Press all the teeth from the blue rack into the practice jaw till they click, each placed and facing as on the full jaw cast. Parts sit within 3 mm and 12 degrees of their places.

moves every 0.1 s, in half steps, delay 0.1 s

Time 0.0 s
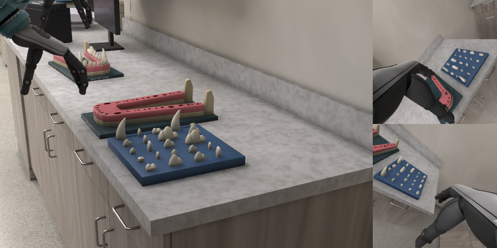C520 R430572498500600501599500516096t515488623i521606624m504606625e373578462 L418550582500600500401500483096t515512623i521394624m504394625e365547628

hold
B502497498
B509491492
B517481485
B525472478
B532465472
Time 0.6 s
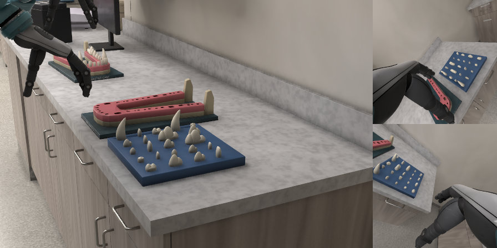C520 R437571488500600500599500512096t515488623i521606624m504606625e378578453 L428550571500600500401500488096t515512623i521394624m504394625e377547619

B536459467
B539455465
B540454464
B539455464
B537457465
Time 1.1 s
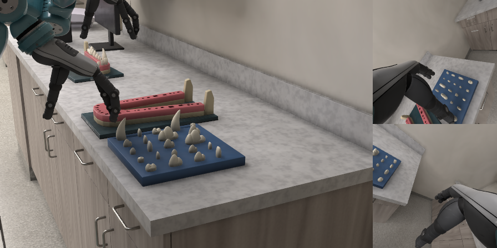C520 R455572454500600501600500499096t515488623i521606624m504606625e390578431 L457550538500600500400500500096t515512623i521394624m504394625e407547596

B534462469
B528468474
B521476480
B514485487
B506494495
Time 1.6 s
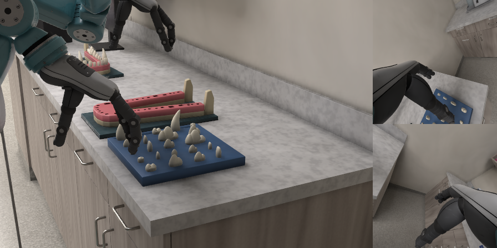C520 R466572424500600501599500489096t515488623i521606624m504606625e401578405 L477550507500600501401499510096t515512623i521394624m504394625e438547566

hold
hold
hold
hold
hold
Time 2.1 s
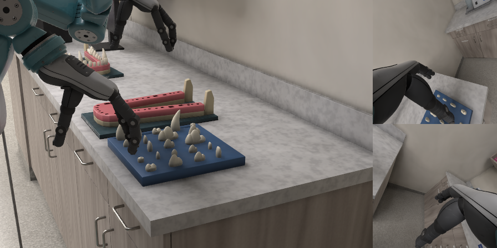C520 R466572424500600501599500489096t515488623i521606624m504606625e401578405 L476550508500600500401500510096t515512623i521394624m504394625e437547566

hold
hold
hold
Li498500500m500512501
Li496500500m500543488
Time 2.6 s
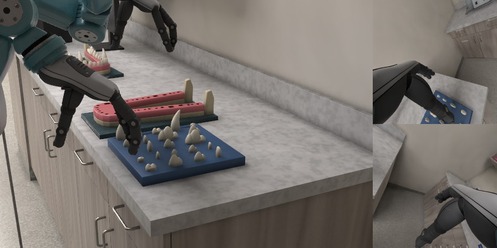C520 R466572424500600501599500489096t515488623i521606624m504606625e401578404 L477550507500600500401500510096t515512623i521394624m504396626e438547566

Li495500500m501559464
Li496500500m502546454
Lm502522464
hold
Lm500502493
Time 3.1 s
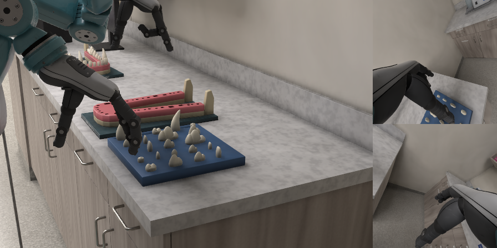C520 R466572424500600501599500489096t515488623i521606624m504606625e401578404 L477550507500600500401500510072t515512623i516395624m506456579e438547566

Lm500500495
R499500498 L499504504t500495501i500510501
R501500496500502500500e501498487 L499514511502496501500t500490501i500515501e493490521
R501502489500504500500e500496479 L500528521504492501500t500489501i500516501e490480536
R501500481500506500500e499496475 L499538532506488500500t500487500i500513500e483478549
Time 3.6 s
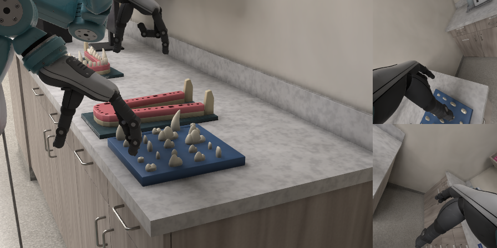C520 R466572423500600501599500488096t515488623i521606624m504606625e401578403 L477553509499600502400499508059t515505624i516407625m506456574e437546568

R501500475500506500500e499494469 L500550542509486502500t500488500i500514500e478476552
R501500468500508500500e499490461 L500564550511484501500t500487500i500513500e470490548
R502500464500510500500e497490461 L498576557513480502500t500487500i500512500e464508540
R503500460500512500500 L498580559513478502500t500488500i500511500
R500500456500512500500 L499580563513478502500t500490500i500504500
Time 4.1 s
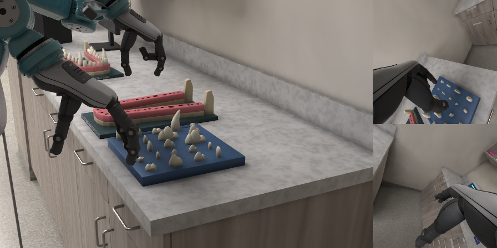C520 R467572414500600501598500479096t515488623i521606624m504606625e400576393 L476571524496599512400497490028t515485624i516428625m506456574e428544582

R497500455500512500500 L499580563513478502500t500491500i500504500
R495500454500514500500 L499582563515478502500t500500499i500503500
R494500452500514500500 L501582562515480502500t501488497i502516496m500500498
R494500452500514500500 L501584560513480502500t500498500i500502500m500501500
R494500456500514500500 L501584556513478501500t500498501i499498501m500500501
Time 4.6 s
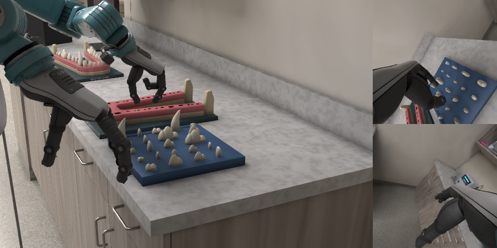C520 R465572402500600501594500467096t515488623i521606624m504606625e397575389 L476594541490597523404497470011t516473623i517439623m506456573e419548586

R492500459498512501500 L499586548513478502500t500501501i499497501m500500501
R493500460498510501500 L500588535513480502500t501485497i501514496m500500498e495526483
R492500465500510500500 L500584523511486501500t500499500i500498500m500500499e498526480
R492500471500508500500 L501574510506494498500i499495501m500500501e492530479
R494500479500506500500 L499562504e487528485
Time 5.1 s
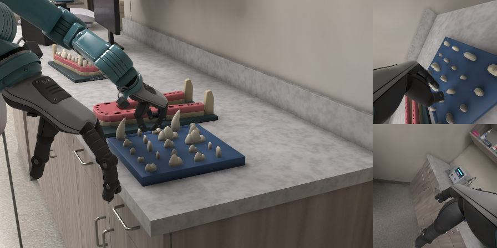C520 R464572392500600501591500459096t515488623i521606624m504606625e394575386 L476614550484594531410499456006t516469623i516439624m506457573e417554583

R496500487500504500500 L499546502m500500501
R498500492500504500500 L498530501
L500514500i500499500
hold
R500500500
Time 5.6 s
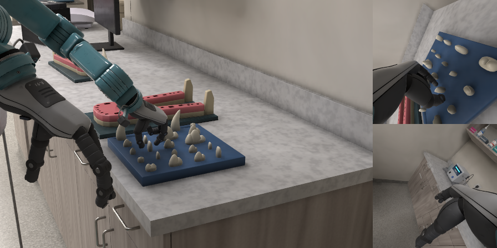C520 R463572390501600501590500456096t515488623i521606624m504606625e393575385 L476624551485594531410500456015t515475624i515432625m506456575e415559581

hold
L501504502t500495500i500504500
L502512501500498500500
L504514501i500504500
L502508499t500496500i500505500
Lt500497500
Lt499497500i500505500
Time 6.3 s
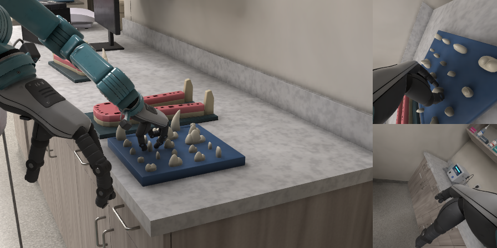C520 R463572390500600501590500456096t515488623i521606624m504606625e393575384 L476626551485594531410500456008t515470624i515437625m506457574e415559580

Lt500496500i501505500
Li501505500
Lt500501500i500502500
Lt500497499i500504498m500500499
Lt501493498i501508497m500500497
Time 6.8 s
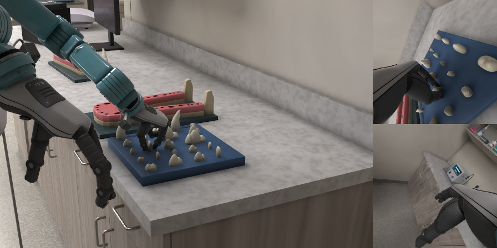C520 R463572390501600501590500456096t515488623i521606624m504606625e393575384 L476626551485594531410500456003t515467625i516442626m506457574e415559580

Lt501491497i501507497
L500498500i501506498m500500497
L500494500t501492498m500500497
L502486499m500500497
L502476499m500500497
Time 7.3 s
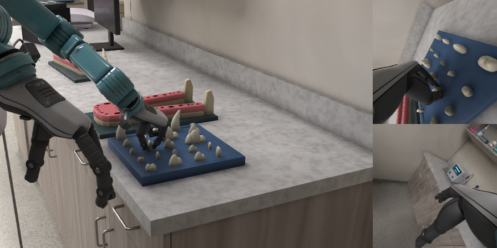C520 R463572390501600501590500456096t515488623i521606624m504606625e393575384 L476625551485594531410500456001t515466624i516443625m506456571e415559580

L499462502
L494446508m500500497
L485438521
L471440546
L459450566m500500497
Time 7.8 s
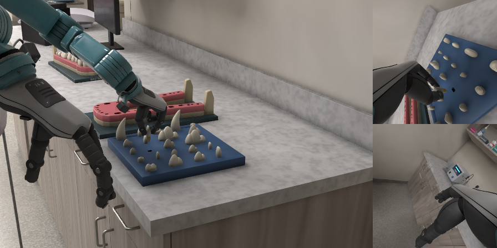C520 R463572389501600501590500456096t515488623i521606624m504606625e393575384 L474612554485594531410500456001t515466624i516443625m506456566e413552588

L450462581
L444474587500498500500e445416570
L439484590m500499498
L439494590
L439502592502500499500
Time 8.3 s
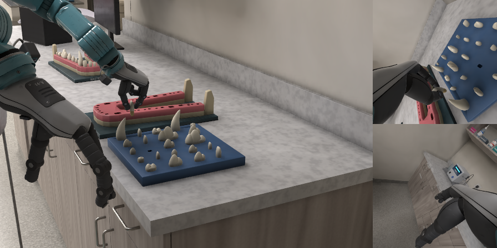C520 R463572390501600501590500456096t515488623i521606624m504606625e393575385 L459604577485594531411501455002t515466624i516443625m507455563e398530605

L441506592
L444506589500498500500
L444506589
L443506591
L443506591
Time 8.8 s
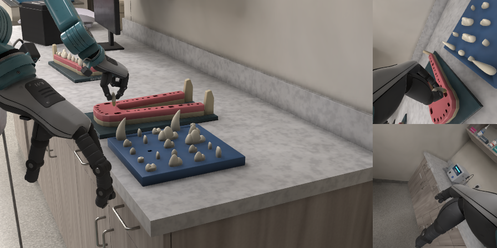C520 R463572390501600501590500456096t515488623i521606624m504606625e393575385 L445605599485594531411501455002t515466624i516443625m507455563e390510609

L444508587501500498500
L448510579
L455514567
L466522549500498500500
L481528528
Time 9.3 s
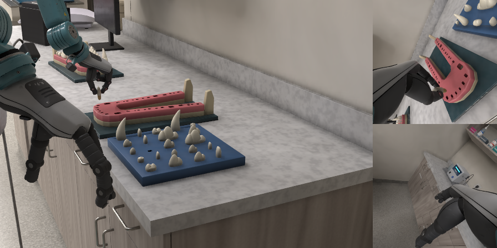C520 R463572390501600501590500456096t515488623i521606624m504606625e393575385 L430608621487594532411503455002t515466624i516443625m507455563e387497608

L493526512
L497514505
L500504500
hold
hold
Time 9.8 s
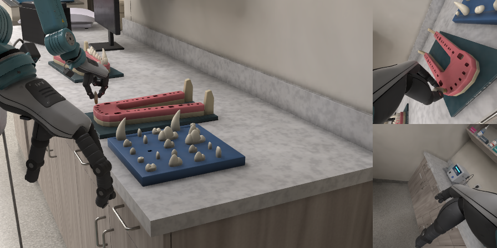C520 R463572390501600501590500456096t515488623i521606624m504606625e393575385 L428613625486594532411502454002t515466624i516443625m507455563e387501609

L504504505
L505508511
L505510511
L505510509
L502512506
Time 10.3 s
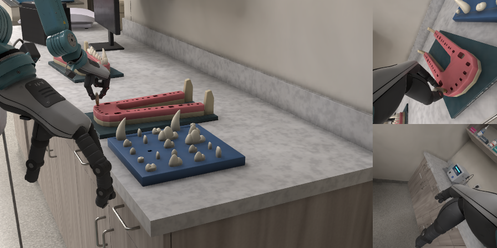C520 R463572390501600501590500456096t515488623i521606624m504606625e393575385 L428614626486594532411502454002t515466624i516443625m507455563e387502609

L500516500
L499520498
L499520498
L500514500
L500508500
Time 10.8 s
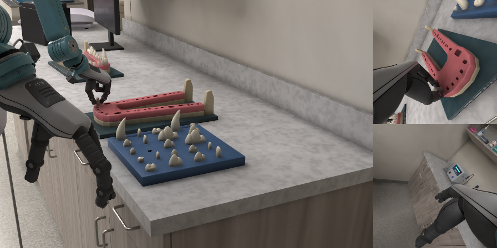C520 R463572390501600501590500456096t515488623i521606624m504606625e393575385 L429619627486594532411503454002t515466624i516443625m507455563e388506609

hold
hold
L502502499
L502498499t503495499i501504499m500500501
L502494499i500503499m500501502
L502490499t502496499m500501503
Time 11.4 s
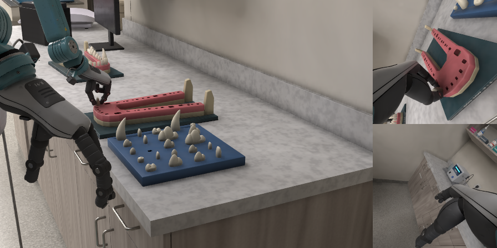C520 R463572390501600501590500456096t515488623i521606624m504606625e393575385 L429619627486594532411502454002t515466624i516443625m507455563e388506609

Li500502499m500501503
L502494499t500497499m500500503
Li500502500m500500503
hold
Lt500498499i500501500
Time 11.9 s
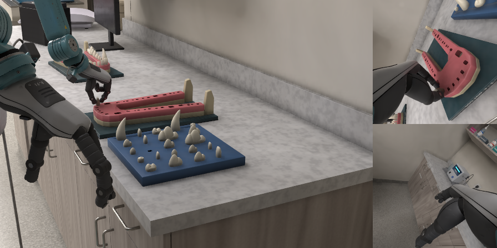C520 R463572390501600501590500456096t515488623i521606624m504606625e393575384 L429618627486594532411502454002t516467624i516443625m507456567e388505609

L500496500t500499500m500500499
L500490500t500501500i500499499
L501480498i500498499
L506472492t500502500i499497500
L518472476t500506500i499492501m500500502
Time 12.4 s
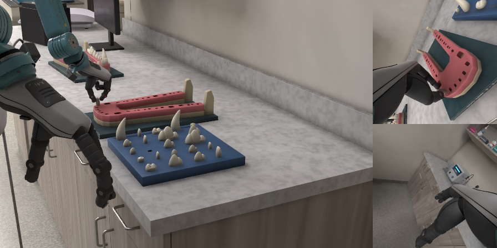C520 R463572390501600501590500456096t515488623i521606624m504606625e393575385 L429614626486594532411503454003t516468624i516442624m507456567e387502609

L530474458500502500500i499492501
L543476440t499504500m500499504
L552480429499500502500
L560484420499500502500m499500502
L564486417m499500502
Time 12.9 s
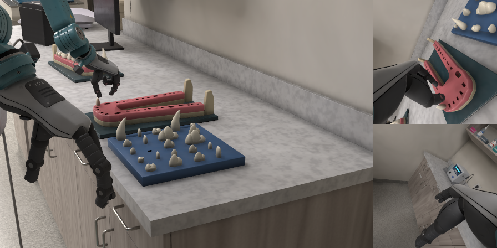C520 R463572390501600501590500456096t515488623i521606624m504606625e393575385 L438608614486594531411502455013t515473624i515434625m507455571e388502609

L566488417
L563490415501502502500m500500502
L563498415
L562510418498502501500
L556532428m500501501
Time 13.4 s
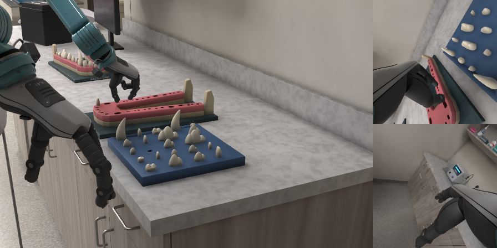C520 R463572390501600501590500456096t515488623i521606624m504606625e393575385 L456605591485594532411501455014t515473624i515434625m506456573e394521608

L547552441
L531562462500500500500
L517564480
L506554492500502500500e512528482
L499540496
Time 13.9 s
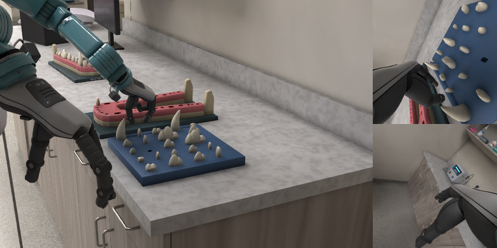C520 R463572389500600501590500456096t515488623i521606624m504606625e393575385 L467619578484594531410499455013t515473624i515434625m506457574e402544599

L498520499
L498508501
hold
hold
L502506499t500497500i500503500
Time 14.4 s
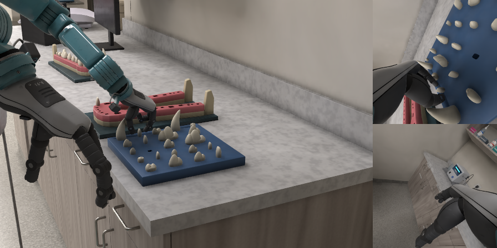C520 R463572390501600501590500456096t515488623i521606624m504606625e393575385 L466624578484594531410499456013t515473624i515434625m506457574e403546597

L503510497500498500500t500495500i500505500
L501508498t500495500i500505500
Lt500495500i501506500
Lt500496500i501506500
Lt500496500i501506500
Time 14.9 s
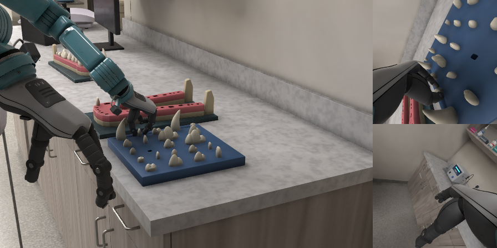C520 R463572390501600501590500456096t515488623i521606624m504606625e393575385 L467626577484594531410499456004t515468624i516440626m506457574e403547596

Lt500496500i500506500
Lt500499500i500502500
Lt500496498i500504498m500500499
Li501504498m500500497
Lt500493498i501506498
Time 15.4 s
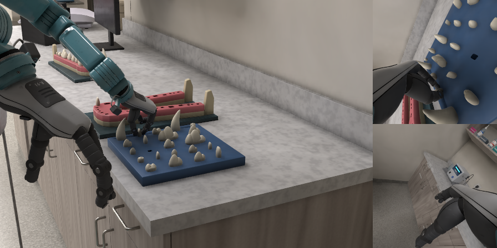C520 R463572390501600501590500456096t515488623i521606624m504606625e393575385 L467626577484594531410499456001t515466624i516444626m506457573e403547596

Lm500500497
L500496500m500500497
L500490500t501495499
L500478500
L499468502
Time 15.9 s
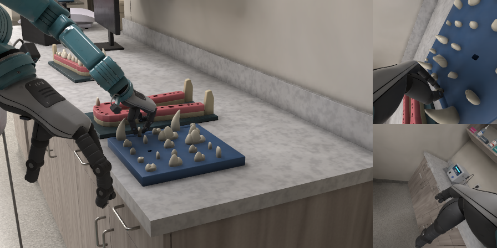C520 R463572390501600501590500456096t515488623i521606624m504606625e393575385 L467623577484594531410499455000t515465624i516444626m506457569e403546597

L493456510
L483448521
L462450542
L442458560499500498500
L431474572501498498500
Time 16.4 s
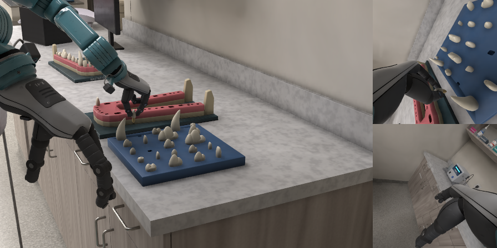C520 R463572390501600501590500456096t515488623i521606624m504606625e393575385 L459611586485594531410500456000t515465624i516444626m506457569e396530605

L426486577
L427494579
L427498579
L431500578500498500500
L437500576
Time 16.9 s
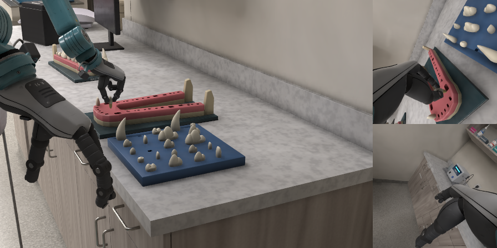C520 R463572390501600501590500456096t515488623i521606624m504606625e393575385 L441609605486594531411501455000t515465624i516444626m506457569e390509609

L445502568
L451508556502498499500
L468518534
L484524517
L496518507
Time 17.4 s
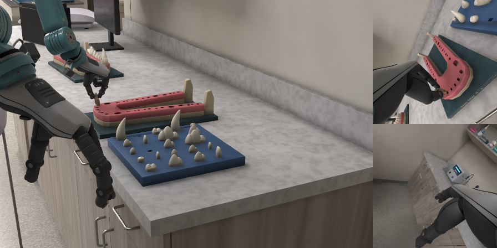C520 R463572390501600501590500456096t515488623i521606624m504606625e393575385 L429612619486594532411502454000t515465624i516444626m506457569e388501609

hold
hold
hold
L503502503499502498500
L505504509
L505508511
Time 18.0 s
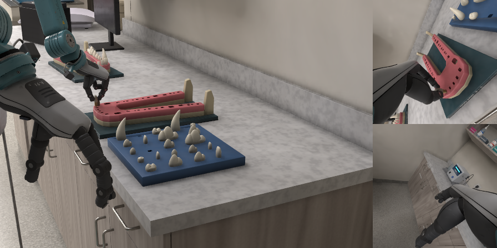C520 R463572390501600501590500456096t515488623i521606624m504606625e393575385 L429614620487594532411503454000t515465624i516444626m506457569e388502609

L503510510
L502508506
L500506500
hold
hold
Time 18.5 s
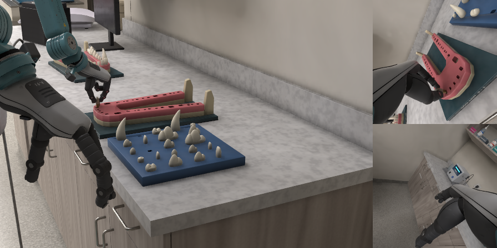C520 R463572390501600501590500456096t515488623i521606624m504606625e393575385 L429615622487594532411503454000t515465624i516444626m506457569e388504609

hold
L499506498t501491498i501508498m500499498
L499514496t502490497i502509497m500500497
L499518498
L500516500m500500497
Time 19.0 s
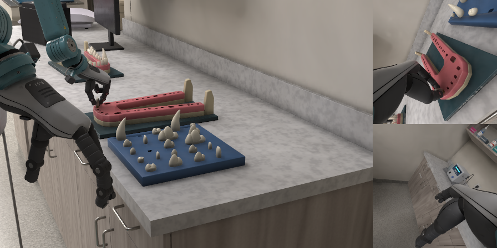C520 R463572390501600501590500456096t515488623i521606624m504606625e393575385 L429617621487594532411503454000t515465624i516444626m506456567e389505609

L499510498i501509497
L499506498
Lt502491498m500499498
hold
hold
L500502500t503492498i501507498
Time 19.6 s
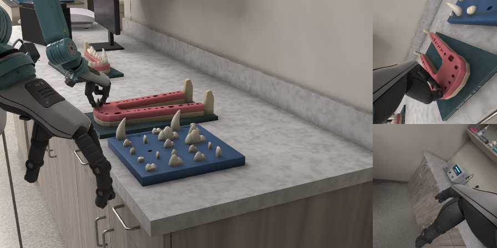C520 R463572389501600501590500456096t515488623i521606624m504606625e393575384 L429619621487594532411503454000t515465624i516444626m506455563e389507609

L500498500t503493498i501506498m500500501
L500492500t502494498m500501502
L500488500i500505499m500501503
Lt501495499m500501503
Lt500496499m500500503
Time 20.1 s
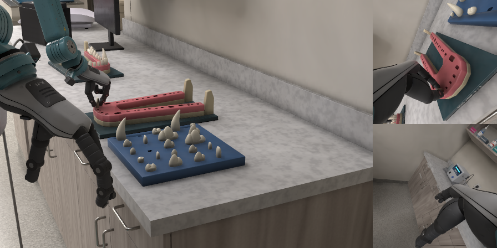C520 R463572390500600501590500456096t515488623i521606624m504606625e393575384 L429617621487594532411503454000t516464624i516444626m506456565e389505609

L500498500
Lm500500502
hold
Li501504498
Lt499497499m500500501
hold
Li500503499
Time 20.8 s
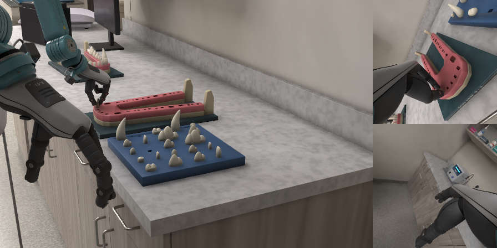C520 R463572390501600501590500456096t515488623i521606624m504606625e393575385 L429617621487594532411503454000t516464624i516445625m506456569e389505609

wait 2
L498496501t500499500i500502500
L500490500t501500500i500501500
L503480497t500501500i500499500
L510472491t500503500i500498499
L529476477t499506500i499493500m500500501
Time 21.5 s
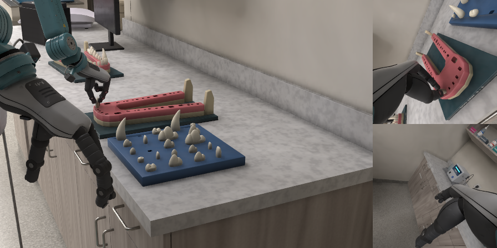C520 R463572390501600501590500456096t515488623i521606624m504606625e393575385 L429615621487594532411503454000t516464624i516445626m506456569e388503609

L550484465t499509500i499489500m500500502
L569494449t499506500m500500502
L580500438m500500502
L587502433t500501500m500500502
L589502433499502502500m500500502
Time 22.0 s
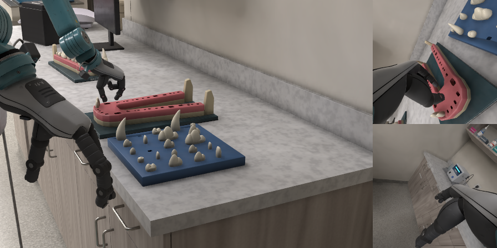C520 R463572390501600501590500456096t515488623i521606624m504606625e393575385 L444611610487594532411503454012t515472624i515435625m506456572e390509609

L589504435
L588504435m500500501
L585502432
L584500430e552580458
L586500430e562572449
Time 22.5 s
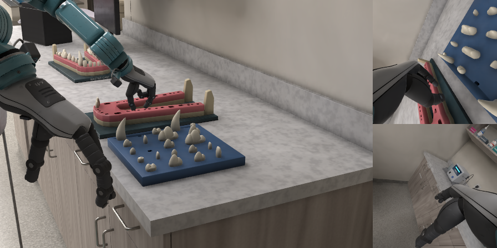C520 R463572390501600501590500456096t515488623i521606624m504606625e393575384 L468612592485594531411501455013t515472624i515434626m506456574e398533604

L588500431500502500500e566564441
L588504431e569556435
L588504431
L586504431
L586502431
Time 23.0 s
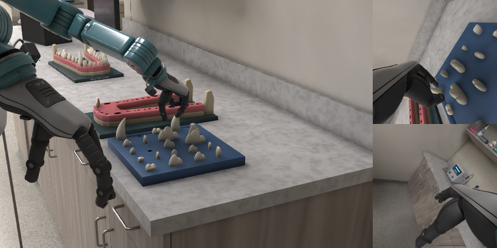C520 R463572390500600501590500456096t515488623i521606624m504606625e393575384 L492612574485594531411500455013t515472624i515434626m506456574e416550588

L585506434500502500500
L580514438
L563526451
L544538465
L524544483
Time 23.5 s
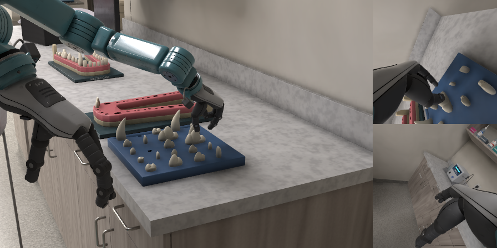C520 R463572389500600501590500456096t515488623i521606624m504606625e393575384 L514617556484594531410499456013t515472624i515434626m506456574e435554560

L507540496
L499526502
hold
L501502502
hold
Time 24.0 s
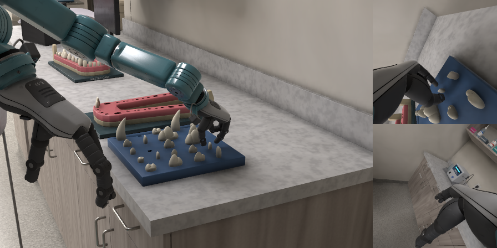C520 R463572390501600501590500456096t515488623i521606624m504606625e393575385 L516623554485594531410500456013t515472624i515434626m506456574e436556556

hold
L500508500t500497500i500503500
L500516500t500495500i500505500
L500512500i500505500
L500504500t500496500i501506500
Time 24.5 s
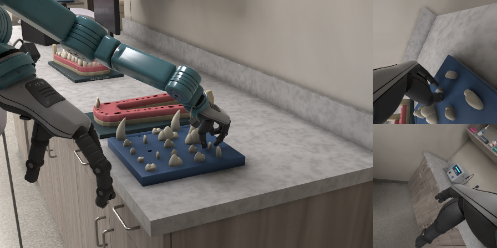C520 R463572390501600501590500456096t515488623i521606624m504606625e393575384 L516625555485594531410500456008t515469624i515437626m506456574e436556555

Lt500496500i501506500
Lt500496500i501506500
Lt500496500i501506500
Lt500496500i501506500
Lt500497499i500504498
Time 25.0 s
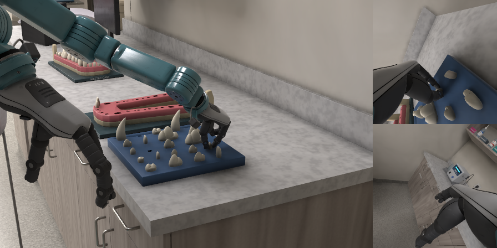C520 R463572390501600501590500456096t515488623i521606624m504606625e393575385 L516626555485594531410500456000t515465625i517444627m506456574e436556555

Li500505498m500500498
Lt500496498m500500497
L500500500i501503499
L500496500m500500497
L502490499
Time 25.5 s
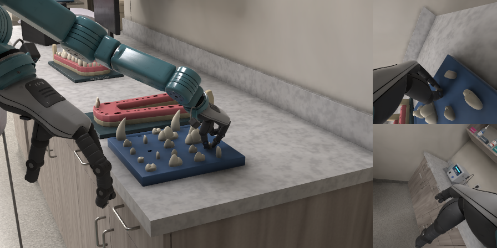C520 R463572390501600501590500456096t515488623i521606624m504606625e393575384 L516625555485594531410500456000t515465624i516444626m506456571e436556555

L502480499
L500468500
L490452509e496484538
L478440517
L455444532
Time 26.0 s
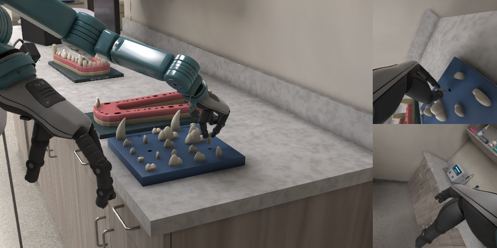C520 R463572389501600501590500456096t515488623i521606624m504606625e393575385 L514615556486594531410501456000t515465624i517444626m506456569e434553564

L434456546501498502500
L419470559
L412482563500498500500
L408490564t501497499m500500499
L406496564e430460581
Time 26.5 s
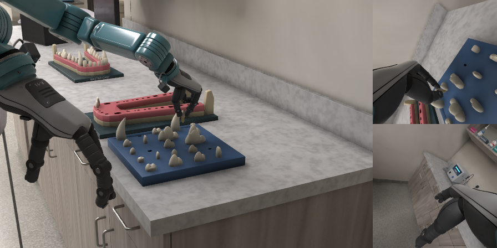C520 R463572390501600501590500456096t515488623i521606624m504606625e393575385 L493607571486594531410502455000t515465624i517444626m506456569e417550587

L406500564
L406502564
L408502564500498500500
L410502563
L410500563
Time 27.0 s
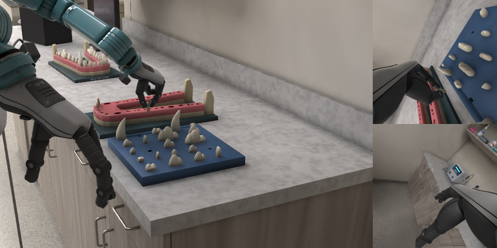C520 R463572390501600501590500456096t515488623i521606624m504606625e393575385 L468607588486594531411502455000t515465624i517444626m507456568e399533604

L411500565501498502500
L411502565500498500500
L411504565
L414502562
L417502559500498500500
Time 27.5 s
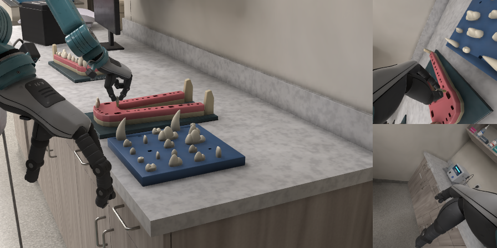C520 R463572390501600501590500456096t515488623i521606624m504606625e393575385 L446608603487594532411503454000t515465624i517444626m507456568e391512609

L428506552
L441512542
L462522528
L482528516
L491520507
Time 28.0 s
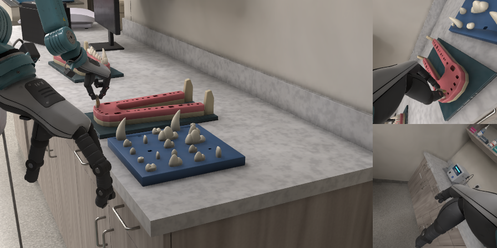C520 R463572390501600501590500456096t515488623i521606624m504606625e393575384 L430611614487594531411503454000t515465624i517444626m507456568e389501609

hold
L499500498
hold
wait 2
L502500499
hold
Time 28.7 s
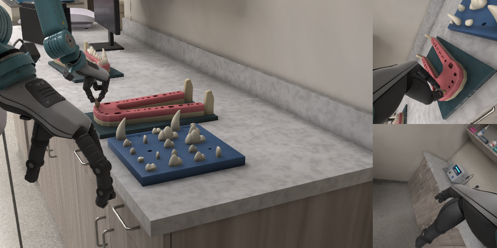C520 R463572390501600501590500456096t515488623i521606624m504606625e393575385 L430613615486594531411503454000t515465624i517444626m507456568e389503609

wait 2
L502506508
L504512515
L504512515
L501510512
L500508506
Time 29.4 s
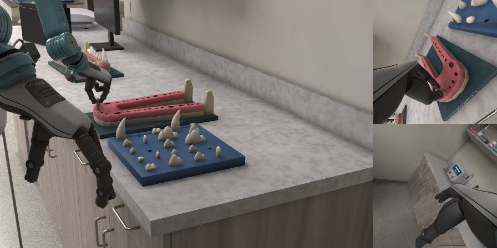C520 R463572390501600501590500456096t515488623i521606624m504606625e393575385 L431615617486594531411503454000t515465624i517444626m507456568e389504609

L501506502
L500504500
hold
hold
hold
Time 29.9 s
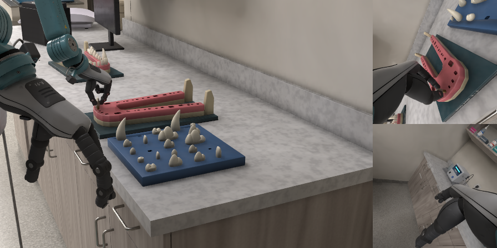C520 R463572390501600501590500456096t515488623i521606624m504606625e393575385 L431616618486594531411503454000t515465624i517444626m507456568e389505609

L499508498t502494499i500507498m500500499
L499514498t502493498i500507497m500500497
L500518500t502492498i501508497
L500516500m500500497
L500512500m500500497
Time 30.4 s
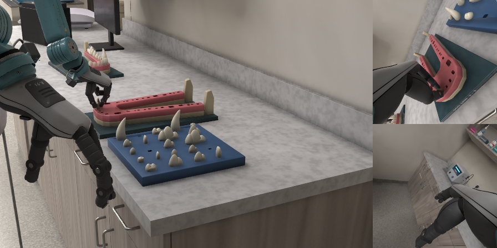C520 R463572389501600501590500456096t515488623i521606624m504606625e393575385 L430619617486594531411503454000t516465624i516446625m507456566e389508609

hold
hold
L499506502
L499502504t502494499i501505499
L499496504t502495499i501504499m500500501
L499492502t501496499i500503499m500500502
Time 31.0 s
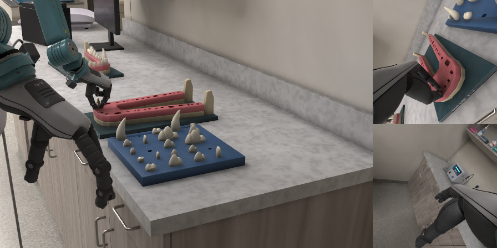C520 R463572389501600501590500456096t515488623i521606624m504606625e393575385 L430619617486594532411503454000t516465624i516446625m507456563e389508609

Lm500500503
Lm500500503
Lt499497499i500502499m500500503
hold
L501498502
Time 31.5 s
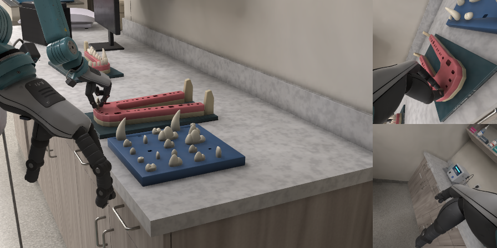C520 R463572389501600501590500456096t515488623i521606624m504606625e393575385 L430618617486594531411503454000t517465624i516445625m507456567e389507609

L500496500t500499500i500501500m500500499
L500490500t500501500i500499500
L503480497i500498500
L507472490t500503500i499497500
L518474470t500507500i499491500m500500502
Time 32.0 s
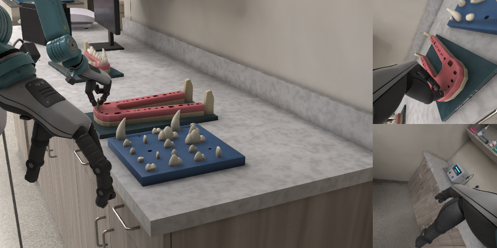C520 R463572390501600501590500456096t515488623i521606624m504606625e393575385 L431615617486594532411503454000t517466624i516444625m507456567e389504609

L531480449t499507500i499490500m500501505
L547488430
L558494419501500502500t499502500m500501504
L559498410
L558498406499502502500m499500502
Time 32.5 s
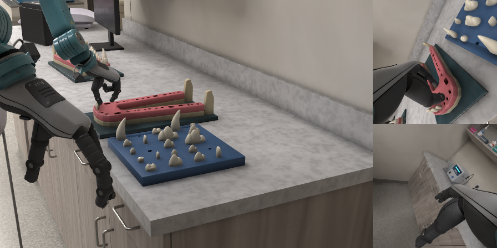C520 R463572390501600501590500456096t515488623i521606624m504606625e393575385 L441611603486594532412502453012t516472624i515435625m507457572e390510609

L560494406
L560494406
L562494405e543596463
L562494405500502500500e555588451
L563494407
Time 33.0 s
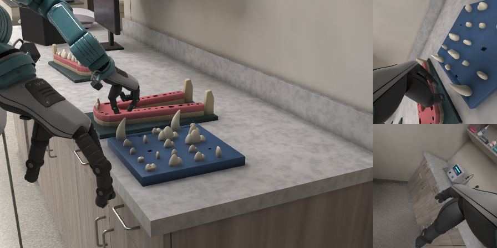C520 R463572390501600501590500456096t515488623i521606624m504606625e393575385 L457609577485594531411501454012t516473624i515434625m506457574e398535603

L563496407
L561498408
L556504407500502500500
L553520410
L549536417
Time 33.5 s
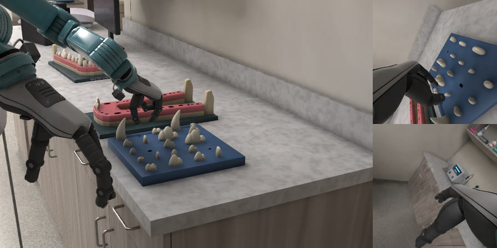C520 R463572390500600501590500456096t515488623i521606624m504606625e393575385 L475609550485594531411500455012t516473624i515434625m506457574e417557580

L535548440498500501500
L521554463e517520458
L510550483e506512477
L503540495
L500524500
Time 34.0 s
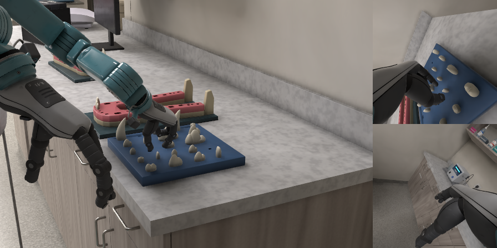C520 R463572390500600501590500456096t515488623i521606624m504606625e393575384 L482622538484594531411499455012t516473624i515434625m506457574e422563569

hold
hold
hold
L499508502t500495500i500504500
L499516502500502500500
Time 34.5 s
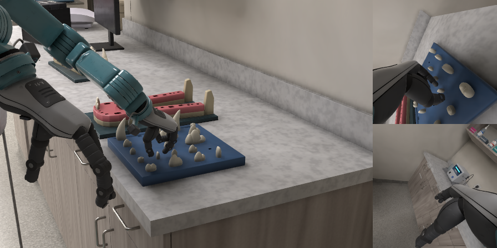C520 R463572390501600501590500456096t515488623i521606624m504606625e393575384 L482624538484594531411499455011t516472624i515434625m506457574e421564568

L500512500t499495500i500504500
L500504500t499496500i500504500
Lt500496500i500504500
Lt500496500i500504500
Lt500495500i500505500
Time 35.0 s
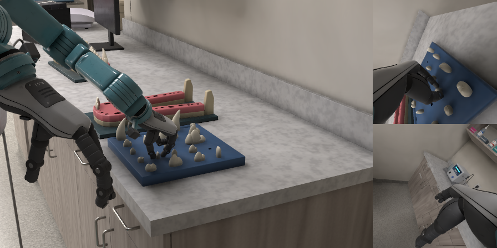C520 R463572390501600501590500456096t515488623i521606624m504606625e393575384 L482626538485594531410500456002t515466624i516440625m506457574e421564568

Lt500495500i501505500
Lt500499500
Lt501497498i501504498m500500499
Lt501496498m500500498
Lt501493498i501505498m501500497
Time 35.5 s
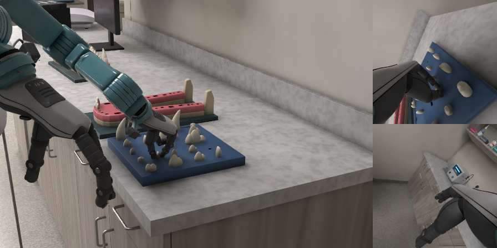C520 R463572390501600501590500456096t515488623i521606624m504606625e393575384 L482626538485594531410500456000t515464624i516443625m506457573e421564568

L500498500m501500497
L500492500t500494499m500500497
L501478502
L501466504
L496452509
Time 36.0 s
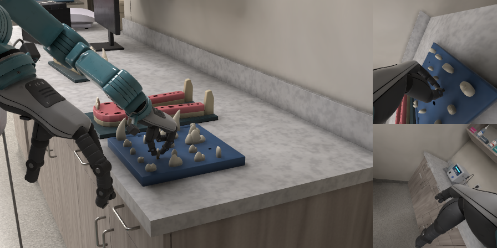C520 R463572390501600501590500456096t515488623i521606624m504606625e393575384 L482623538485594531410499456000t515463625i516442625m506457569e421563569

L490440517
L475436536502498499500
L460440555
L448456573e460456578
L445470584e449446583
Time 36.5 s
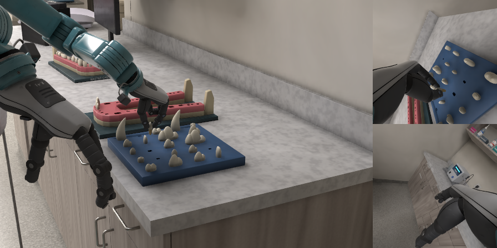C520 R463572389501600501590500456096t515488623i521606624m504606625e393575384 L476607548485594531410501456000t515463625i516442625m506457569e418558579

L443482591500498500500e440440582
L441490592e437430576
L439494590
L437498591502498499500
L437502591
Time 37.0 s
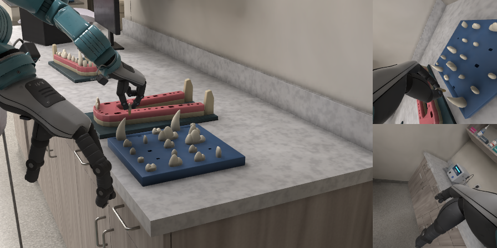C520 R463572390501600501590500456096t515488623i521606624m504606625e393575384 L459604572486594531411501455000t515463625i516442625m506457569e402540601

L437502591
L437502593
L438504595499498498500
L441506590t502495499m500500499
L443510583
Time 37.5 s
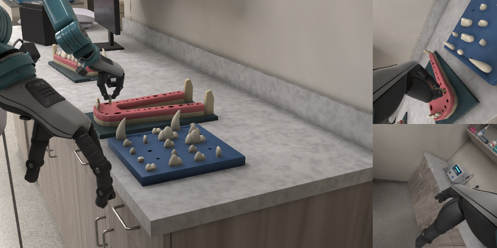C520 R463572390501600501590500456096t515488623i521606624m504606625e393575384 L442605597486594531411503454000t515463625i516442625m506457569e391511609

L453520570
L465530554
L480534533
L489534513
L497520503
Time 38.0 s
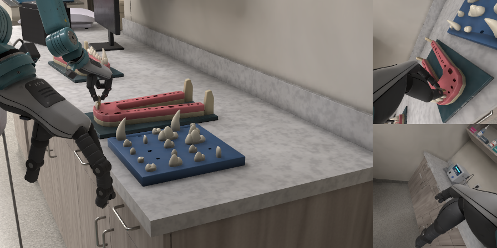C520 R463572390501600501590500456096t515488623i521606624m504606625e393575384 L432612612486594531411502454000t516463625i516442625m506457569e389504609

hold
L502500499502500499500
hold
hold
L499504502
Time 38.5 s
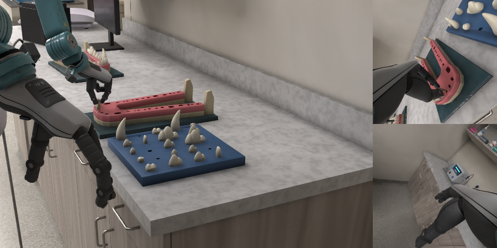C520 R463572390501600501590500456096t515488623i521606624m504606625e393575384 L432613612486594532411503454000t516463625i516442625m506457569e389505609

L499508504
L500510506
L500510506
L499510504
L500508500
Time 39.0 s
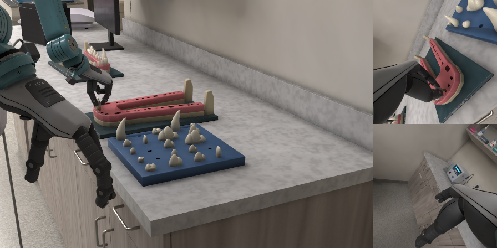C520 R463572390501600501590500456096t515488623i521606624m504606625e393575384 L432615613486594532411503454000t516463625i516442625m506457569e389506609

hold
hold
hold
L500506500
L499514498
L499518498
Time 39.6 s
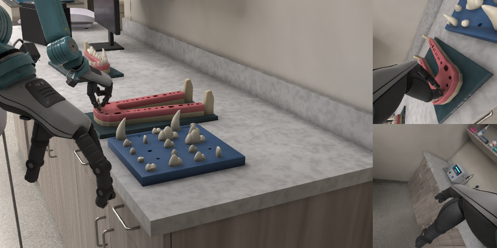C520 R463572390501600501590500456096t515488623i521606624m504606625e393575384 L432617613486594532411503454000t516463625i516442625m506457569e389508609

L501516502
L501512502
L500508500
L500508500t501493498i500505499
Lt501492498i500506499m500499499
Lt501491497m500499498
Lt502490497i501507498m500500497
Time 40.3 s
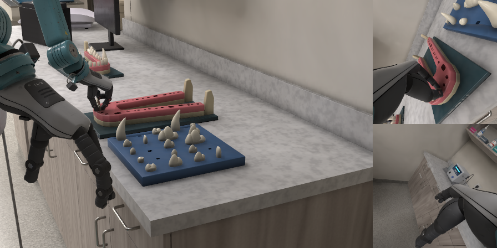C520 R463572389501600501590500456096t515488623i521606624m504606625e393575384 L432619613487594532411503454000t515463625i516444626m506456567e389511609

Lm500500497
L498506501t502492497i501505498
L498502501t502492498i501504499m500500499
L500496500t502493498m500500501
L500492500t501494498i500504499m500500502
L500492500t500496499i500504499m500500503
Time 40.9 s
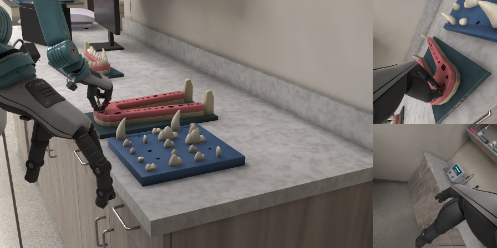C520 R463572390501600501590500456096t515488623i521606624m504606625e393575384 L432619613486594532411503454000t516463625i516443626m506456565e389510609

hold
Lm500500503
hold
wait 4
L498498501
hold
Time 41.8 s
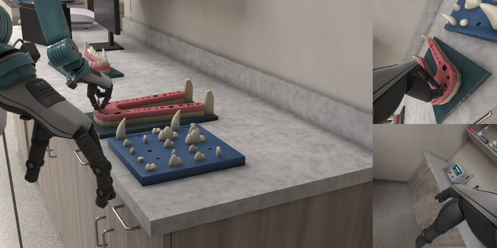C520 R463572390501600501590500456096t515488623i521606624m504606625e393575384 L432618613486594532411503454000t516462625i516443626m506456570e389509609

hold
hold
L500496500t499498499i500502499
L500492500t500501500i500501500
L503482497i500499500
L507472490t501503500i500497500
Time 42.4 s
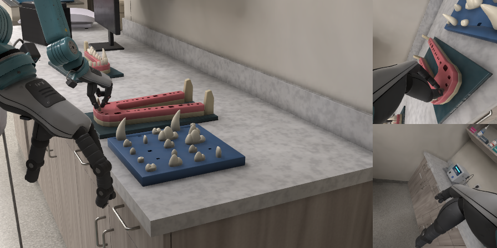C520 R463572390501600501590500456096t515488623i521606624m504606625e393575384 L432617613486594532411503454000t516462624i516443626m506456570e389508609

L520470476t500505500i499495500m500500501
L536474458t499510500i499490500m500500502
L549480440499500502500t499509500m500500502
L558482427m500500502
L563482422m500500502
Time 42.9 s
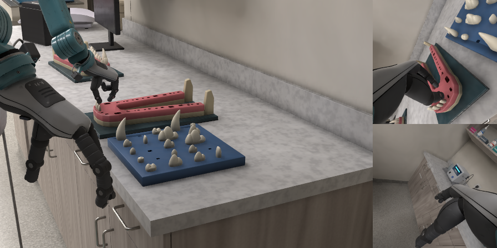C520 R463572390501600501590500456096t515488623i521606624m504606625e393575384 L441609602486594532411502454011t515471624i515434626m506456572e390511609

L567482421500502500500
L566484419498502501500
L568490418498502501500m500501501
L568498418
L566508419501502502500e555592451
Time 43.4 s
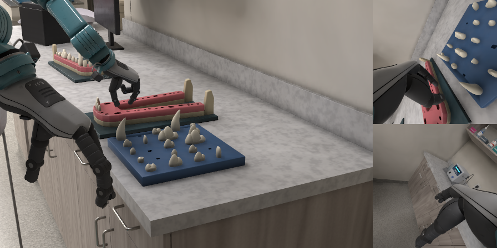C520 R463572390501600501590500456096t515488623i521606624m504606625e393575384 L459606580485594531411501455013t515473624i515433626m506456574e398535603

L560530427
L551550438500502500500
L530564460
L513564482
L503552495
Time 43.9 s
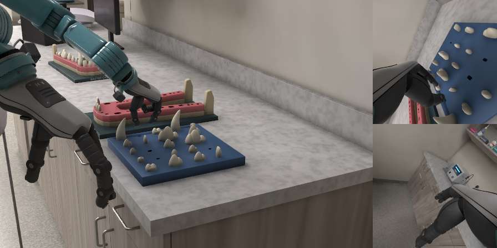C520 R463572389500600501590500456096t515488623i521606624m504606625e393575384 L471615565484594531410499456013t515473624i515433626m506457574e408551592

L499538498
L500520500
L498508501
hold
hold
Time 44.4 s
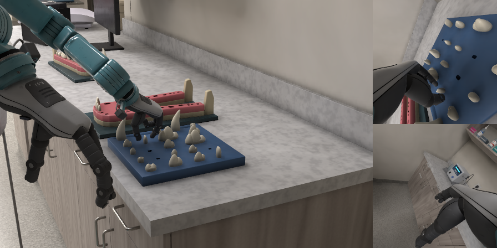C520 R463572389501600501590500456096t515488623i521606624m504606625e393575384 L472624564485594531410500456013t515473624i515433626m506457574e408555589

L500506500t500497500i500505500
L499514498t500495500i501507500
hold
L500504500t500496500i501507500
Lt499496500i500507500
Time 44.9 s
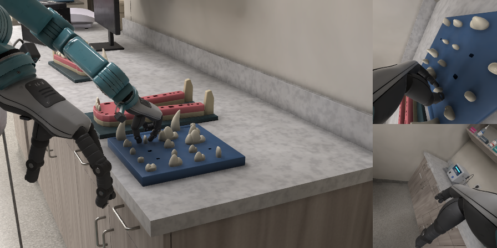C520 R463572390501600501590500456096t515488623i521606624m504606625e393575384 L472626564485594531410500456006t516469624i516439626m506457574e408556588

Lt499496500i500507500
Lt500496500i501507499
Lt500498499i501505498
Lt501496498i501507497m500500498
Li501506498m500500497
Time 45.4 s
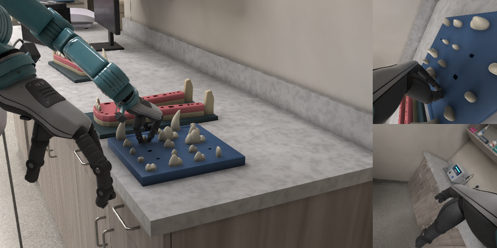C520 R463572390501600501590500456096t515488623i521606624m504606625e393575384 L472626564485594531410500456001t515466625i516444627m506457574e408556588

Lm500500497
Lm500500497
L500496500
L500490500
L500480500m500500498
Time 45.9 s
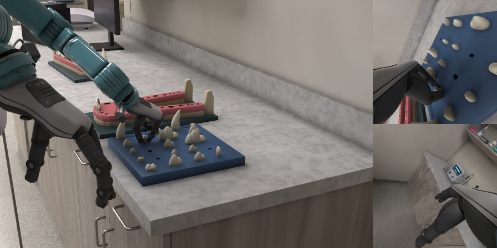C520 R463572390501600501590500456096t515488623i521606624m504606625e393575384 L472626564485594531410500456001t515466624i516444626m506457570e408556588

L498470501
L497458503
L493450510
L479446529e486452537
L459450547
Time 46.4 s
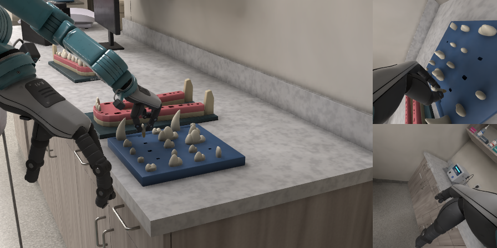C520 R463572389501600501590500456096t515488623i521606624m504606625e393575384 L471616565485594531410500456001t515466624i516445626m506457568e407551592

L445462562
L437474572500498500500
L437484576
L436492575
L434496575501498498500
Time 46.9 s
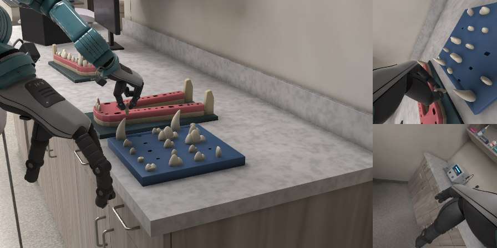C520 R463572390501600501590500456096t515488623i521606624m504606625e393575385 L455607584485594531411501455001t515466624i516445626m506457568e394525607

L432496574
L435500571
L442508567
L454518557
L466526541
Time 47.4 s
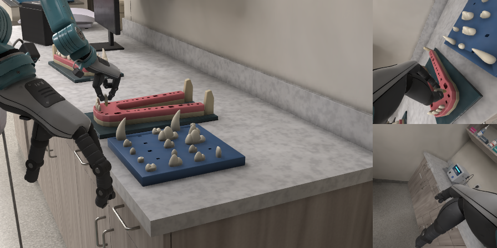C520 R463572389501600501590500456096t515488623i521606624m504606625e393575385 L438608603486594532411502455001t515466624i516445626m506457568e390505609

L480530524
L493528510
L499518502
hold
L500500500
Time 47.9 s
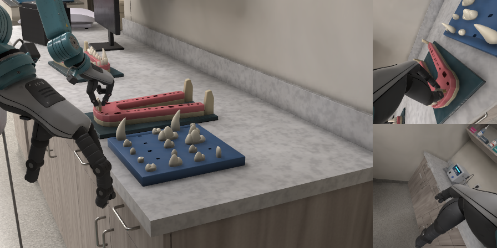C520 R463572390501600501590500456096t515488623i521606624m504606625e393575385 L434614607486594531411502455001t515466624i516445626m506457568e390507609

hold
hold
L505498503
L506496507501500498500
L506500507
L504504507
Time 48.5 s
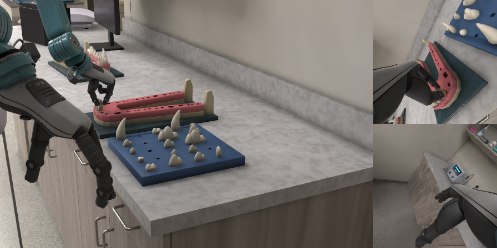C520 R463572390501600501590500456096t515488623i521606624m504606625e393575385 L435613608487594532411503455001t515466624i516445626m506457568e390507609

L502508508
L502508508
L499508504
L501506502
L500504500
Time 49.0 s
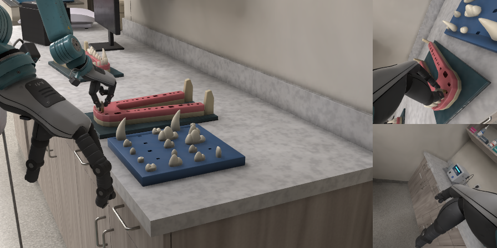C520 R463572390501600501590500456096t515488623i521606624m504606625e393575385 L435615610487594532411503455001t515466624i516445626m506457568e390509609

hold
hold
L500506500t502493498i501508497m500499499
L500512500t502492498m500499498
L499518498i501508497m500500497
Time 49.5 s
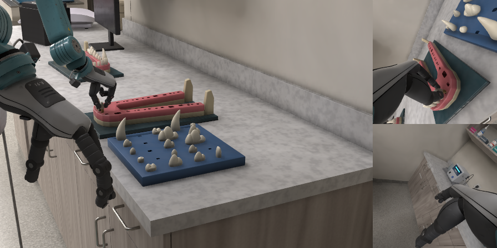C520 R463572390501600501590500456096t515488623i521606624m504606625e393575385 L435617610487594532411503455001t516466624i516446626m506456567e390510609

L499518498m500500497
L500512500m500500497
hold
L498504501
hold
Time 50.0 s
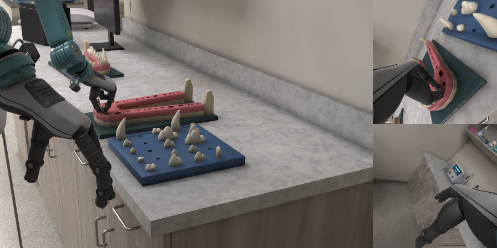C520 R463572389501600501590500456096t515488623i521606624m504606625e393575385 L435619609487594532411503455001t516466624i516446626m506456564e390513609

hold
L501500502t501494499i501507498
L501496502t501495499i501506498m500500501
L501492502t501496499i501505498
L501488502t500498499i500503499m500500503
Lm500501504
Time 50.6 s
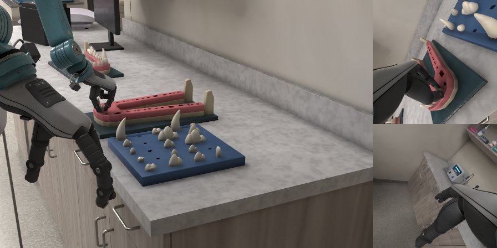C520 R463572390500600501590500456096t515488623i521606624m504606625e393575385 L435618609487594532411503455001t517467624i516446626m507456564e390512609

L500494500m500501504
Lt499497499
hold
Lt500498500m500500501
L500496500t500499500i500501500m500499500
L500490500t500501500i500499500m500500499
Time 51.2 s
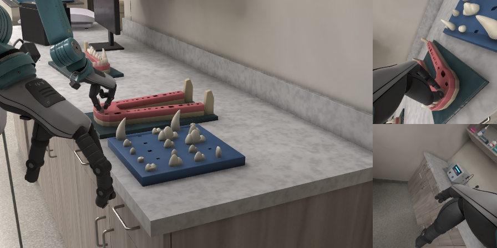C520 R463572390501600501590500456096t515488623i521606624m504606625e393575385 L435617609487594532411503455000t516467624i516446626m507457569e390510609

L503480497t500502500i500498500m500500499
L510472491t500503500i500497500
L529476477t500507500i499489500m500500502
L547486461t500509500i499487500
L566496446499500502500t499506500m500500502
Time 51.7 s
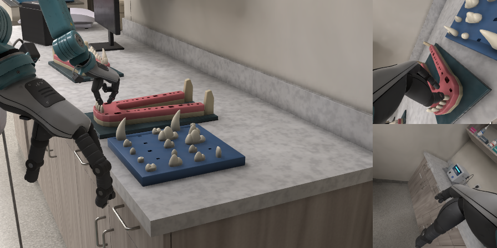C520 R463572389501600501590500456096t515488623i521606624m504606625e393575385 L440612606487594532411503455008t516471624i516440625m507457569e390508609

L580500438t499502500m500500502
L585500434m500500502
L585502434m500500502
L585504432m500500502
L586504430500502500500m500500502e554586455
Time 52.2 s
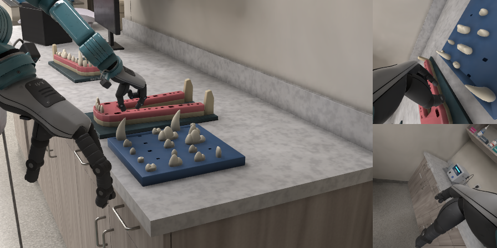C520 R463572390501600501590500456096t515488623i521606624m504606625e393575385 L461612589486594531411502454016t515475624i515432626m507457572e395529606

L588504429
L588504429
L588504429500500500500
L590502428
L589502427500502500500
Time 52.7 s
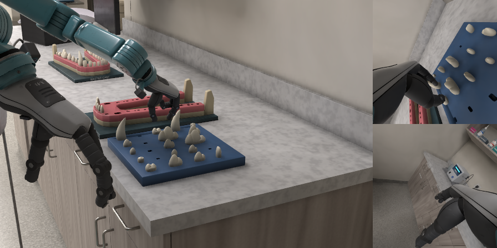C520 R463572390501600501590500456096t515488623i521606624m504606625e393575384 L488613568485594531411501455016t515475624i515432626m507457574e415552586

L587504427
L586506431e569510416
L585506434
L587504433
L585506434498502499500
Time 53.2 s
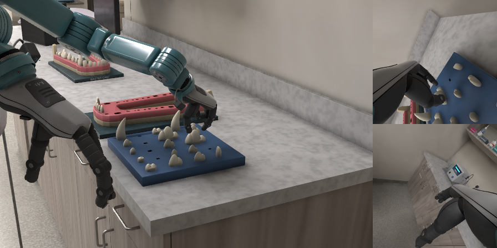C520 R463572390501600501590500456096t515488623i521606624m504606625e393575384 L512614550484594531410500455016t515475624i515432626m507457574e435555561

L564520448
L541538468
L517544487
L504540499
L499526502
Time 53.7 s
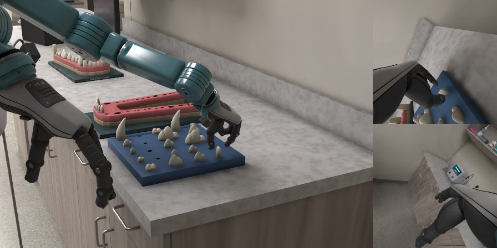C520 R463572389501600501590500456096t515488623i521606624m504606625e393575384 L522621541484594531410499456015t515475624i515432626m507457574e442553543

L501510502500500500500
hold
hold
hold
hold
L498508501t500496500i500505500
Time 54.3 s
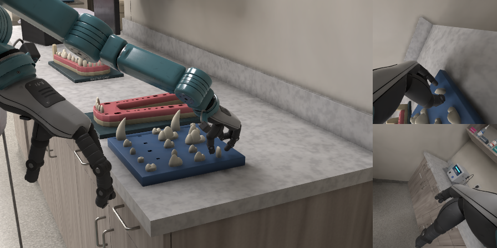C520 R463572390501600501590500456096t515488623i521606624m504606625e393575384 L522623541484594531410499456015t515475624i515432626m507457574e442553541

L496516501
Lt500496500i500506500
L498504501t500496500i500506500
Li500506500
Lt500497500i501506500
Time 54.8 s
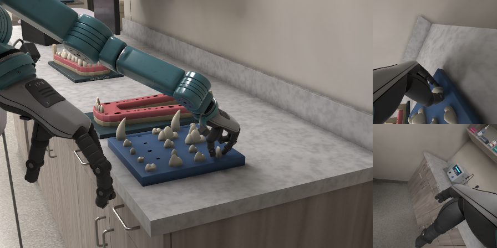C520 R463572390501600501590500456096t515488623i521606624m504606625e393575385 L521626542484594531410499456007t515470624i515439626m507457574e441554540

Lt500497500i501506500
Lt500496500i501506500
Lt500498500i500501499
Lt500497499i501506498
Lt500494498i501510496m500500497
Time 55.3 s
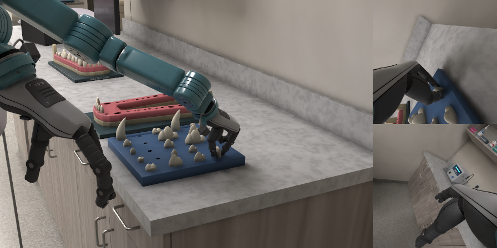C520 R463572390501600501590500456096t515488623i521606624m504606625e393575384 L521625542484594531410499456003t515467624i516443626m507457574e441554540

L500500500t501493498
L500496500t501492498m500500497
L499490498m500500497
L499480498m500500497
L498470501m500500497
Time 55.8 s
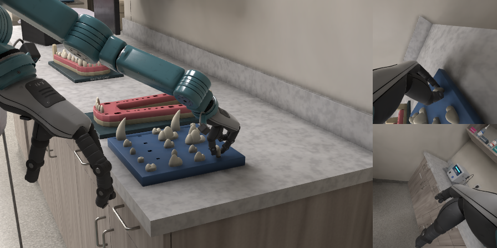C520 R463572390501600501590500456096t515488623i521606624m504606625e393575384 L521623541485594531410500456002t515467624i516444626m507456569e441554542

L490456509
L478448517m500500497
L456452534500500500500e471502587
L435464550e458502601
L420478562500498500500m500500497
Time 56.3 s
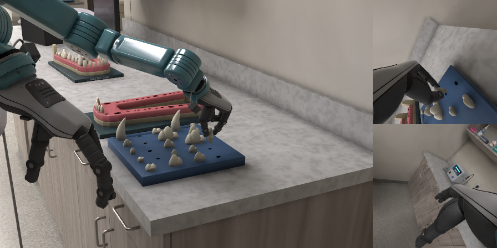C520 R463572389501600501590500456096t515488623i521606624m504606625e393575385 L512611548486594531410500456002t515467624i516444626m507456566e435554562

L415488566500498500500
L413494567
L413498567t500492498m500499499
L412500565
L414498564502498499500e434464575
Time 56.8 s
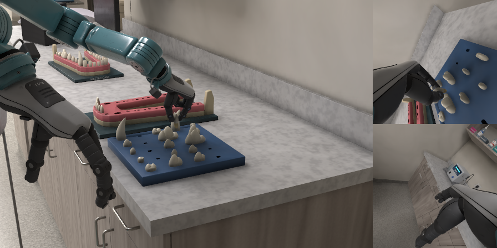C520 R463572390501600501590500456096t515488623i521606624m504606625e393575385 L489609565486594531410501456002t515467624i516444626m507455563e416552586

L412496565e436450573
L411496567
L412498569
L415498568
L417498567500498500500
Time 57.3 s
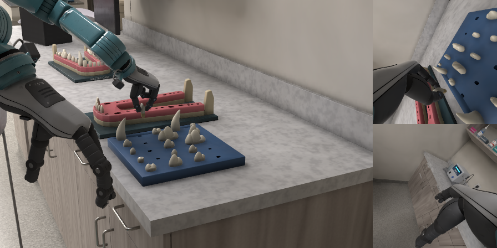C520 R463572390501600501590500456096t515488623i521606624m504606625e393575385 L467609582487594532410502455002t515467624i516444626m507455563e402539601

L419498567
L419498565
L421500564
L429506556
L444512543500498500500
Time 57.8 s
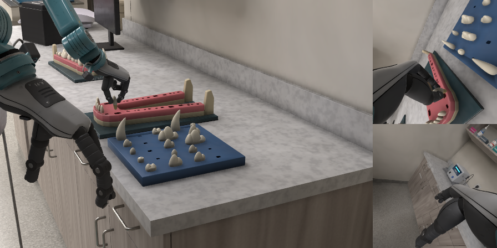C520 R463572390501600501590500456096t515488623i521606624m504606625e393575385 L443609600487594532411503455002t515467624i516444626m507455563e391510609

L466520526
L483526513
L493518504
hold
L500500500t502492498
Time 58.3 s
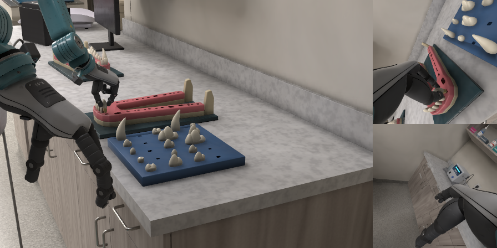C520 R463572390501600501590500456096t515488623i521606624m504606625e393575385 L438613604487594532411503454002t515467624i516444626m507455563e390510609

hold
L501500502
L504504505
L505506509
L505508509
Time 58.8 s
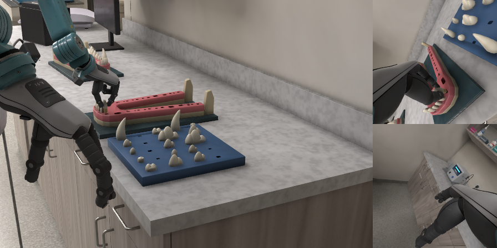C520 R463572390501600501590500456096t515488623i521606624m504606625e393575385 L439614605487594532411503454002t515467624i516444626m507455563e390511609

L502510508
L499512504
L498514501
L497518497
L498520499
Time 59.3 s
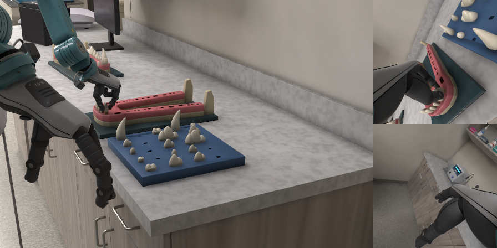C520 R463572390501600501590500456096t515488623i521606624m504606625e393575385 L439617606487594532411503454002t515467624i516444626m507455563e390514609

L500516500
hold
L498506501
hold
hold
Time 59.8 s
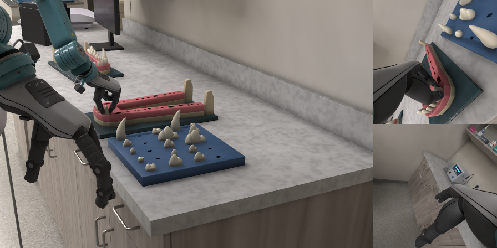C520 R463572389501600501590500456096t515488623i521606624m504606625e393575385 L439619606487594532411503454002t515466624i516444626m507455563e390516609

L498502501t501493498i501508498
L498498501t501495498i501506498m500500501
L498494501t501496499m500500502
L498490501i501505498m500501503
L498490501t501497499
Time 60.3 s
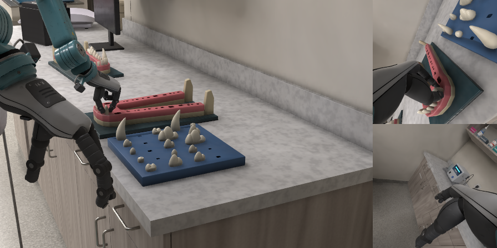C520 R463572390500600501590500456096t515488623i521606624m504606625e393575385 L439618606487594532411503454002t516466624i516443626m507455565e390514609

Lt500497499i501505499m500501503
Lt499498499
Lm500500502
Lt499499500i500504499
L498494499t500499500i500501500m500500499
L498490499t501500500i500499500
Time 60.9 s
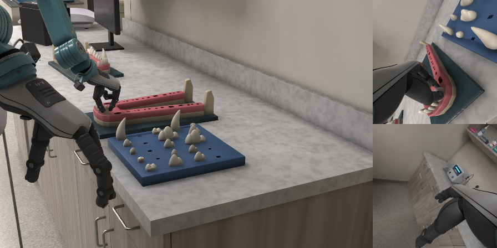C520 R463572390501600501590500456096t515488623i521606624m504606625e393575385 L439617606487594532411503454002t516466624i516443626m507456568e390514609

L500480500t501501500i500498500
L500468500t500503500i500498499
L502452499t500505500i500495499m500500501
L502440501t499510500i499489499m500500502
L500440500t499515501i499485500
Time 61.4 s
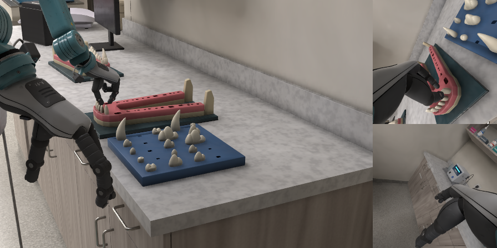C520 R463572390501600501590500456096t515488623i521606624m504606625e393575385 L439610606487594532411503454005t516468624i516441626m507456567e390507609

L500450500t499511500m499500502
L500472500t499506500m499500505
Lt500501500m499500505
Lm500500504
hold
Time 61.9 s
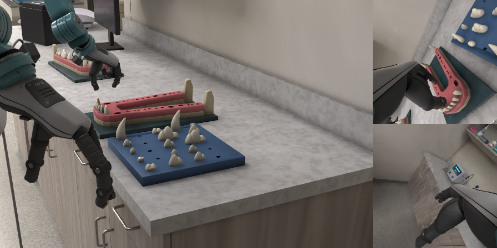C520 R463572390501600501590500456096t515488623i521606624m504606625e393575384 L439600606487594532411503454025t515481624i515425626m506457573e390496608

L500500500 B500501500
Lm500500501 B498507500
B496518500
B494530500
B492541500
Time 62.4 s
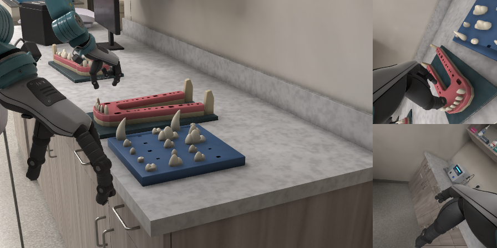C520 R462572394501600501590500456096t515488623i521606624m504606625e393575388 L438599610487594532411503454025t515481624i515425626m506457574e389496611

B491550500
B490556500
B488559501
B488560501
B489558500
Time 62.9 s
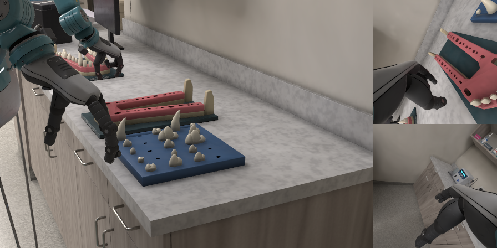C520 R459572429501600501590500456096t515488623i521606624m504606625e390575424 L435600645487594532411503454025t515481624i515425626m506457574e386496647

B490553500
B491546500
B493536500
B495525500
B498513500
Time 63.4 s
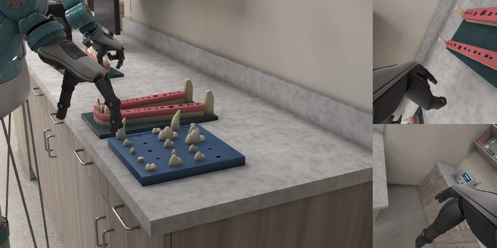C520 R457571452501600500590500456096t515488623i521606624m504606625e388575445 L433600668487594531411503454025t515481624i515425626m506457574e384496668

hold
hold
hold
hold
hold
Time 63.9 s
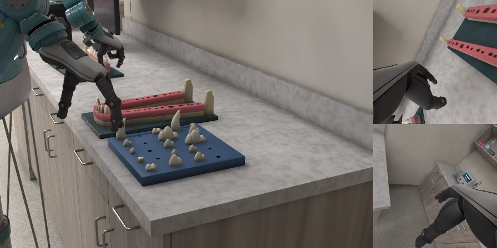C520 R457572453501600501590500456096t515488623i521606624m504606625e388575448 L433599669487594532411503454025t515481624i515425626m506457574e384496672

hold
hold
hold
hold
L507502488500506500500t500499500i500502500
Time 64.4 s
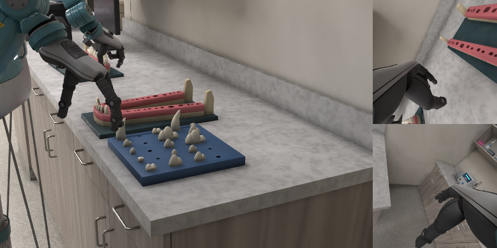C520 R457572453501600501590500456096t515488623i521606624m504606625e388575448 L433600670487594532411503454025t515481624i515425626m506457574e384496672

L516502470500514500500t500497499i500504499m500500499
L524502452500520500500t500498500i500502500m500499500
L530502439500526500500
L536504429500532500500m500500501
L540504422501536502500
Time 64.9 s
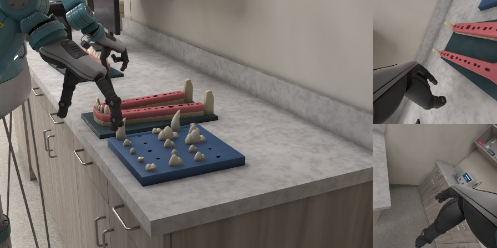C520 R457572454501600501590500456096t515488623i521606624m504606625e388575448 L440600656493594534404503473022t515479624i515427626m506456574e385504673

L543506419501538502500
L545506418500538500500
L545506416500538500500
L545504416500538500500
L543504417500538500500
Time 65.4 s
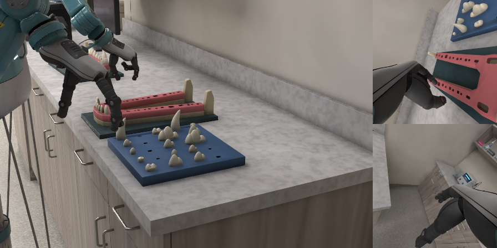C520 R457572454501600501590500456096t515488623i521606624m504606625e388575448 L452602634504594535400501508022t515479624i515427626m506457575e387522672

L543504417500538500500
L543504417498538501500
L543504419498538501500
L541504419500538500500
L541504419500538500500
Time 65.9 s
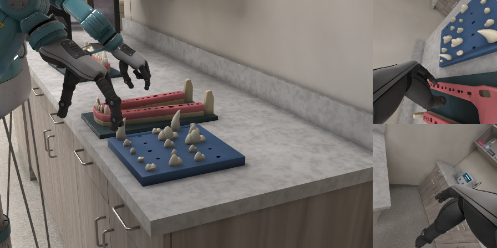C520 R457572454501600501590500456096t515488623i521606624m504606625e388575448 L463603614514594532408501539022t515479624i515427626m506457575e392537667

L544502421500538500500
L546500422500538500500
L546500420500538500500
L541504419498538501500
L539508420498538501500
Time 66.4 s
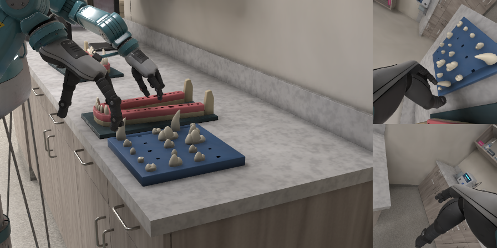C520 R457572454501600501590500456096t515488623i521606624m504606625e388575448 L476603592524594525428500569022t515479624i515427626m506457575e403548656

L540516422500538500500
L538532429500538500500
L533546441500534500500
L521560465500522500500e526512466
L509566487500510500500
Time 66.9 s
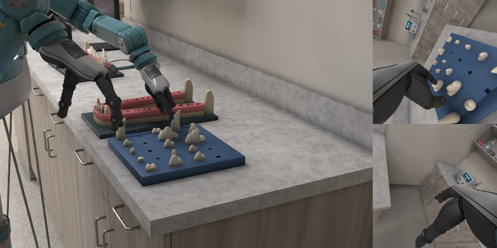C520 R457572453500600501590500456096t515488623i521606624m504606625e388575448 L486612573530594517454499589022t515479624i515427626m506457575e416554643

L499558498
L498542499
L498522501
hold
hold
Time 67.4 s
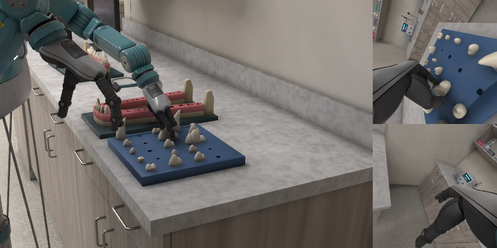C520 R457572453501600501590500456096t515488623i521606624m504606625e388575448 L486623572531594516456499590022t515479624i515427626m506457575e417557639

hold
hold
hold
L502500499
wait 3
L499510498t500495500i500506500
L498518499
Lt500495500i500506500
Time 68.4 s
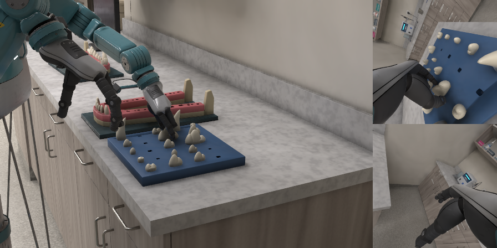C520 R457572454501600501590500456096t515488623i521606624m504606625e388575448 L486624572531594516456499590019t515477625i515430626m506457575e417558638

L498504501t500495500i500507500
Lt500496500i500506500
Lt499496500i500507500
Lt499496500
Lt500497499i501505498m500500499
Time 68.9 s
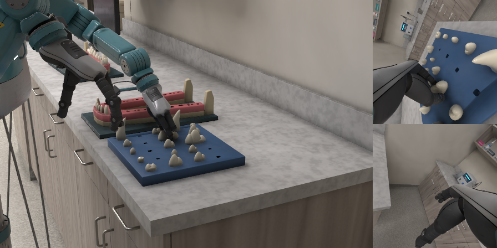C520 R457572454501600501590500456096t515488623i521606624m504606625e388575448 L486625572531594516456499590010t515472625i515437626m506457575e417558638

Lt501493498i501508497m500500497
Lt501492498i501509497
Lt501491498m500500497
Lm500500497
Lm500500497
Lm500500497
L500496500
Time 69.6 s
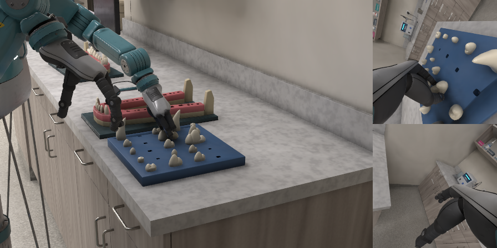C520 R457572454501600501590500456096t515488623i521606624m504606625e388575448 L486625572531594516456499590008t515471624i515439626m506456570e417558638

L500490500m500500497
L500478500
L500468500
L500454506m500500497
L499444519498500501500
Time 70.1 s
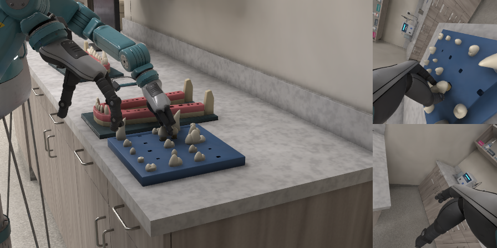C520 R457572454501600501590500456096t515488623i521606624m504606625e388575448 L486621572531594516456499590008t515471625i515439626m506456567e417557640

L496444545
L491450571m500499498
L488462589499500498500
L489474599
L486486604498500501500
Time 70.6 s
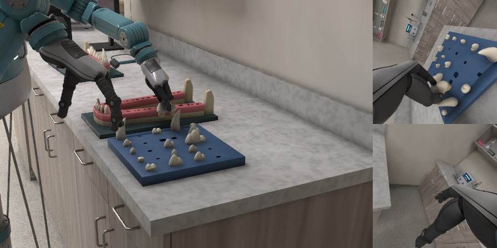C520 R457572454501600501590500456096t515488623i521606624m504606625e388575448 L484607589532594515456500590009t515471625i515439626m507455563e410543656

L482492605
L482496603
L484498602
L488498603
L490498603498500501500
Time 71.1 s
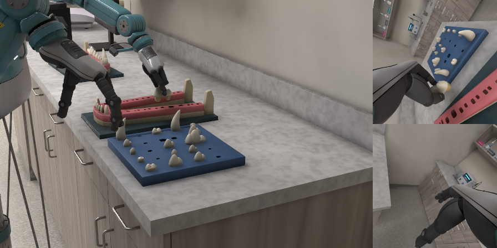C520 R457572454501600501590500456096t515488623i521606624m504606625e388575448 L479605617532594514456501590009t515471625i515439626m507455563e398530667

L488496603
L484496604
L486500602499500498500
L488506597
L490518582
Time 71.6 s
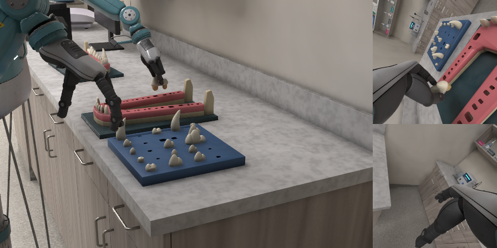C520 R457572454501600501590500456096t515488623i521606624m504606625e388575448 L476605643532594513456502590009t515471624i515439626m507455563e392524670

L490528561
L493534533
L496532514
L499518504500500500500
L500506500
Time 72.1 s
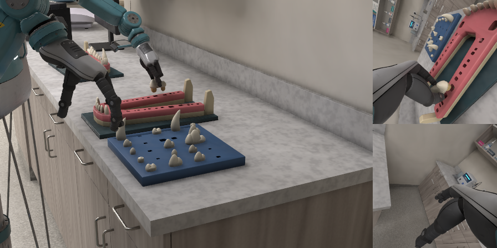C520 R457572454501600501590500456096t515488623i521606624m504606625e388575448 L474612657532594513456503590009t515471624i515439626m507455563e392528670

hold
hold
L503504497
L507508494
L509510493
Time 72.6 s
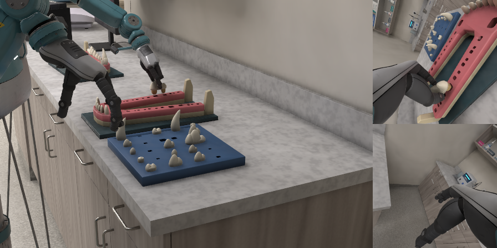C520 R457572454501600501590500456096t515488623i521606624m504606625e388575448 L474613656532594513456503590009t515471624i515439626m507455563e392529669

L507510496
L504512499
L501516502
L500520500
L500520500
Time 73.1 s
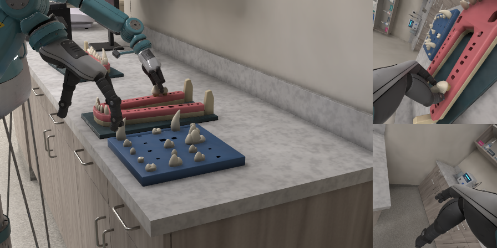C520 R457572454501600501590500456096t515488623i521606624m504606625e388575448 L475617656532594513456503590009t515471625i515439626m507455563e393532668

L500512500
L498508501
hold
L500506500
hold
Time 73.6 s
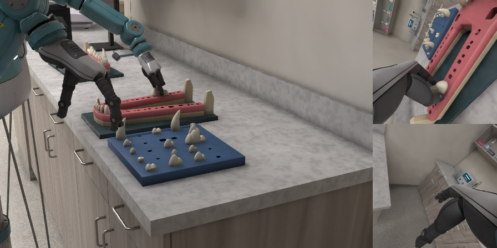C520 R457572453501600501590500456096t515488623i521606624m504606625e388575448 L475618656532594513456503590008t515471624i515439626m507455563e394534667

hold
L500504500t501493498i501506498
L500500500t502494499i501505499m500500501
L499494498t501495499m500501502
L499490498t501496499i500504499m500501503e503484503
L499490498m500501503e503486503
Lm500500503
Lt500496499i500503499m500500503
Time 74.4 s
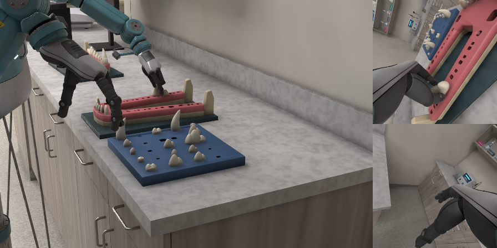C520 R457572454501600501590500456096t515488623i521606624m504606625e388575448 L475617656532594513456503590008t516471624i515439626m507456565e394532668

hold
Lt500497499i500502499
L500494500t500499500i500501500m500500499
L500490500t500501500i500499500
L502478499
L503470495t500502500i500497500
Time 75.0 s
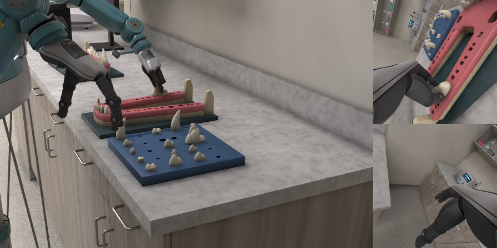C520 R457572454501600501590500456096t515488623i521606624m504606625e388575448 L475616656532594513456503590009t516471624i515439626m507456567e394531668

L507462479t500505500i500492500m500500502
L511460459t500509500i500489500
L520464438t500506500m500499504
L526476418501500502500
L533490403m500500505
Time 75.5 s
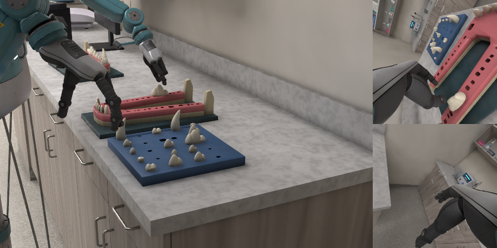C520 R457572454501600501590500456096t515488623i521606624m504606625e388575448 L478606647532594513456503590021t515479625i516429625m507456569e394526669

L533498399
L533502397502500499500
L533502397
L531500399
L531498399500500500500
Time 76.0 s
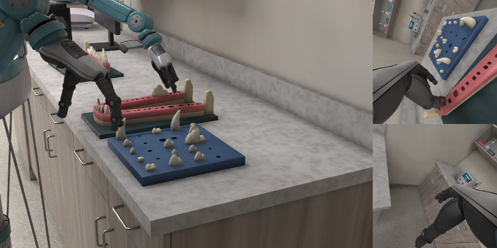C520 R457572454500600501590500456096t515488623i521606624m504606625e388575448 L488605618532594514456501590023t515479624i516427625m507456574e406534662

L531498399e554528455
L531500399e555526451
L533502399
L533504397
L535506396502500501500
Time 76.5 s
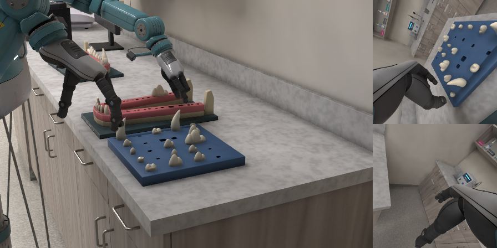C520 R457572454500600501590500456096t515488623i521606624m504606625e388575448 L497606590531594514456501590023t515479624i516427625m507456574e421543647

L533512399
L530528408
L522546425
L513560457
L504564484
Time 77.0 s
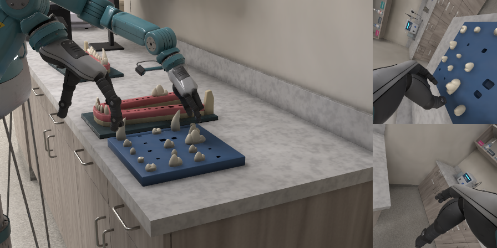C520 R457572453500600501590500456096t515488623i521606624m504606625e388575448 L504612568530594515456499590023t515479624i516427625m507456574e430549630

L498554499
L497538503
L499522502
hold
L500500500
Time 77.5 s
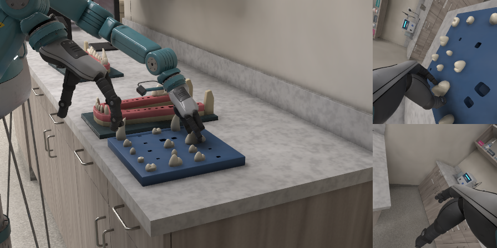C520 R457572454501600501590500456096t515488623i521606624m504606625e388575448 L505624566531594515456500590023t515479624i516427625m507456574e430554624

hold
Lt500496500i500503500
L500506500t500494500i500505500
L500510500
L500508500t500495500i500505500
Lt500496500i500505500
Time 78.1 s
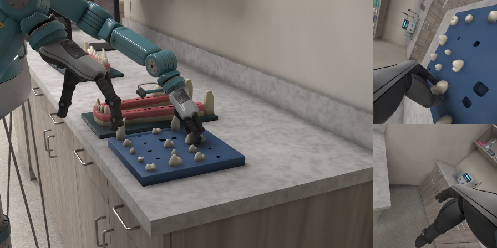C520 R457572454501600501590500456096t515488623i521606624m504606625e388575448 L505625566531594515456500590014t515474624i516432625m507456574e430555624

Lt500496500i500505500
L500500500t500496500i500505500
Lt500496500i500505500
Lt500499499i500502499
Lt500495498i501506498m500500499
Lt500492497i501508497m500500497
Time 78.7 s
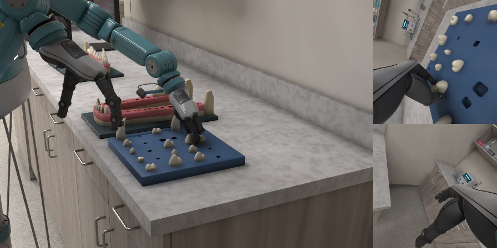C520 R457572454501600501590500456096t515488623i521606624m504606625e388575448 L505625566531594515456500590009t515471624i516437625m507456574e430555624

hold
Lm500500497
Lm500500497
Lm500500497
L500496500m500500497
L500490500
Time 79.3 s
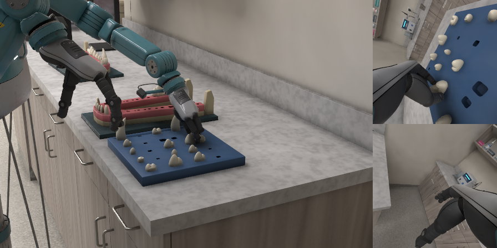C520 R457572454501600501590500456096t515488623i521606624m504606625e388575448 L505625566531594515456500590008t515470624i515438625m507456569e430555624

L502478499m500500497
L502468499
L499450504
L496436514m500500497
L490430536
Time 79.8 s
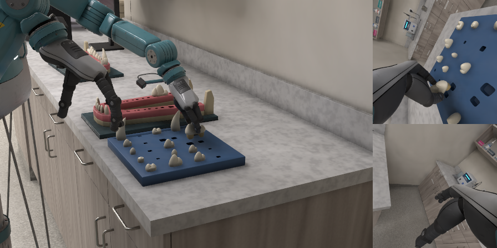C520 R457572453501600501590500456096t515488623i521606624m504606625e388575448 L505614567531594515456500590008t515470624i515438625m507456565e430551629

L482434559e483460570
L478450583498500499500e469460580
L475468601
L475486609
L475498609
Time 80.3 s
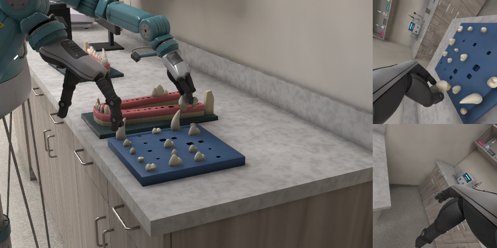C520 R457572454501600501590500456096t515488623i521606624m504606625e388575448 L499603590532594514456501590008t515470624i515438625m507456563e420541649

L472504606498500501500
L472504604
L472506599
L473512595
L478522581
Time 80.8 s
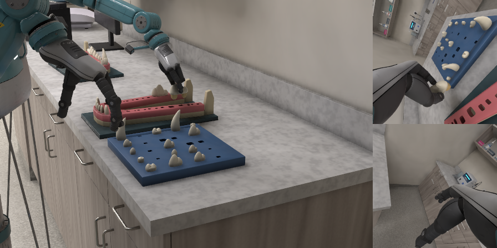C520 R457572454501600501590500456096t515488623i521606624m504606625e388575448 L491604617532594514456502590008t515470624i515438625m507456563e407534662

L483532563498500501500
L490536538
L494534516
L497520503502500499500
hold
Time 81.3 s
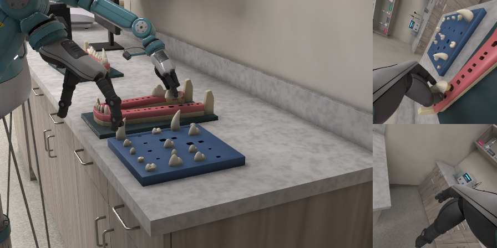C520 R457572454501600501590500456096t515488623i521606624m504606625e388575448 L488612626532594513456503590008t515470624i515438625m507456563e404536663

L500500500
hold
L502500499
L504504501
L506508500
L508510500
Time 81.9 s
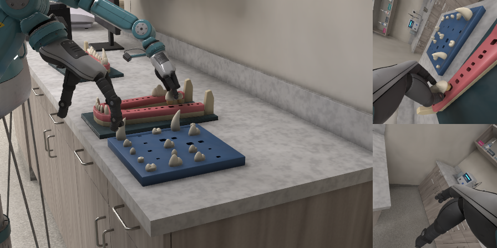C520 R457572454501600501590500456096t515488623i521606624m504606625e388575448 L489613627532594513456502590008t515470624i515438625m507456563e404537662

L510510497
L506512498
L500516500
L498520501
L498520501
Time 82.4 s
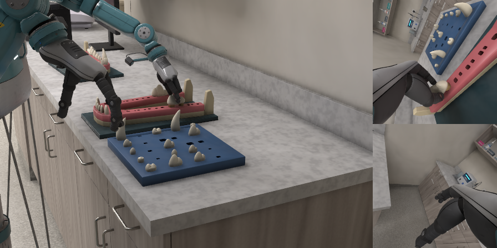C520 R457572454501600501590500456096t515488623i521606624m504606625e388575448 L490617626532594513456502590008t515470624i515438625m507456563e406540660

L500514500
L500506500
hold
hold
L501502502t501494499i501506498m499499499
L501498502t501496500i501505499m499499500
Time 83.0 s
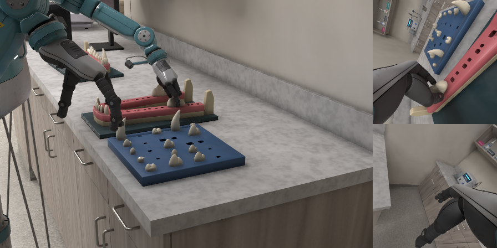C520 R457572453501600501590500456096t515488623i521606624m504606625e388575448 L490619626532594513456502590008t515469624i515438625m507456563e406540660

L502492501i501504499m500500501
L502488499t500497499m500501503
L500488500t500497499i500503499m500501503
Lt500498499m500500503
Lm500500503
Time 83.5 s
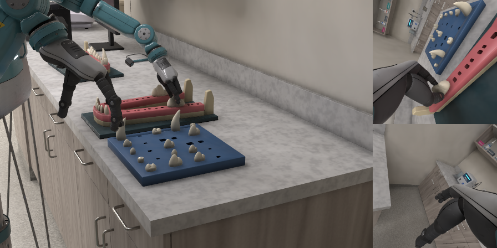C520 R457572454501600501590500456096t515488623i521606624m504606625e388575448 L490617627532594513456502590007t516469624i516438625m506456566e406539660

L500500500i500502500
Lt500499500
L500496500i500501500m500500499
L500492500t500501500i500499500
L500482500t500501500i500498500e500480508
L498470494t500503500i500497500e499476511
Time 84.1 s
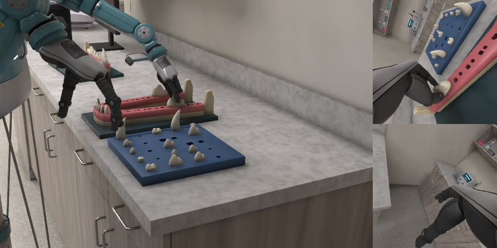C520 R457572454501600501590500456096t515488623i521606624m504606625e388575448 L490616627532594513456502590007t516470624i515438625m507456567e405539661

L499458482t500505500i500494500m500500502
L498454465t500505500m500500505
L499462438i500496500
L500474415m500500505
L504486399t500501500i500499500m500500502
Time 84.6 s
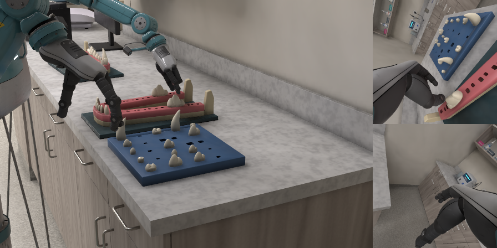C520 R457572454501600501590500456096t515488623i521606624m504606625e388575448 L490605616532594513456502590016t515475624i516431625m507456571e408534662

L503496393m500500502
L502506391
L503510393500500500500
L503514393m500500501
L502516391502500499500
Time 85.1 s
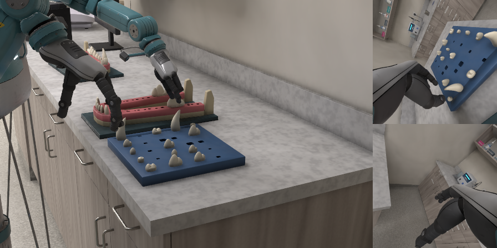C520 R457572454500600501590500456096t515488623i521606624m504606625e388575448 L491606588532594514456502590017t515476624i516430625m507456573e418544650

L500516392
L499516394
L502514398500500500500e535528426
L504512397
L503512395500500500500
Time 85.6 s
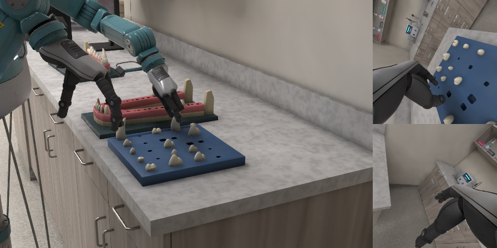C520 R457572454501600501590500456096t515488623i521606624m504606625e388575448 L491610562531594515456501590017t515476624i516430625m507457574e425552634

L499516394
L500518398502500499500
L500524406
L500534429
L500542456
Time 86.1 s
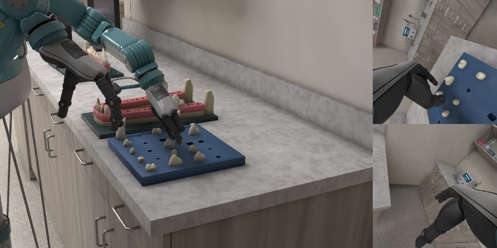C520 R457572454500600501590500456096t515488623i521606624m504606625e388575448 L492614534531594516456499590017t515476624i516430625m507457574e431558610

L499542482
L496536495
L498522501
hold
hold
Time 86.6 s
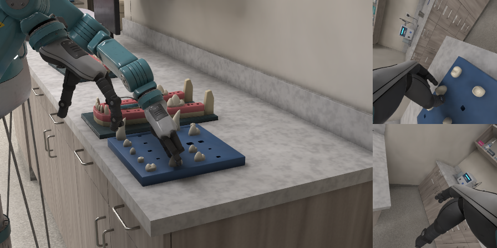C520 R457572454501600501590500456096t515488623i521606624m504606625e388575448 L492624528531594516456500590017t515476624i516430625m507457574e430561602

hold
L501508502t500496500i500504500
L501514502501500502500
L498510501i500504500
L500502500t500497500i500504500
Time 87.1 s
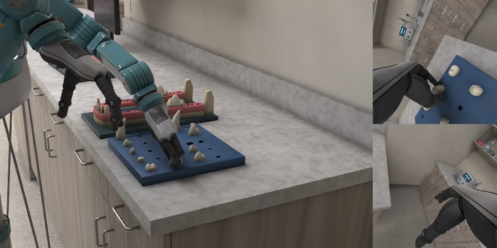C520 R457572454501600501590500456096t515488623i521606624m504606625e388575448 L492626528531594516456499590012t515472624i516434625m507457574e429561601

Lt500497500i500504500
Li500504500
Lt500497500i500505500
Lt500497500i500505500
Lt499497500i500505500
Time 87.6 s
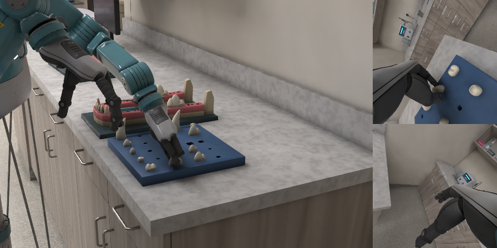C520 R457572454501600501590500456096t515488623i521606624m504606625e388575448 L492626528531594516456499590005t516468624i516440626m507457574e429561601

Lt500497500i500501500
Lt500499500i501503499
Lt500495498i501507497m500500498
L500498500t501494498i502509497m500500497
L500492500t501493498
L500478500i501508498m500500497
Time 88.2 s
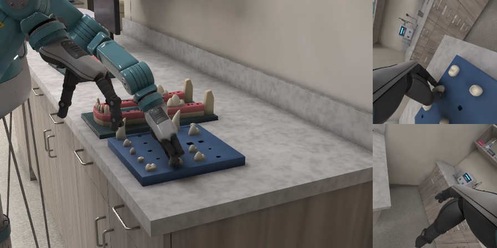C520 R457572453501600501590500456096t515488623i521606624m504606625e388575448 L492625528531594516456499590003t516467624i516442625m507456572e430561602

L499466502m500500497
L498454513i500506498m500500497
L496446530t500496499i501504499m500500497
L492450560t500497499i501503499m500500497e503480574
L487464587t500496499i501504499e494480593
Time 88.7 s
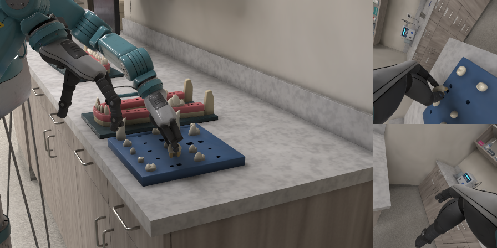C520 R457572453501600501590500456096t515488623i521606624m504606625e388575448 L491616532531594516456499590003t516468624i516442625m507456568e431559608

L484480604498500501500t500495499i500505499e479482602
L484490611t500494498i500506498
L482494611t501493499i501507498m500499499
L479496608i501508497m500499498
L479496608500500500500t501493498
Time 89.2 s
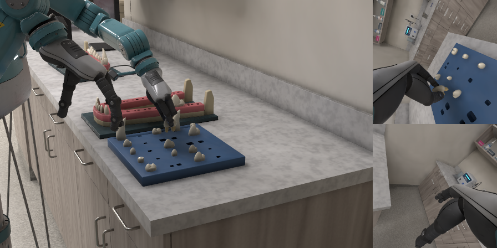C520 R457572454501600501590500456096t515488623i521606624m504606625e388575448 L486610561531594515456501590004t516468624i516442626m507456566e422552639

L481498607m500500498
L481500607498500501500i501507498
L481498607i501505498
L481498609t500494499i501505499
L480500610500500500500t500497499i500503499m500500502
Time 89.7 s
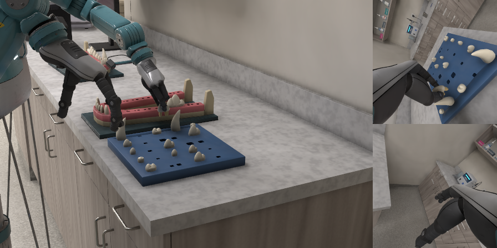C520 R457572454501600501590500456096t515488623i521606624m504606625e388575448 L481609591532594514456502590004t516467624i516442625m507455564e409540658

L481500607
L484498602m500501503
L484500590
L486508575498500501500
L491520548
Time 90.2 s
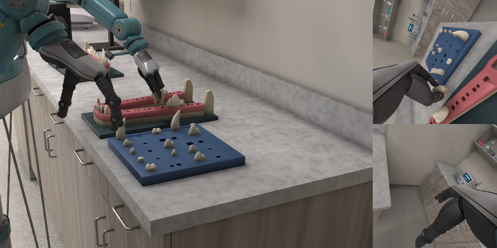C520 R457572454501600501590500456096t515488623i521606624m504606625e388575448 L475609617532594513456502590004t516468624i516442625m507456567e398528667

L496528524500500500500
L500520506
L500508500m499500501
hold
hold
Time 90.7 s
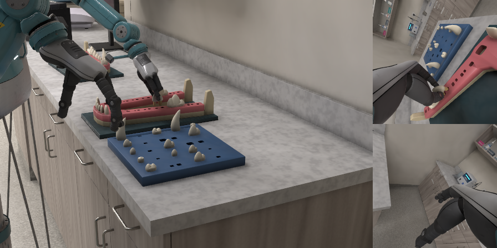C520 R457572454501600501590500456096t515488623i521606624m504606625e388575448 L475613622532594513456503590004t516468624i516442625m506457567e398529667

L506502498
L509506495
L511508495
L509510495
L504512499
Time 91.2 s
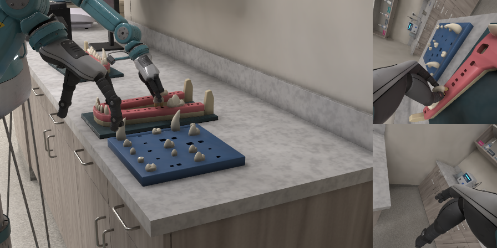C520 R457572454501600501590500456096t515488623i521606624m504606625e388575448 L476614622532594513456502590004t516468624i516442625m506457567e399531666

L498514501
L498518501
L498520501
L498514501
L498508501
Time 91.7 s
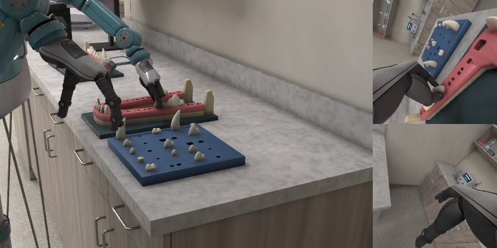C520 R457572454501600501590500456096t515488623i521606624m504606625e388575448 L476618621532594513456503590004t516468624i516442625m506457567e400533665

Li501504499
Lt501496499i501505498
Lt501495499i501506498m500499499
Lt502494499i501507498m500499498
L498504501
L498500501t502495499i501505499m500500498
L498498501t501496499m500500499e504492501
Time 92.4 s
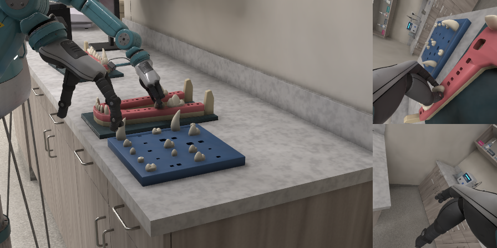C520 R457572453501600501590500456096t515488623i521606624m504606625e388575448 L476619621532594513456503590004t515467624i516442625m506455566e400534665

L498494501t501497499i500504499m500500501
L498490501
Lt501498500i500504499m500501502
L501494502m500501502
hold
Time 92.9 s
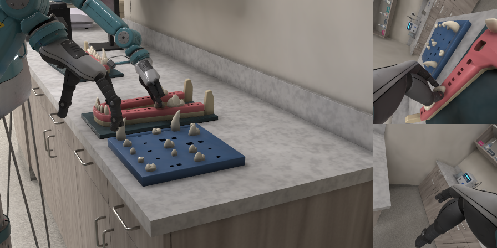C520 R457572454501600501590500456096t515488623i521606624m504606625e388575448 L476617621532594513456503590003t516467624i516441626m506456567e400532666

Lm500500502
Lt500499499i501503499m500500501
L500496500t499500500i500501500m500500499
L500490500t500501500i500499500m500500499
L501480498t500502500i500498500
L504470493t500503500i499497500
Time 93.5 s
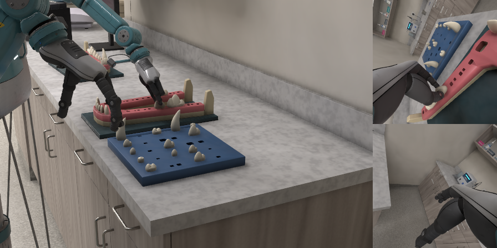C520 R457572454501600501590500456096t515488623i521606624m504606625e388575448 L476615621532594513456503590004t516468624i516441626m506456568e400531666

L517464479501500502500t500506500i499493500m500500502
L528464461499500504500t499508501i499491500
L541472440498500507500t499506500m500500502
L549482425498500507500m500500502
L555488416498500509500m500500502
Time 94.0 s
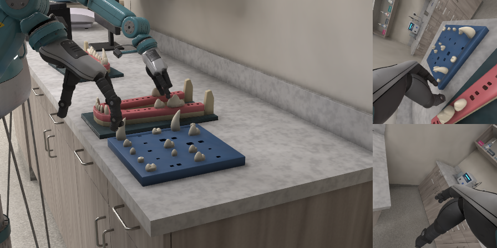C520 R457572454501600501590500456096t515488623i521606624m504606625e388575448 L483607611529595512456502590016t515475624i515432626m506456570e405531664

L558492413498500509500m500500502
L560498412498500509500m500500502
L559508414498500507500m500500502
L553526424498500507500m500500502e561524422
L544546437498500507500m500500502
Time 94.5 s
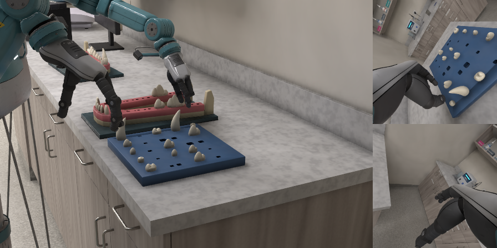C520 R457572454501600501590500456096t515488623i521606624m504606625e388575448 L500609586520598510456500590017t515476624i515430626m506457573e426541643

L528558461497500505500
L512560482
L501552498
L498538501
L500522500
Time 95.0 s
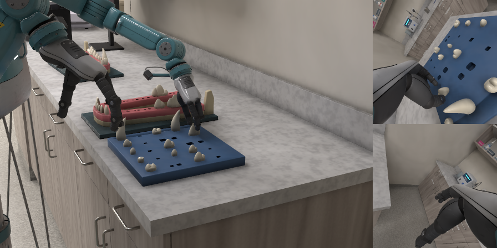C520 R457572454501600501590500456096t515488623i521606624m504606625e388575448 L504623581517598509456500590017t515476624i515430626m506457574e430549632

L500508500
hold
hold
L501508502t500498500i500505499
L501514502t500496500i500507499
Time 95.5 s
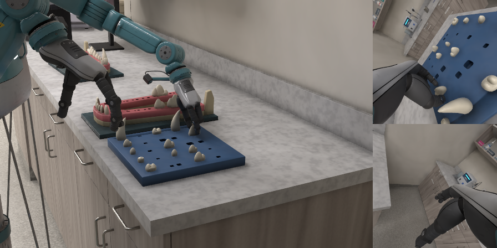C520 R457572454501600501590500456096t515488623i521606624m504606625e388575448 L504624581517598509456500590017t515476624i515430626m506457574e430549631

L498512501i500506500
Lt500497500i501504500
L501500502t500497500i501504500
Lt500497500i501505500
Lt500497500
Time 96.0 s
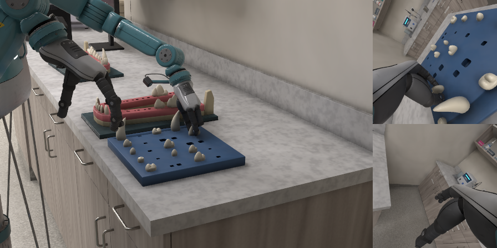C520 R457572454501600501590500456096t515488623i521606624m504606625e388575448 L504626581517598509456500590008t515471624i516439625m506457574e429550630

Lt500496500i500501500
Li499499499
Lt499496500
Lt499500500i500502500
Lt500497499i501507499m500500499
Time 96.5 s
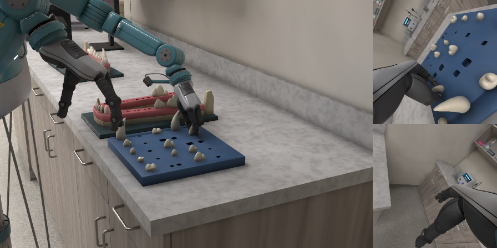C520 R457572454501600501590500456096t515488623i521606624m504606625e388575448 L504626581517598509456500590004t515467624i515439625m506457574e429550630

L499496498t501495498i502510497m500500497
L499492498t501494498i501509497
L498480501t501493498i501508498m500500497
L499468502i501506498m500500497
L497454503i501507498m500500497
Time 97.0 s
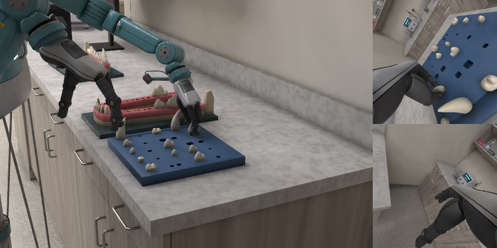C520 R457572453501600501590500456096t515488623i521606624m504606625e388575448 L504623581517598509456500590003t515467624i516442625m506456571e429549632

L496442507m500500497
L488432522e492460546
L476426540t501492498m500500497
L463436559
L454454573498502501500
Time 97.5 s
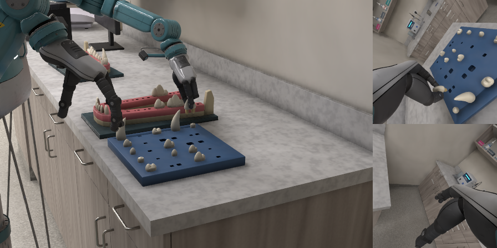C520 R457572453501600501590500456096t515488623i521606624m504606625e387575448 L499604590518598509456500590003t515467624i516442625m507456566e424538646

L449476583m500500497
L448490588498500501500
L446502588
L446508588m500499498
L446512588
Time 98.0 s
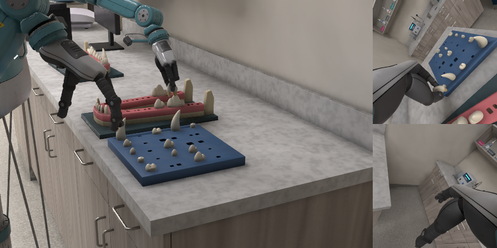C520 R457572454501600501590500456096t515488623i521606624m504606625e387575448 L484601613518598508456501590003t515467624i516442625m507456563e407531662

L446514588498500501500
L447514590
L447516592
L451514589
L455514582
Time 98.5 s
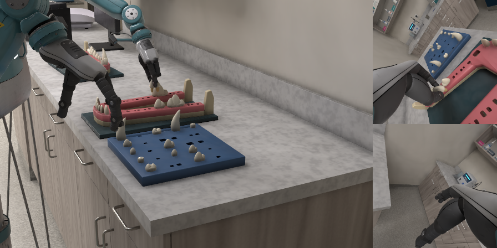C520 R457572454501600501590500456096t515488623i521606624m504606625e387575448 L471605635518598507456502590004t515467624i516442625m507455562e395525669

L460518570
L465524554
L478528533
L490530515500500500500
L497520503
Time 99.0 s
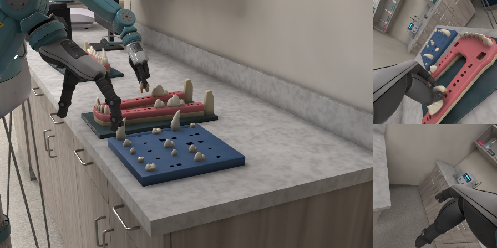C520 R457572454501600501590500456096t515488623i521606624m504606625e387575448 L462612649518598507456502590004t515467624i516442625m507455562e390521671

hold
L498500501500500500500
hold
hold
L506504498
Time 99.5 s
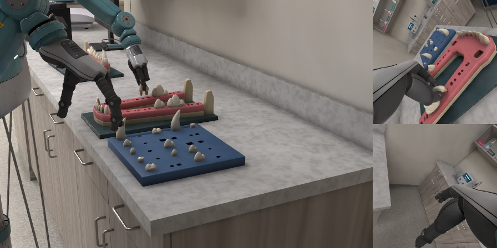C520 R457572454501600501590500456096t515488623i521606624m504606625e387575448 L462613649518598506456502590004t515467624i516442625m507455562e390522671

L510510497
L509512495
L505512496
L502512499
L501516502
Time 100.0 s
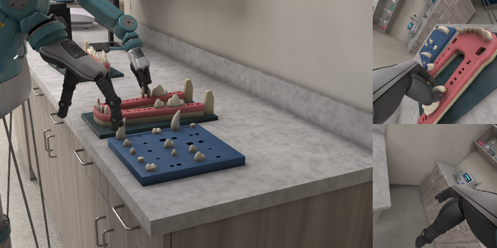C520 R457572454501600501590500456096t515488623i521606624m504606625e387575448 L463616649518598507456502590004t515467624i516442625m507455562e391525670

L501518502
L500520500
L500514500t500495499i501504499m500500501
L501508502t500497499i501503499m500500503
Lm500501504
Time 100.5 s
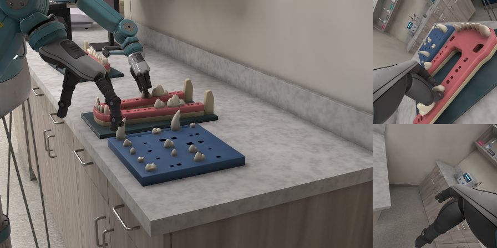C520 R457572453501600501590500456096t515488623i521606624m504606625e387575448 L463619649518598506456502590004t516467624i516441625m507455563e392528669

Lt500496499i500505499
Lt500495499i500506499
Lm500500499
Lt500494499i501507498
L501502502t500495499i501506498
L499498502t500496499i501505498
L499494502t500497499i500504499m500500501
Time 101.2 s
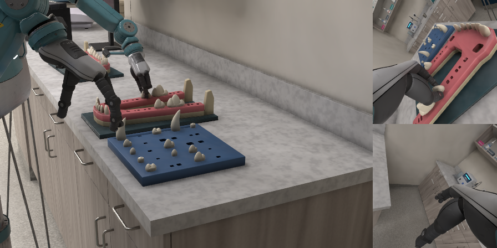C520 R457572453501600501590500456096t515488623i521606624m504606625e387575448 L463619648518598506456502590003t515467624i516441626m507456565e392527670

L501490502m500500502
L501490502t500498500i500504499
Lt500499500i501504499m500500502
hold
Lm499500502
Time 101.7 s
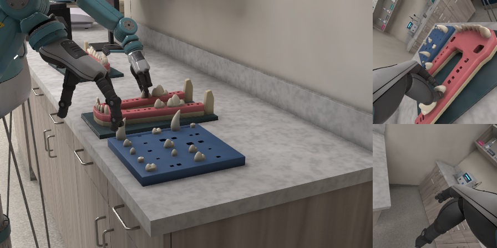C520 R457572453501600501590500456096t515488623i521606624m504606625e387575448 L463617649518598507456502590003t515466624i516440626m507456568e392526670

Li500503499m500500501
L498496501t500499500i500501500
L499490498t500501500i500499500m501500499
L499478498t500502500i500499500m500500499
L502468491t500503500i500498500
L505462474499500498500t500507500i499492500m499500502
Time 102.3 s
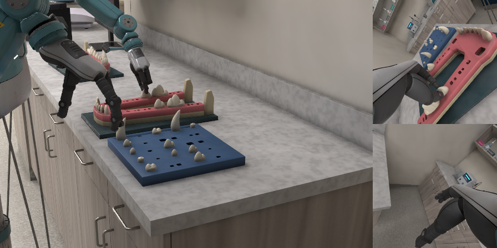C520 R457572454501600501590500456096t515488623i521606624m504606625e387575448 L463614648518598507456502590004t515467624i516440626m507456568e391524670

L509462452501500498500t500507500
L516474427503500497500
L523488406503500495500m500500502
L528502394m500500502e533526486
L529508390501500496500m500500502e544530481
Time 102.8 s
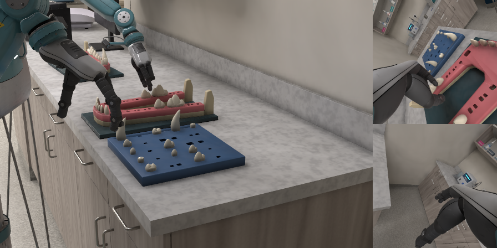C520 R457572454501600501590500456096t515488623i521606624m504606625e387575448 L468608628521597509456502590015t515474624i515432626m506456571e394524670

L530510387503500495500m500500502e547536476
L528512388503500495500m500500502
L525512393503500495500m500500502
L520514396503500495500m500500502
L520514396503500495500
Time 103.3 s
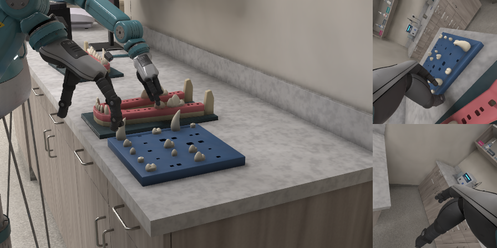C520 R457572454501600501590500456096t515488623i521606624m504606625e388575448 L475610601525596511457501590015t515474624i515432626m506456573e405533663

L522512396503500495500
L525510397505498494500
L527512399
L527514397503500495500
L526516401503500495500
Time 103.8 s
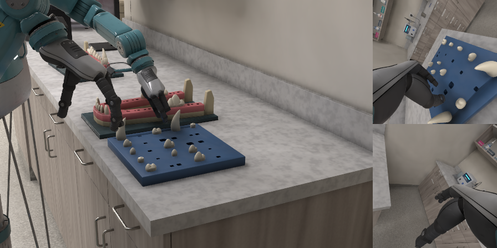C520 R457572454500600501590500456096t515488623i521606624m504606625e388575448 L483614570529595514456500590015t515474624i515432626m506456574e420551642

L520526419503500495500
L515538444
L506542471
L500534492
L498520501
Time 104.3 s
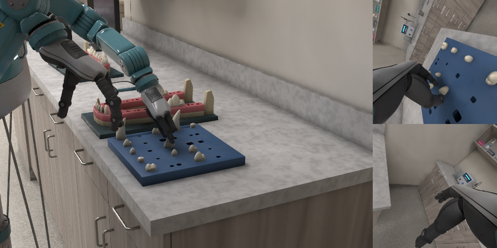C520 R457572453501600501590500456096t515488623i521606624m504606625e388575448 L487622557530594515456499590015t515474624i515432626m506456574e424558630

hold
hold
L501500502
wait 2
L502508499t500496500i500507499
L502514499
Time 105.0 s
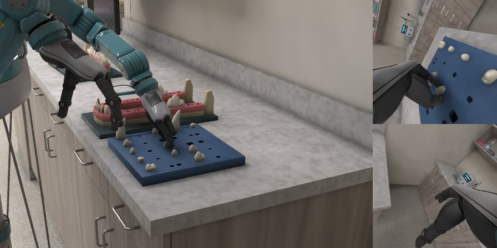C520 R457572454501600501590500456096t515488623i521606624m504606625e388575448 L486624557531594515456500590015t515474624i515432626m506456574e423559629

L500510500i501507499
Lt500497500i501505500
Lt500497500
Lt500497500i500504500
Lt500496500i500505500
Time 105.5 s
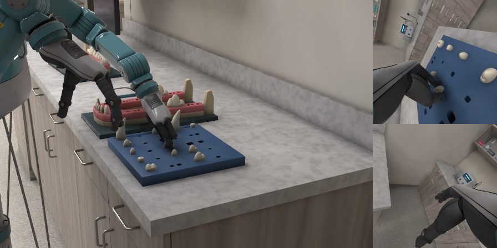C520 R457572454501600501590500456096t515488623i521606624m504606625e388575448 L487626557531594515456500590006t515469624i516440625m506456574e423559628

Lt500496500i499500500
Lt500496500i500499500
Lt500499500i501504499
Lt500496499i501509498m500500498
Lt501495498i502512497m500500497
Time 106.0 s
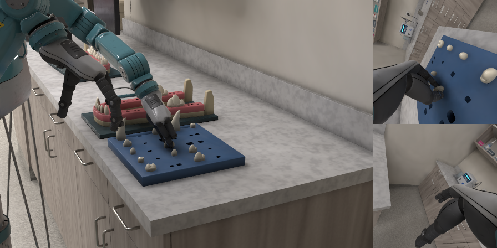C520 R457572454501600501590500456096t515488623i521606624m504606625e388575448 L487626557531594515456500590003t515466624i516441626m506456574e423559628

L500498500t501494498i502510497m500500497
L500492500t501492498i502510497m500500497
L500480500m500500497
L499466502i501509497m500500497
L496454514m500500497
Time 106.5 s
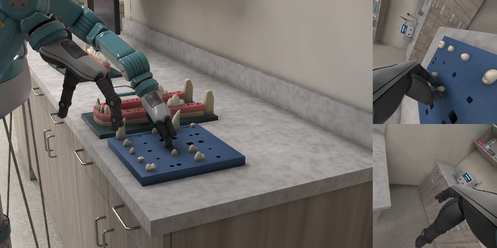C520 R457572454500600501590500456096t515488623i521606624m504606625e388575448 L487624557531594515456500590002t516466624i517443626m506456570e423559629

L489448528
L478452552m500500497
L468464576e470460577
L464478592
L464488600498500501500m500500497
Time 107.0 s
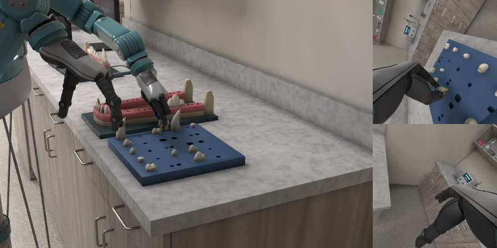C520 R457572453501600501590500456096t515488623i521606624m504606625e388575448 L482612568531594515456500590002t516467624i516444626m507456566e419552642

L461494603
L461494603
L461494603500500500500
L461494603
L461496603t501493498i501507498m500499500
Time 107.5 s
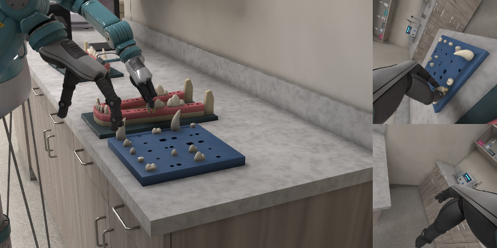C520 R457572454501600501590500456096t515488623i521606624m504606625e388575448 L471609596532594514456501590002t516467624i516444626m507456563e404538662

L463498602498500501500i501506498
L465498595t500496499i500504499m500500502
L467498589m500501503
L472498577500500500500m500501503
L479498564m500500503
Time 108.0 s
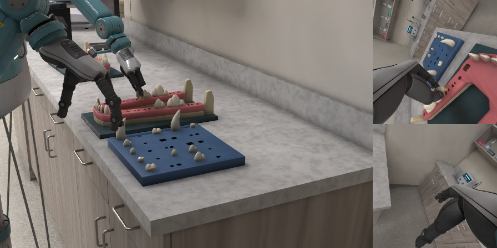C520 R457572454501600501590500456096t515488623i521606624m504606625e388575448 L460608624532594514456502590002t515467624i516443626m507456565e389518672

L481500557
L481500556
L481502557
L479508556
L487518541
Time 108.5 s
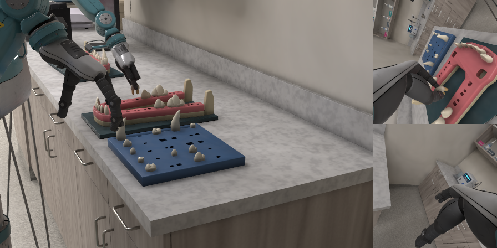C520 R457572454501600501590500456096t515488623i521606624m504606625e388575448 L455608640532594514456502590002t515467624i516443626m507456568e383513673

L492526523
L498520507
L498508501
hold
hold
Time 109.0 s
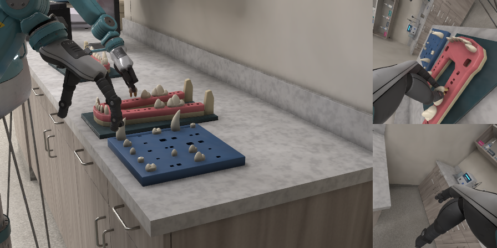C520 R457572454501600501590500456096t515488623i521606624m504606625e388575448 L453612644532594513456502590002t515467624i516443626m507456568e384514673

L505506496
L510512493499500498500
L510514493
L509512495
L503514497
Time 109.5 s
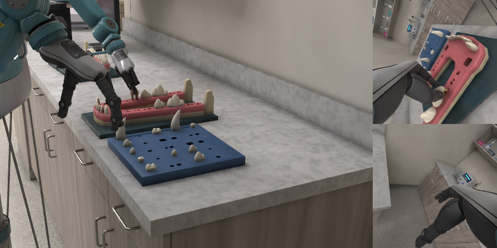C520 R457572454501600501590500456096t515488623i521606624m504606625e388575448 L455614643533594513456503590002t515467624i516443626m507456568e386516673

L500516500
L498520501e503514497
L498520501e497522497
L496516501e496514499
L498510501e496512499
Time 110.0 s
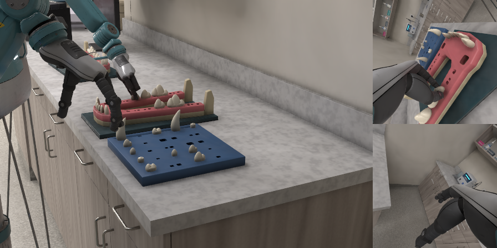C520 R457572454501600501590500456096t515488623i521606624m504606625e388575448 L455619643533594513457503590002t515467624i516443626m507456568e387520672

Lt502495498i501506498
Lt502494498m500500499
Lt502493498i501507497
Li501508497m500500498
Li501507498m500500497
L498504501t502494499i501506499m500500498
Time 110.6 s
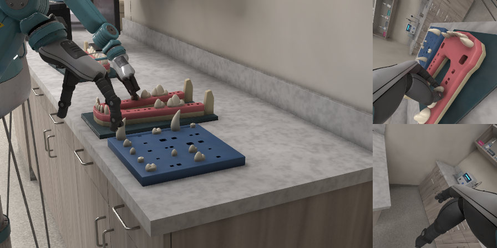C520 R457572453501600501590500456096t515488623i521606624m504606625e388575448 L455619643533593513456503590002t515467624i516443625m507456566e386521672

L498500501i501505499
L498496501t502497500i501503499m500500501
L499492502m500501503
Li500504499m500501504
L500496500t501498499
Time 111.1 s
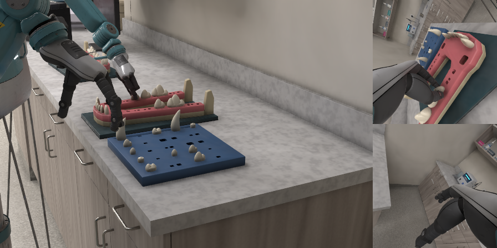C520 R457572454500600501590500456096t515488623i521606624m504606625e388575448 L455618643533594513456503590002t516466624i516442626m507456567e386520672

hold
hold
L500494500i500503499m500500501
L500488500t500499500i500501500m500500501
L499478498t500501500i500499500m500500499
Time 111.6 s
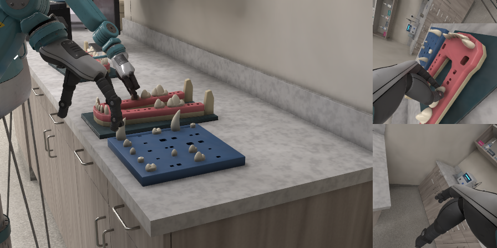C520 R457572454501600501590500456096t515488623i521606624m504606625e388575448 L455617643533594513456502590001t516466624i516443626m507457569e386518672

L502470491498500501500t500502500i500498500m500500499
L510470476t499505501i499494500m500500501
L518474460t499509500i499489499m500500502
L522482452
L524492452t500505500m500500502
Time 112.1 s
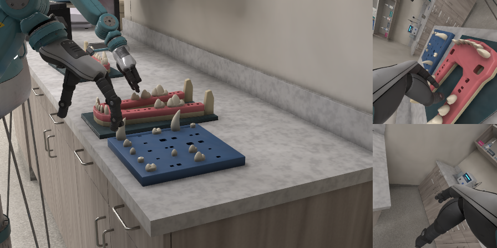C520 R457572454501600501590500456096t515488623i521606624m504606625e388575448 L457610637532594513456503590011t515472624i515436626m507457570e386515673

L524498452t500501500m499500502
L521498450m499500502
L530502437502500501500m500500502
L541506418m500500502
L548506405
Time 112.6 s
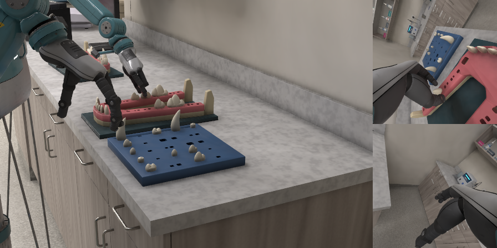C520 R457572454501600501590500456096t515488623i521606624m504606625e388575448 L465610622532594513457502590015t515475624i515431625m506457573e389525671

L549506403
L548506401
L550506398
L548506399502500499500
L546504399
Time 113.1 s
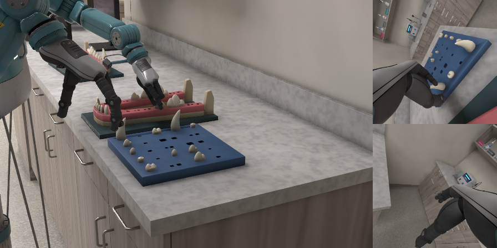C520 R457572454500600501590500456096t515488623i521606624m504606625e388575448 L479612592531594514456501590015t515475624i515431625m506457574e404551654

L547504401
L547508401
L547510401
L546508399502500499500
L546506399
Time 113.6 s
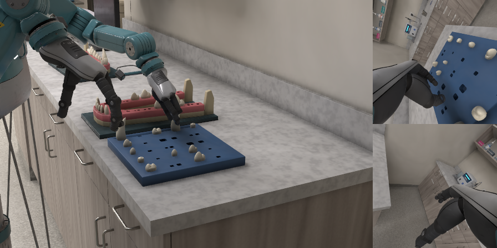C520 R457572454500600501590500456096t515488623i521606624m504606625e388575448 L493614565531594515456500590015t515475624i515431625m506457574e419562631

L546506399
L547504401
L546506406
L538516421500500500500
L527532442
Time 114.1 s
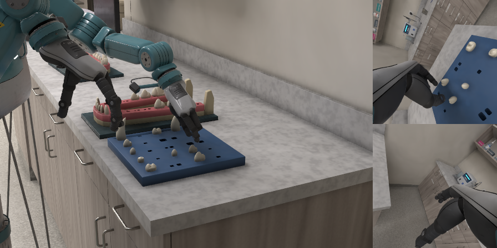C520 R457572453500600501590500456096t515488623i521606624m504606625e388575448 L505616540531594515456499590015t515475624i515431625m506457574e430561604

L516540468
L505540490
L501528502
hold
L501502502
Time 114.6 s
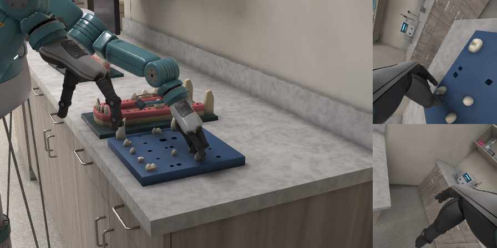C520 R457572454501600501590500456096t515488623i521606624m504606625e388575448 L507624536531594515456500590015t515475624i515431625m506457574e431560595

hold
Lt500499500
L501506502t500495500i500504500
L501514502
L500512500i500505500
L500506500t499496500i500505500
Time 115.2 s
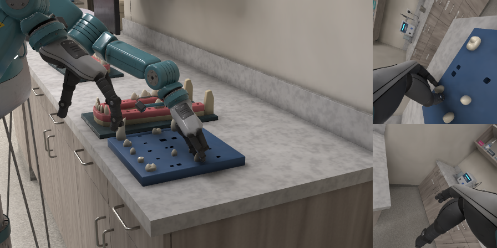C520 R457572454501600501590500456096t515488623i521606624m504606625e388575448 L507626536531594515456500590009t515470624i515435625m506457574e430560595

Li500505500
Lt500496500i501505500
Lt501496500i501505500
Lt501496500i501505500
Lt500498500i500506500
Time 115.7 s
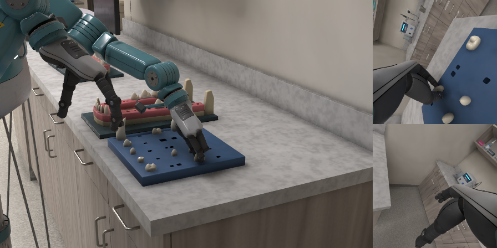C520 R457572454501600501590500456096t515488623i521606624m504606625e388575448 L507626536531594515456500590003t515466624i516440626m506457574e430560595

Lt500497499i500504499
Lt500493498i501507497m500500497
Lt501492497i502507496
L500498500t501492498i501507498m500500497
L500494500t501495499i501505499m500500497
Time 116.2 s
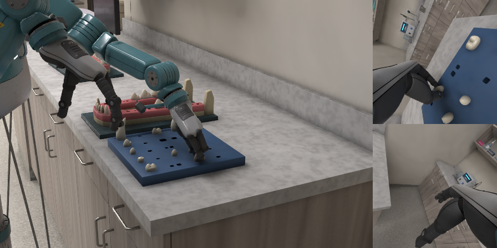C520 R457572454501600501590500456096t515488623i521606624m504606625e388575448 L507626536531594515456500590001t515465624i516441625m506456571e430560595

L500482500m500500497
L502470499m500500497
L498456507t500495499
L491444519
L477448544
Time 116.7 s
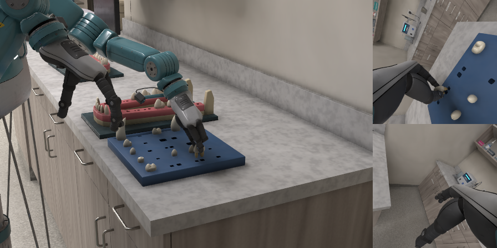C520 R457572453501600501590500456096t515488623i521606624m504606625e388575448 L506616538531594515456500590002t515466625i516442626m506456568e431560601

L466460570
L458474587t501493498i501506498
L454488594498500501500t501492498i501507498m500499499e461500605
L451496597i501508498m500499498
L451498597t501491497i501509497m500500497
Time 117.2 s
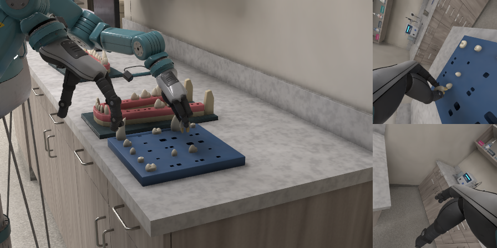C520 R457572454501600501590500456096t515488623i521606624m504606625e387575448 L496610558532594515456501590001t515465625i516442626m506456567e424561622

L453498597500500500500m500500497
L455498596m500500497
L453498597498500501500m500499498
L450498595
L448498596
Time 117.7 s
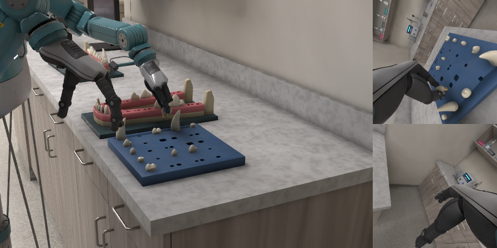C520 R457572454501600501590500456096t515488623i521606624m504606625e387575448 L483609584532594514456502590001t515465624i516442626m506455563e409556647

L449498598
L453496597
L454496594500500500500
L458502585
L464510571498500501500
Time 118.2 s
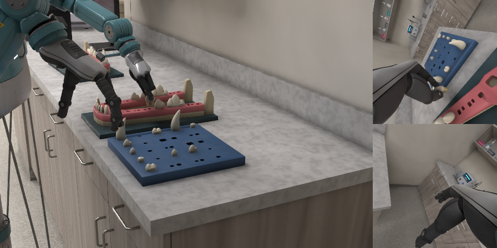C520 R457572454501600501590500456096t515488623i521606624m504606625e387575448 L469608609532594514456502590001t515465624i516442625m506455563e394538665

L478520548
L491526527
L497522511
hold
hold
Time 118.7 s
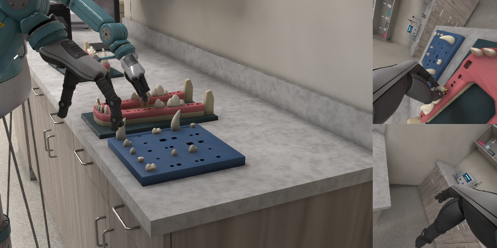C520 R457572454501600501590500456096t515488623i521606624m504606625e387575448 L465613619532594513456503590001t515465624i516442625m506455563e390531669

hold
L506504498
L512506497
L513508496
L510510497
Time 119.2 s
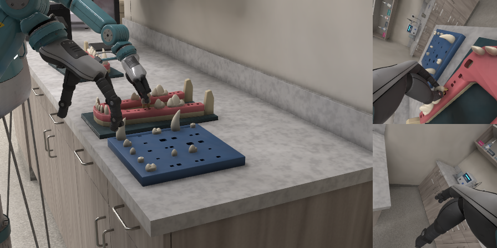C520 R457572454501600501590500456096t515488623i521606624m504606625e387575448 L467614618532594513456503590001t515465624i516442625m506455563e391532668

L504514501
L499516502
L498518501
L498520501
L498514501
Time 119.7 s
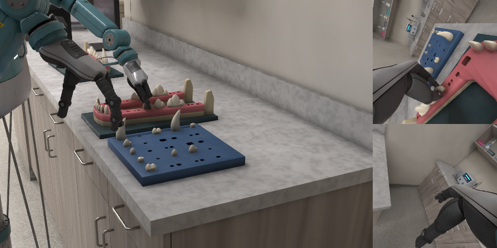C520 R457572454501600501590500456096t515488623i521606624m504606625e387575448 L467619618532594513456503590001t515465624i516442625m506455563e392536667

L498508501
hold
L500506500
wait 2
L500502500t502493498i501506498
L500500500i500505499m500501501
L500494500t502494499i500504499m500501502
L500490500t502495499m500501503
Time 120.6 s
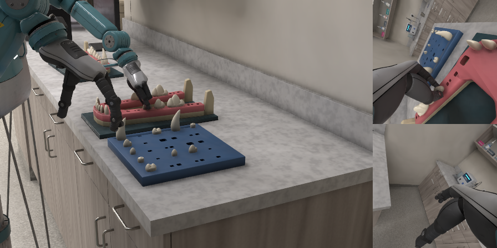C520 R457572454501600501590500456096t515488623i521606624m504606625e387575448 L467619618532594513456503590002t515465624i516442626m506455564e392536667

L500492500m500500503
Lt501496499i501504499m500500503
Lt500496499
Lm500500502
L500498500t500497499i500502499
L500494500t500499500i500501500m500500499
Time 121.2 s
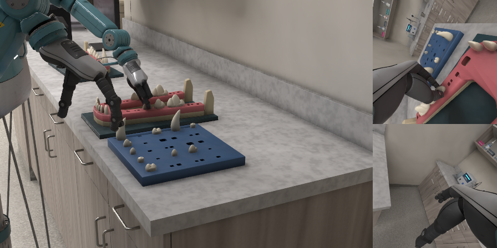C520 R457572454501600501590500456096t515488623i521606624m504606625e387575448 L467618618532594513456503590001t516465625i516442626m507456568e392535667

L500488500t500501500i500499500m500500499
L499480498t500502500i500498500
L502474493t500503500i500497500
L512470478t500507500i499493500m500500502
L523472458t500507500i499492500
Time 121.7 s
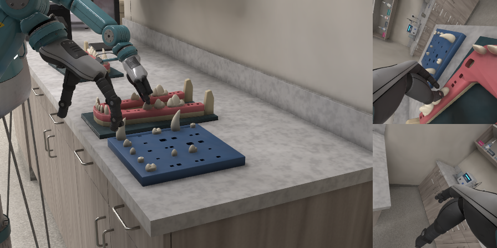C520 R457572454501600501590500456096t515488623i521606624m504606625e387575448 L468613617532594513456503590004t516467625i516440626m507456568e392533668

L533484434502500499500m500500502
L539498420t499503500m500500502
L544506413m500500502
L547510410m500500502
L546510408502500501500m500500502
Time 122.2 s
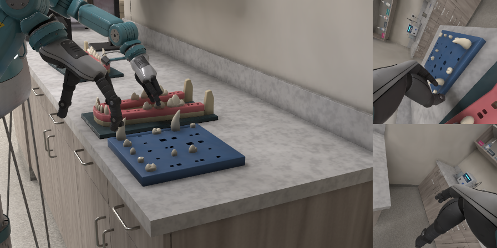C520 R457572454500600501590500456096t515488623i521606624m504606625e387575448 L478611598532594514456502590014t515474625i515433626m507456571e402550656

L548508407m500500502
L548510405
L547512403m500500502
L546512406
L544512408502500499500
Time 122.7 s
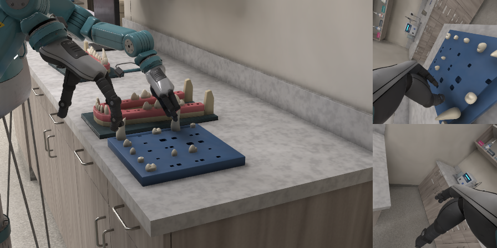C520 R457572454500600501590500456096t515488623i521606624m504606625e387575448 L491614572531594515456501590014t515474625i515432626m507456574e417561634

L544512413
L541514418
L533524434
L522534454
L512536478
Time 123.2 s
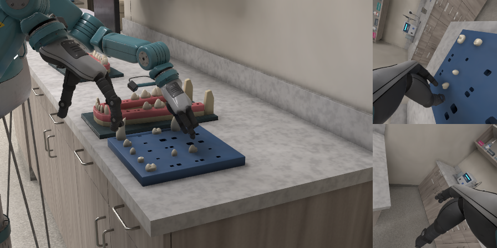C520 R457572453500600501590500456096t515488623i521606624m504606625e387575448 L502619551531594516456500590014t515474625i515432626m507456574e426563612

L505532494
L501518502
L498506501500500500500
hold
hold
L500508500t500494500i500506500
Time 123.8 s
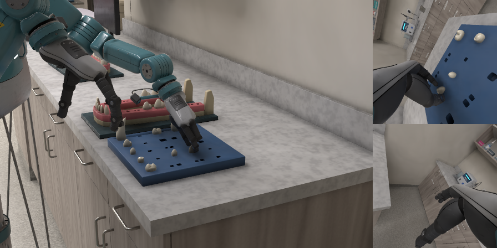C520 R457572454501600501590500456096t515488623i521606624m504606625e387575448 L503624549531594516456500590014t515474625i515432626m507456574e426564610

L500514500
L500510500i500507500
L500504500t500495500i501507500
Lt500495500i501507500
Lt500495500i501508500
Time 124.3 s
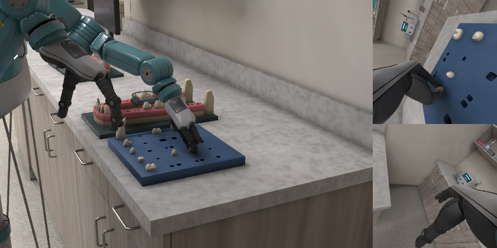C520 R457572454501600501590500456096t515488623i521606624m504606625e387575448 L503626549531594515456500590005t515468625i515439626m507456574e426564609

Li501508499
Lt500496499i501506498
Lt501492497i502509496m500500497
Lt501490496
Lt501489497i502511497m500500497
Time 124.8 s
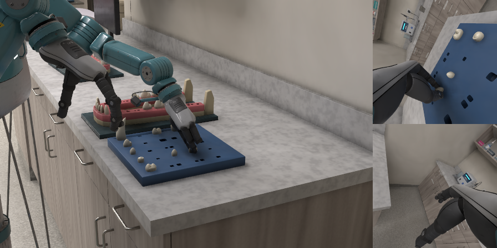C520 R457572454501600501590500456096t515488623i521606624m504606625e387575448 L503626549531594515456500590001t515465625i516443626m507456573e426564609

L499502502m500500497
L499500502m500500497
L501494502
L500482500t501492498i501510497m500500497
L501466502t501494498i501508497m500500497
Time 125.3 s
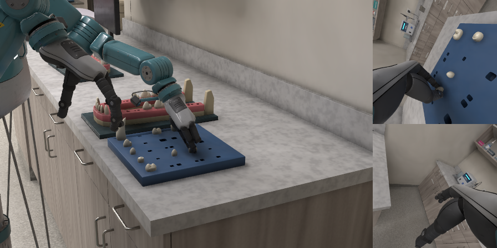C520 R457572453501600501590500456096t515488623i521606624m504606625e387575448 L503626549531594515456500590000t515464625i516443627m507456569e426564610

L495454510
L486448523t501494498i501507498
L470452546t501493498m500500501
L455462569e472490589
L447474584498500501500t501492498i502508497
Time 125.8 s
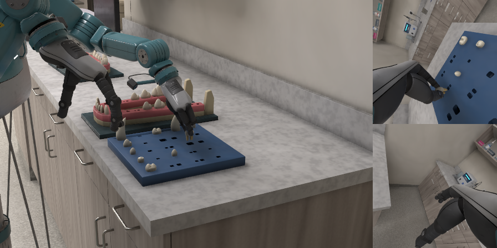C520 R457572453501600501590500456096t515488623i521606624m504606625e387575448 L498613557531594516456500590001t515465625i516443627m507456566e422562625

L442486589i502509497
L442492589498500501500t501491498i502510497m500500499
L441496590t501490497i501510497m500500498
L441496592m500500497
L441496592498500501500
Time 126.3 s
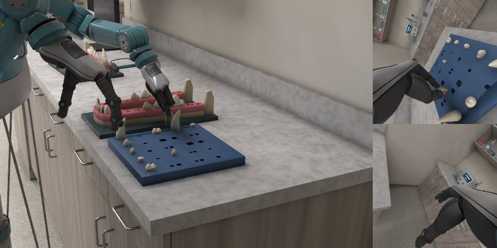C520 R457572453501600501590500456096t515488623i521606624m504606625e388575448 L484610578532594515456501590000t515465625i517443626m507456566e410557645

L439496590m500499498
L437496591
L438498589
L443500585
L452504572500500500500
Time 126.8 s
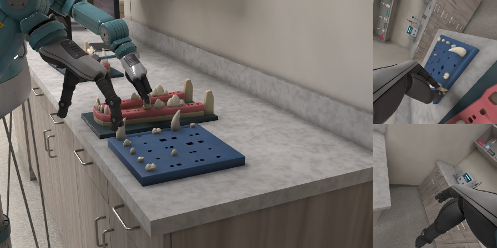C520 R457572454501600501590500456096t515488623i521606624m504606625e388575448 L467608603532594514456502590001t515465625i516443626m507455564e393540665

L460510557t501491498m500500499
L475520536498500501500t501494499i501507498m500501501
L488526518m500501502
L495518506i501506498m500501503
Lt501493498m500500503
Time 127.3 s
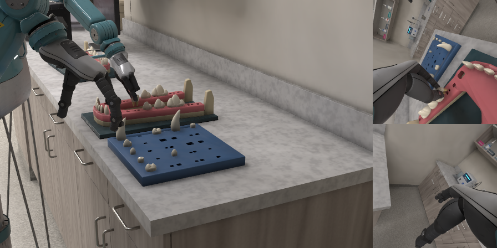C520 R457572454501600501590500456096t515488623i521606624m504606625e388575448 L458612616532594513456503590001t515465625i516443626m507456565e388528670

hold
L500500500
L502502499
L505506496
L509508495
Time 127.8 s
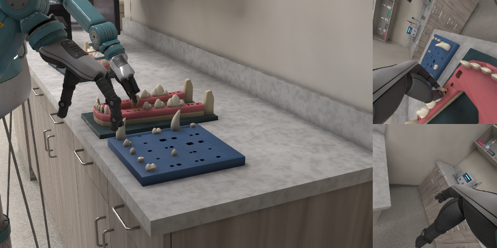C520 R457572454501600501590500456096t515488623i521606624m504606625e388575448 L458613616532594513456503590001t515465625i516443626m507456567e388529670

L509510495
L509510495502500499500
L504508499
L500506500
hold
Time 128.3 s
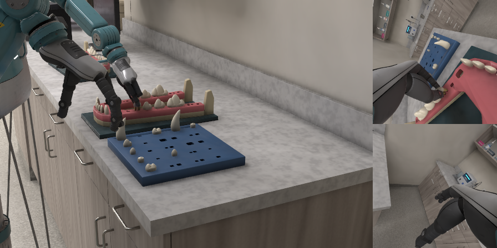C520 R457572454501600501590500456096t515488623i521606624m504606625e388575448 L459615615532594514456502590001t515465625i516443626m507456567e388532669

L500502500
hold
hold
L500506500
L500514500
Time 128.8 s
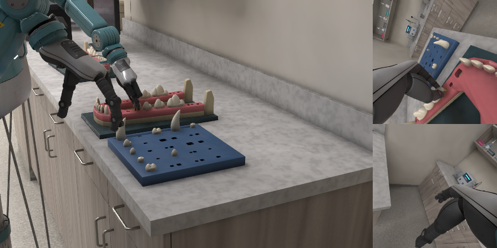C520 R457572454501600501590500456096t515488623i521606624m504606625e388575448 L459616615532594514456502590001t515465625i516443626m507456567e388533669

L498518501
L500516500
L500510500
L500508500
Lt501492498i501507498
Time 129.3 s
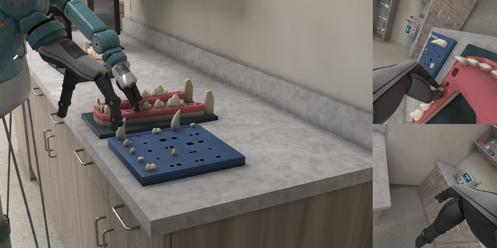C520 R457571453501600501590500456096t515488623i521606624m504606625e388575448 L459619615532594513456502590001t515465625i516443626m507456567e388534668

Li501508498
Lt501490497i501509497m500500499
Lm500500498
Lm500500497
L501506502t501491498i501507498
L501502502t502492498i501506498m499500500
L501496502t502493498
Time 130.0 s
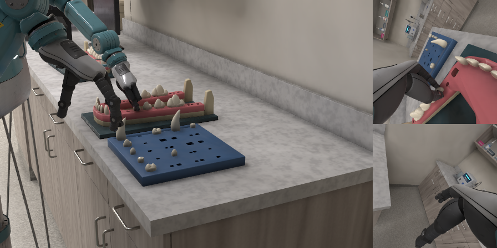C520 R457572453501600501590500456096t515488623i521606624m504606625e387575448 L459619615532594513456502590001t515465625i516444626m507455564e388534668

L500494500i501506498m500500502
L500494500t501494498m500501502
Lt500494499i501505499m500501503
hold
Lm500500502
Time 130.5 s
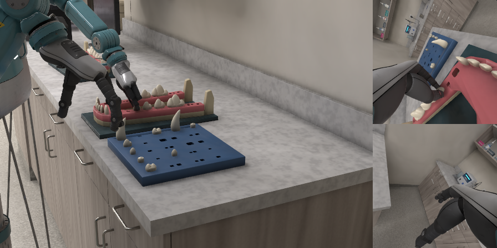C520 R457572454501600501590500456096t515488623i521606624m504606625e388575448 L459618615532594514456502590000t516465625i516443627m506456568e388534669

Lt499496499i500504499
L502494499t500499499i500501499m500500499
L502490499t500501500i500499500
L501480498t500501500i500498500
L501474489t500502500i500497500
L501472473t500505500i499494500m500500502
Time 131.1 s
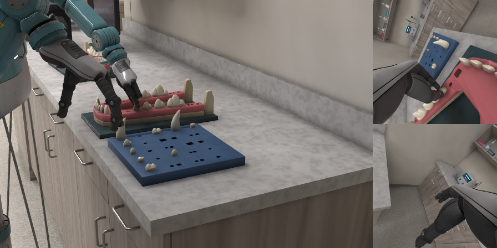C520 R457572454501600501590500456096t515488623i521606624m504606625e388575448 L459615615532594513456502590001t516466625i516443626m506456568e388532669

L499474454t499509499i499490499
L498478434t499507499m500500502
L497482418m500500502
L498482407502500501500t500501500i500498500m500500502
L497484403m500500502
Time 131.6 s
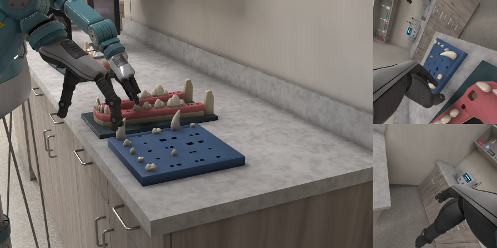C520 R457572454501600501590500456096t515488623i521606624m504606625e388575448 L459609600532594514456502590014t515474624i515433625m506456570e390539666

L499488402m500500502
L499494402m500500502
L498504401m500500502
L498514405m500500502
L497534418502500501500
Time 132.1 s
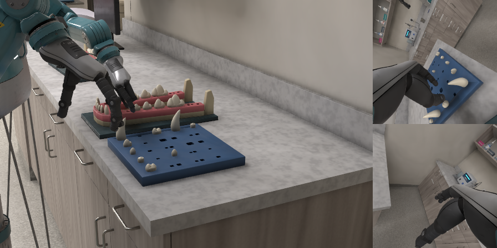C520 R457572454500600501590500456096t515488623i521606624m504606625e388575448 L459607571531594515456501590014t515474624i515432625m506457573e399563646

L498554434
L498560457
L498556478
L498546492
L499534498
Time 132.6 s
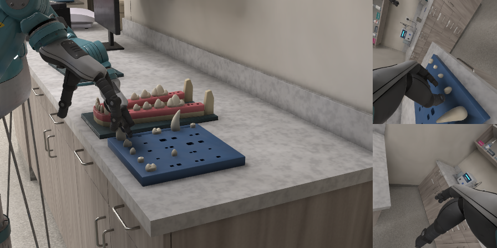C520 R457572454501600501590500456096t515488623i521606624m504606625e388575448 L459621559530594516456499590014t515474624i515432625m506457574e398572635

L500520500
hold
hold
hold
L497504503t500495500i500505500
L495510504
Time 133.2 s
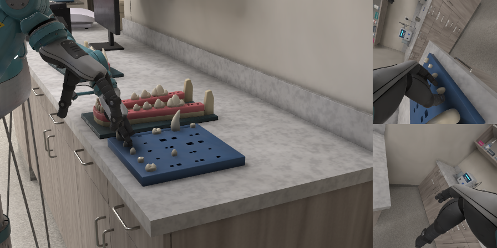C520 R457572454501600501590500456096t515488623i521606624m504606625e388575448 L459625558531594516456499590014t515474624i515432625m506457574e398572634

Lt500495500i500505500
Lt500496500i500505500
Lt499496500i500505500
Lt500496500i501506500
Lt500496500i501506500
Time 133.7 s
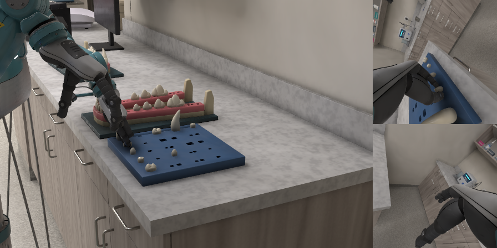C520 R457572454501600501590500456096t515488623i521606624m504606625e388575448 L458626559531594516456499590003t515467624i516440626m506457574e397573635

Lt500495500i500501500
L500502500t500498499i500504499
Lt501494498i501508497m500500498
Lt501493497i502510496m500500497
L500500500t501491498i502510497
L500498500m500500497
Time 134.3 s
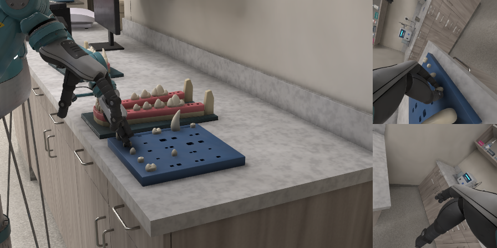C520 R457572454501600501590500456096t515488623i521606624m504606625e388575448 L458626559531594516456500590000t515465624i516443626m506456573e397573635

L499492502m500500497
L499480502t501492497m500500497
L501466502
L501450504m500500497
L501438510
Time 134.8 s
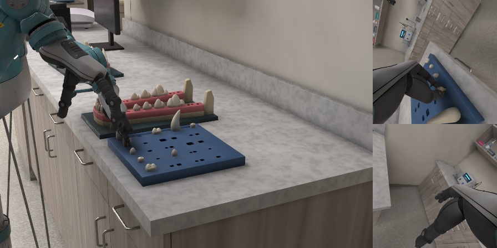C520 R457572453501600501590500456096t515488623i521606624m504606625e388575448 L458622559531594516456499590000t515464624i516443626m506456569e397572636

L499428527
L495428547m500500497
L489440570
L485458585498500499500
L484478598m500499498
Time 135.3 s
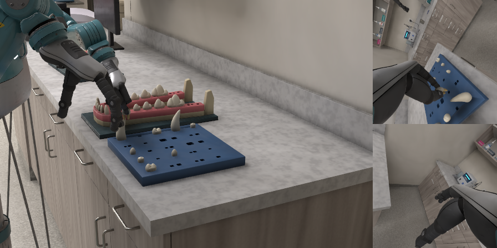C520 R457572453501600501590500456096t515488623i521606624m504606625e388575448 L457604569531594516456500590000t515465624i516443626m507456565e398563647

L486490604
L487500606
L487508606
L486514604
L484518604500500500500
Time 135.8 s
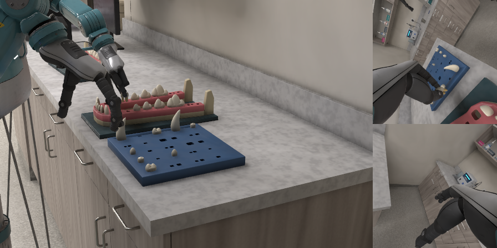C520 R457572454501600501590500456096t515488623i521606624m504606625e387575448 L452602600532594514456501590001t515465624i517443626m507455563e386530670

L486518604
L486518604498500501500
L485516600
L481516595
L484518582
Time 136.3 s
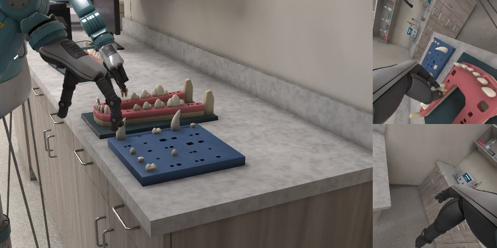C520 R457572453501600501590500456096t515488623i521606624m504606625e387575448 L448607627532594513456502590000t515465624i517443626m507455563e385507673

L489522563
L494528537500500500500
L497528518
L498518507
hold
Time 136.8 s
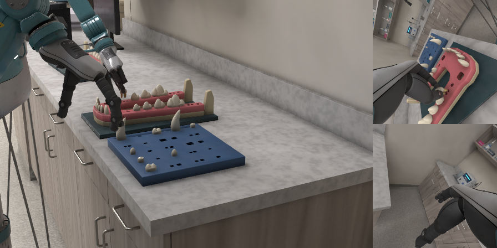C520 R457572454501600501590500456096t515488623i521606624m504606625e388575448 L446612639532594513456502590000t515465624i517443626m507455563e385509673

hold
hold
L505500496
L509500495499500498500
L509502495
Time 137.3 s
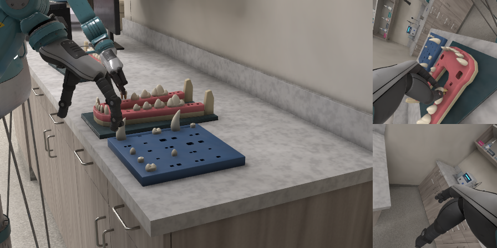C520 R457572454501600501590500456096t515488623i521606624m504606625e388575448 L446613639532594513456502590000t515465624i517443626m507455563e385510673

L510504497
L508508498
L508510498
L506510498
L502506499
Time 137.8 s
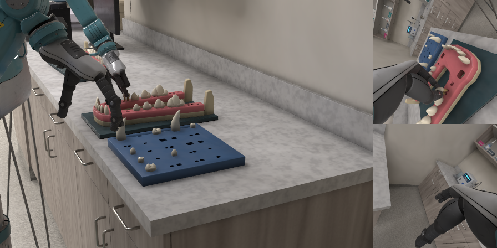C520 R457572454501600501590500456096t515488623i521606624m504606625e388575448 L448615638532594513456503590000t515465624i517443626m507455563e385513673

L499504498
hold
hold
L500500500t502492498
hold
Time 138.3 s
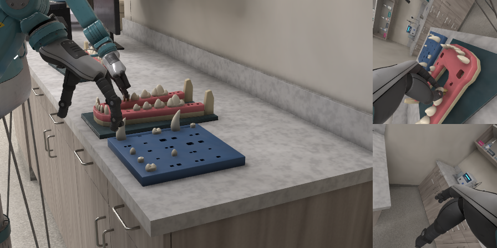C520 R457572454501600501590500456096t515488623i521606624m504606625e388575448 L448616638532594513456503590000t515465624i517443626m507455563e385514673

hold
L500508500
L498516501
L498518501
L500516500
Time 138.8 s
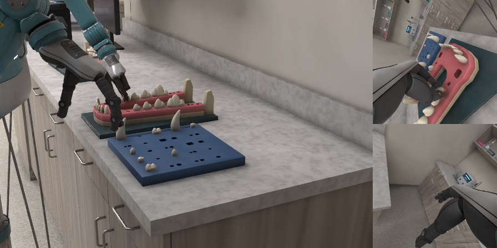C520 R457572454501600501590500456096t515488623i521606624m504606625e388575448 L448618638533594513456503590001t516465624i517444626m507455563e385516673

L500510500
L500508500
hold
hold
L501504502i500505498
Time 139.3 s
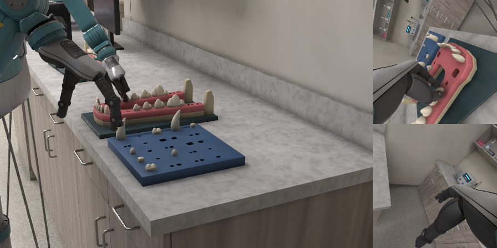C520 R457572453501600501590500456096t515488623i521606624m504606625e388575448 L448619638533594513456503590001t516466625i517445625m507455563e385517673

L501500502t501492498i500504498m500500501
L502494501t501494499i500503499m500500502
L502490501m500501503
L502490499i500503499m500501503
Lt499495499m500501503
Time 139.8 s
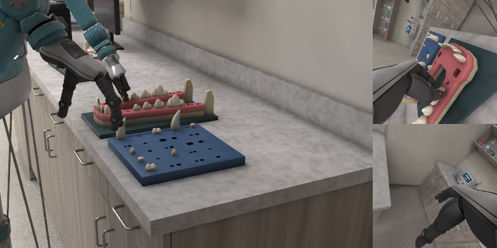C520 R457572454501600501590500456096t515488623i521606624m504606625e388575448 L448618639532594513456503590001t517465625i516444625m507456565e385516673

Lt499496499
Li500502500m500500502
hold
Lm500500502
hold
Li500501499
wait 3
L500496500t500498499i500501500
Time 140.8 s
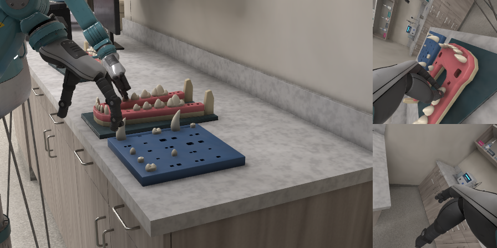C520 R457572454501600501590500456096t515488623i521606624m504606625e388575448 L448617639533594513456503590000t516465625i516444625m507456570e385515673

L500490500t500501500i500501500e504488499
Re502504499 L501480496i500499500e510476499
L501474487t500503500i500497500
L505472467t499506500i499492500m500500502
L509476443t499508500i499489500
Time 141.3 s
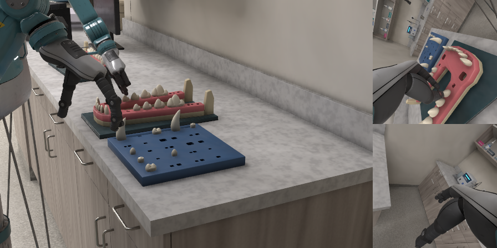C520 R457571453501600501590500456096t515488623i521606624m504606625e388575448 L448612635533594513456503590003t516467625i516442625m507456570e386510673

L512484426m500500502
L515492421m500500502
L513494413501500502500m500500502e474590495
L513492401
L511492393m499500502
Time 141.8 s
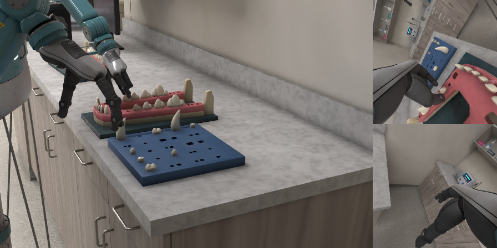C520 R457572454500600501590500456096t515488623i521606624m504606625e388575448 L451609615531594514456502590014t515474625i515433625m507456573e384522672

L521486386502500499500
L522488388
L522492388
L520494390
L519494393
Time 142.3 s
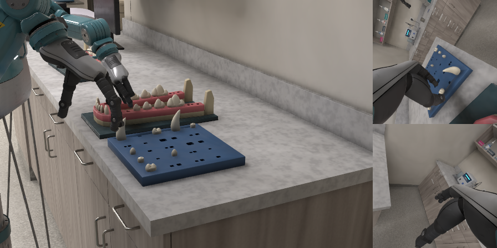C520 R457572454500600501590500456096t515488623i521606624m504606625e388575448 L457607585531594514456501590014t515474625i515433625m506457575e386556658

L517498393
L517508393502502499500
L518522395
L517536399500500500500
L512548419
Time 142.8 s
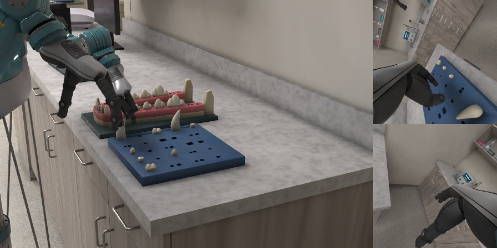C520 R457572454500600501590500456096t515488623i521606624m504606625e388575448 L463611554531594515456500590014t515474625i515433625m506457575e399576627

L508560448500500500500
L503560474
L499550490
L499534498
hold
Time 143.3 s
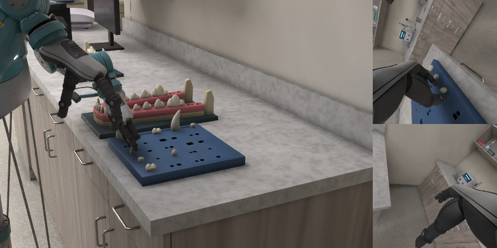C520 R457572454501600501590500456096t515488623i521606624m504606625e388575448 L464624546531594516456499590014t515474625i515433625m506457575e398579619

hold
hold
L498506501t500496500i500501501
L498512501t500494500i500504501
L500510500t500494500i500504500
Lt500494500i500507500
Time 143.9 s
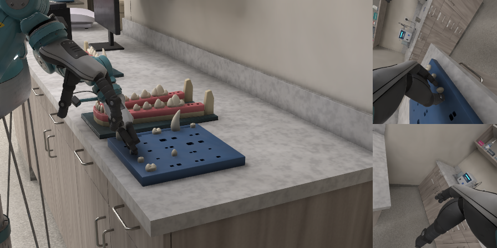C520 R457572454501600501590500456096t515488623i521606624m504606625e388575448 L464625546531594516456500590011t515471625i515433626m506457575e397579619

Lt500495500i501507500
Lt500495500
Lt500495500i501508500
Lt500498499i500504499
Lt500495498i501507497m500500498
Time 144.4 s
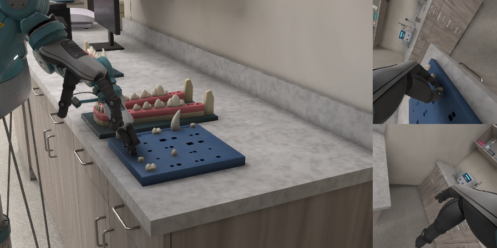C520 R457572454501600501590500456096t515488623i521606624m504606625e388575448 L464626546531594515456500590001t515465625i516441627m506456575e397579619

Lt500493497i501509496m501500497
Lt501494498i501505497
Li501504498m500500497
L500496500m500500497
L500490500t501495499m500500497
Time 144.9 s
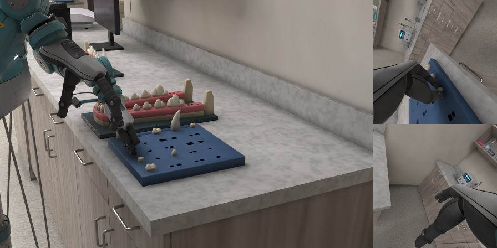C520 R457572454501600501590500456096t515488623i521606624m504606625e388575448 L464626546531594515456500590001t515465624i516443626m507456572e397579619

L501480502
L499468502
L497454505
L498442513
L493438535
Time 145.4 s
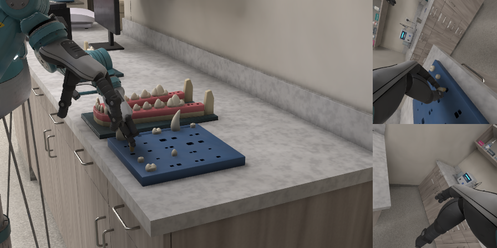C520 R457572454501600501590500456096t515488623i521606624m504606625e388575448 L463619546531594515456500590001t515465625i516442626m507456569e398579620

L487440556
L480452576498500501500
L476466590t501493498i500506498m500500498
L474482599t501492498
L475490601i501507498m500500497
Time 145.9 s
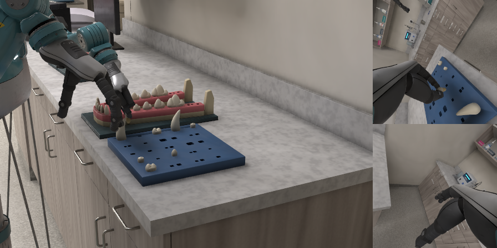C520 R457572454501600501590500456096t515488623i521606624m504606625e388575448 L459605563532594514456501590001t515465625i516442626m507456568e395572637

L475496603t501491497i501508497m500500497
L475498603
L475502601498498501500m500499498
L475506601t501494498i501506498
L473508601t501496499i501504499m500500501e470378563
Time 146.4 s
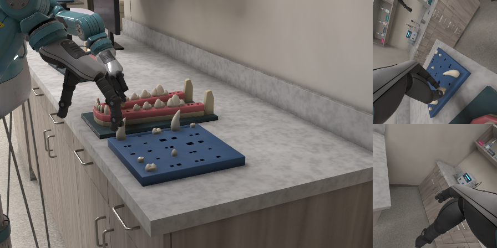C520 R457572454501600501590500456096t515488623i521606624m504606625e388575448 L452603590531594514456501590000t515464624i516442625m507456565e383551662

L476508598m500501502e492364550
L482506574501500498500m500501503e521372531
L489502543499502498500e545396512
Re499500498 L491500534e546414501
L490498538
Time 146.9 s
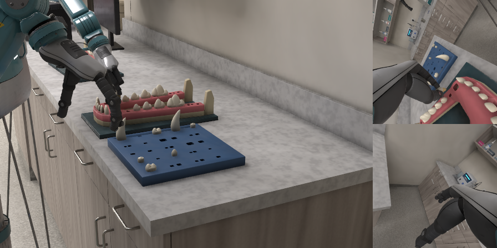C520 R457572454501600501590500456096t515488623i521606624m504606625e388575448 L446605612533594513456503590001t516465624i516442626m507456567e384518673

L489498543
L486502539
L490502538
L492504536
L490506536
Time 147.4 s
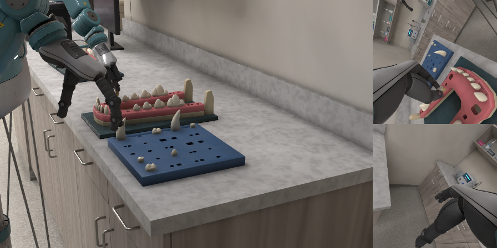C520 R457572454501600501590500456096t515488623i521606624m504606625e388575448 L444605623532594513456503590001t516465624i516442626m507456567e385506673

L490506536
L490508536
L490514532
L492518529
L493518527
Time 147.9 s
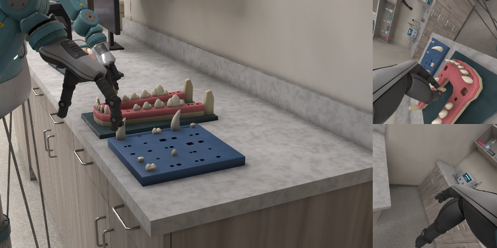C520 R457572454501600501590500456096t515488623i521606624m504606625e388575448 L441607632532594513456503590001t516465624i516442626m507456567e377509674

L495522520
L497528511
L499522504
hold
hold
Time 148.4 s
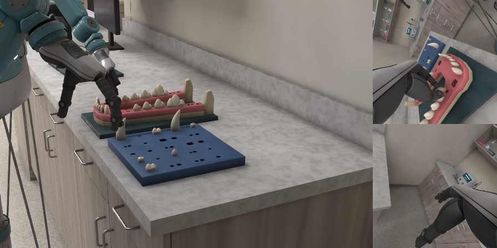C520 R457572454501600501590500456096t515488623i521606624m504606625e388575448 L440613636532594513456503590001t516465624i516442626m507456567e376513674

hold
L502504501
L505508503
L507510502
L508510500
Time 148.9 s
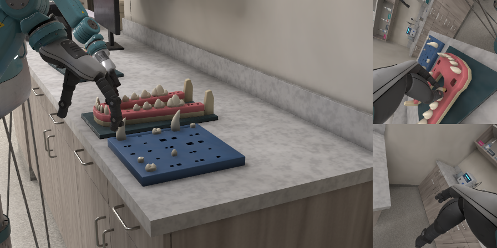C520 R457572454501600501590500456096t515488623i521606624m504606625e388575448 L440614636532594513456502590001t516465624i516442626m507456567e376514674

L506512498
L499516498
L497518497498500501500e515508500
L498520501e522502498
L499516502
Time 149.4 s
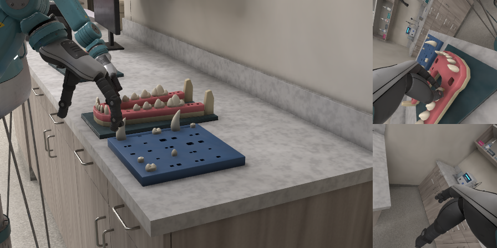C520 R457572454501600501590500456096t515488623i521606624m504606625e388575448 L441618636532594512456503590001t516465624i516442626m507456567e380516673

L499510502
hold
Lt503494498i501506498
Lt503493498i501507498m500500499
Li501508498m500499498
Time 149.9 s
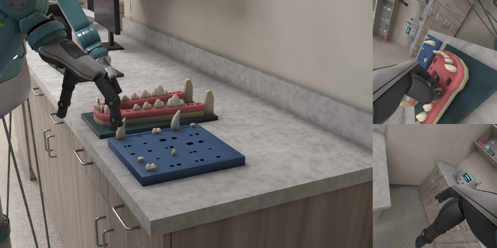C520 R457572453501600501590500456096t515488623i521606624m504606625e387575448 L441619635533594512456503590000t514464624i516442626m507456567e381517673

hold
L500504506t504494499i501506499
L500500506i501505499
L499494504t503495499i500504499m500500501
L499490504t502496499
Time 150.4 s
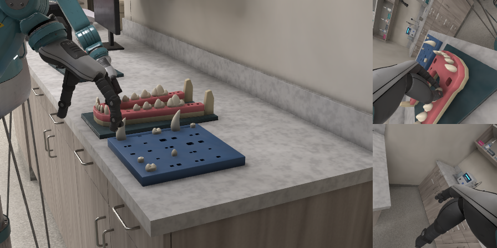C520 R457572453501600501590500456096t515488623i521606624m504606625e388575448 L441619636532594512456503590000t515463624i516441626m507455565e380516673

L501492502t500499500i500504499m500501503
hold
Lm500501503
Li501505498
hold
L499496502t499502500i500502499m500500502
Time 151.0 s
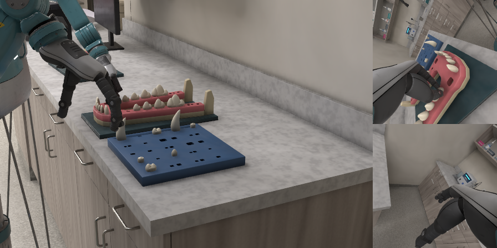C520 R457572453501600501590500456096t515488623i521606624m504606625e388575448 L441618636532594512456503590000t516463624i516442626m507457569e380516673

L499492502t499507500i500495500
L501482498t499510500i499491500m500501503
L504474493t499509500i499491500m499500502
L506480486m499500502
L510488478m500499502
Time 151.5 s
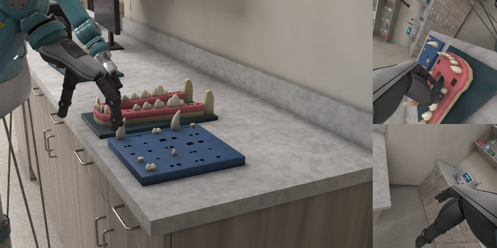C520 R457572454501600501590500456096t515488623i521606624m504606625e388575448 L442613635532594512456503590011t515472624i515434626m506457572e379513674

L514494475
L514494475502500499500m500500501
L512494476
L513498473
L516500475
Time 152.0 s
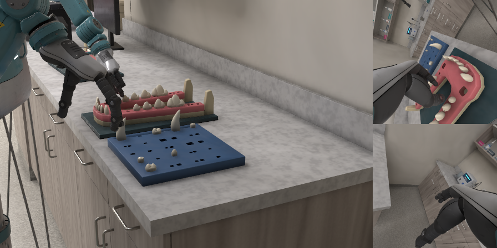C520 R457572454501600501590500456096t515488623i521606624m504606625e388575448 L445612629533594513456503590014t515474624i515432626m506457574e382513673

L514500475
L514502475
L514502475
L515500473e511520495
L520502461e510534493
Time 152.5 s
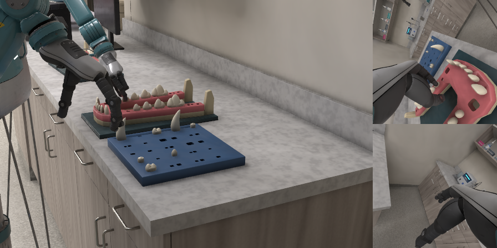C520 R457572454501600501590500456096t515488623i521606624m504606625e388575448 L449612622532594513456502590014t515474624i515432626m506457574e386518672

L534504436e505570488
L545506416501500502500
L551504408
L556502405
L552504404
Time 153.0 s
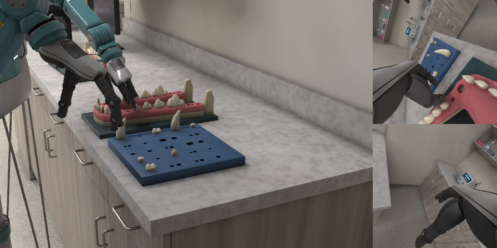C520 R457572454501600501590500456096t515488623i521606624m504606625e387575448 L458613604531594513456502590014t515474624i515432626m506457574e390536667

L550504405502500499500
L550504407
L552506406
L552508406
L550508407
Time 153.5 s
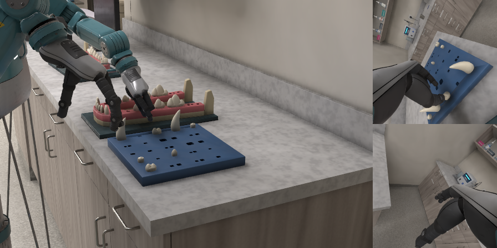C520 R457572454501600501590500456096t515488623i521606624m504606625e388575448 L472615579531594514456501590014t515474624i515432626m506457574e404557650

L548508407
L547506410502500499500
L547506411
L541510419
L533518434
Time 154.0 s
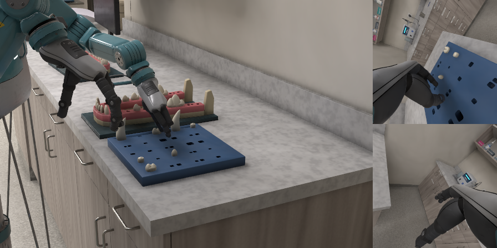C520 R457572454501600501590500456096t515488623i521606624m504606625e388575448 L486617554531594515456500590014t515474624i515432626m506457574e418565626

L520526455
L510532478
L503528495
hold
hold
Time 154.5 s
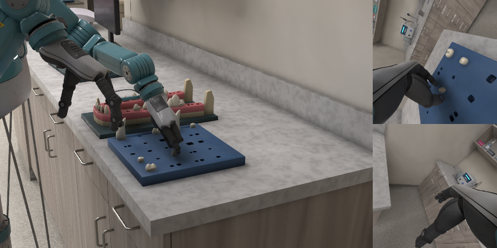C520 R457572454501600501590500456096t515488623i521606624m504606625e388575448 L491624544531594515456500590014t515474624i515432626m506457574e421567613

hold
L501508498t500495500i500506500
L501514498
L501510498i501507500
Lt500496500i501507500
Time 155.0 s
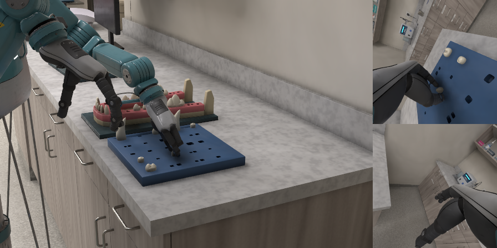C520 R457572454501600501590500456096t515488623i521606624m504606625e388575448 L491626543531594515456500590008t515470624i515437626m506457574e421567612

L501502502501498502500t500496500i501507500
Lt500496500i501507499
Lt500496500i501508499
Lt501499500i501505499
Lt501494498i501508497m500500498
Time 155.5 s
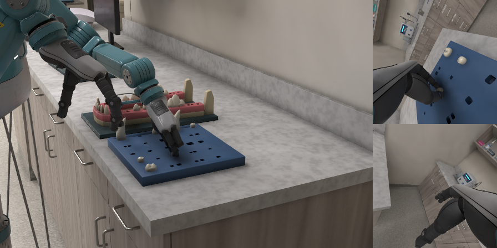C520 R457572453501600501590500456096t515488623i521606624m504606625e387575448 L491626543531594515456500590001t515466625i516443626m506457574e421567612

Lt501492497i501509496m500500497
Lm500500497
L498500501t501491497i502510497m500500497
L498498501m500500497
L500492500t501492498i501508498m500500497
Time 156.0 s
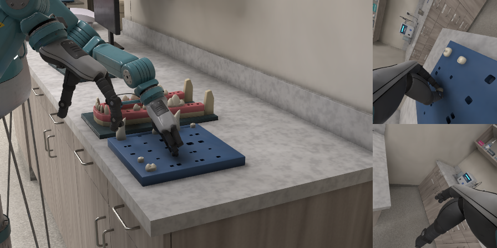C520 R457572454501600501590500456096t515488623i521606624m504606625e388575448 L491626543530594515456500590001t515466624i516444626m506456570e421567612

L501480502t501495499i501506498m500500497
L501466502m500500497
L495454510m500500499
L488446522
L474450547
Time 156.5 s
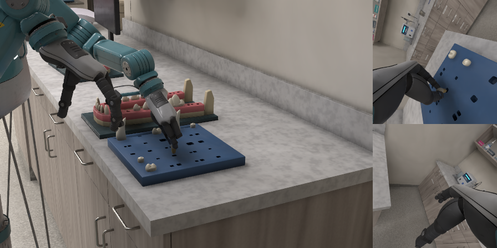C520 R457572453501600501590500456096t515488623i521606624m504606625e388575448 L490618545530594515456500590001t515467624i516444626m506456567e422565617

L462460569
L448478588498500501500t500493498
L442490596t501492498i501507498
L442494596t501491498i501508498m500499499
L446494595499500498500i501509498m500499498
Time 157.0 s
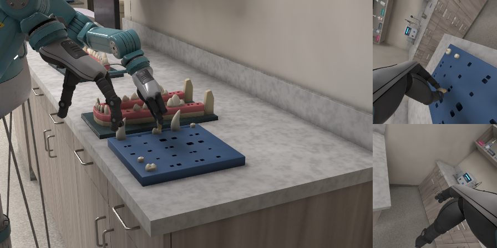C520 R457572454501600501590500456096t515488623i521606624m504606625e387575448 L478610566531594515456501590001t515466624i517444626m506456567e410561642

L448496594t501491498i501510497m500500497
L448498596m500500497
L448498594498500501500t501491497
L448496594
L450496593
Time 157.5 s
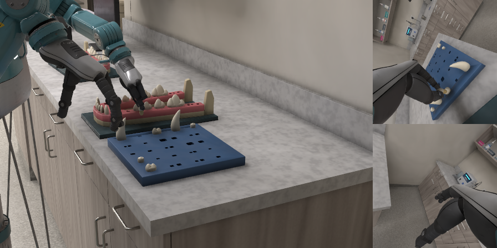C520 R457572454501600501590500456096t515488623i521606624m504606625e387575448 L463609591532594513456502590001t515466625i516445626m506456564e393544663

L453498589
L458504577
L464512562t501493498i501507497
L476522540t501495499i501505499m500500501
L489528520i501504499m500500502
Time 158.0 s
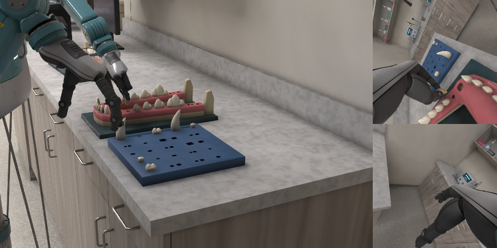C520 R457572454501600501590500456096t515488623i521606624m504606625e387575448 L451610612532594513456502590001t515466624i516445626m506456563e386525671

L497520505m500500503
Li501505498
L500500500500500500500
Lm500501502
hold
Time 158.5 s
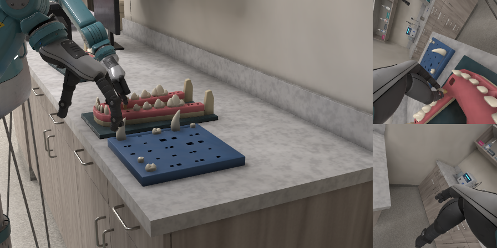C520 R457572454501600501590500456096t515488623i521606624m504606625e388575448 L451613613532594513456502590001t515466625i516444626m506456566e386526671

hold
L506500498
L511500495
L511502495
L509504495
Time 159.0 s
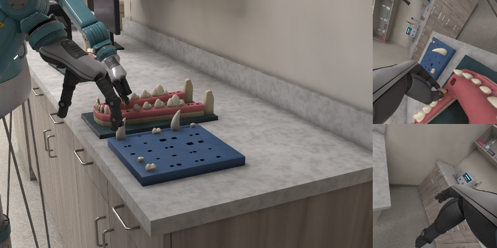C520 R457572454501600501590500456096t515488623i521606624m504606625e388575448 L452613613532594513456502590001t515466625i516444626m506457568e386527671

L507508496
L508512498
L504514499
L500514500
L499518502
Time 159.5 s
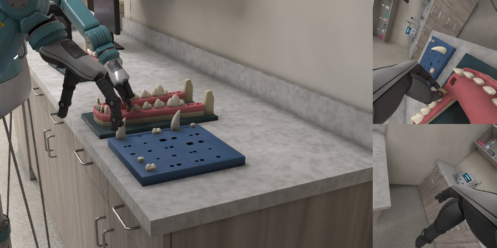C520 R457572454501600501590500456096t515488623i521606624m504606625e388575448 L454616612532594513456502590000t515466625i516444626m506457568e387531670

L497520503
L498514501
L500508500
L501508502
Lt501494498i500505498
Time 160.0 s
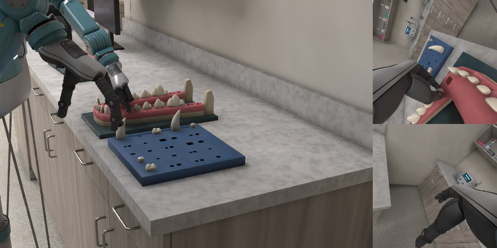C520 R457572454501600501590500456096t515488623i521606624m504606625e388575448 L453619612532594513456503590001t515466625i517445626m506457568e387533669

Lt501493498i500506498m500499499
L501506502500500500500t501492498i501507498m500499498
Lt501491498m500500497
Li501508498m500500497
Li501507498
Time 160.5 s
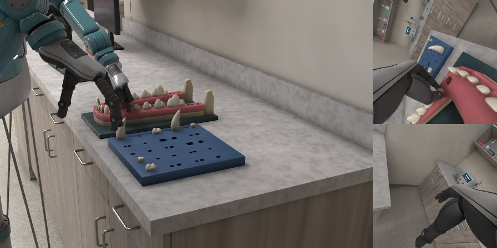C520 R457572453501600501590500456096t515488623i521606624m504606625e387575448 L453619612532594513456503590001t515466624i516445626m506456566e387533669

L501504502t501493498i501505498
L501500502
L501494502t501494499i500504499m500500501
L502490501t501495499m500500502
L502490501m500500503
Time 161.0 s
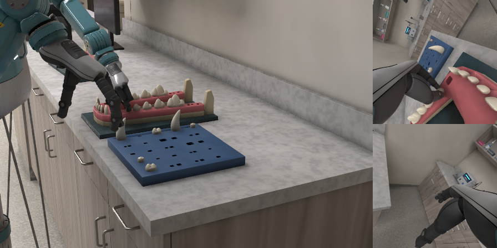C520 R457572454501600501590500456096t515488623i521606624m504606625e388575448 L453618612532594513456503590001t516466625i516444626m506456565e387532669

Li501504499
Lt500497499m500500502
Lm500501502
Lt499498499i500502499m500500501
L500498500t500499500i500501500
L499492498t500501500i500499500m500499499
L501482498t501502500i500499500
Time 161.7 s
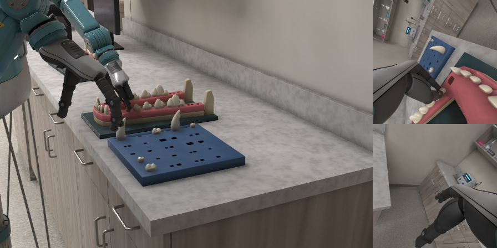C520 R457572454501600501590500456096t515488623i521606624m504606625e388575448 L453617612532594513456503590000t516464624i516445626m506456568e387531670

L507474494t500503500i499497500m500500499
L523472485t500508500i499491499m500501503
L538476474501502498500t499512500i499486499m500501504
L557480465503502497500t499513500i499485499m500501505
L571482457505500496500t499508500
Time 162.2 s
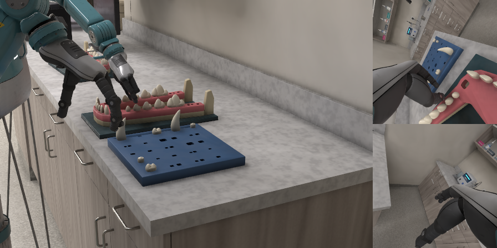C520 R457572454501600501590500456096t515488623i521606624m504606625e388575448 L460610608533593514456502590012t515474624i516436625m506456571e389531669

L579482450505500494500t500503500m500500502
L583484447505500494500m500500502e558554454
L585484447505498494500
L581490450
L563516459503500497500
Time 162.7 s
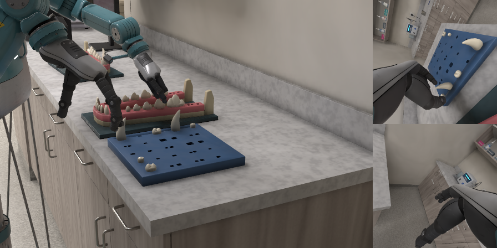C520 R457572454500600501590500456096t515488623i521606624m504606625e388575448 L484606594537591518456500590021t515479624i515428625m506457574e406548655

L544542471
L522556483
L507558494
L500548500499500498500
L501536502
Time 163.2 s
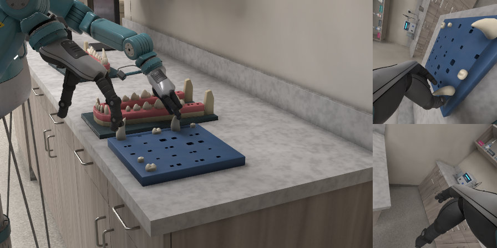C520 R457572454501600501590500456096t515488623i521606624m504606625e388575448 L490618590537591519456499590021t515479624i515428625m506457574e410555648

L501520502
hold
hold
hold
L500508500t500495500i500503500
L498516501
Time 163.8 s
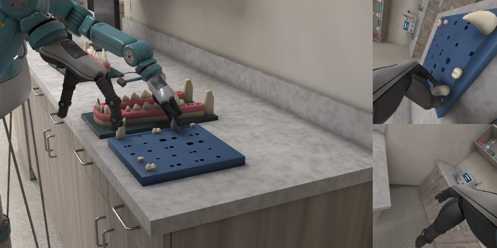C520 R457572454501600501590500456096t515488623i521606624m504606625e388575448 L490621590538591519456500590021t515479624i515428625m506457574e410556646

L498514501t500495500i500504500
Lt500496500i500503500
Lt500496500i500503500
Lt500496500i500504500
Lt500496500
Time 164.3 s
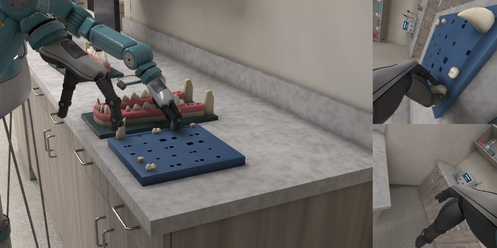C520 R457572454501600501590500456096t515488623i521606624m504606625e388575448 L490624590538591519456500590011t515471624i515433625m506457574e410557646

Lt500497500i500504500
Lt500497500i500504500
Lt500496500
Lt500498500i500499500
Lt500497499i501503499m500500499
L500496500t500494498i501507498m500500497
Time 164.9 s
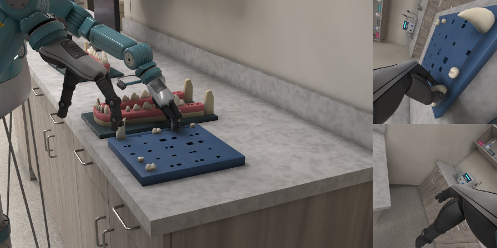C520 R457572454501600501590500456096t515488623i521606624m504606625e388575448 L490624590538591519456500590006t515468625i515435625m506457574e410557646

L500492500i501508498
L500482500t500493498m500500497
L498470499m500500497
L491456505m500500497
L479446514t501493498m500500497
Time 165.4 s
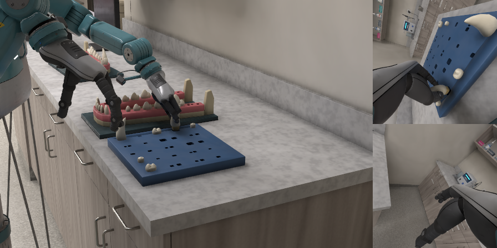C520 R457572453501600501590500456096t515488623i521606624m504606625e388575448 L489617590538591519456500590005t515467624i516437625m507457570e409555648

L460446528m500500497
L440454544499498498500
L426468554m500500497
L420480561498498501500
L418486563498498501500m500500497
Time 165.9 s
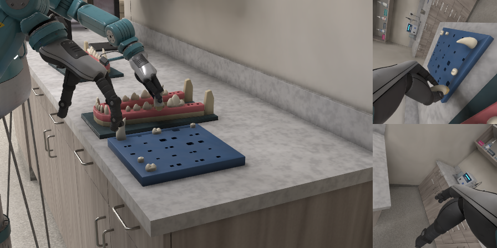C520 R457572454501600501590500456096t515488623i521606624m504606625e387575448 L473606602539590519455501589005t515467624i516437625m507456565e396541664

L418488563
L422486560500498500500
L425486559m500499499
L433490548498500501500
L441494540498500501500
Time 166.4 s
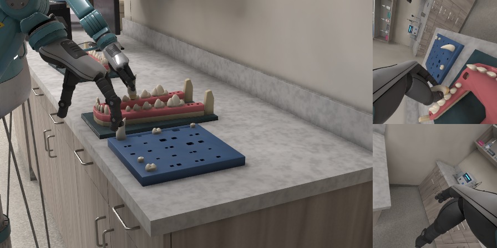C520 R457572454501600501590500456096t515488623i521606624m504606625e387575448 L454603617539590519454501589005t516467624i516437625m507456563e386520672

L443494539
L442496544
L437502547498498501500
L439514547
L446530538498498501500
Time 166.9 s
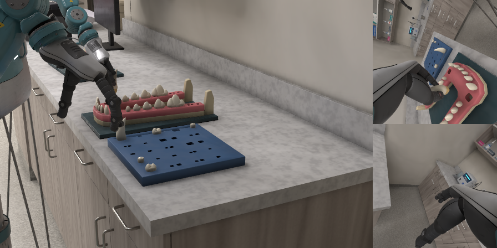C520 R457572454501600501590500456096t515488623i521606624m504606625e387575448 L437602628539590518453502588005t516466624i516437625m507456563e380502673

L463540525
L482538511
L495526504
L498512501
hold
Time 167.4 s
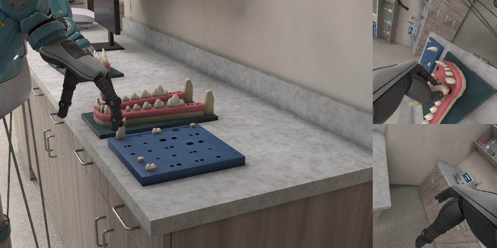C520 R457572454500600501590500456096t515488623i521606624m504606625e388575448 L431611632539590518453503588005t516466624i516437625m507456563e377506674

L500500500
hold
L502502499
L506504500
L508508500
L510510499
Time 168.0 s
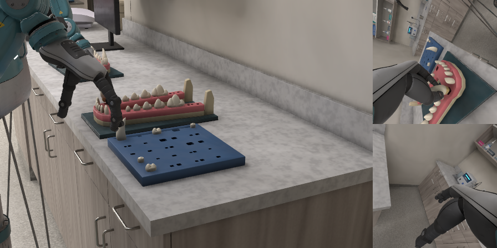C520 R457572454501600501590500456096t515488623i521606624m504606625e388575448 L431611632539590518453503588005t516466624i516437625m507456563e378506674

L508512498
L502514499
L498516501
L500518500
L499516498
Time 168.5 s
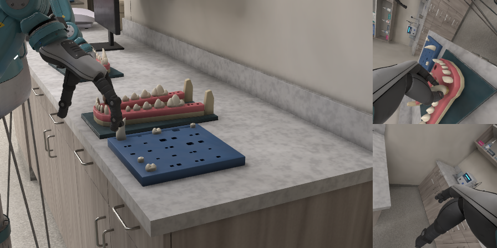C520 R457572454501600501590500456096t515488623i521606624m504606625e388575448 L433615632539590518453503588005t516466624i516437625m507456563e380510674

L499510498
L500506500
hold
L502504499
hold
hold
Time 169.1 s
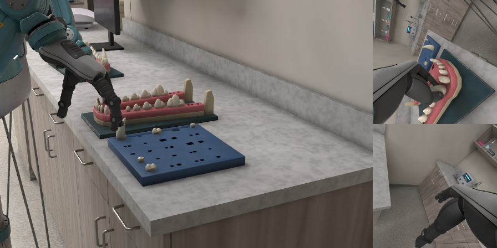C520 R457572454501600501590500456096t515488623i521606624m504606625e387575448 L433617632539590518453503588005t515467624i516438625m507456563e381511673

L502500499t502495499i501504499
L502498499t502496499i500503499m500500501
L502492499t502497499m500500502
L502488499i500502500m500500503
Lt500497499m500500503
L500496500t499498500i500501500m500500503
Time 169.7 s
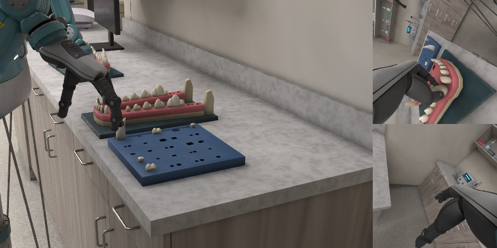C520 R457572454501600501590500456096t515488623i521606624m504606625e388575448 L433615632539591518453503588006t517467624i515437625m507456565e380510674

Lm500500503
hold
hold
L502496501t500499500i500501500m500500499
L502490501t500501500i500499500
L502480499t500502500
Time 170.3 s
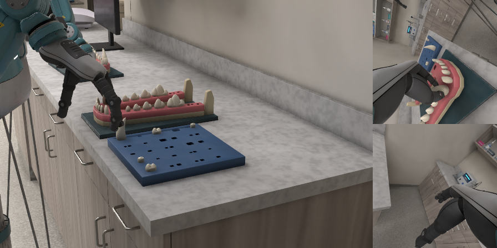C520 R457572454501600501590500456096t515488623i521606624m504606625e388575448 L433614632539590518453503588006t517468625i515437625m507456567e379509674

L501470496t500503500i500497500
L503460482t500506500i500495500m500500501
L509454466t499509500i500492500m500501503
L516460446502502499500m500502504
L523468427t499505500m499501504
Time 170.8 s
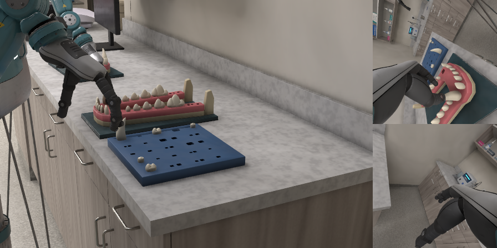C520 R457572454501600501590500456096t515488623i521606624m504606625e388575448 L434605627539590518453503588016t516475625i515431625m507457569e378504673

L529482413t499502500m499500504
L531494404501502502500
L532502401
L532506401502502501500m500499501
L532508401
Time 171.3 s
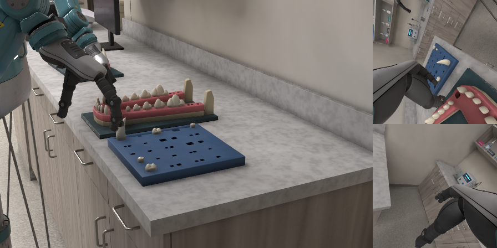C520 R457572454501600501590500456096t515488623i521606624m504606625e388575448 L443602603538590519454501589020t515478625i516428625m506457573e386518672

L531508399502502499500
L530508402502504499500
L529512404
L524530422
L515550444500500500500
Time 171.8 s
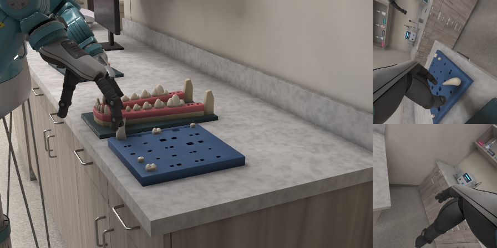C520 R457572454500600501590500456096t515488623i521606624m504606625e388575448 L451605576539590519456500590021t515478625i516428625m506456574e398549659

L506562469
L501562489
L498552501
L499540502
L501522502
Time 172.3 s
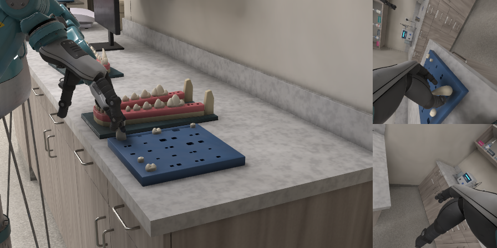C520 R457572454501600501590500456096t515488623i521606624m504606625e388575448 L452621571538590519456499590021t515478625i516428625m506456574e398561649

hold
hold
hold
L500506500t500494500i500504500
L501512502
L499510502
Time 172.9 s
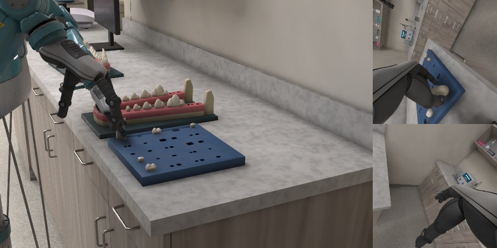C520 R457572454501600501590500456096t515488623i521606624m504606625e388575448 L453623571538590519456500590018t515476625i516429625m506456574e397561649

Lt500495500i500504500
L500500500t499495500
Li499504500
Lt500495500i500504500
Lt500495500i500504500
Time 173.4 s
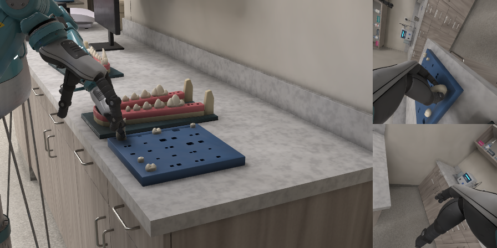C520 R457572454501600501590500456096t515488623i521606624m504606625e388575448 L452624571538590519456500590007t515468625i515435625m506456574e397561649

Lt500497500i500505500
Lt500497499i500502499
Lt501493497i501506498m500500498
Lt501491497i501507498m500500497
L500496500i501508498
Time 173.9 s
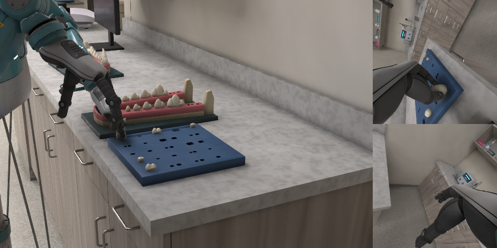C520 R457572454501600501590500456096t515488623i521606624m504606625e388575448 L452624571538590519456500590005t515467624i516436625m506456573e397561649

L500492500m500500497
L500482500m500500497
L501470502m500500497
L498456507
L495448518m500500497
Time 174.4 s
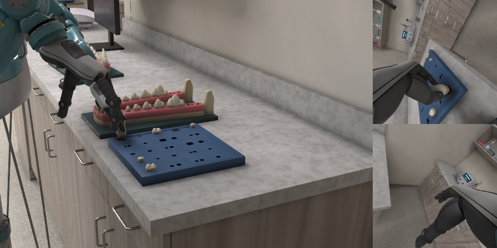C520 R457572454501600501590500456096t515488623i521606624m504606625e388575448 L452617572538590519456500590005t515466624i515437625m506456568e398559651

L489450543498500501500
L485456565498498501500
L480470583498496501500m500500497
L479482593498496499500
L479490593
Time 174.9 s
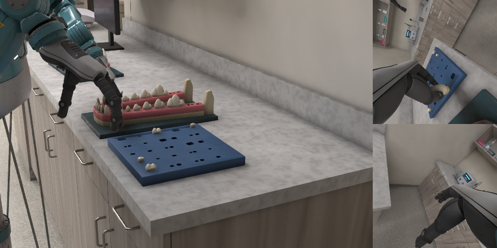C520 R457572454501600501590500456096t515488623i521606624m504606625e387575448 L448607587538591519454501589005t515466624i515437625m506456565e393545662

L481494585498498501500m500499498
L486502573
L487512558499498498500
L492522536
L495526518
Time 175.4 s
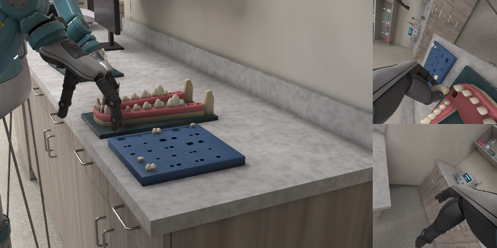C520 R457572454501600501590500456096t515488623i521606624m504606625e387575448 L444608607539590518453503588005t515466624i515437625m506455562e386523672

L498518507
hold
hold
hold
L502502499
L501506498
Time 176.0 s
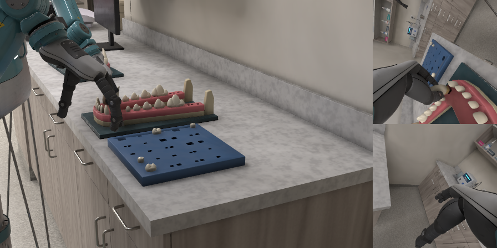C520 R457572454501600501590500456096t515488623i521606624m504606625e388575448 L444611608539590518453503588005t515466624i515437625m506455562e385524672

L505508496
L508510498
L506512498
L500516500
L498518501
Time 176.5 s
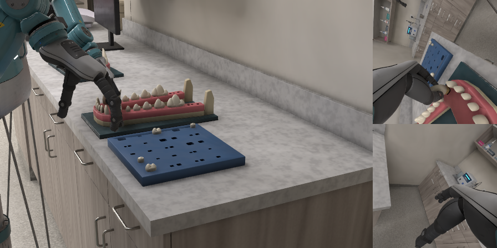C520 R457572454501600501590500456096t515488623i521606624m504606625e388575448 L445614608539590518453503588005t515466624i515437625m506455562e385528671

L498520499
L498514499
hold
L499504498
hold
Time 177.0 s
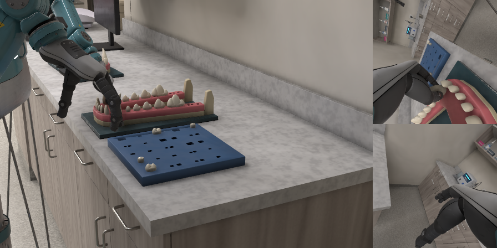C520 R457572454501600501590500456096t515488623i521606624m504606625e388575448 L444617608539590518453503588006t514467624i515437625m506455562e385530670

hold
L498500501
L498496501t502494499i501505499m500500501
L500492500t502495499i501504499m500500502
L499488498t502496499m500501503
L499490498t501496499i500504499m500501503
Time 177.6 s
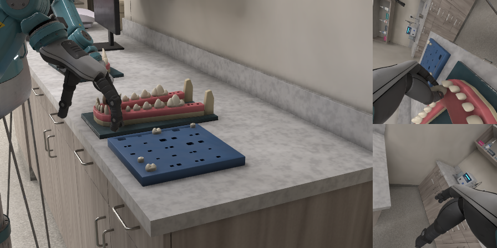C520 R457572454500600501590500456096t515488623i521606624m504606625e388575448 L444616608539590518453503588005t516466624i516437625m506455564e385529671

Lt500497499i500503499m500501503
Lm500500503
Li500502499
L500498500t499498500i500501500
L500494500t500499500m500500499
L502490499t500501500i500499500
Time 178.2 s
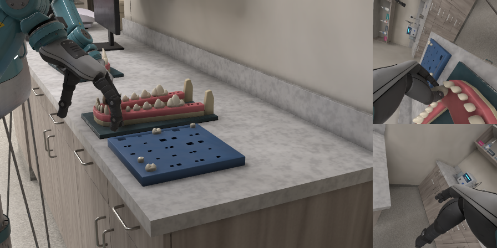C520 R457572454501600501590500456096t515488623i521606624m504606625e388575448 L444615608539590518453503588005t516467625i515437625m506456568e385528671

L502482499i500499500
L500472500t500502500i500497500
L498458501t500505500i500496500m500500501
L500450500t500511500i500490500m500500502
L500450500t500512500i500490501m500499504
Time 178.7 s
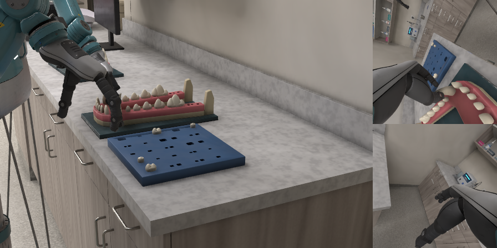C520 R457572454501600501590500456096t515488623i521606624m504606625e388575448 L444605608539590518453503588012t516472625i516433625m506456567e386520672

L500456500i500493501m500499504
L500474500m500500505
Lm500501504
hold
hold
L500500500
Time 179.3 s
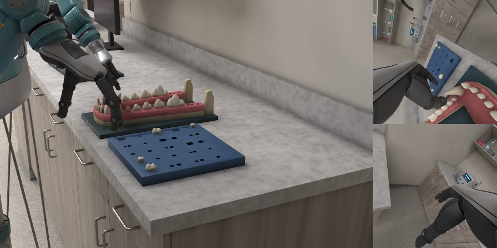C520 R457572454501600501590500456096t515488623i521606624m504606625e387575448 L444599608539590518453503588025t516481625i516426626m506457574e386515673

R500506500 L500498500
R500516500e501516502 Le500498500
R500524500e504528501 Le500500500
R500530500e506534498 Le500500500
R502530499e504532499 Le498500501
R500530500e502530499 Le498500501
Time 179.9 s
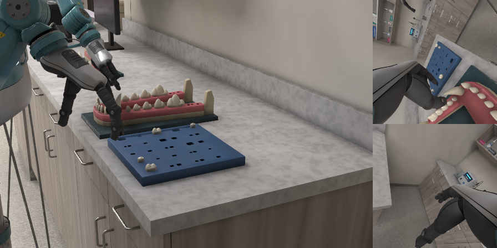C520 R457577454501600501590500456096t515488623i521606624m504606625e388580448 L444599608539590518453503588025t516481625i516426626m506457574e386515673

R500524500e502526499 L500500500e499500498
R500518500e502518499
L500502500
hold
hold
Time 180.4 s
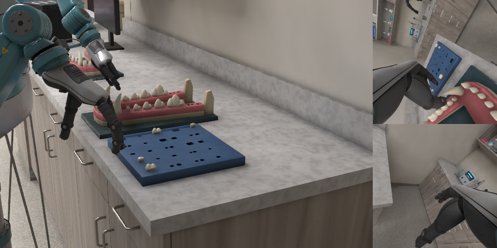C520 R457582453500600501590500456096t515488623i521606624m504606625e388586448 L444599608539590518453503588025t516481625i516426626m506457574e385515673

hold
hold
L500500500t499503500i499495500
Lt499513501i499485501
Lt499524500i499475499
Lt500527498i500475497
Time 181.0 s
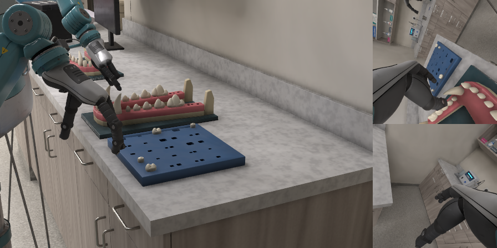C520 R457582454501600501590500456096t515488623i521606624m504606625e388586448 L444599608539590518453503588043t515492626i514411627m506457574e385515673

Lt501520497i501483497
hold
hold
Lt500502500
hold
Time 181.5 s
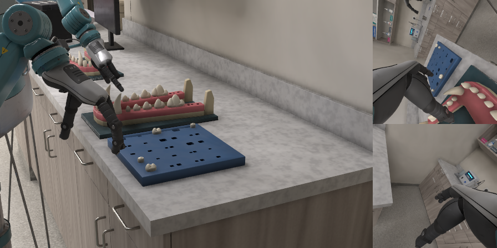C520 R457582454501600501590500456096t515488623i521606624m504606625e388586448 L444599608539590518453503588071t516512623i515394624m506457574e385515673

hold
L504502486501500502500t500490501i500504501
L512504469t500488502i500509502
R500500500 L519508451t500488501i500511501
L524510437499500502500t500491499i500513497
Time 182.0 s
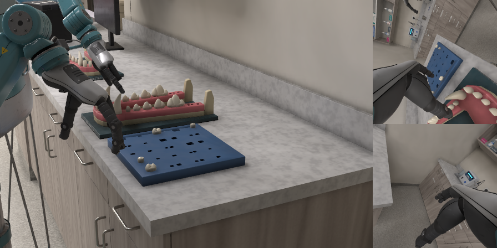C520 R457582454501600501590500456096t515488623i521606624m504606625e388586448 L447600602538591518453502588057t515502625i515403626m506457574e387525672

L528508423t500490493i500511493
L533508411499502502500t500488486i500512486
L536510402499502504500t501489484i501512485
L539512395501502504500t501491488i501511489
L538514393501502502500t501489493i501510495
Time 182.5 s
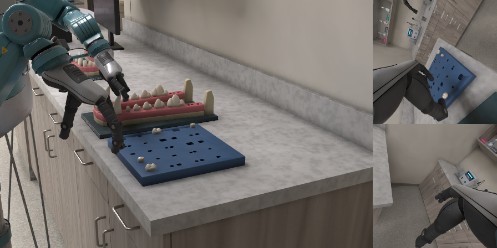C520 R457582454500600501590500456096t515488623i521606624m504606625e388586448 L456603578535592517454501589030t516485609i516424609m506457574e400561657

L539514395499502502500t501490497
L539514397499502504500t500495499i500505500e564552403
L539514397i501504500
L537516398499502502500
L535524398497502503500i500502500
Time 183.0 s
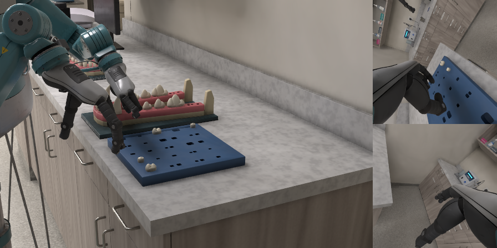C520 R457582454500600501590500456096t515488623i521606624m504606625e388586448 L467608550532593517455499589017t517477606i517432608m506457574e416575630

L530542410t501497500
L525558428499500502500t500499500i500501500
L513568459i500502500m500500498
L504570486t500499500i500501500m500500501
L498560501m500500499
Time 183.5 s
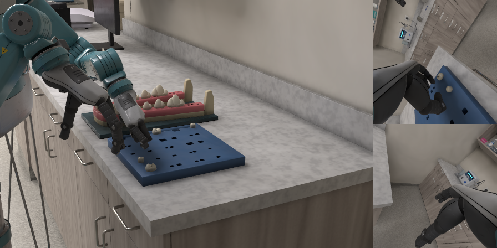C520 R457582453500600501590500456096t515488623i521606624m504606625e388586448 L472621534530594516456498590015t517476606i517434608m506457573e419580614

L497544503t501498500i500499500m500500501
L501524502
L500508500t500499500
hold
L498500501
hold
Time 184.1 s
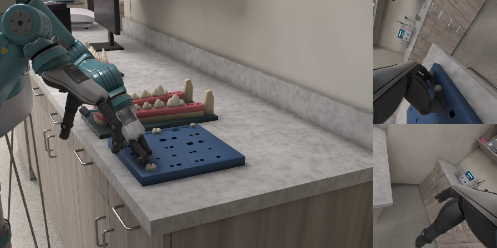C520 R457582454501600501590500456096t515488623i521606624m504606625e388586448 L472629534530594516456499590013t517473606i517433608m506457574e416582613

hold
L501506502500502500500t500495500i500505500
L501512504
L501510502
L500504500i501505500
Lt500499500i500505500
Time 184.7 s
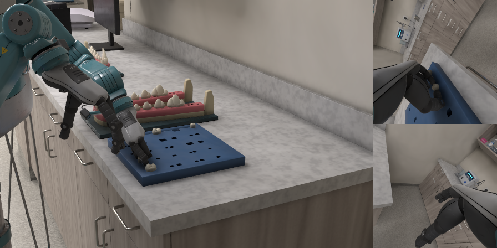C520 R457582454501600501590500456096t515488623i521606624m504606625e388586448 L472630534530594515456499590007t517469607i518437608m507457574e416582614

Lt500498500
Lt500497500
Lt500500499
Lt501499498i501503498m500500499
Lt501498498i501504498m500500497
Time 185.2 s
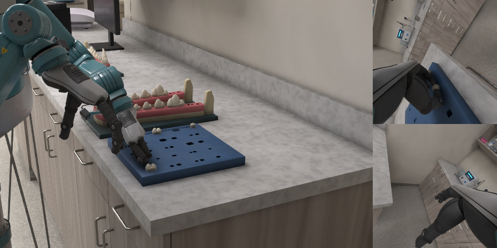C520 R457582454501600501590500456096t515488623i521606624m504606625e388586448 L472630534530594515456499590004t517468607i518441608m507457574e416582614

hold
Lm500500497
Lt499500500i500502499m500500497
Lm500500497
hold
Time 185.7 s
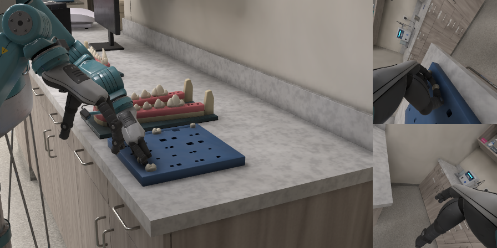C520 R457582454501600501590500456096t515488623i521606624m504606625e388586448 L472630534530594515456499590003t518467606i519441608m507457570e416582614

hold
hold
hold
L501496502
L501490502
L501480504
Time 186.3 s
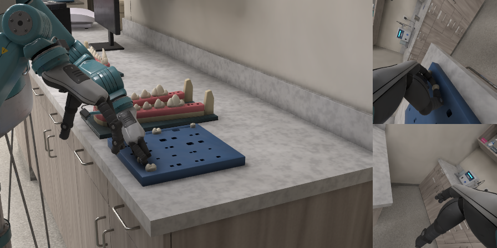C520 R457582453501600501590500456096t515488623i521606624m504606625e388586448 L472630534530594516456499590003t517467606i518441607m507457568e416582614

L499468504
L504452513
L512444526
L523452552
L532466576502500501500
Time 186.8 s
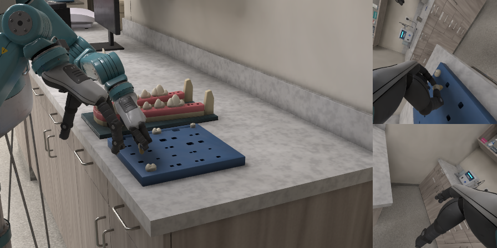C520 R457582453501600501590500456096t515488623i521606624m504606625e388586448 L473620538531594515456499590003t517467606i518442607m507457568e418579618

L535478594
L535486600502500501500
L536492604502500501500
L541496605502500501500
L542498604502500501500
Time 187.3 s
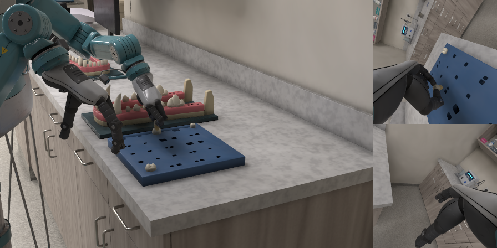C520 R457582454501600501590500456096t515488623i521606624m504606625e388586448 L483614565530594517456497590003t517467606i518442607m507457568e417568639

L542498604502500501500
L542498602504500501500
L542496602
L540496603502500501500
L541496605
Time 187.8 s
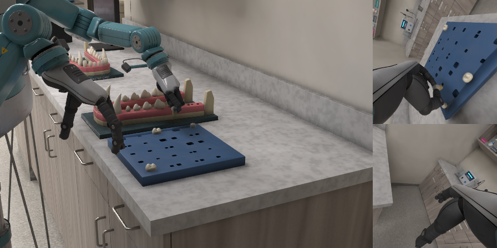C520 R457582454501600501590500456096t515488623i521606624m504606625e388586448 L493613591529594520457495590003t517467606i518442607m507457568e415560648

L540496603502498501500
L539496601504498501500
L537498600504500501500t501499499i500503499
L534500598502500501500t501498499m500499499
L531504585502500501500m500499498
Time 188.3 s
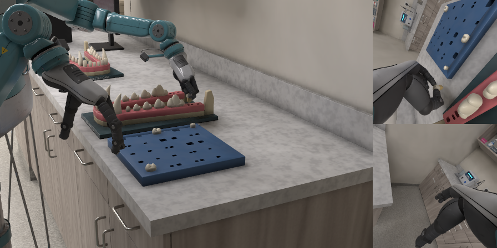C520 R457582454501600501590500456096t515488623i521606624m504606625e388586448 L504612621528594522456492590003t518467606i518442607m507457568e416554652

L525510566t501497499i501504498
L514522542t500497499m500500497
L506528521m500500497
L502520508t500498499
Lt500500499i500503499m499500500
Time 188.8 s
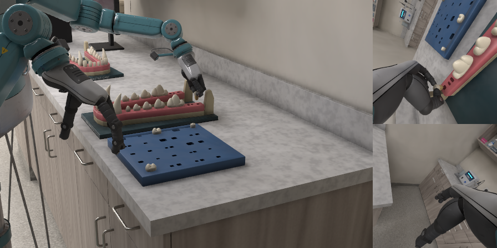C520 R457582454501600501590500456096t515488623i521606624m504606625e388586448 L508616634527594522457491590003t518466606i519442608m507456565e419555649

Lm500500502
Lm500500503
Lt500499500m500500503
L501502496
L502504491
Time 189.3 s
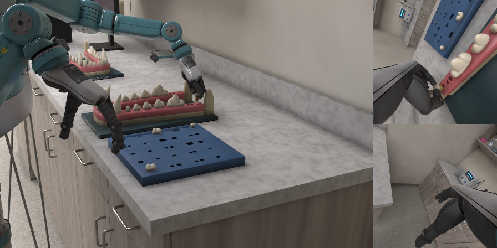C520 R457582454501600501590500456096t515488623i521606624m504606625e388586448 L508617635527593523456491589003t518467606i518442608m506456567e419555649

L504504493
L505506496
L506508498
L506510500
L504514501
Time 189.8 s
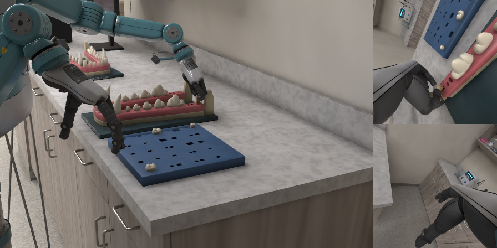C520 R457582454501600501590500456096t515488623i521606624m504606625e388586448 L510619633527593523456491590003t518467606i518442608m506456567e420556647

L499516498
L498520499
L498520499
L499516498
L499512498
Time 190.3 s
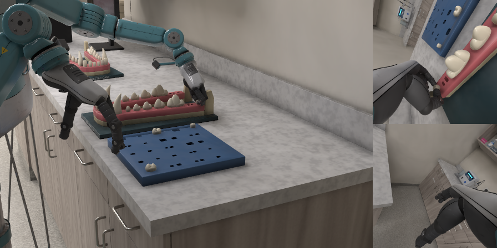C520 R457582454501600501590500456096t515488623i521606624m504606625e388586448 L510623633527593523456491589003t518467606i518442608m506456567e421558646

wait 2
L499508498m500500499
L499506496
L499500498
L499496498m500500501
hold
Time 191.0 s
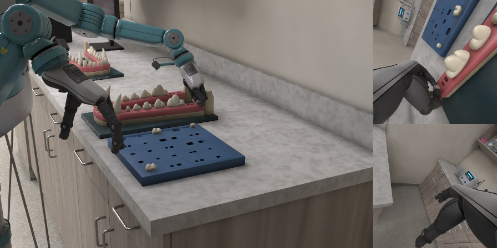C520 R457582454501600501590500456096t515488623i521606624m504606625e388586448 L510623633527593523456491589003t518467606i518442608m506456566e421558646

Lt500500499m500500502
hold
hold
L502494499t500499500i500501499
L501490498t500499500i500499500m500500499
L500480494t500501500
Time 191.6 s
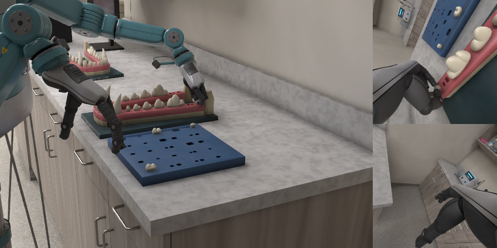C520 R457582454501600501590500456096t515488623i521606624m504606625e388586448 L510622633527594523456491589003t518468607i518443607m506456568e421557646

L496474487t500502500i500497501e497484518
L491476469t500504500i499494500m500500501
L485484448t499509501i498489500m500500502
L479494427498500501500t499507500m500500505
L473502414i499493500m500500505
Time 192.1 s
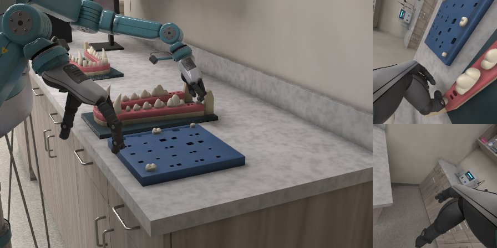C520 R457582454501600501590500456096t515488623i521606624m504606625e388586448 L507616622527594523456491589016t517475607i517433608m506456569e418555649

L471504406498502499500m500500504
L470502403i500499500m500500503
L469504401496500499500
L471504400
L471506400498500499500
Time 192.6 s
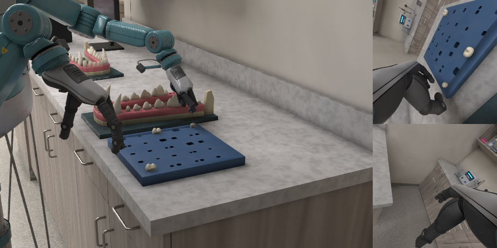C520 R457582454501600501590500456096t515488623i521606624m504606625e388586448 L500617598528594521456493590018t517476607i517430608m506456574e418559647

L471508398498500499500
L469506399
L467504401498500499500
L470506403
L474508401498500499500
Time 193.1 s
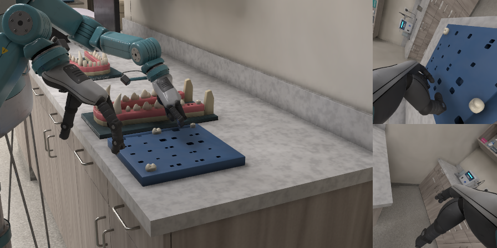C520 R457582454500600501590500456096t515488623i521606624m504606625e388586448 L492619571529594519456495590018t517476607i517430608m506456574e420567638

L473508399
L471508398498502499500
L471506398
L471506400498500499500
L472506404
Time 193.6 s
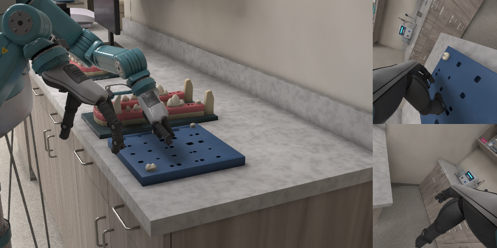C520 R457582454500600501590500456096t515488623i521606624m504606625e388586448 L484621540530594517456498590018t517476607i517430608m506456574e423576616

L472508410498500499500
L477516426498500499500
L483526442
L493530467
L496530487
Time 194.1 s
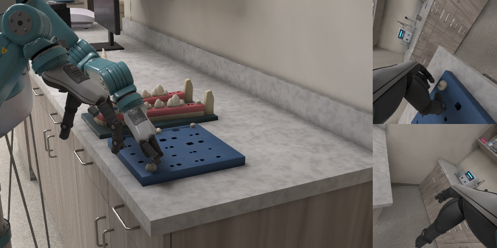C520 R457582453501600501590500456096t515488623i521606624m504606625e388586448 L479625523531594516456499590018t517476607i517430608m506456574e423579603

L499520498
L500508500
hold
hold
L502504501t500497500i500503500
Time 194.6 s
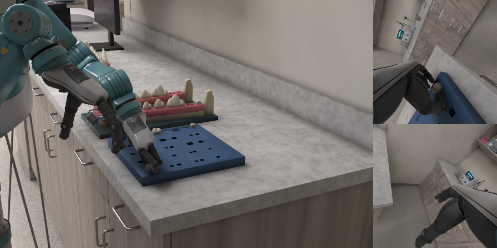C520 R457582453501600501590500456096t515488623i521606624m504606625e388586448 L479629522531594516456499590018t517476607i517430608m506456574e421580601

L502508501t501495500i501505500
Li501505500
Lt500497500i500505500
Li500505500
Lt500499500i501505500
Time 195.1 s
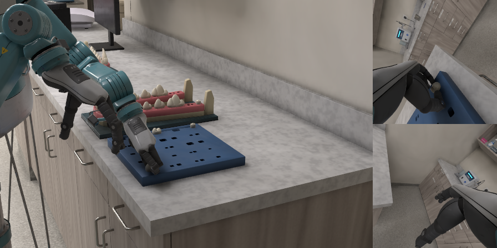C520 R457582454501600501590500456096t515488623i521606624m504606625e388586448 L479630522531594516456499590010t518471607i518436608m506456574e421581600

Lt500498500i501505500
Lt500497500i500501500
Lt500500499i500501499
Lt500498498i500503498m500500498
Lt501497498i501505498m500500497
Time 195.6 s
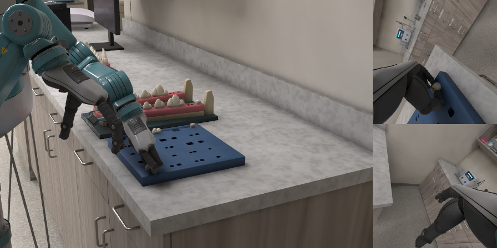C520 R457582454501600501590500456096t515488623i521606624m504606625e388586448 L479630522531594516456499590008t517470606i518439608m506456574e421581600

Li501505498
Lt500496499i501505498m500500497
Lm500500497
Lm500500497
Lm500500497
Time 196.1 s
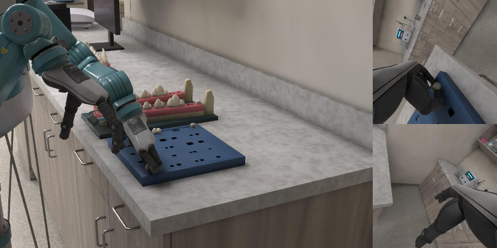C520 R457582454501600501590500456096t515488623i521606624m504606625e388586448 L479630522531594516456499590006t518469606i518439608m506456569e421581600

hold
Lm500500497
L502498499
L502492499m500500497
L500478500
L501466502
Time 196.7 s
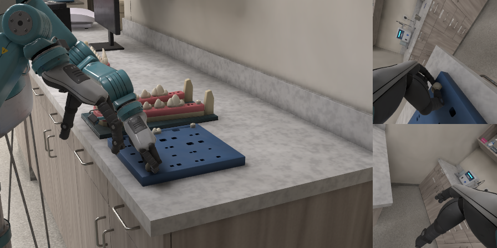C520 R457582454501600501590500456096t515488623i521606624m504606625e388586448 L479629522531594516456499590006t518469607i518439608m506456565e422580600

L503454512m500499498e516486518
L505448526e519482530
L511452553
L518462576501500502500
L520474592502500501500
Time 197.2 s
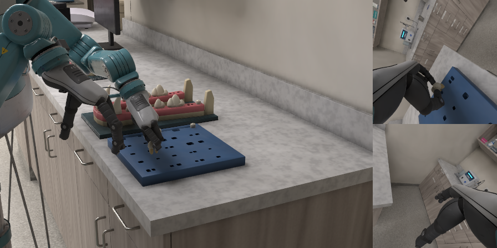C520 R457582453501600501590500456096t515488623i521606624m504606625e388586448 L481617531531594516456499590007t518469607i518439608m506455563e425577608

L520486598502500501500
L520494600502500501500
L523500602503500503500
L523502604
L523500604502500501500
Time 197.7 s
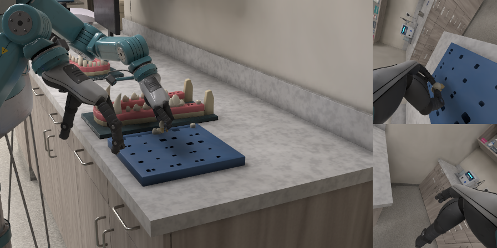C520 R457582454501600501590500456096t515488623i521606624m504606625e388586448 L487614560529594518456497590007t518469607i518439608m506455563e422570632

L523498602
L523498602502500501500
L523500602
L523500602502498501500
L525498601502498501500
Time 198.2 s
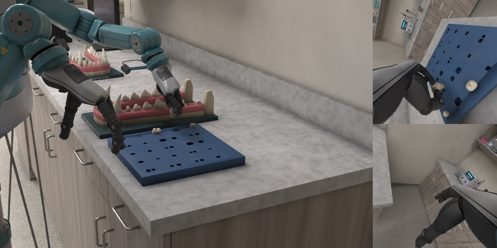C520 R457582454501600501590500456096t515488623i521606624m504606625e388586448 L492613585529594519457495590007t518469607i518439608m506455563e417563644

L525496603502500501500
L523496604502500501500
L521496602504500501500
L520496598
L520498592502500501500
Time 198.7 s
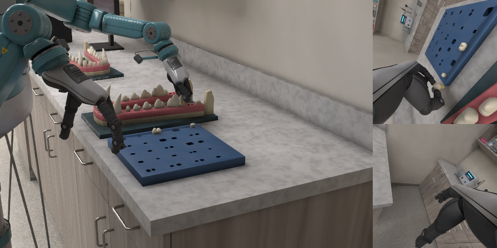C520 R457582454501600501590500456096t515488623i521606624m504606625e388586448 L498612613528594522456492590007t518469607i518439608m506455563e413555654

L519504580
L516512564
L510522541
L504528520
L500520508
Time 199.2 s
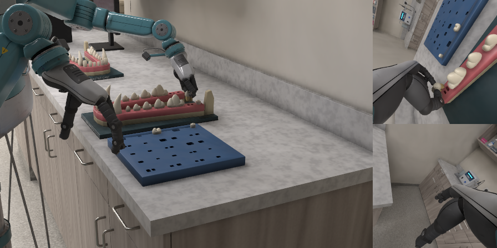C520 R457582454501600501590500456096t515488623i521606624m504606625e388586448 L502616631527594522457491590007t518469607i518439608m506455563e413554654

L501506502502500499500
L500500500
hold
hold
L502504499
L504508501
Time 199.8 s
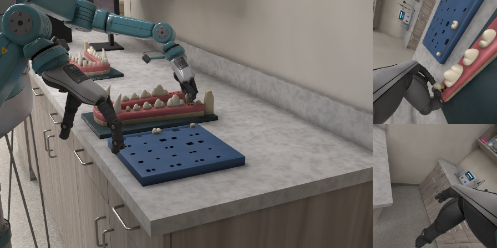C520 R457582454501600501590500456096t515488623i521606624m504606625e388586448 L502617631527593523457491590007t518469607i518439608m506455563e413555654

L506510500
L508510500
L504508499
L500506500
hold
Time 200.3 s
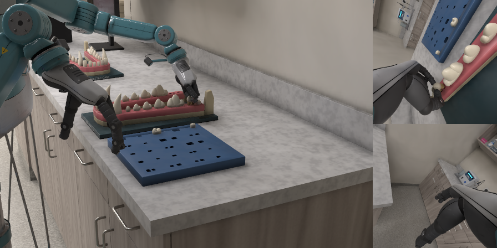C520 R457582454501600501590500456096t515488623i521606624m504606625e388586448 L503620631527593523457491590007t518469607i518439608m506455563e414556652

hold
hold
L498508501
L498514501
L498518501
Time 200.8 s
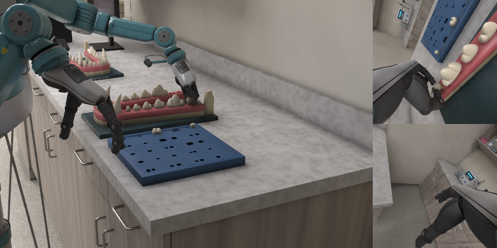C520 R457582454501600501590500456096t515488623i521606624m504606625e388586448 L503622631527593523457491590007t518469607i518439608m506455563e414557652

L499516502
L501512502
hold
L501510502
hold
hold
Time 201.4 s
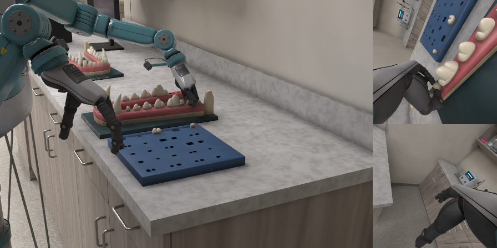C520 R457582453501600501590500456096t515488623i521606624m504606625e388586448 L503623631528593523457491590007t518469606i518439607m506455563e414558651

L499506502t500498499i501505499m500500501
L499502502t500499499i501504499
L499498502m500501503
L499494502t499500499m500501503
L501494502i500503499m500501503
Lm500500503
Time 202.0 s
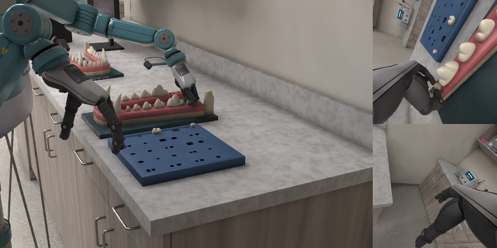C520 R457582453500600501590500456096t515488623i521606624m504606625e388586448 L503622631527593523457491590006t517469606i518439608m506456566e414557652

hold
Lm500500502
L499498502i500502499
L499494502i500501500m500500499
L499490502t500501500i500499500m500500499
L498480501t500502500i500498500
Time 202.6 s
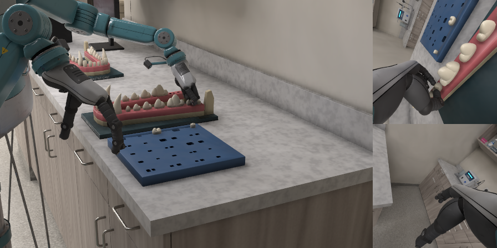C520 R457582453501600501590500456096t515488623i521606624m504606625e388586448 L503621631527593523457491590006t517469605i518439609m506456568e414557652

L497470497t500503500i500498499
L491460482498500501500t500506501i500494499m500500502e492480517
L484456465t500506501i499492499m500500504e487476520
L471470444496500499500i499494500m500500505e483484520
L460490424495500497500m500500504
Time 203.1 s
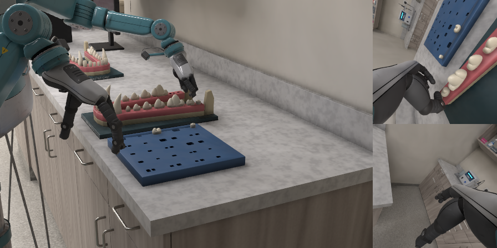C520 R457582454501600501590500456096t515488623i521606624m504606625e388586448 L501613628527594523456491590015t517474606i518433608m506456569e412553656

L452508414495500497500m500500503
L452520412496500499500
L454528411496500499500
L456530411495500497500
L457530415493500498500
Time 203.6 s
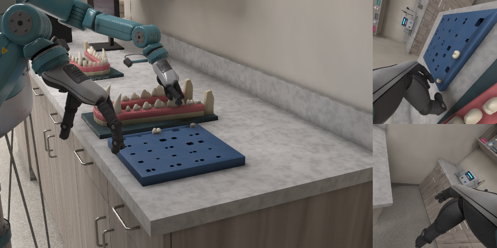C520 R457582454500600501590500456096t515488623i521606624m504606625e388586448 L489615605529594519456495590018t517476606i517430608m506456574e408555657

L458530418
L464536433498502499500
L474540451498502499500
L485538475
L493532491
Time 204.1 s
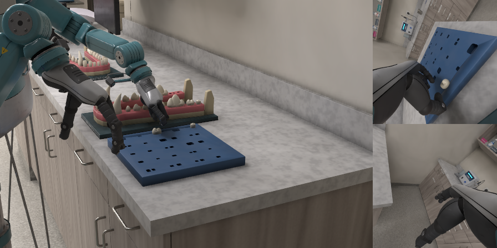C520 R457582453501600501590500456096t515488623i521606624m504606625e388586448 L479625585531594515457499590018t517476606i517430608m506456574e406566650

L498520499
hold
L501500502
hold
hold
L500500500
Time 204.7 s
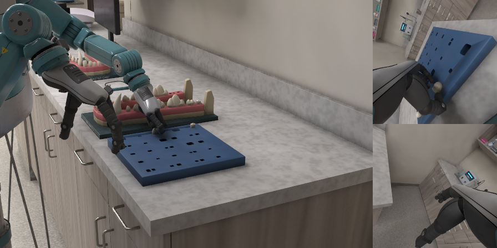C520 R457582454501600501590500456096t515488623i521606624m504606625e388586448 L479629585531594515457500590018t517476606i517430608m506456574e406567649

L500502500t501495500i501505500
L500508500
L502508499i500505500
Li500505500
Lt500499500i501505500
Lt500498500i501505500
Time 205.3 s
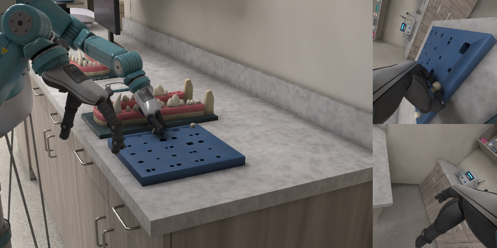C520 R457582454501600501590500456096t515488623i521606624m504606625e388586448 L479630585531594515457499590009t518471607i518437608m506456574e406568649

Lt500497500i500501500
L498502501t500496500
Lt500500499i500502499
Lt500499499i501505498m500500498
Lt500498498i501506497m500500497
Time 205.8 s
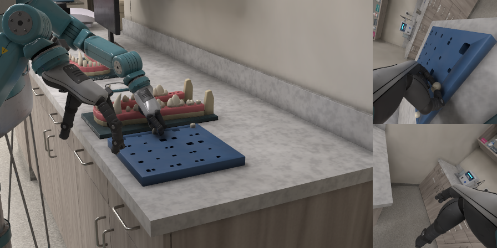C520 R457582454501600501590500456096t515488623i521606624m504606625e388586448 L479630585531594515457500590007t518470606i518438608m506456574e406568649

L500500500t500497499i501506498m500500497
Lt500497499m500500497
Lm500500497
Lm500500497
Lm500500497
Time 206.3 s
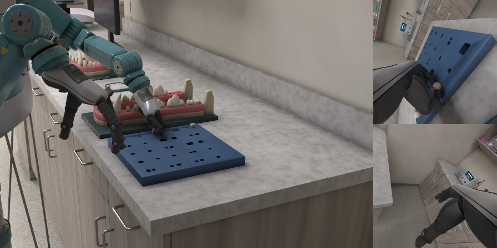C520 R457582454501600501590500456096t515488623i521606624m504606625e388586448 L479630584531594515457499590006t518469606i518439608m507456569e406568649

hold
Lm500500497
L500500500
L500496500
L500484500m500499498
L502470499
L503456503
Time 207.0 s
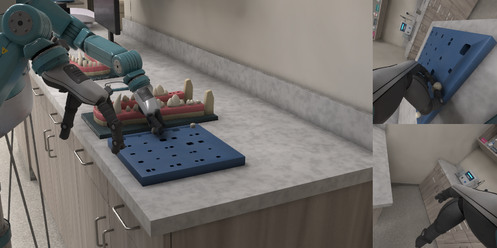C520 R457582454501600501590500456096t515488623i521606624m504606625e388586448 L479628585531594515457499590006t518469607i518439608m507456564e406567650

L503444510
L503438530
L506436559502498501500
L508448585
L510468601503500503500
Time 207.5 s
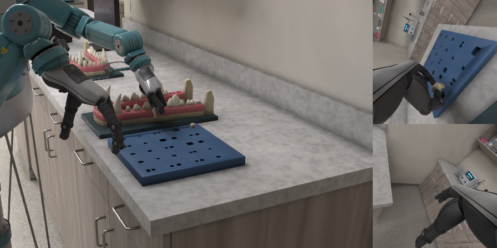C520 R457582453501600501590500456096t515488623i521606624m504606625e388586448 L480614591531594516456499590006t518469607i518439608m507455563e406558656

L510484607
L511494609502500501500
L509500610504500501500
L509504612505500503500
L509506612
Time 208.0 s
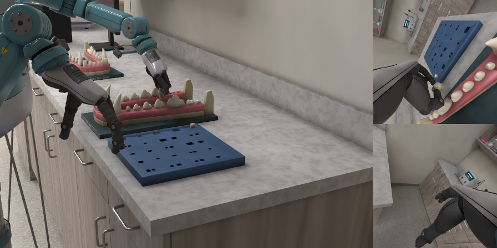C520 R457582454501600501590500456096t515488623i521606624m504606625e388586448 L482609623529594519456495590006t518469607i518439608m507455563e398542667

L509506612502500501500
L511506609504500501500
L510510607504500501500
L509514595504500501500
L507516581
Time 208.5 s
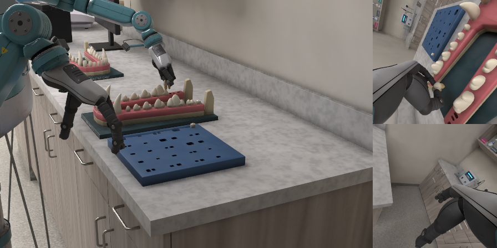C520 R457582454501600501590500456096t515488623i521606624m504606625e388586448 L484611650528594521456493590006t518469607i518439608m507455563e396541668

L506520559502500501500
L506528534
L502524514
L501512504
hold
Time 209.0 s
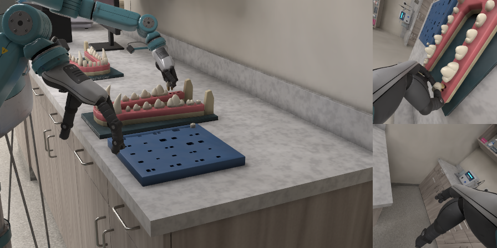C520 R457582454501600501590500456096t515488623i521606624m504606625e388586448 L485617664527594522456491590006t518469607i518439608m507455563e399546665

hold
L506506498
L513512494
L513512494
L510510497
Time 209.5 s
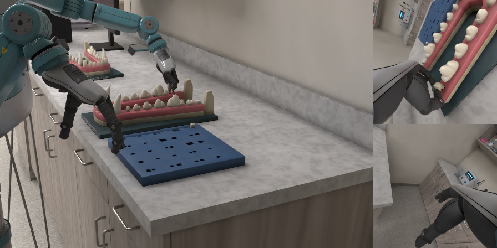C520 R457582454501600501590500456096t515488623i521606624m504606625e388586448 L487619663527594523456491589006t518469607i518439608m507455563e401548663

L504508499
L501506498
L499506498
hold
hold
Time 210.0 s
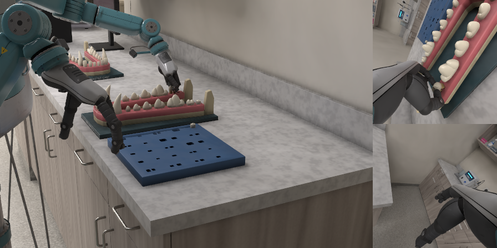C520 R457582454501600501590500456096t515488623i521606624m504606625e388586448 L488620663527593523456491589006t518469607i518439608m507455563e402549663

hold
L502508499
L500514500
L500516500
L500516500
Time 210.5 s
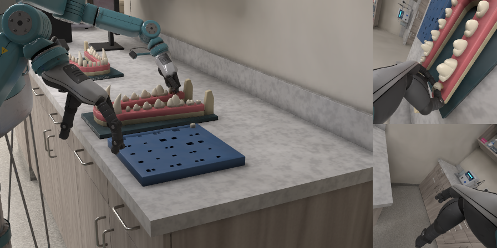C520 R457582454501600501590500456096t515488623i521606624m504606625e388586448 L488622664527593523456491589006t518469607i518440608m507455563e402550662

L499512498
L499512498
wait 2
L499508498t500498499i501504498
L499504498t500499499i501504499m500500501
L501498498i501503499m500500502
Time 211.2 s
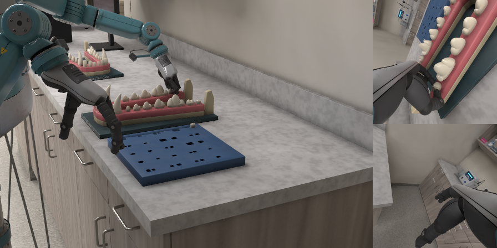C520 R457582453501600501590500456096t515488623i521606624m504606625e388586448 L488623664527593523456491589006t518469606i518439608m507455563e403551662

L501494498i500503499m500501503
L499492498t500500499m500501503
hold
Lm500500502
L500500500i500501499m500500502
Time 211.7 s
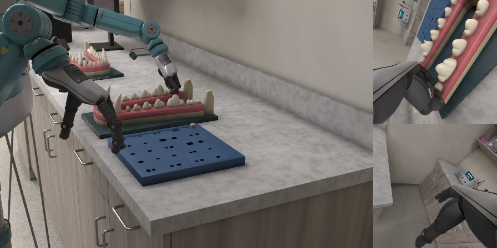C520 R457582454501600501590500456096t515488623i521606624m504606625e388586448 L488622663527594523456491589006t518470607i518440608m507456567e402550662

hold
L500496500t500499500i500501500m500500499
L500490500t500501500i500499500
L501480498t500502500
L503472489t500504500i500496500m500500501
L510470468t499506500i499491500m500500504
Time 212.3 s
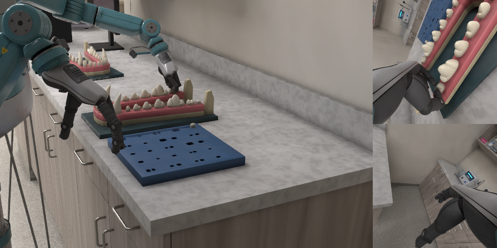C520 R457582454501600501590500456096t515488623i521606624m504606625e388586448 L488620663527593523456491589007t518470606i518440608m507456567e402549663

L515474444498500499500t499503500i499492500m500500505e504484505
L520482424m500500505
L524488408498500499500
L526488395496500499500m500500502
L527486392495500497500
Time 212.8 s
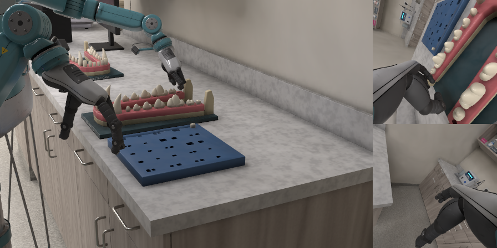C520 R457582454500600501590500456096t515488623i521606624m504606625e388586448 L492614647528594522456492589016t517475606i517431608m507456573e403547663

L527488392
L527490392495500497500
L528500394m500500501
L527510399496502499500
L525526405496502499500
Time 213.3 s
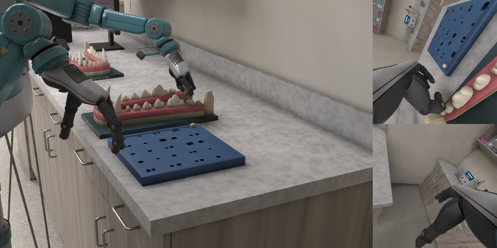C520 R457582454501600501590500456096t515488623i521606624m504606625e388586448 L500611618529594519456496590016t517475606i517431608m507456574e412553656

L524542416497500497500
L515554437497500497500
L507560460
L501552481
L498540494
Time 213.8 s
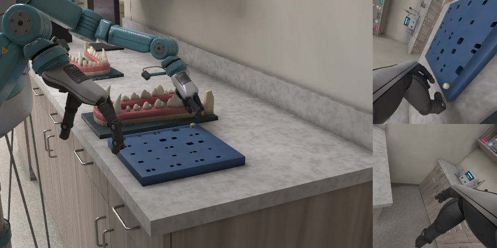C520 R457582453501600501590500456096t515488623i521606624m504606625e388586448 L505624598530594516456499590016t517475606i517431608m507456575e420563642

L498522501
hold
hold
L500508500t500497500i500503500
L500514500t501495500i501505500
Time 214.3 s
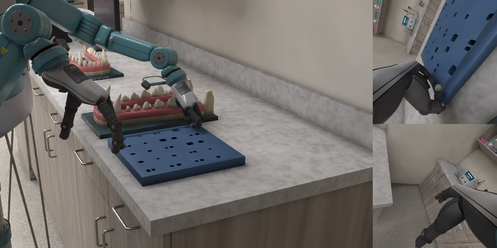C520 R457582454501600501590500456096t515488623i521606624m504606625e388586448 L505628597531594516457499590016t517475606i517431608m507456574e420564641

L500512500498498501500
Li500505500
L498502501500500500500i500505500
Lt500499500i500505500
Lt500498500i501505500
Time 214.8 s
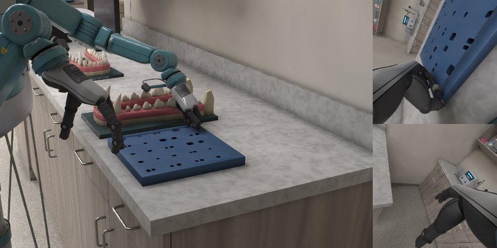C520 R457582454501600501590500456096t515488623i521606624m504606625e388586448 L505630597531594515456500590007t518469606i518439608m507456574e419565640

Lt500497500i501505500
Lt500496500i501504500
Lt500500499i500501500
Lt500498498i500502498m500500498
L501502502t500497498i500503498m500500497
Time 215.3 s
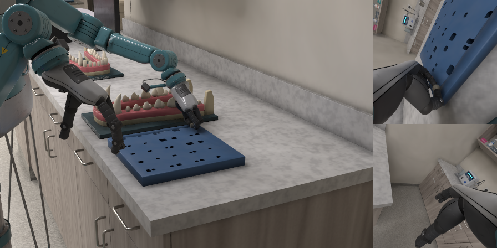C520 R457582453501600501590500456096t515488623i521606624m504606625e388586448 L505630597531594515456500590004t518468607i519442608m507456574e420565640

hold
Lt500498499m500500497
Lt500499500i500502500m500500497
Lm500500497
Lm500500497
hold
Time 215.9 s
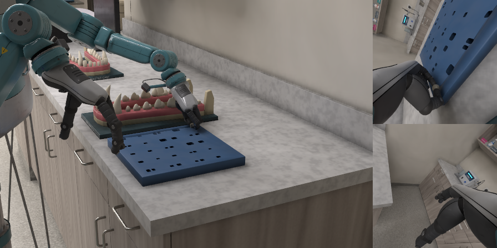C520 R457582454501600501590500456096t515488623i521606624m504606625e388586448 L505630597531594515456500590003t518467606i518442608m507456569e419565640

Lt500499499i501503499
Lt500498499m500500499
L500498500i501504498m500500498
L500492500
L500482500m500499498
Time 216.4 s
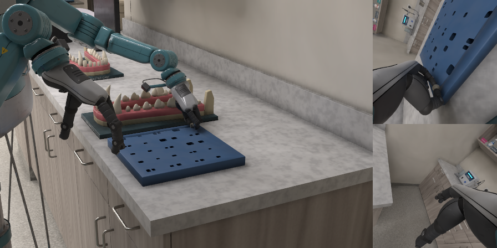C520 R457582454500600501590500456096t515488623i521606624m504606625e388586448 L505630597531594515456500590003t518467606i519442608m507456566e419565641

L501470502t500499499i500503499e502482514
L500456506m500500501
L499444517
L493444541502500501500t500500499m500501502
L488448566
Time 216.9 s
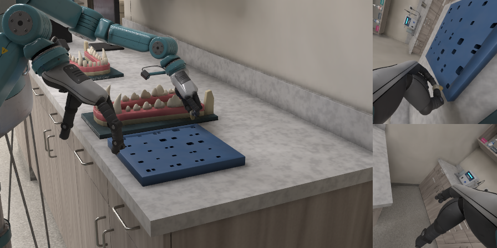C520 R457582453501600501590500456096t515488623i521606624m504606625e388586448 L505619600531594516456499590003t518467606i518442608m507456566e419560645

L484462584502500501500
L481476593502500501500
L482490597503500503500
L483498599503500503500
L483502599502500501500
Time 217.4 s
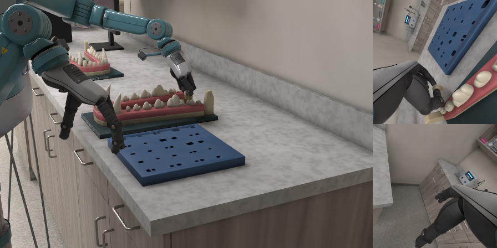C520 R457582454501600501590500456096t515488623i521606624m504606625e388586448 L500612624529594518456496590003t518468606i518442608m507456567e412552656

L481504599504500501500
L481502599
L481502599503500503500
L482502597505500503500
L486504589
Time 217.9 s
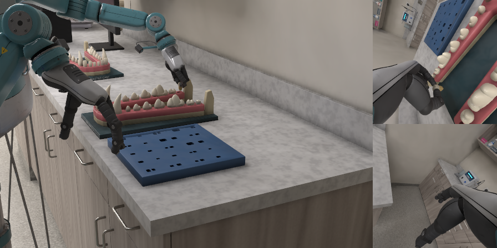C520 R457582454501600501590500456096t515488623i521606624m504606625e388586448 L494612654528594521456493590003t518468606i518442608m507456567e405548662

L489508576502500501500
L489516562
L493522540502498501500
L497526518
L500518506
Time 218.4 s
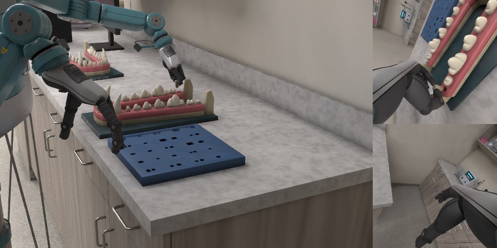C520 R457582454501600501590500456096t515488623i521606624m504606625e388586448 L491616667527594523456491589003t518468606i518442608m507456567e406549661

hold
hold
hold
L503502497
L507506494500502500500
L509508493
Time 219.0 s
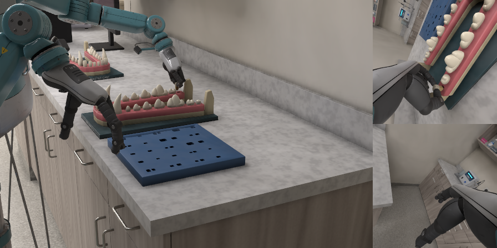C520 R457582454501600501590500456096t515488623i521606624m504606625e388586448 L492618668527593523456491589003t518468606i518442608m507456567e407550660

L510508497
L506512498
L500516500
L499518502
L498520501
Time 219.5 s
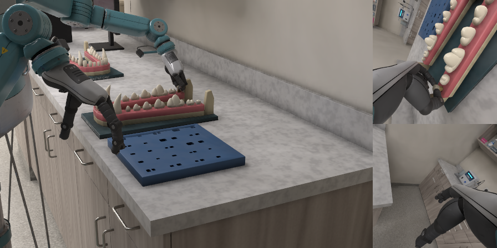C520 R457582454501600501590500456096t515488623i521606624m504606625e388586448 L493621667527593523457491590003t518468606i518442608m507456567e410552657

L500516500
L500508500
L498508501
Lt500498500i501503499
hold
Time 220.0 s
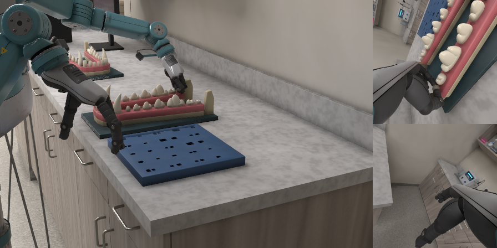C520 R457582453501600501590500456096t515488623i521606624m504606625e388586448 L493623667528593523457491590003t518468606i519443607m507456567e410553657

Lt500497499i501503498m500499499
Lm500499498
L500506500t500498499
L500502500t500499499i500503499
L500496500m500500501
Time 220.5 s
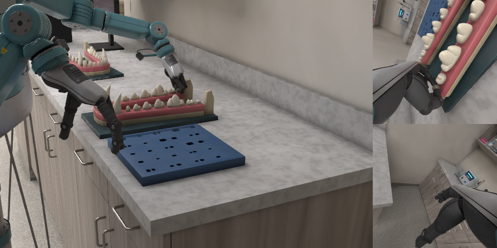C520 R457582453501600501590500456096t515488623i521606624m504606625e388586448 L493623667527593523457491590003t518467606i519442607m507455565e410553657

L498494501i500502499e495488510
L500494500t499500500m500501502e496490507
Lm500501502
Lm500501502
Lm500500502
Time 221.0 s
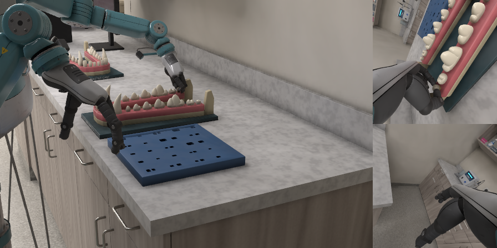C520 R457582454501600501590500456096t515488623i521606624m504606625e388586448 L493622667527593523457491590003t518467607i518442607m507456567e410552658

Lt500499499
hold
hold
L500494500
L499486498
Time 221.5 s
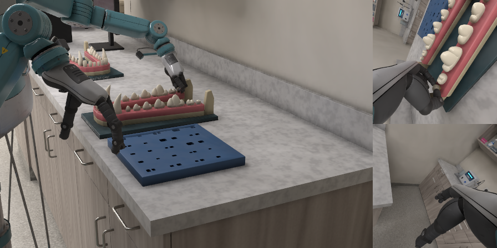C520 R457582454501600501590500456096t515488623i521606624m504606625e388586448 L493622667527593523457491590003t518467606i518442607m507456569e409552658

L499482498
L498482501
L494486502
L490490503
hold
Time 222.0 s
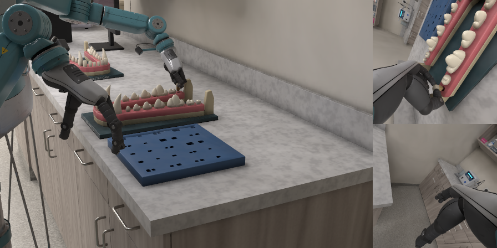C520 R457582454501600501590500456096t515488623i521606624m504606625e388586448 L492618667527593523457491590003t518467606i518442607m507456569e408550660

hold
hold
L502504501
L504508501m500500499
L508510500t501499499
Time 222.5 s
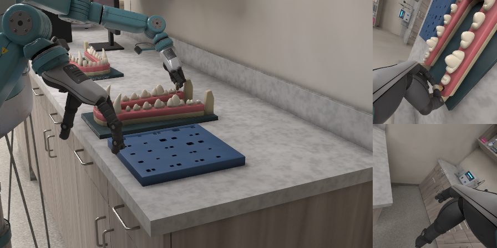C520 R457582454501600501590500456096t515488623i521606624m504606625e388586448 L492618668527593523457491590003t518467606i518442607m507456569e407549660

L508510498
L504512499i500503499m500500499
L500516500
L499520502
L498522501
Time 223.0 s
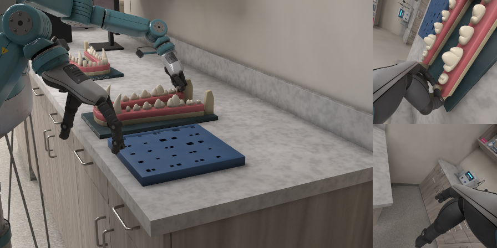C520 R457582454501600501590500456096t515488623i521606624m504606625e388586448 L493622667527594523457491590003t519467606i518442607m507456567e410552658

L500516500
L500512500t499498499
Lm500499499
Lt499497499i500503499m500499498
Li500504499m500500497
Lt500496498i501505499m500500497
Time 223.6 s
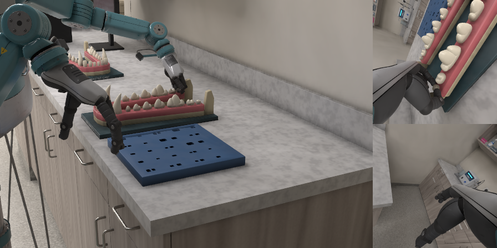C520 R457582453501600501590500456096t515488623i521606624m504606625e388586448 L493623667528593522456491590003t519467606i519442607m507456566e410553657

hold
L498506501t499497498i500504499
L498502501t499498499i500503499
L498498501t499499499m500500501
L498494501i500502499m500500502
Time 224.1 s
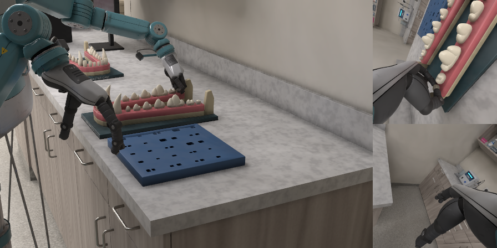C520 R457582454501600501590500456096t515488623i521606624m504606625e388586448 L493623667527594522457491590003t518467606i518442607m507456563e410553657

L500492500t499500499m500500503
Lm500500503
L501498502m500500503
hold
Li500501500
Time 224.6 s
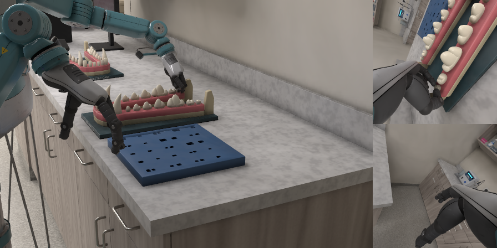C520 R457582453501600501590500456096t515488623i521606624m504606625e388586448 L493622667527593523457491590003t518467606i518442607m507456567e410552658

hold
L501496502
L501492502t500501500i500499500m500500499
L500482500t500502500
L499472498t500503500i500498499
L499460498t500507502i499492500m500500503
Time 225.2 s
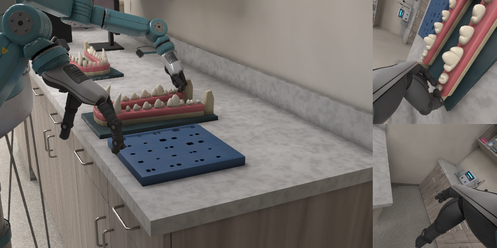C520 R457582454500600501590500456096t515488623i521606624m504606625e388586448 L493619668527593523457491590005t517468605i518441608m507456567e408550659

L500450500t499511501i498487500m500501505
L500436500t499510502i498487500m499501505
L500428500t499507501m499500504
L499430498t500503500
L498438499t500501499
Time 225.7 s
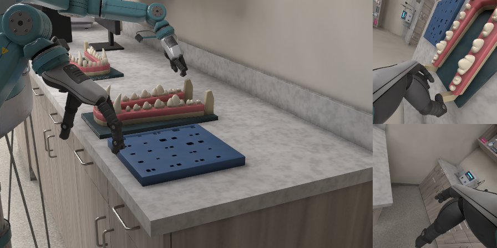C520 R457582454501600501590500456096t515488623i521606624m504606625e388586448 L493603667527593523456491590024t517480608i516427607m506457573e405543664

L498446501i500499500m500500501
L499458502e496476507
L501476502
hold
hold
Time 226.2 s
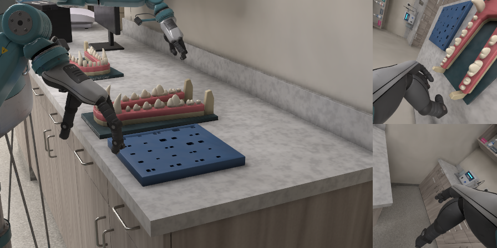C520 R457582454501600501590500456096t515488623i521606624m504606625e388586448 L492592668527593523457491590025t517481606i516425607m506456574e404538666

hold
hold
hold
hold
hold
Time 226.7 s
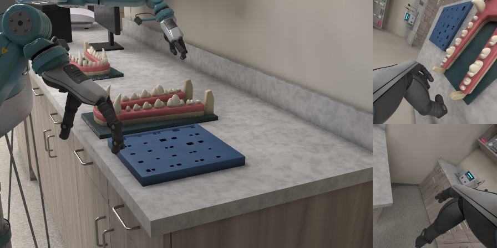C520 R457582454501600501590500456096t515488623i521606624m504606625e388586448 L492592668527593523457491590025t517481606i516425607m506456574e404538666

hold
hold
hold
hold
hold
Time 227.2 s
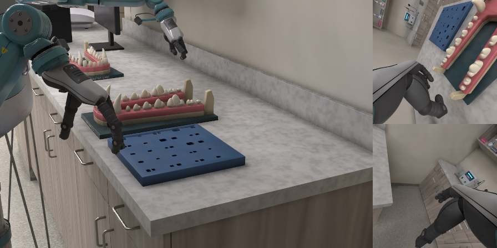C520 R457582454501600501590500456096t515488623i521606624m504606625e388586448 L493592668527593523457491590025t517481606i516425607m506456574e404538666

done
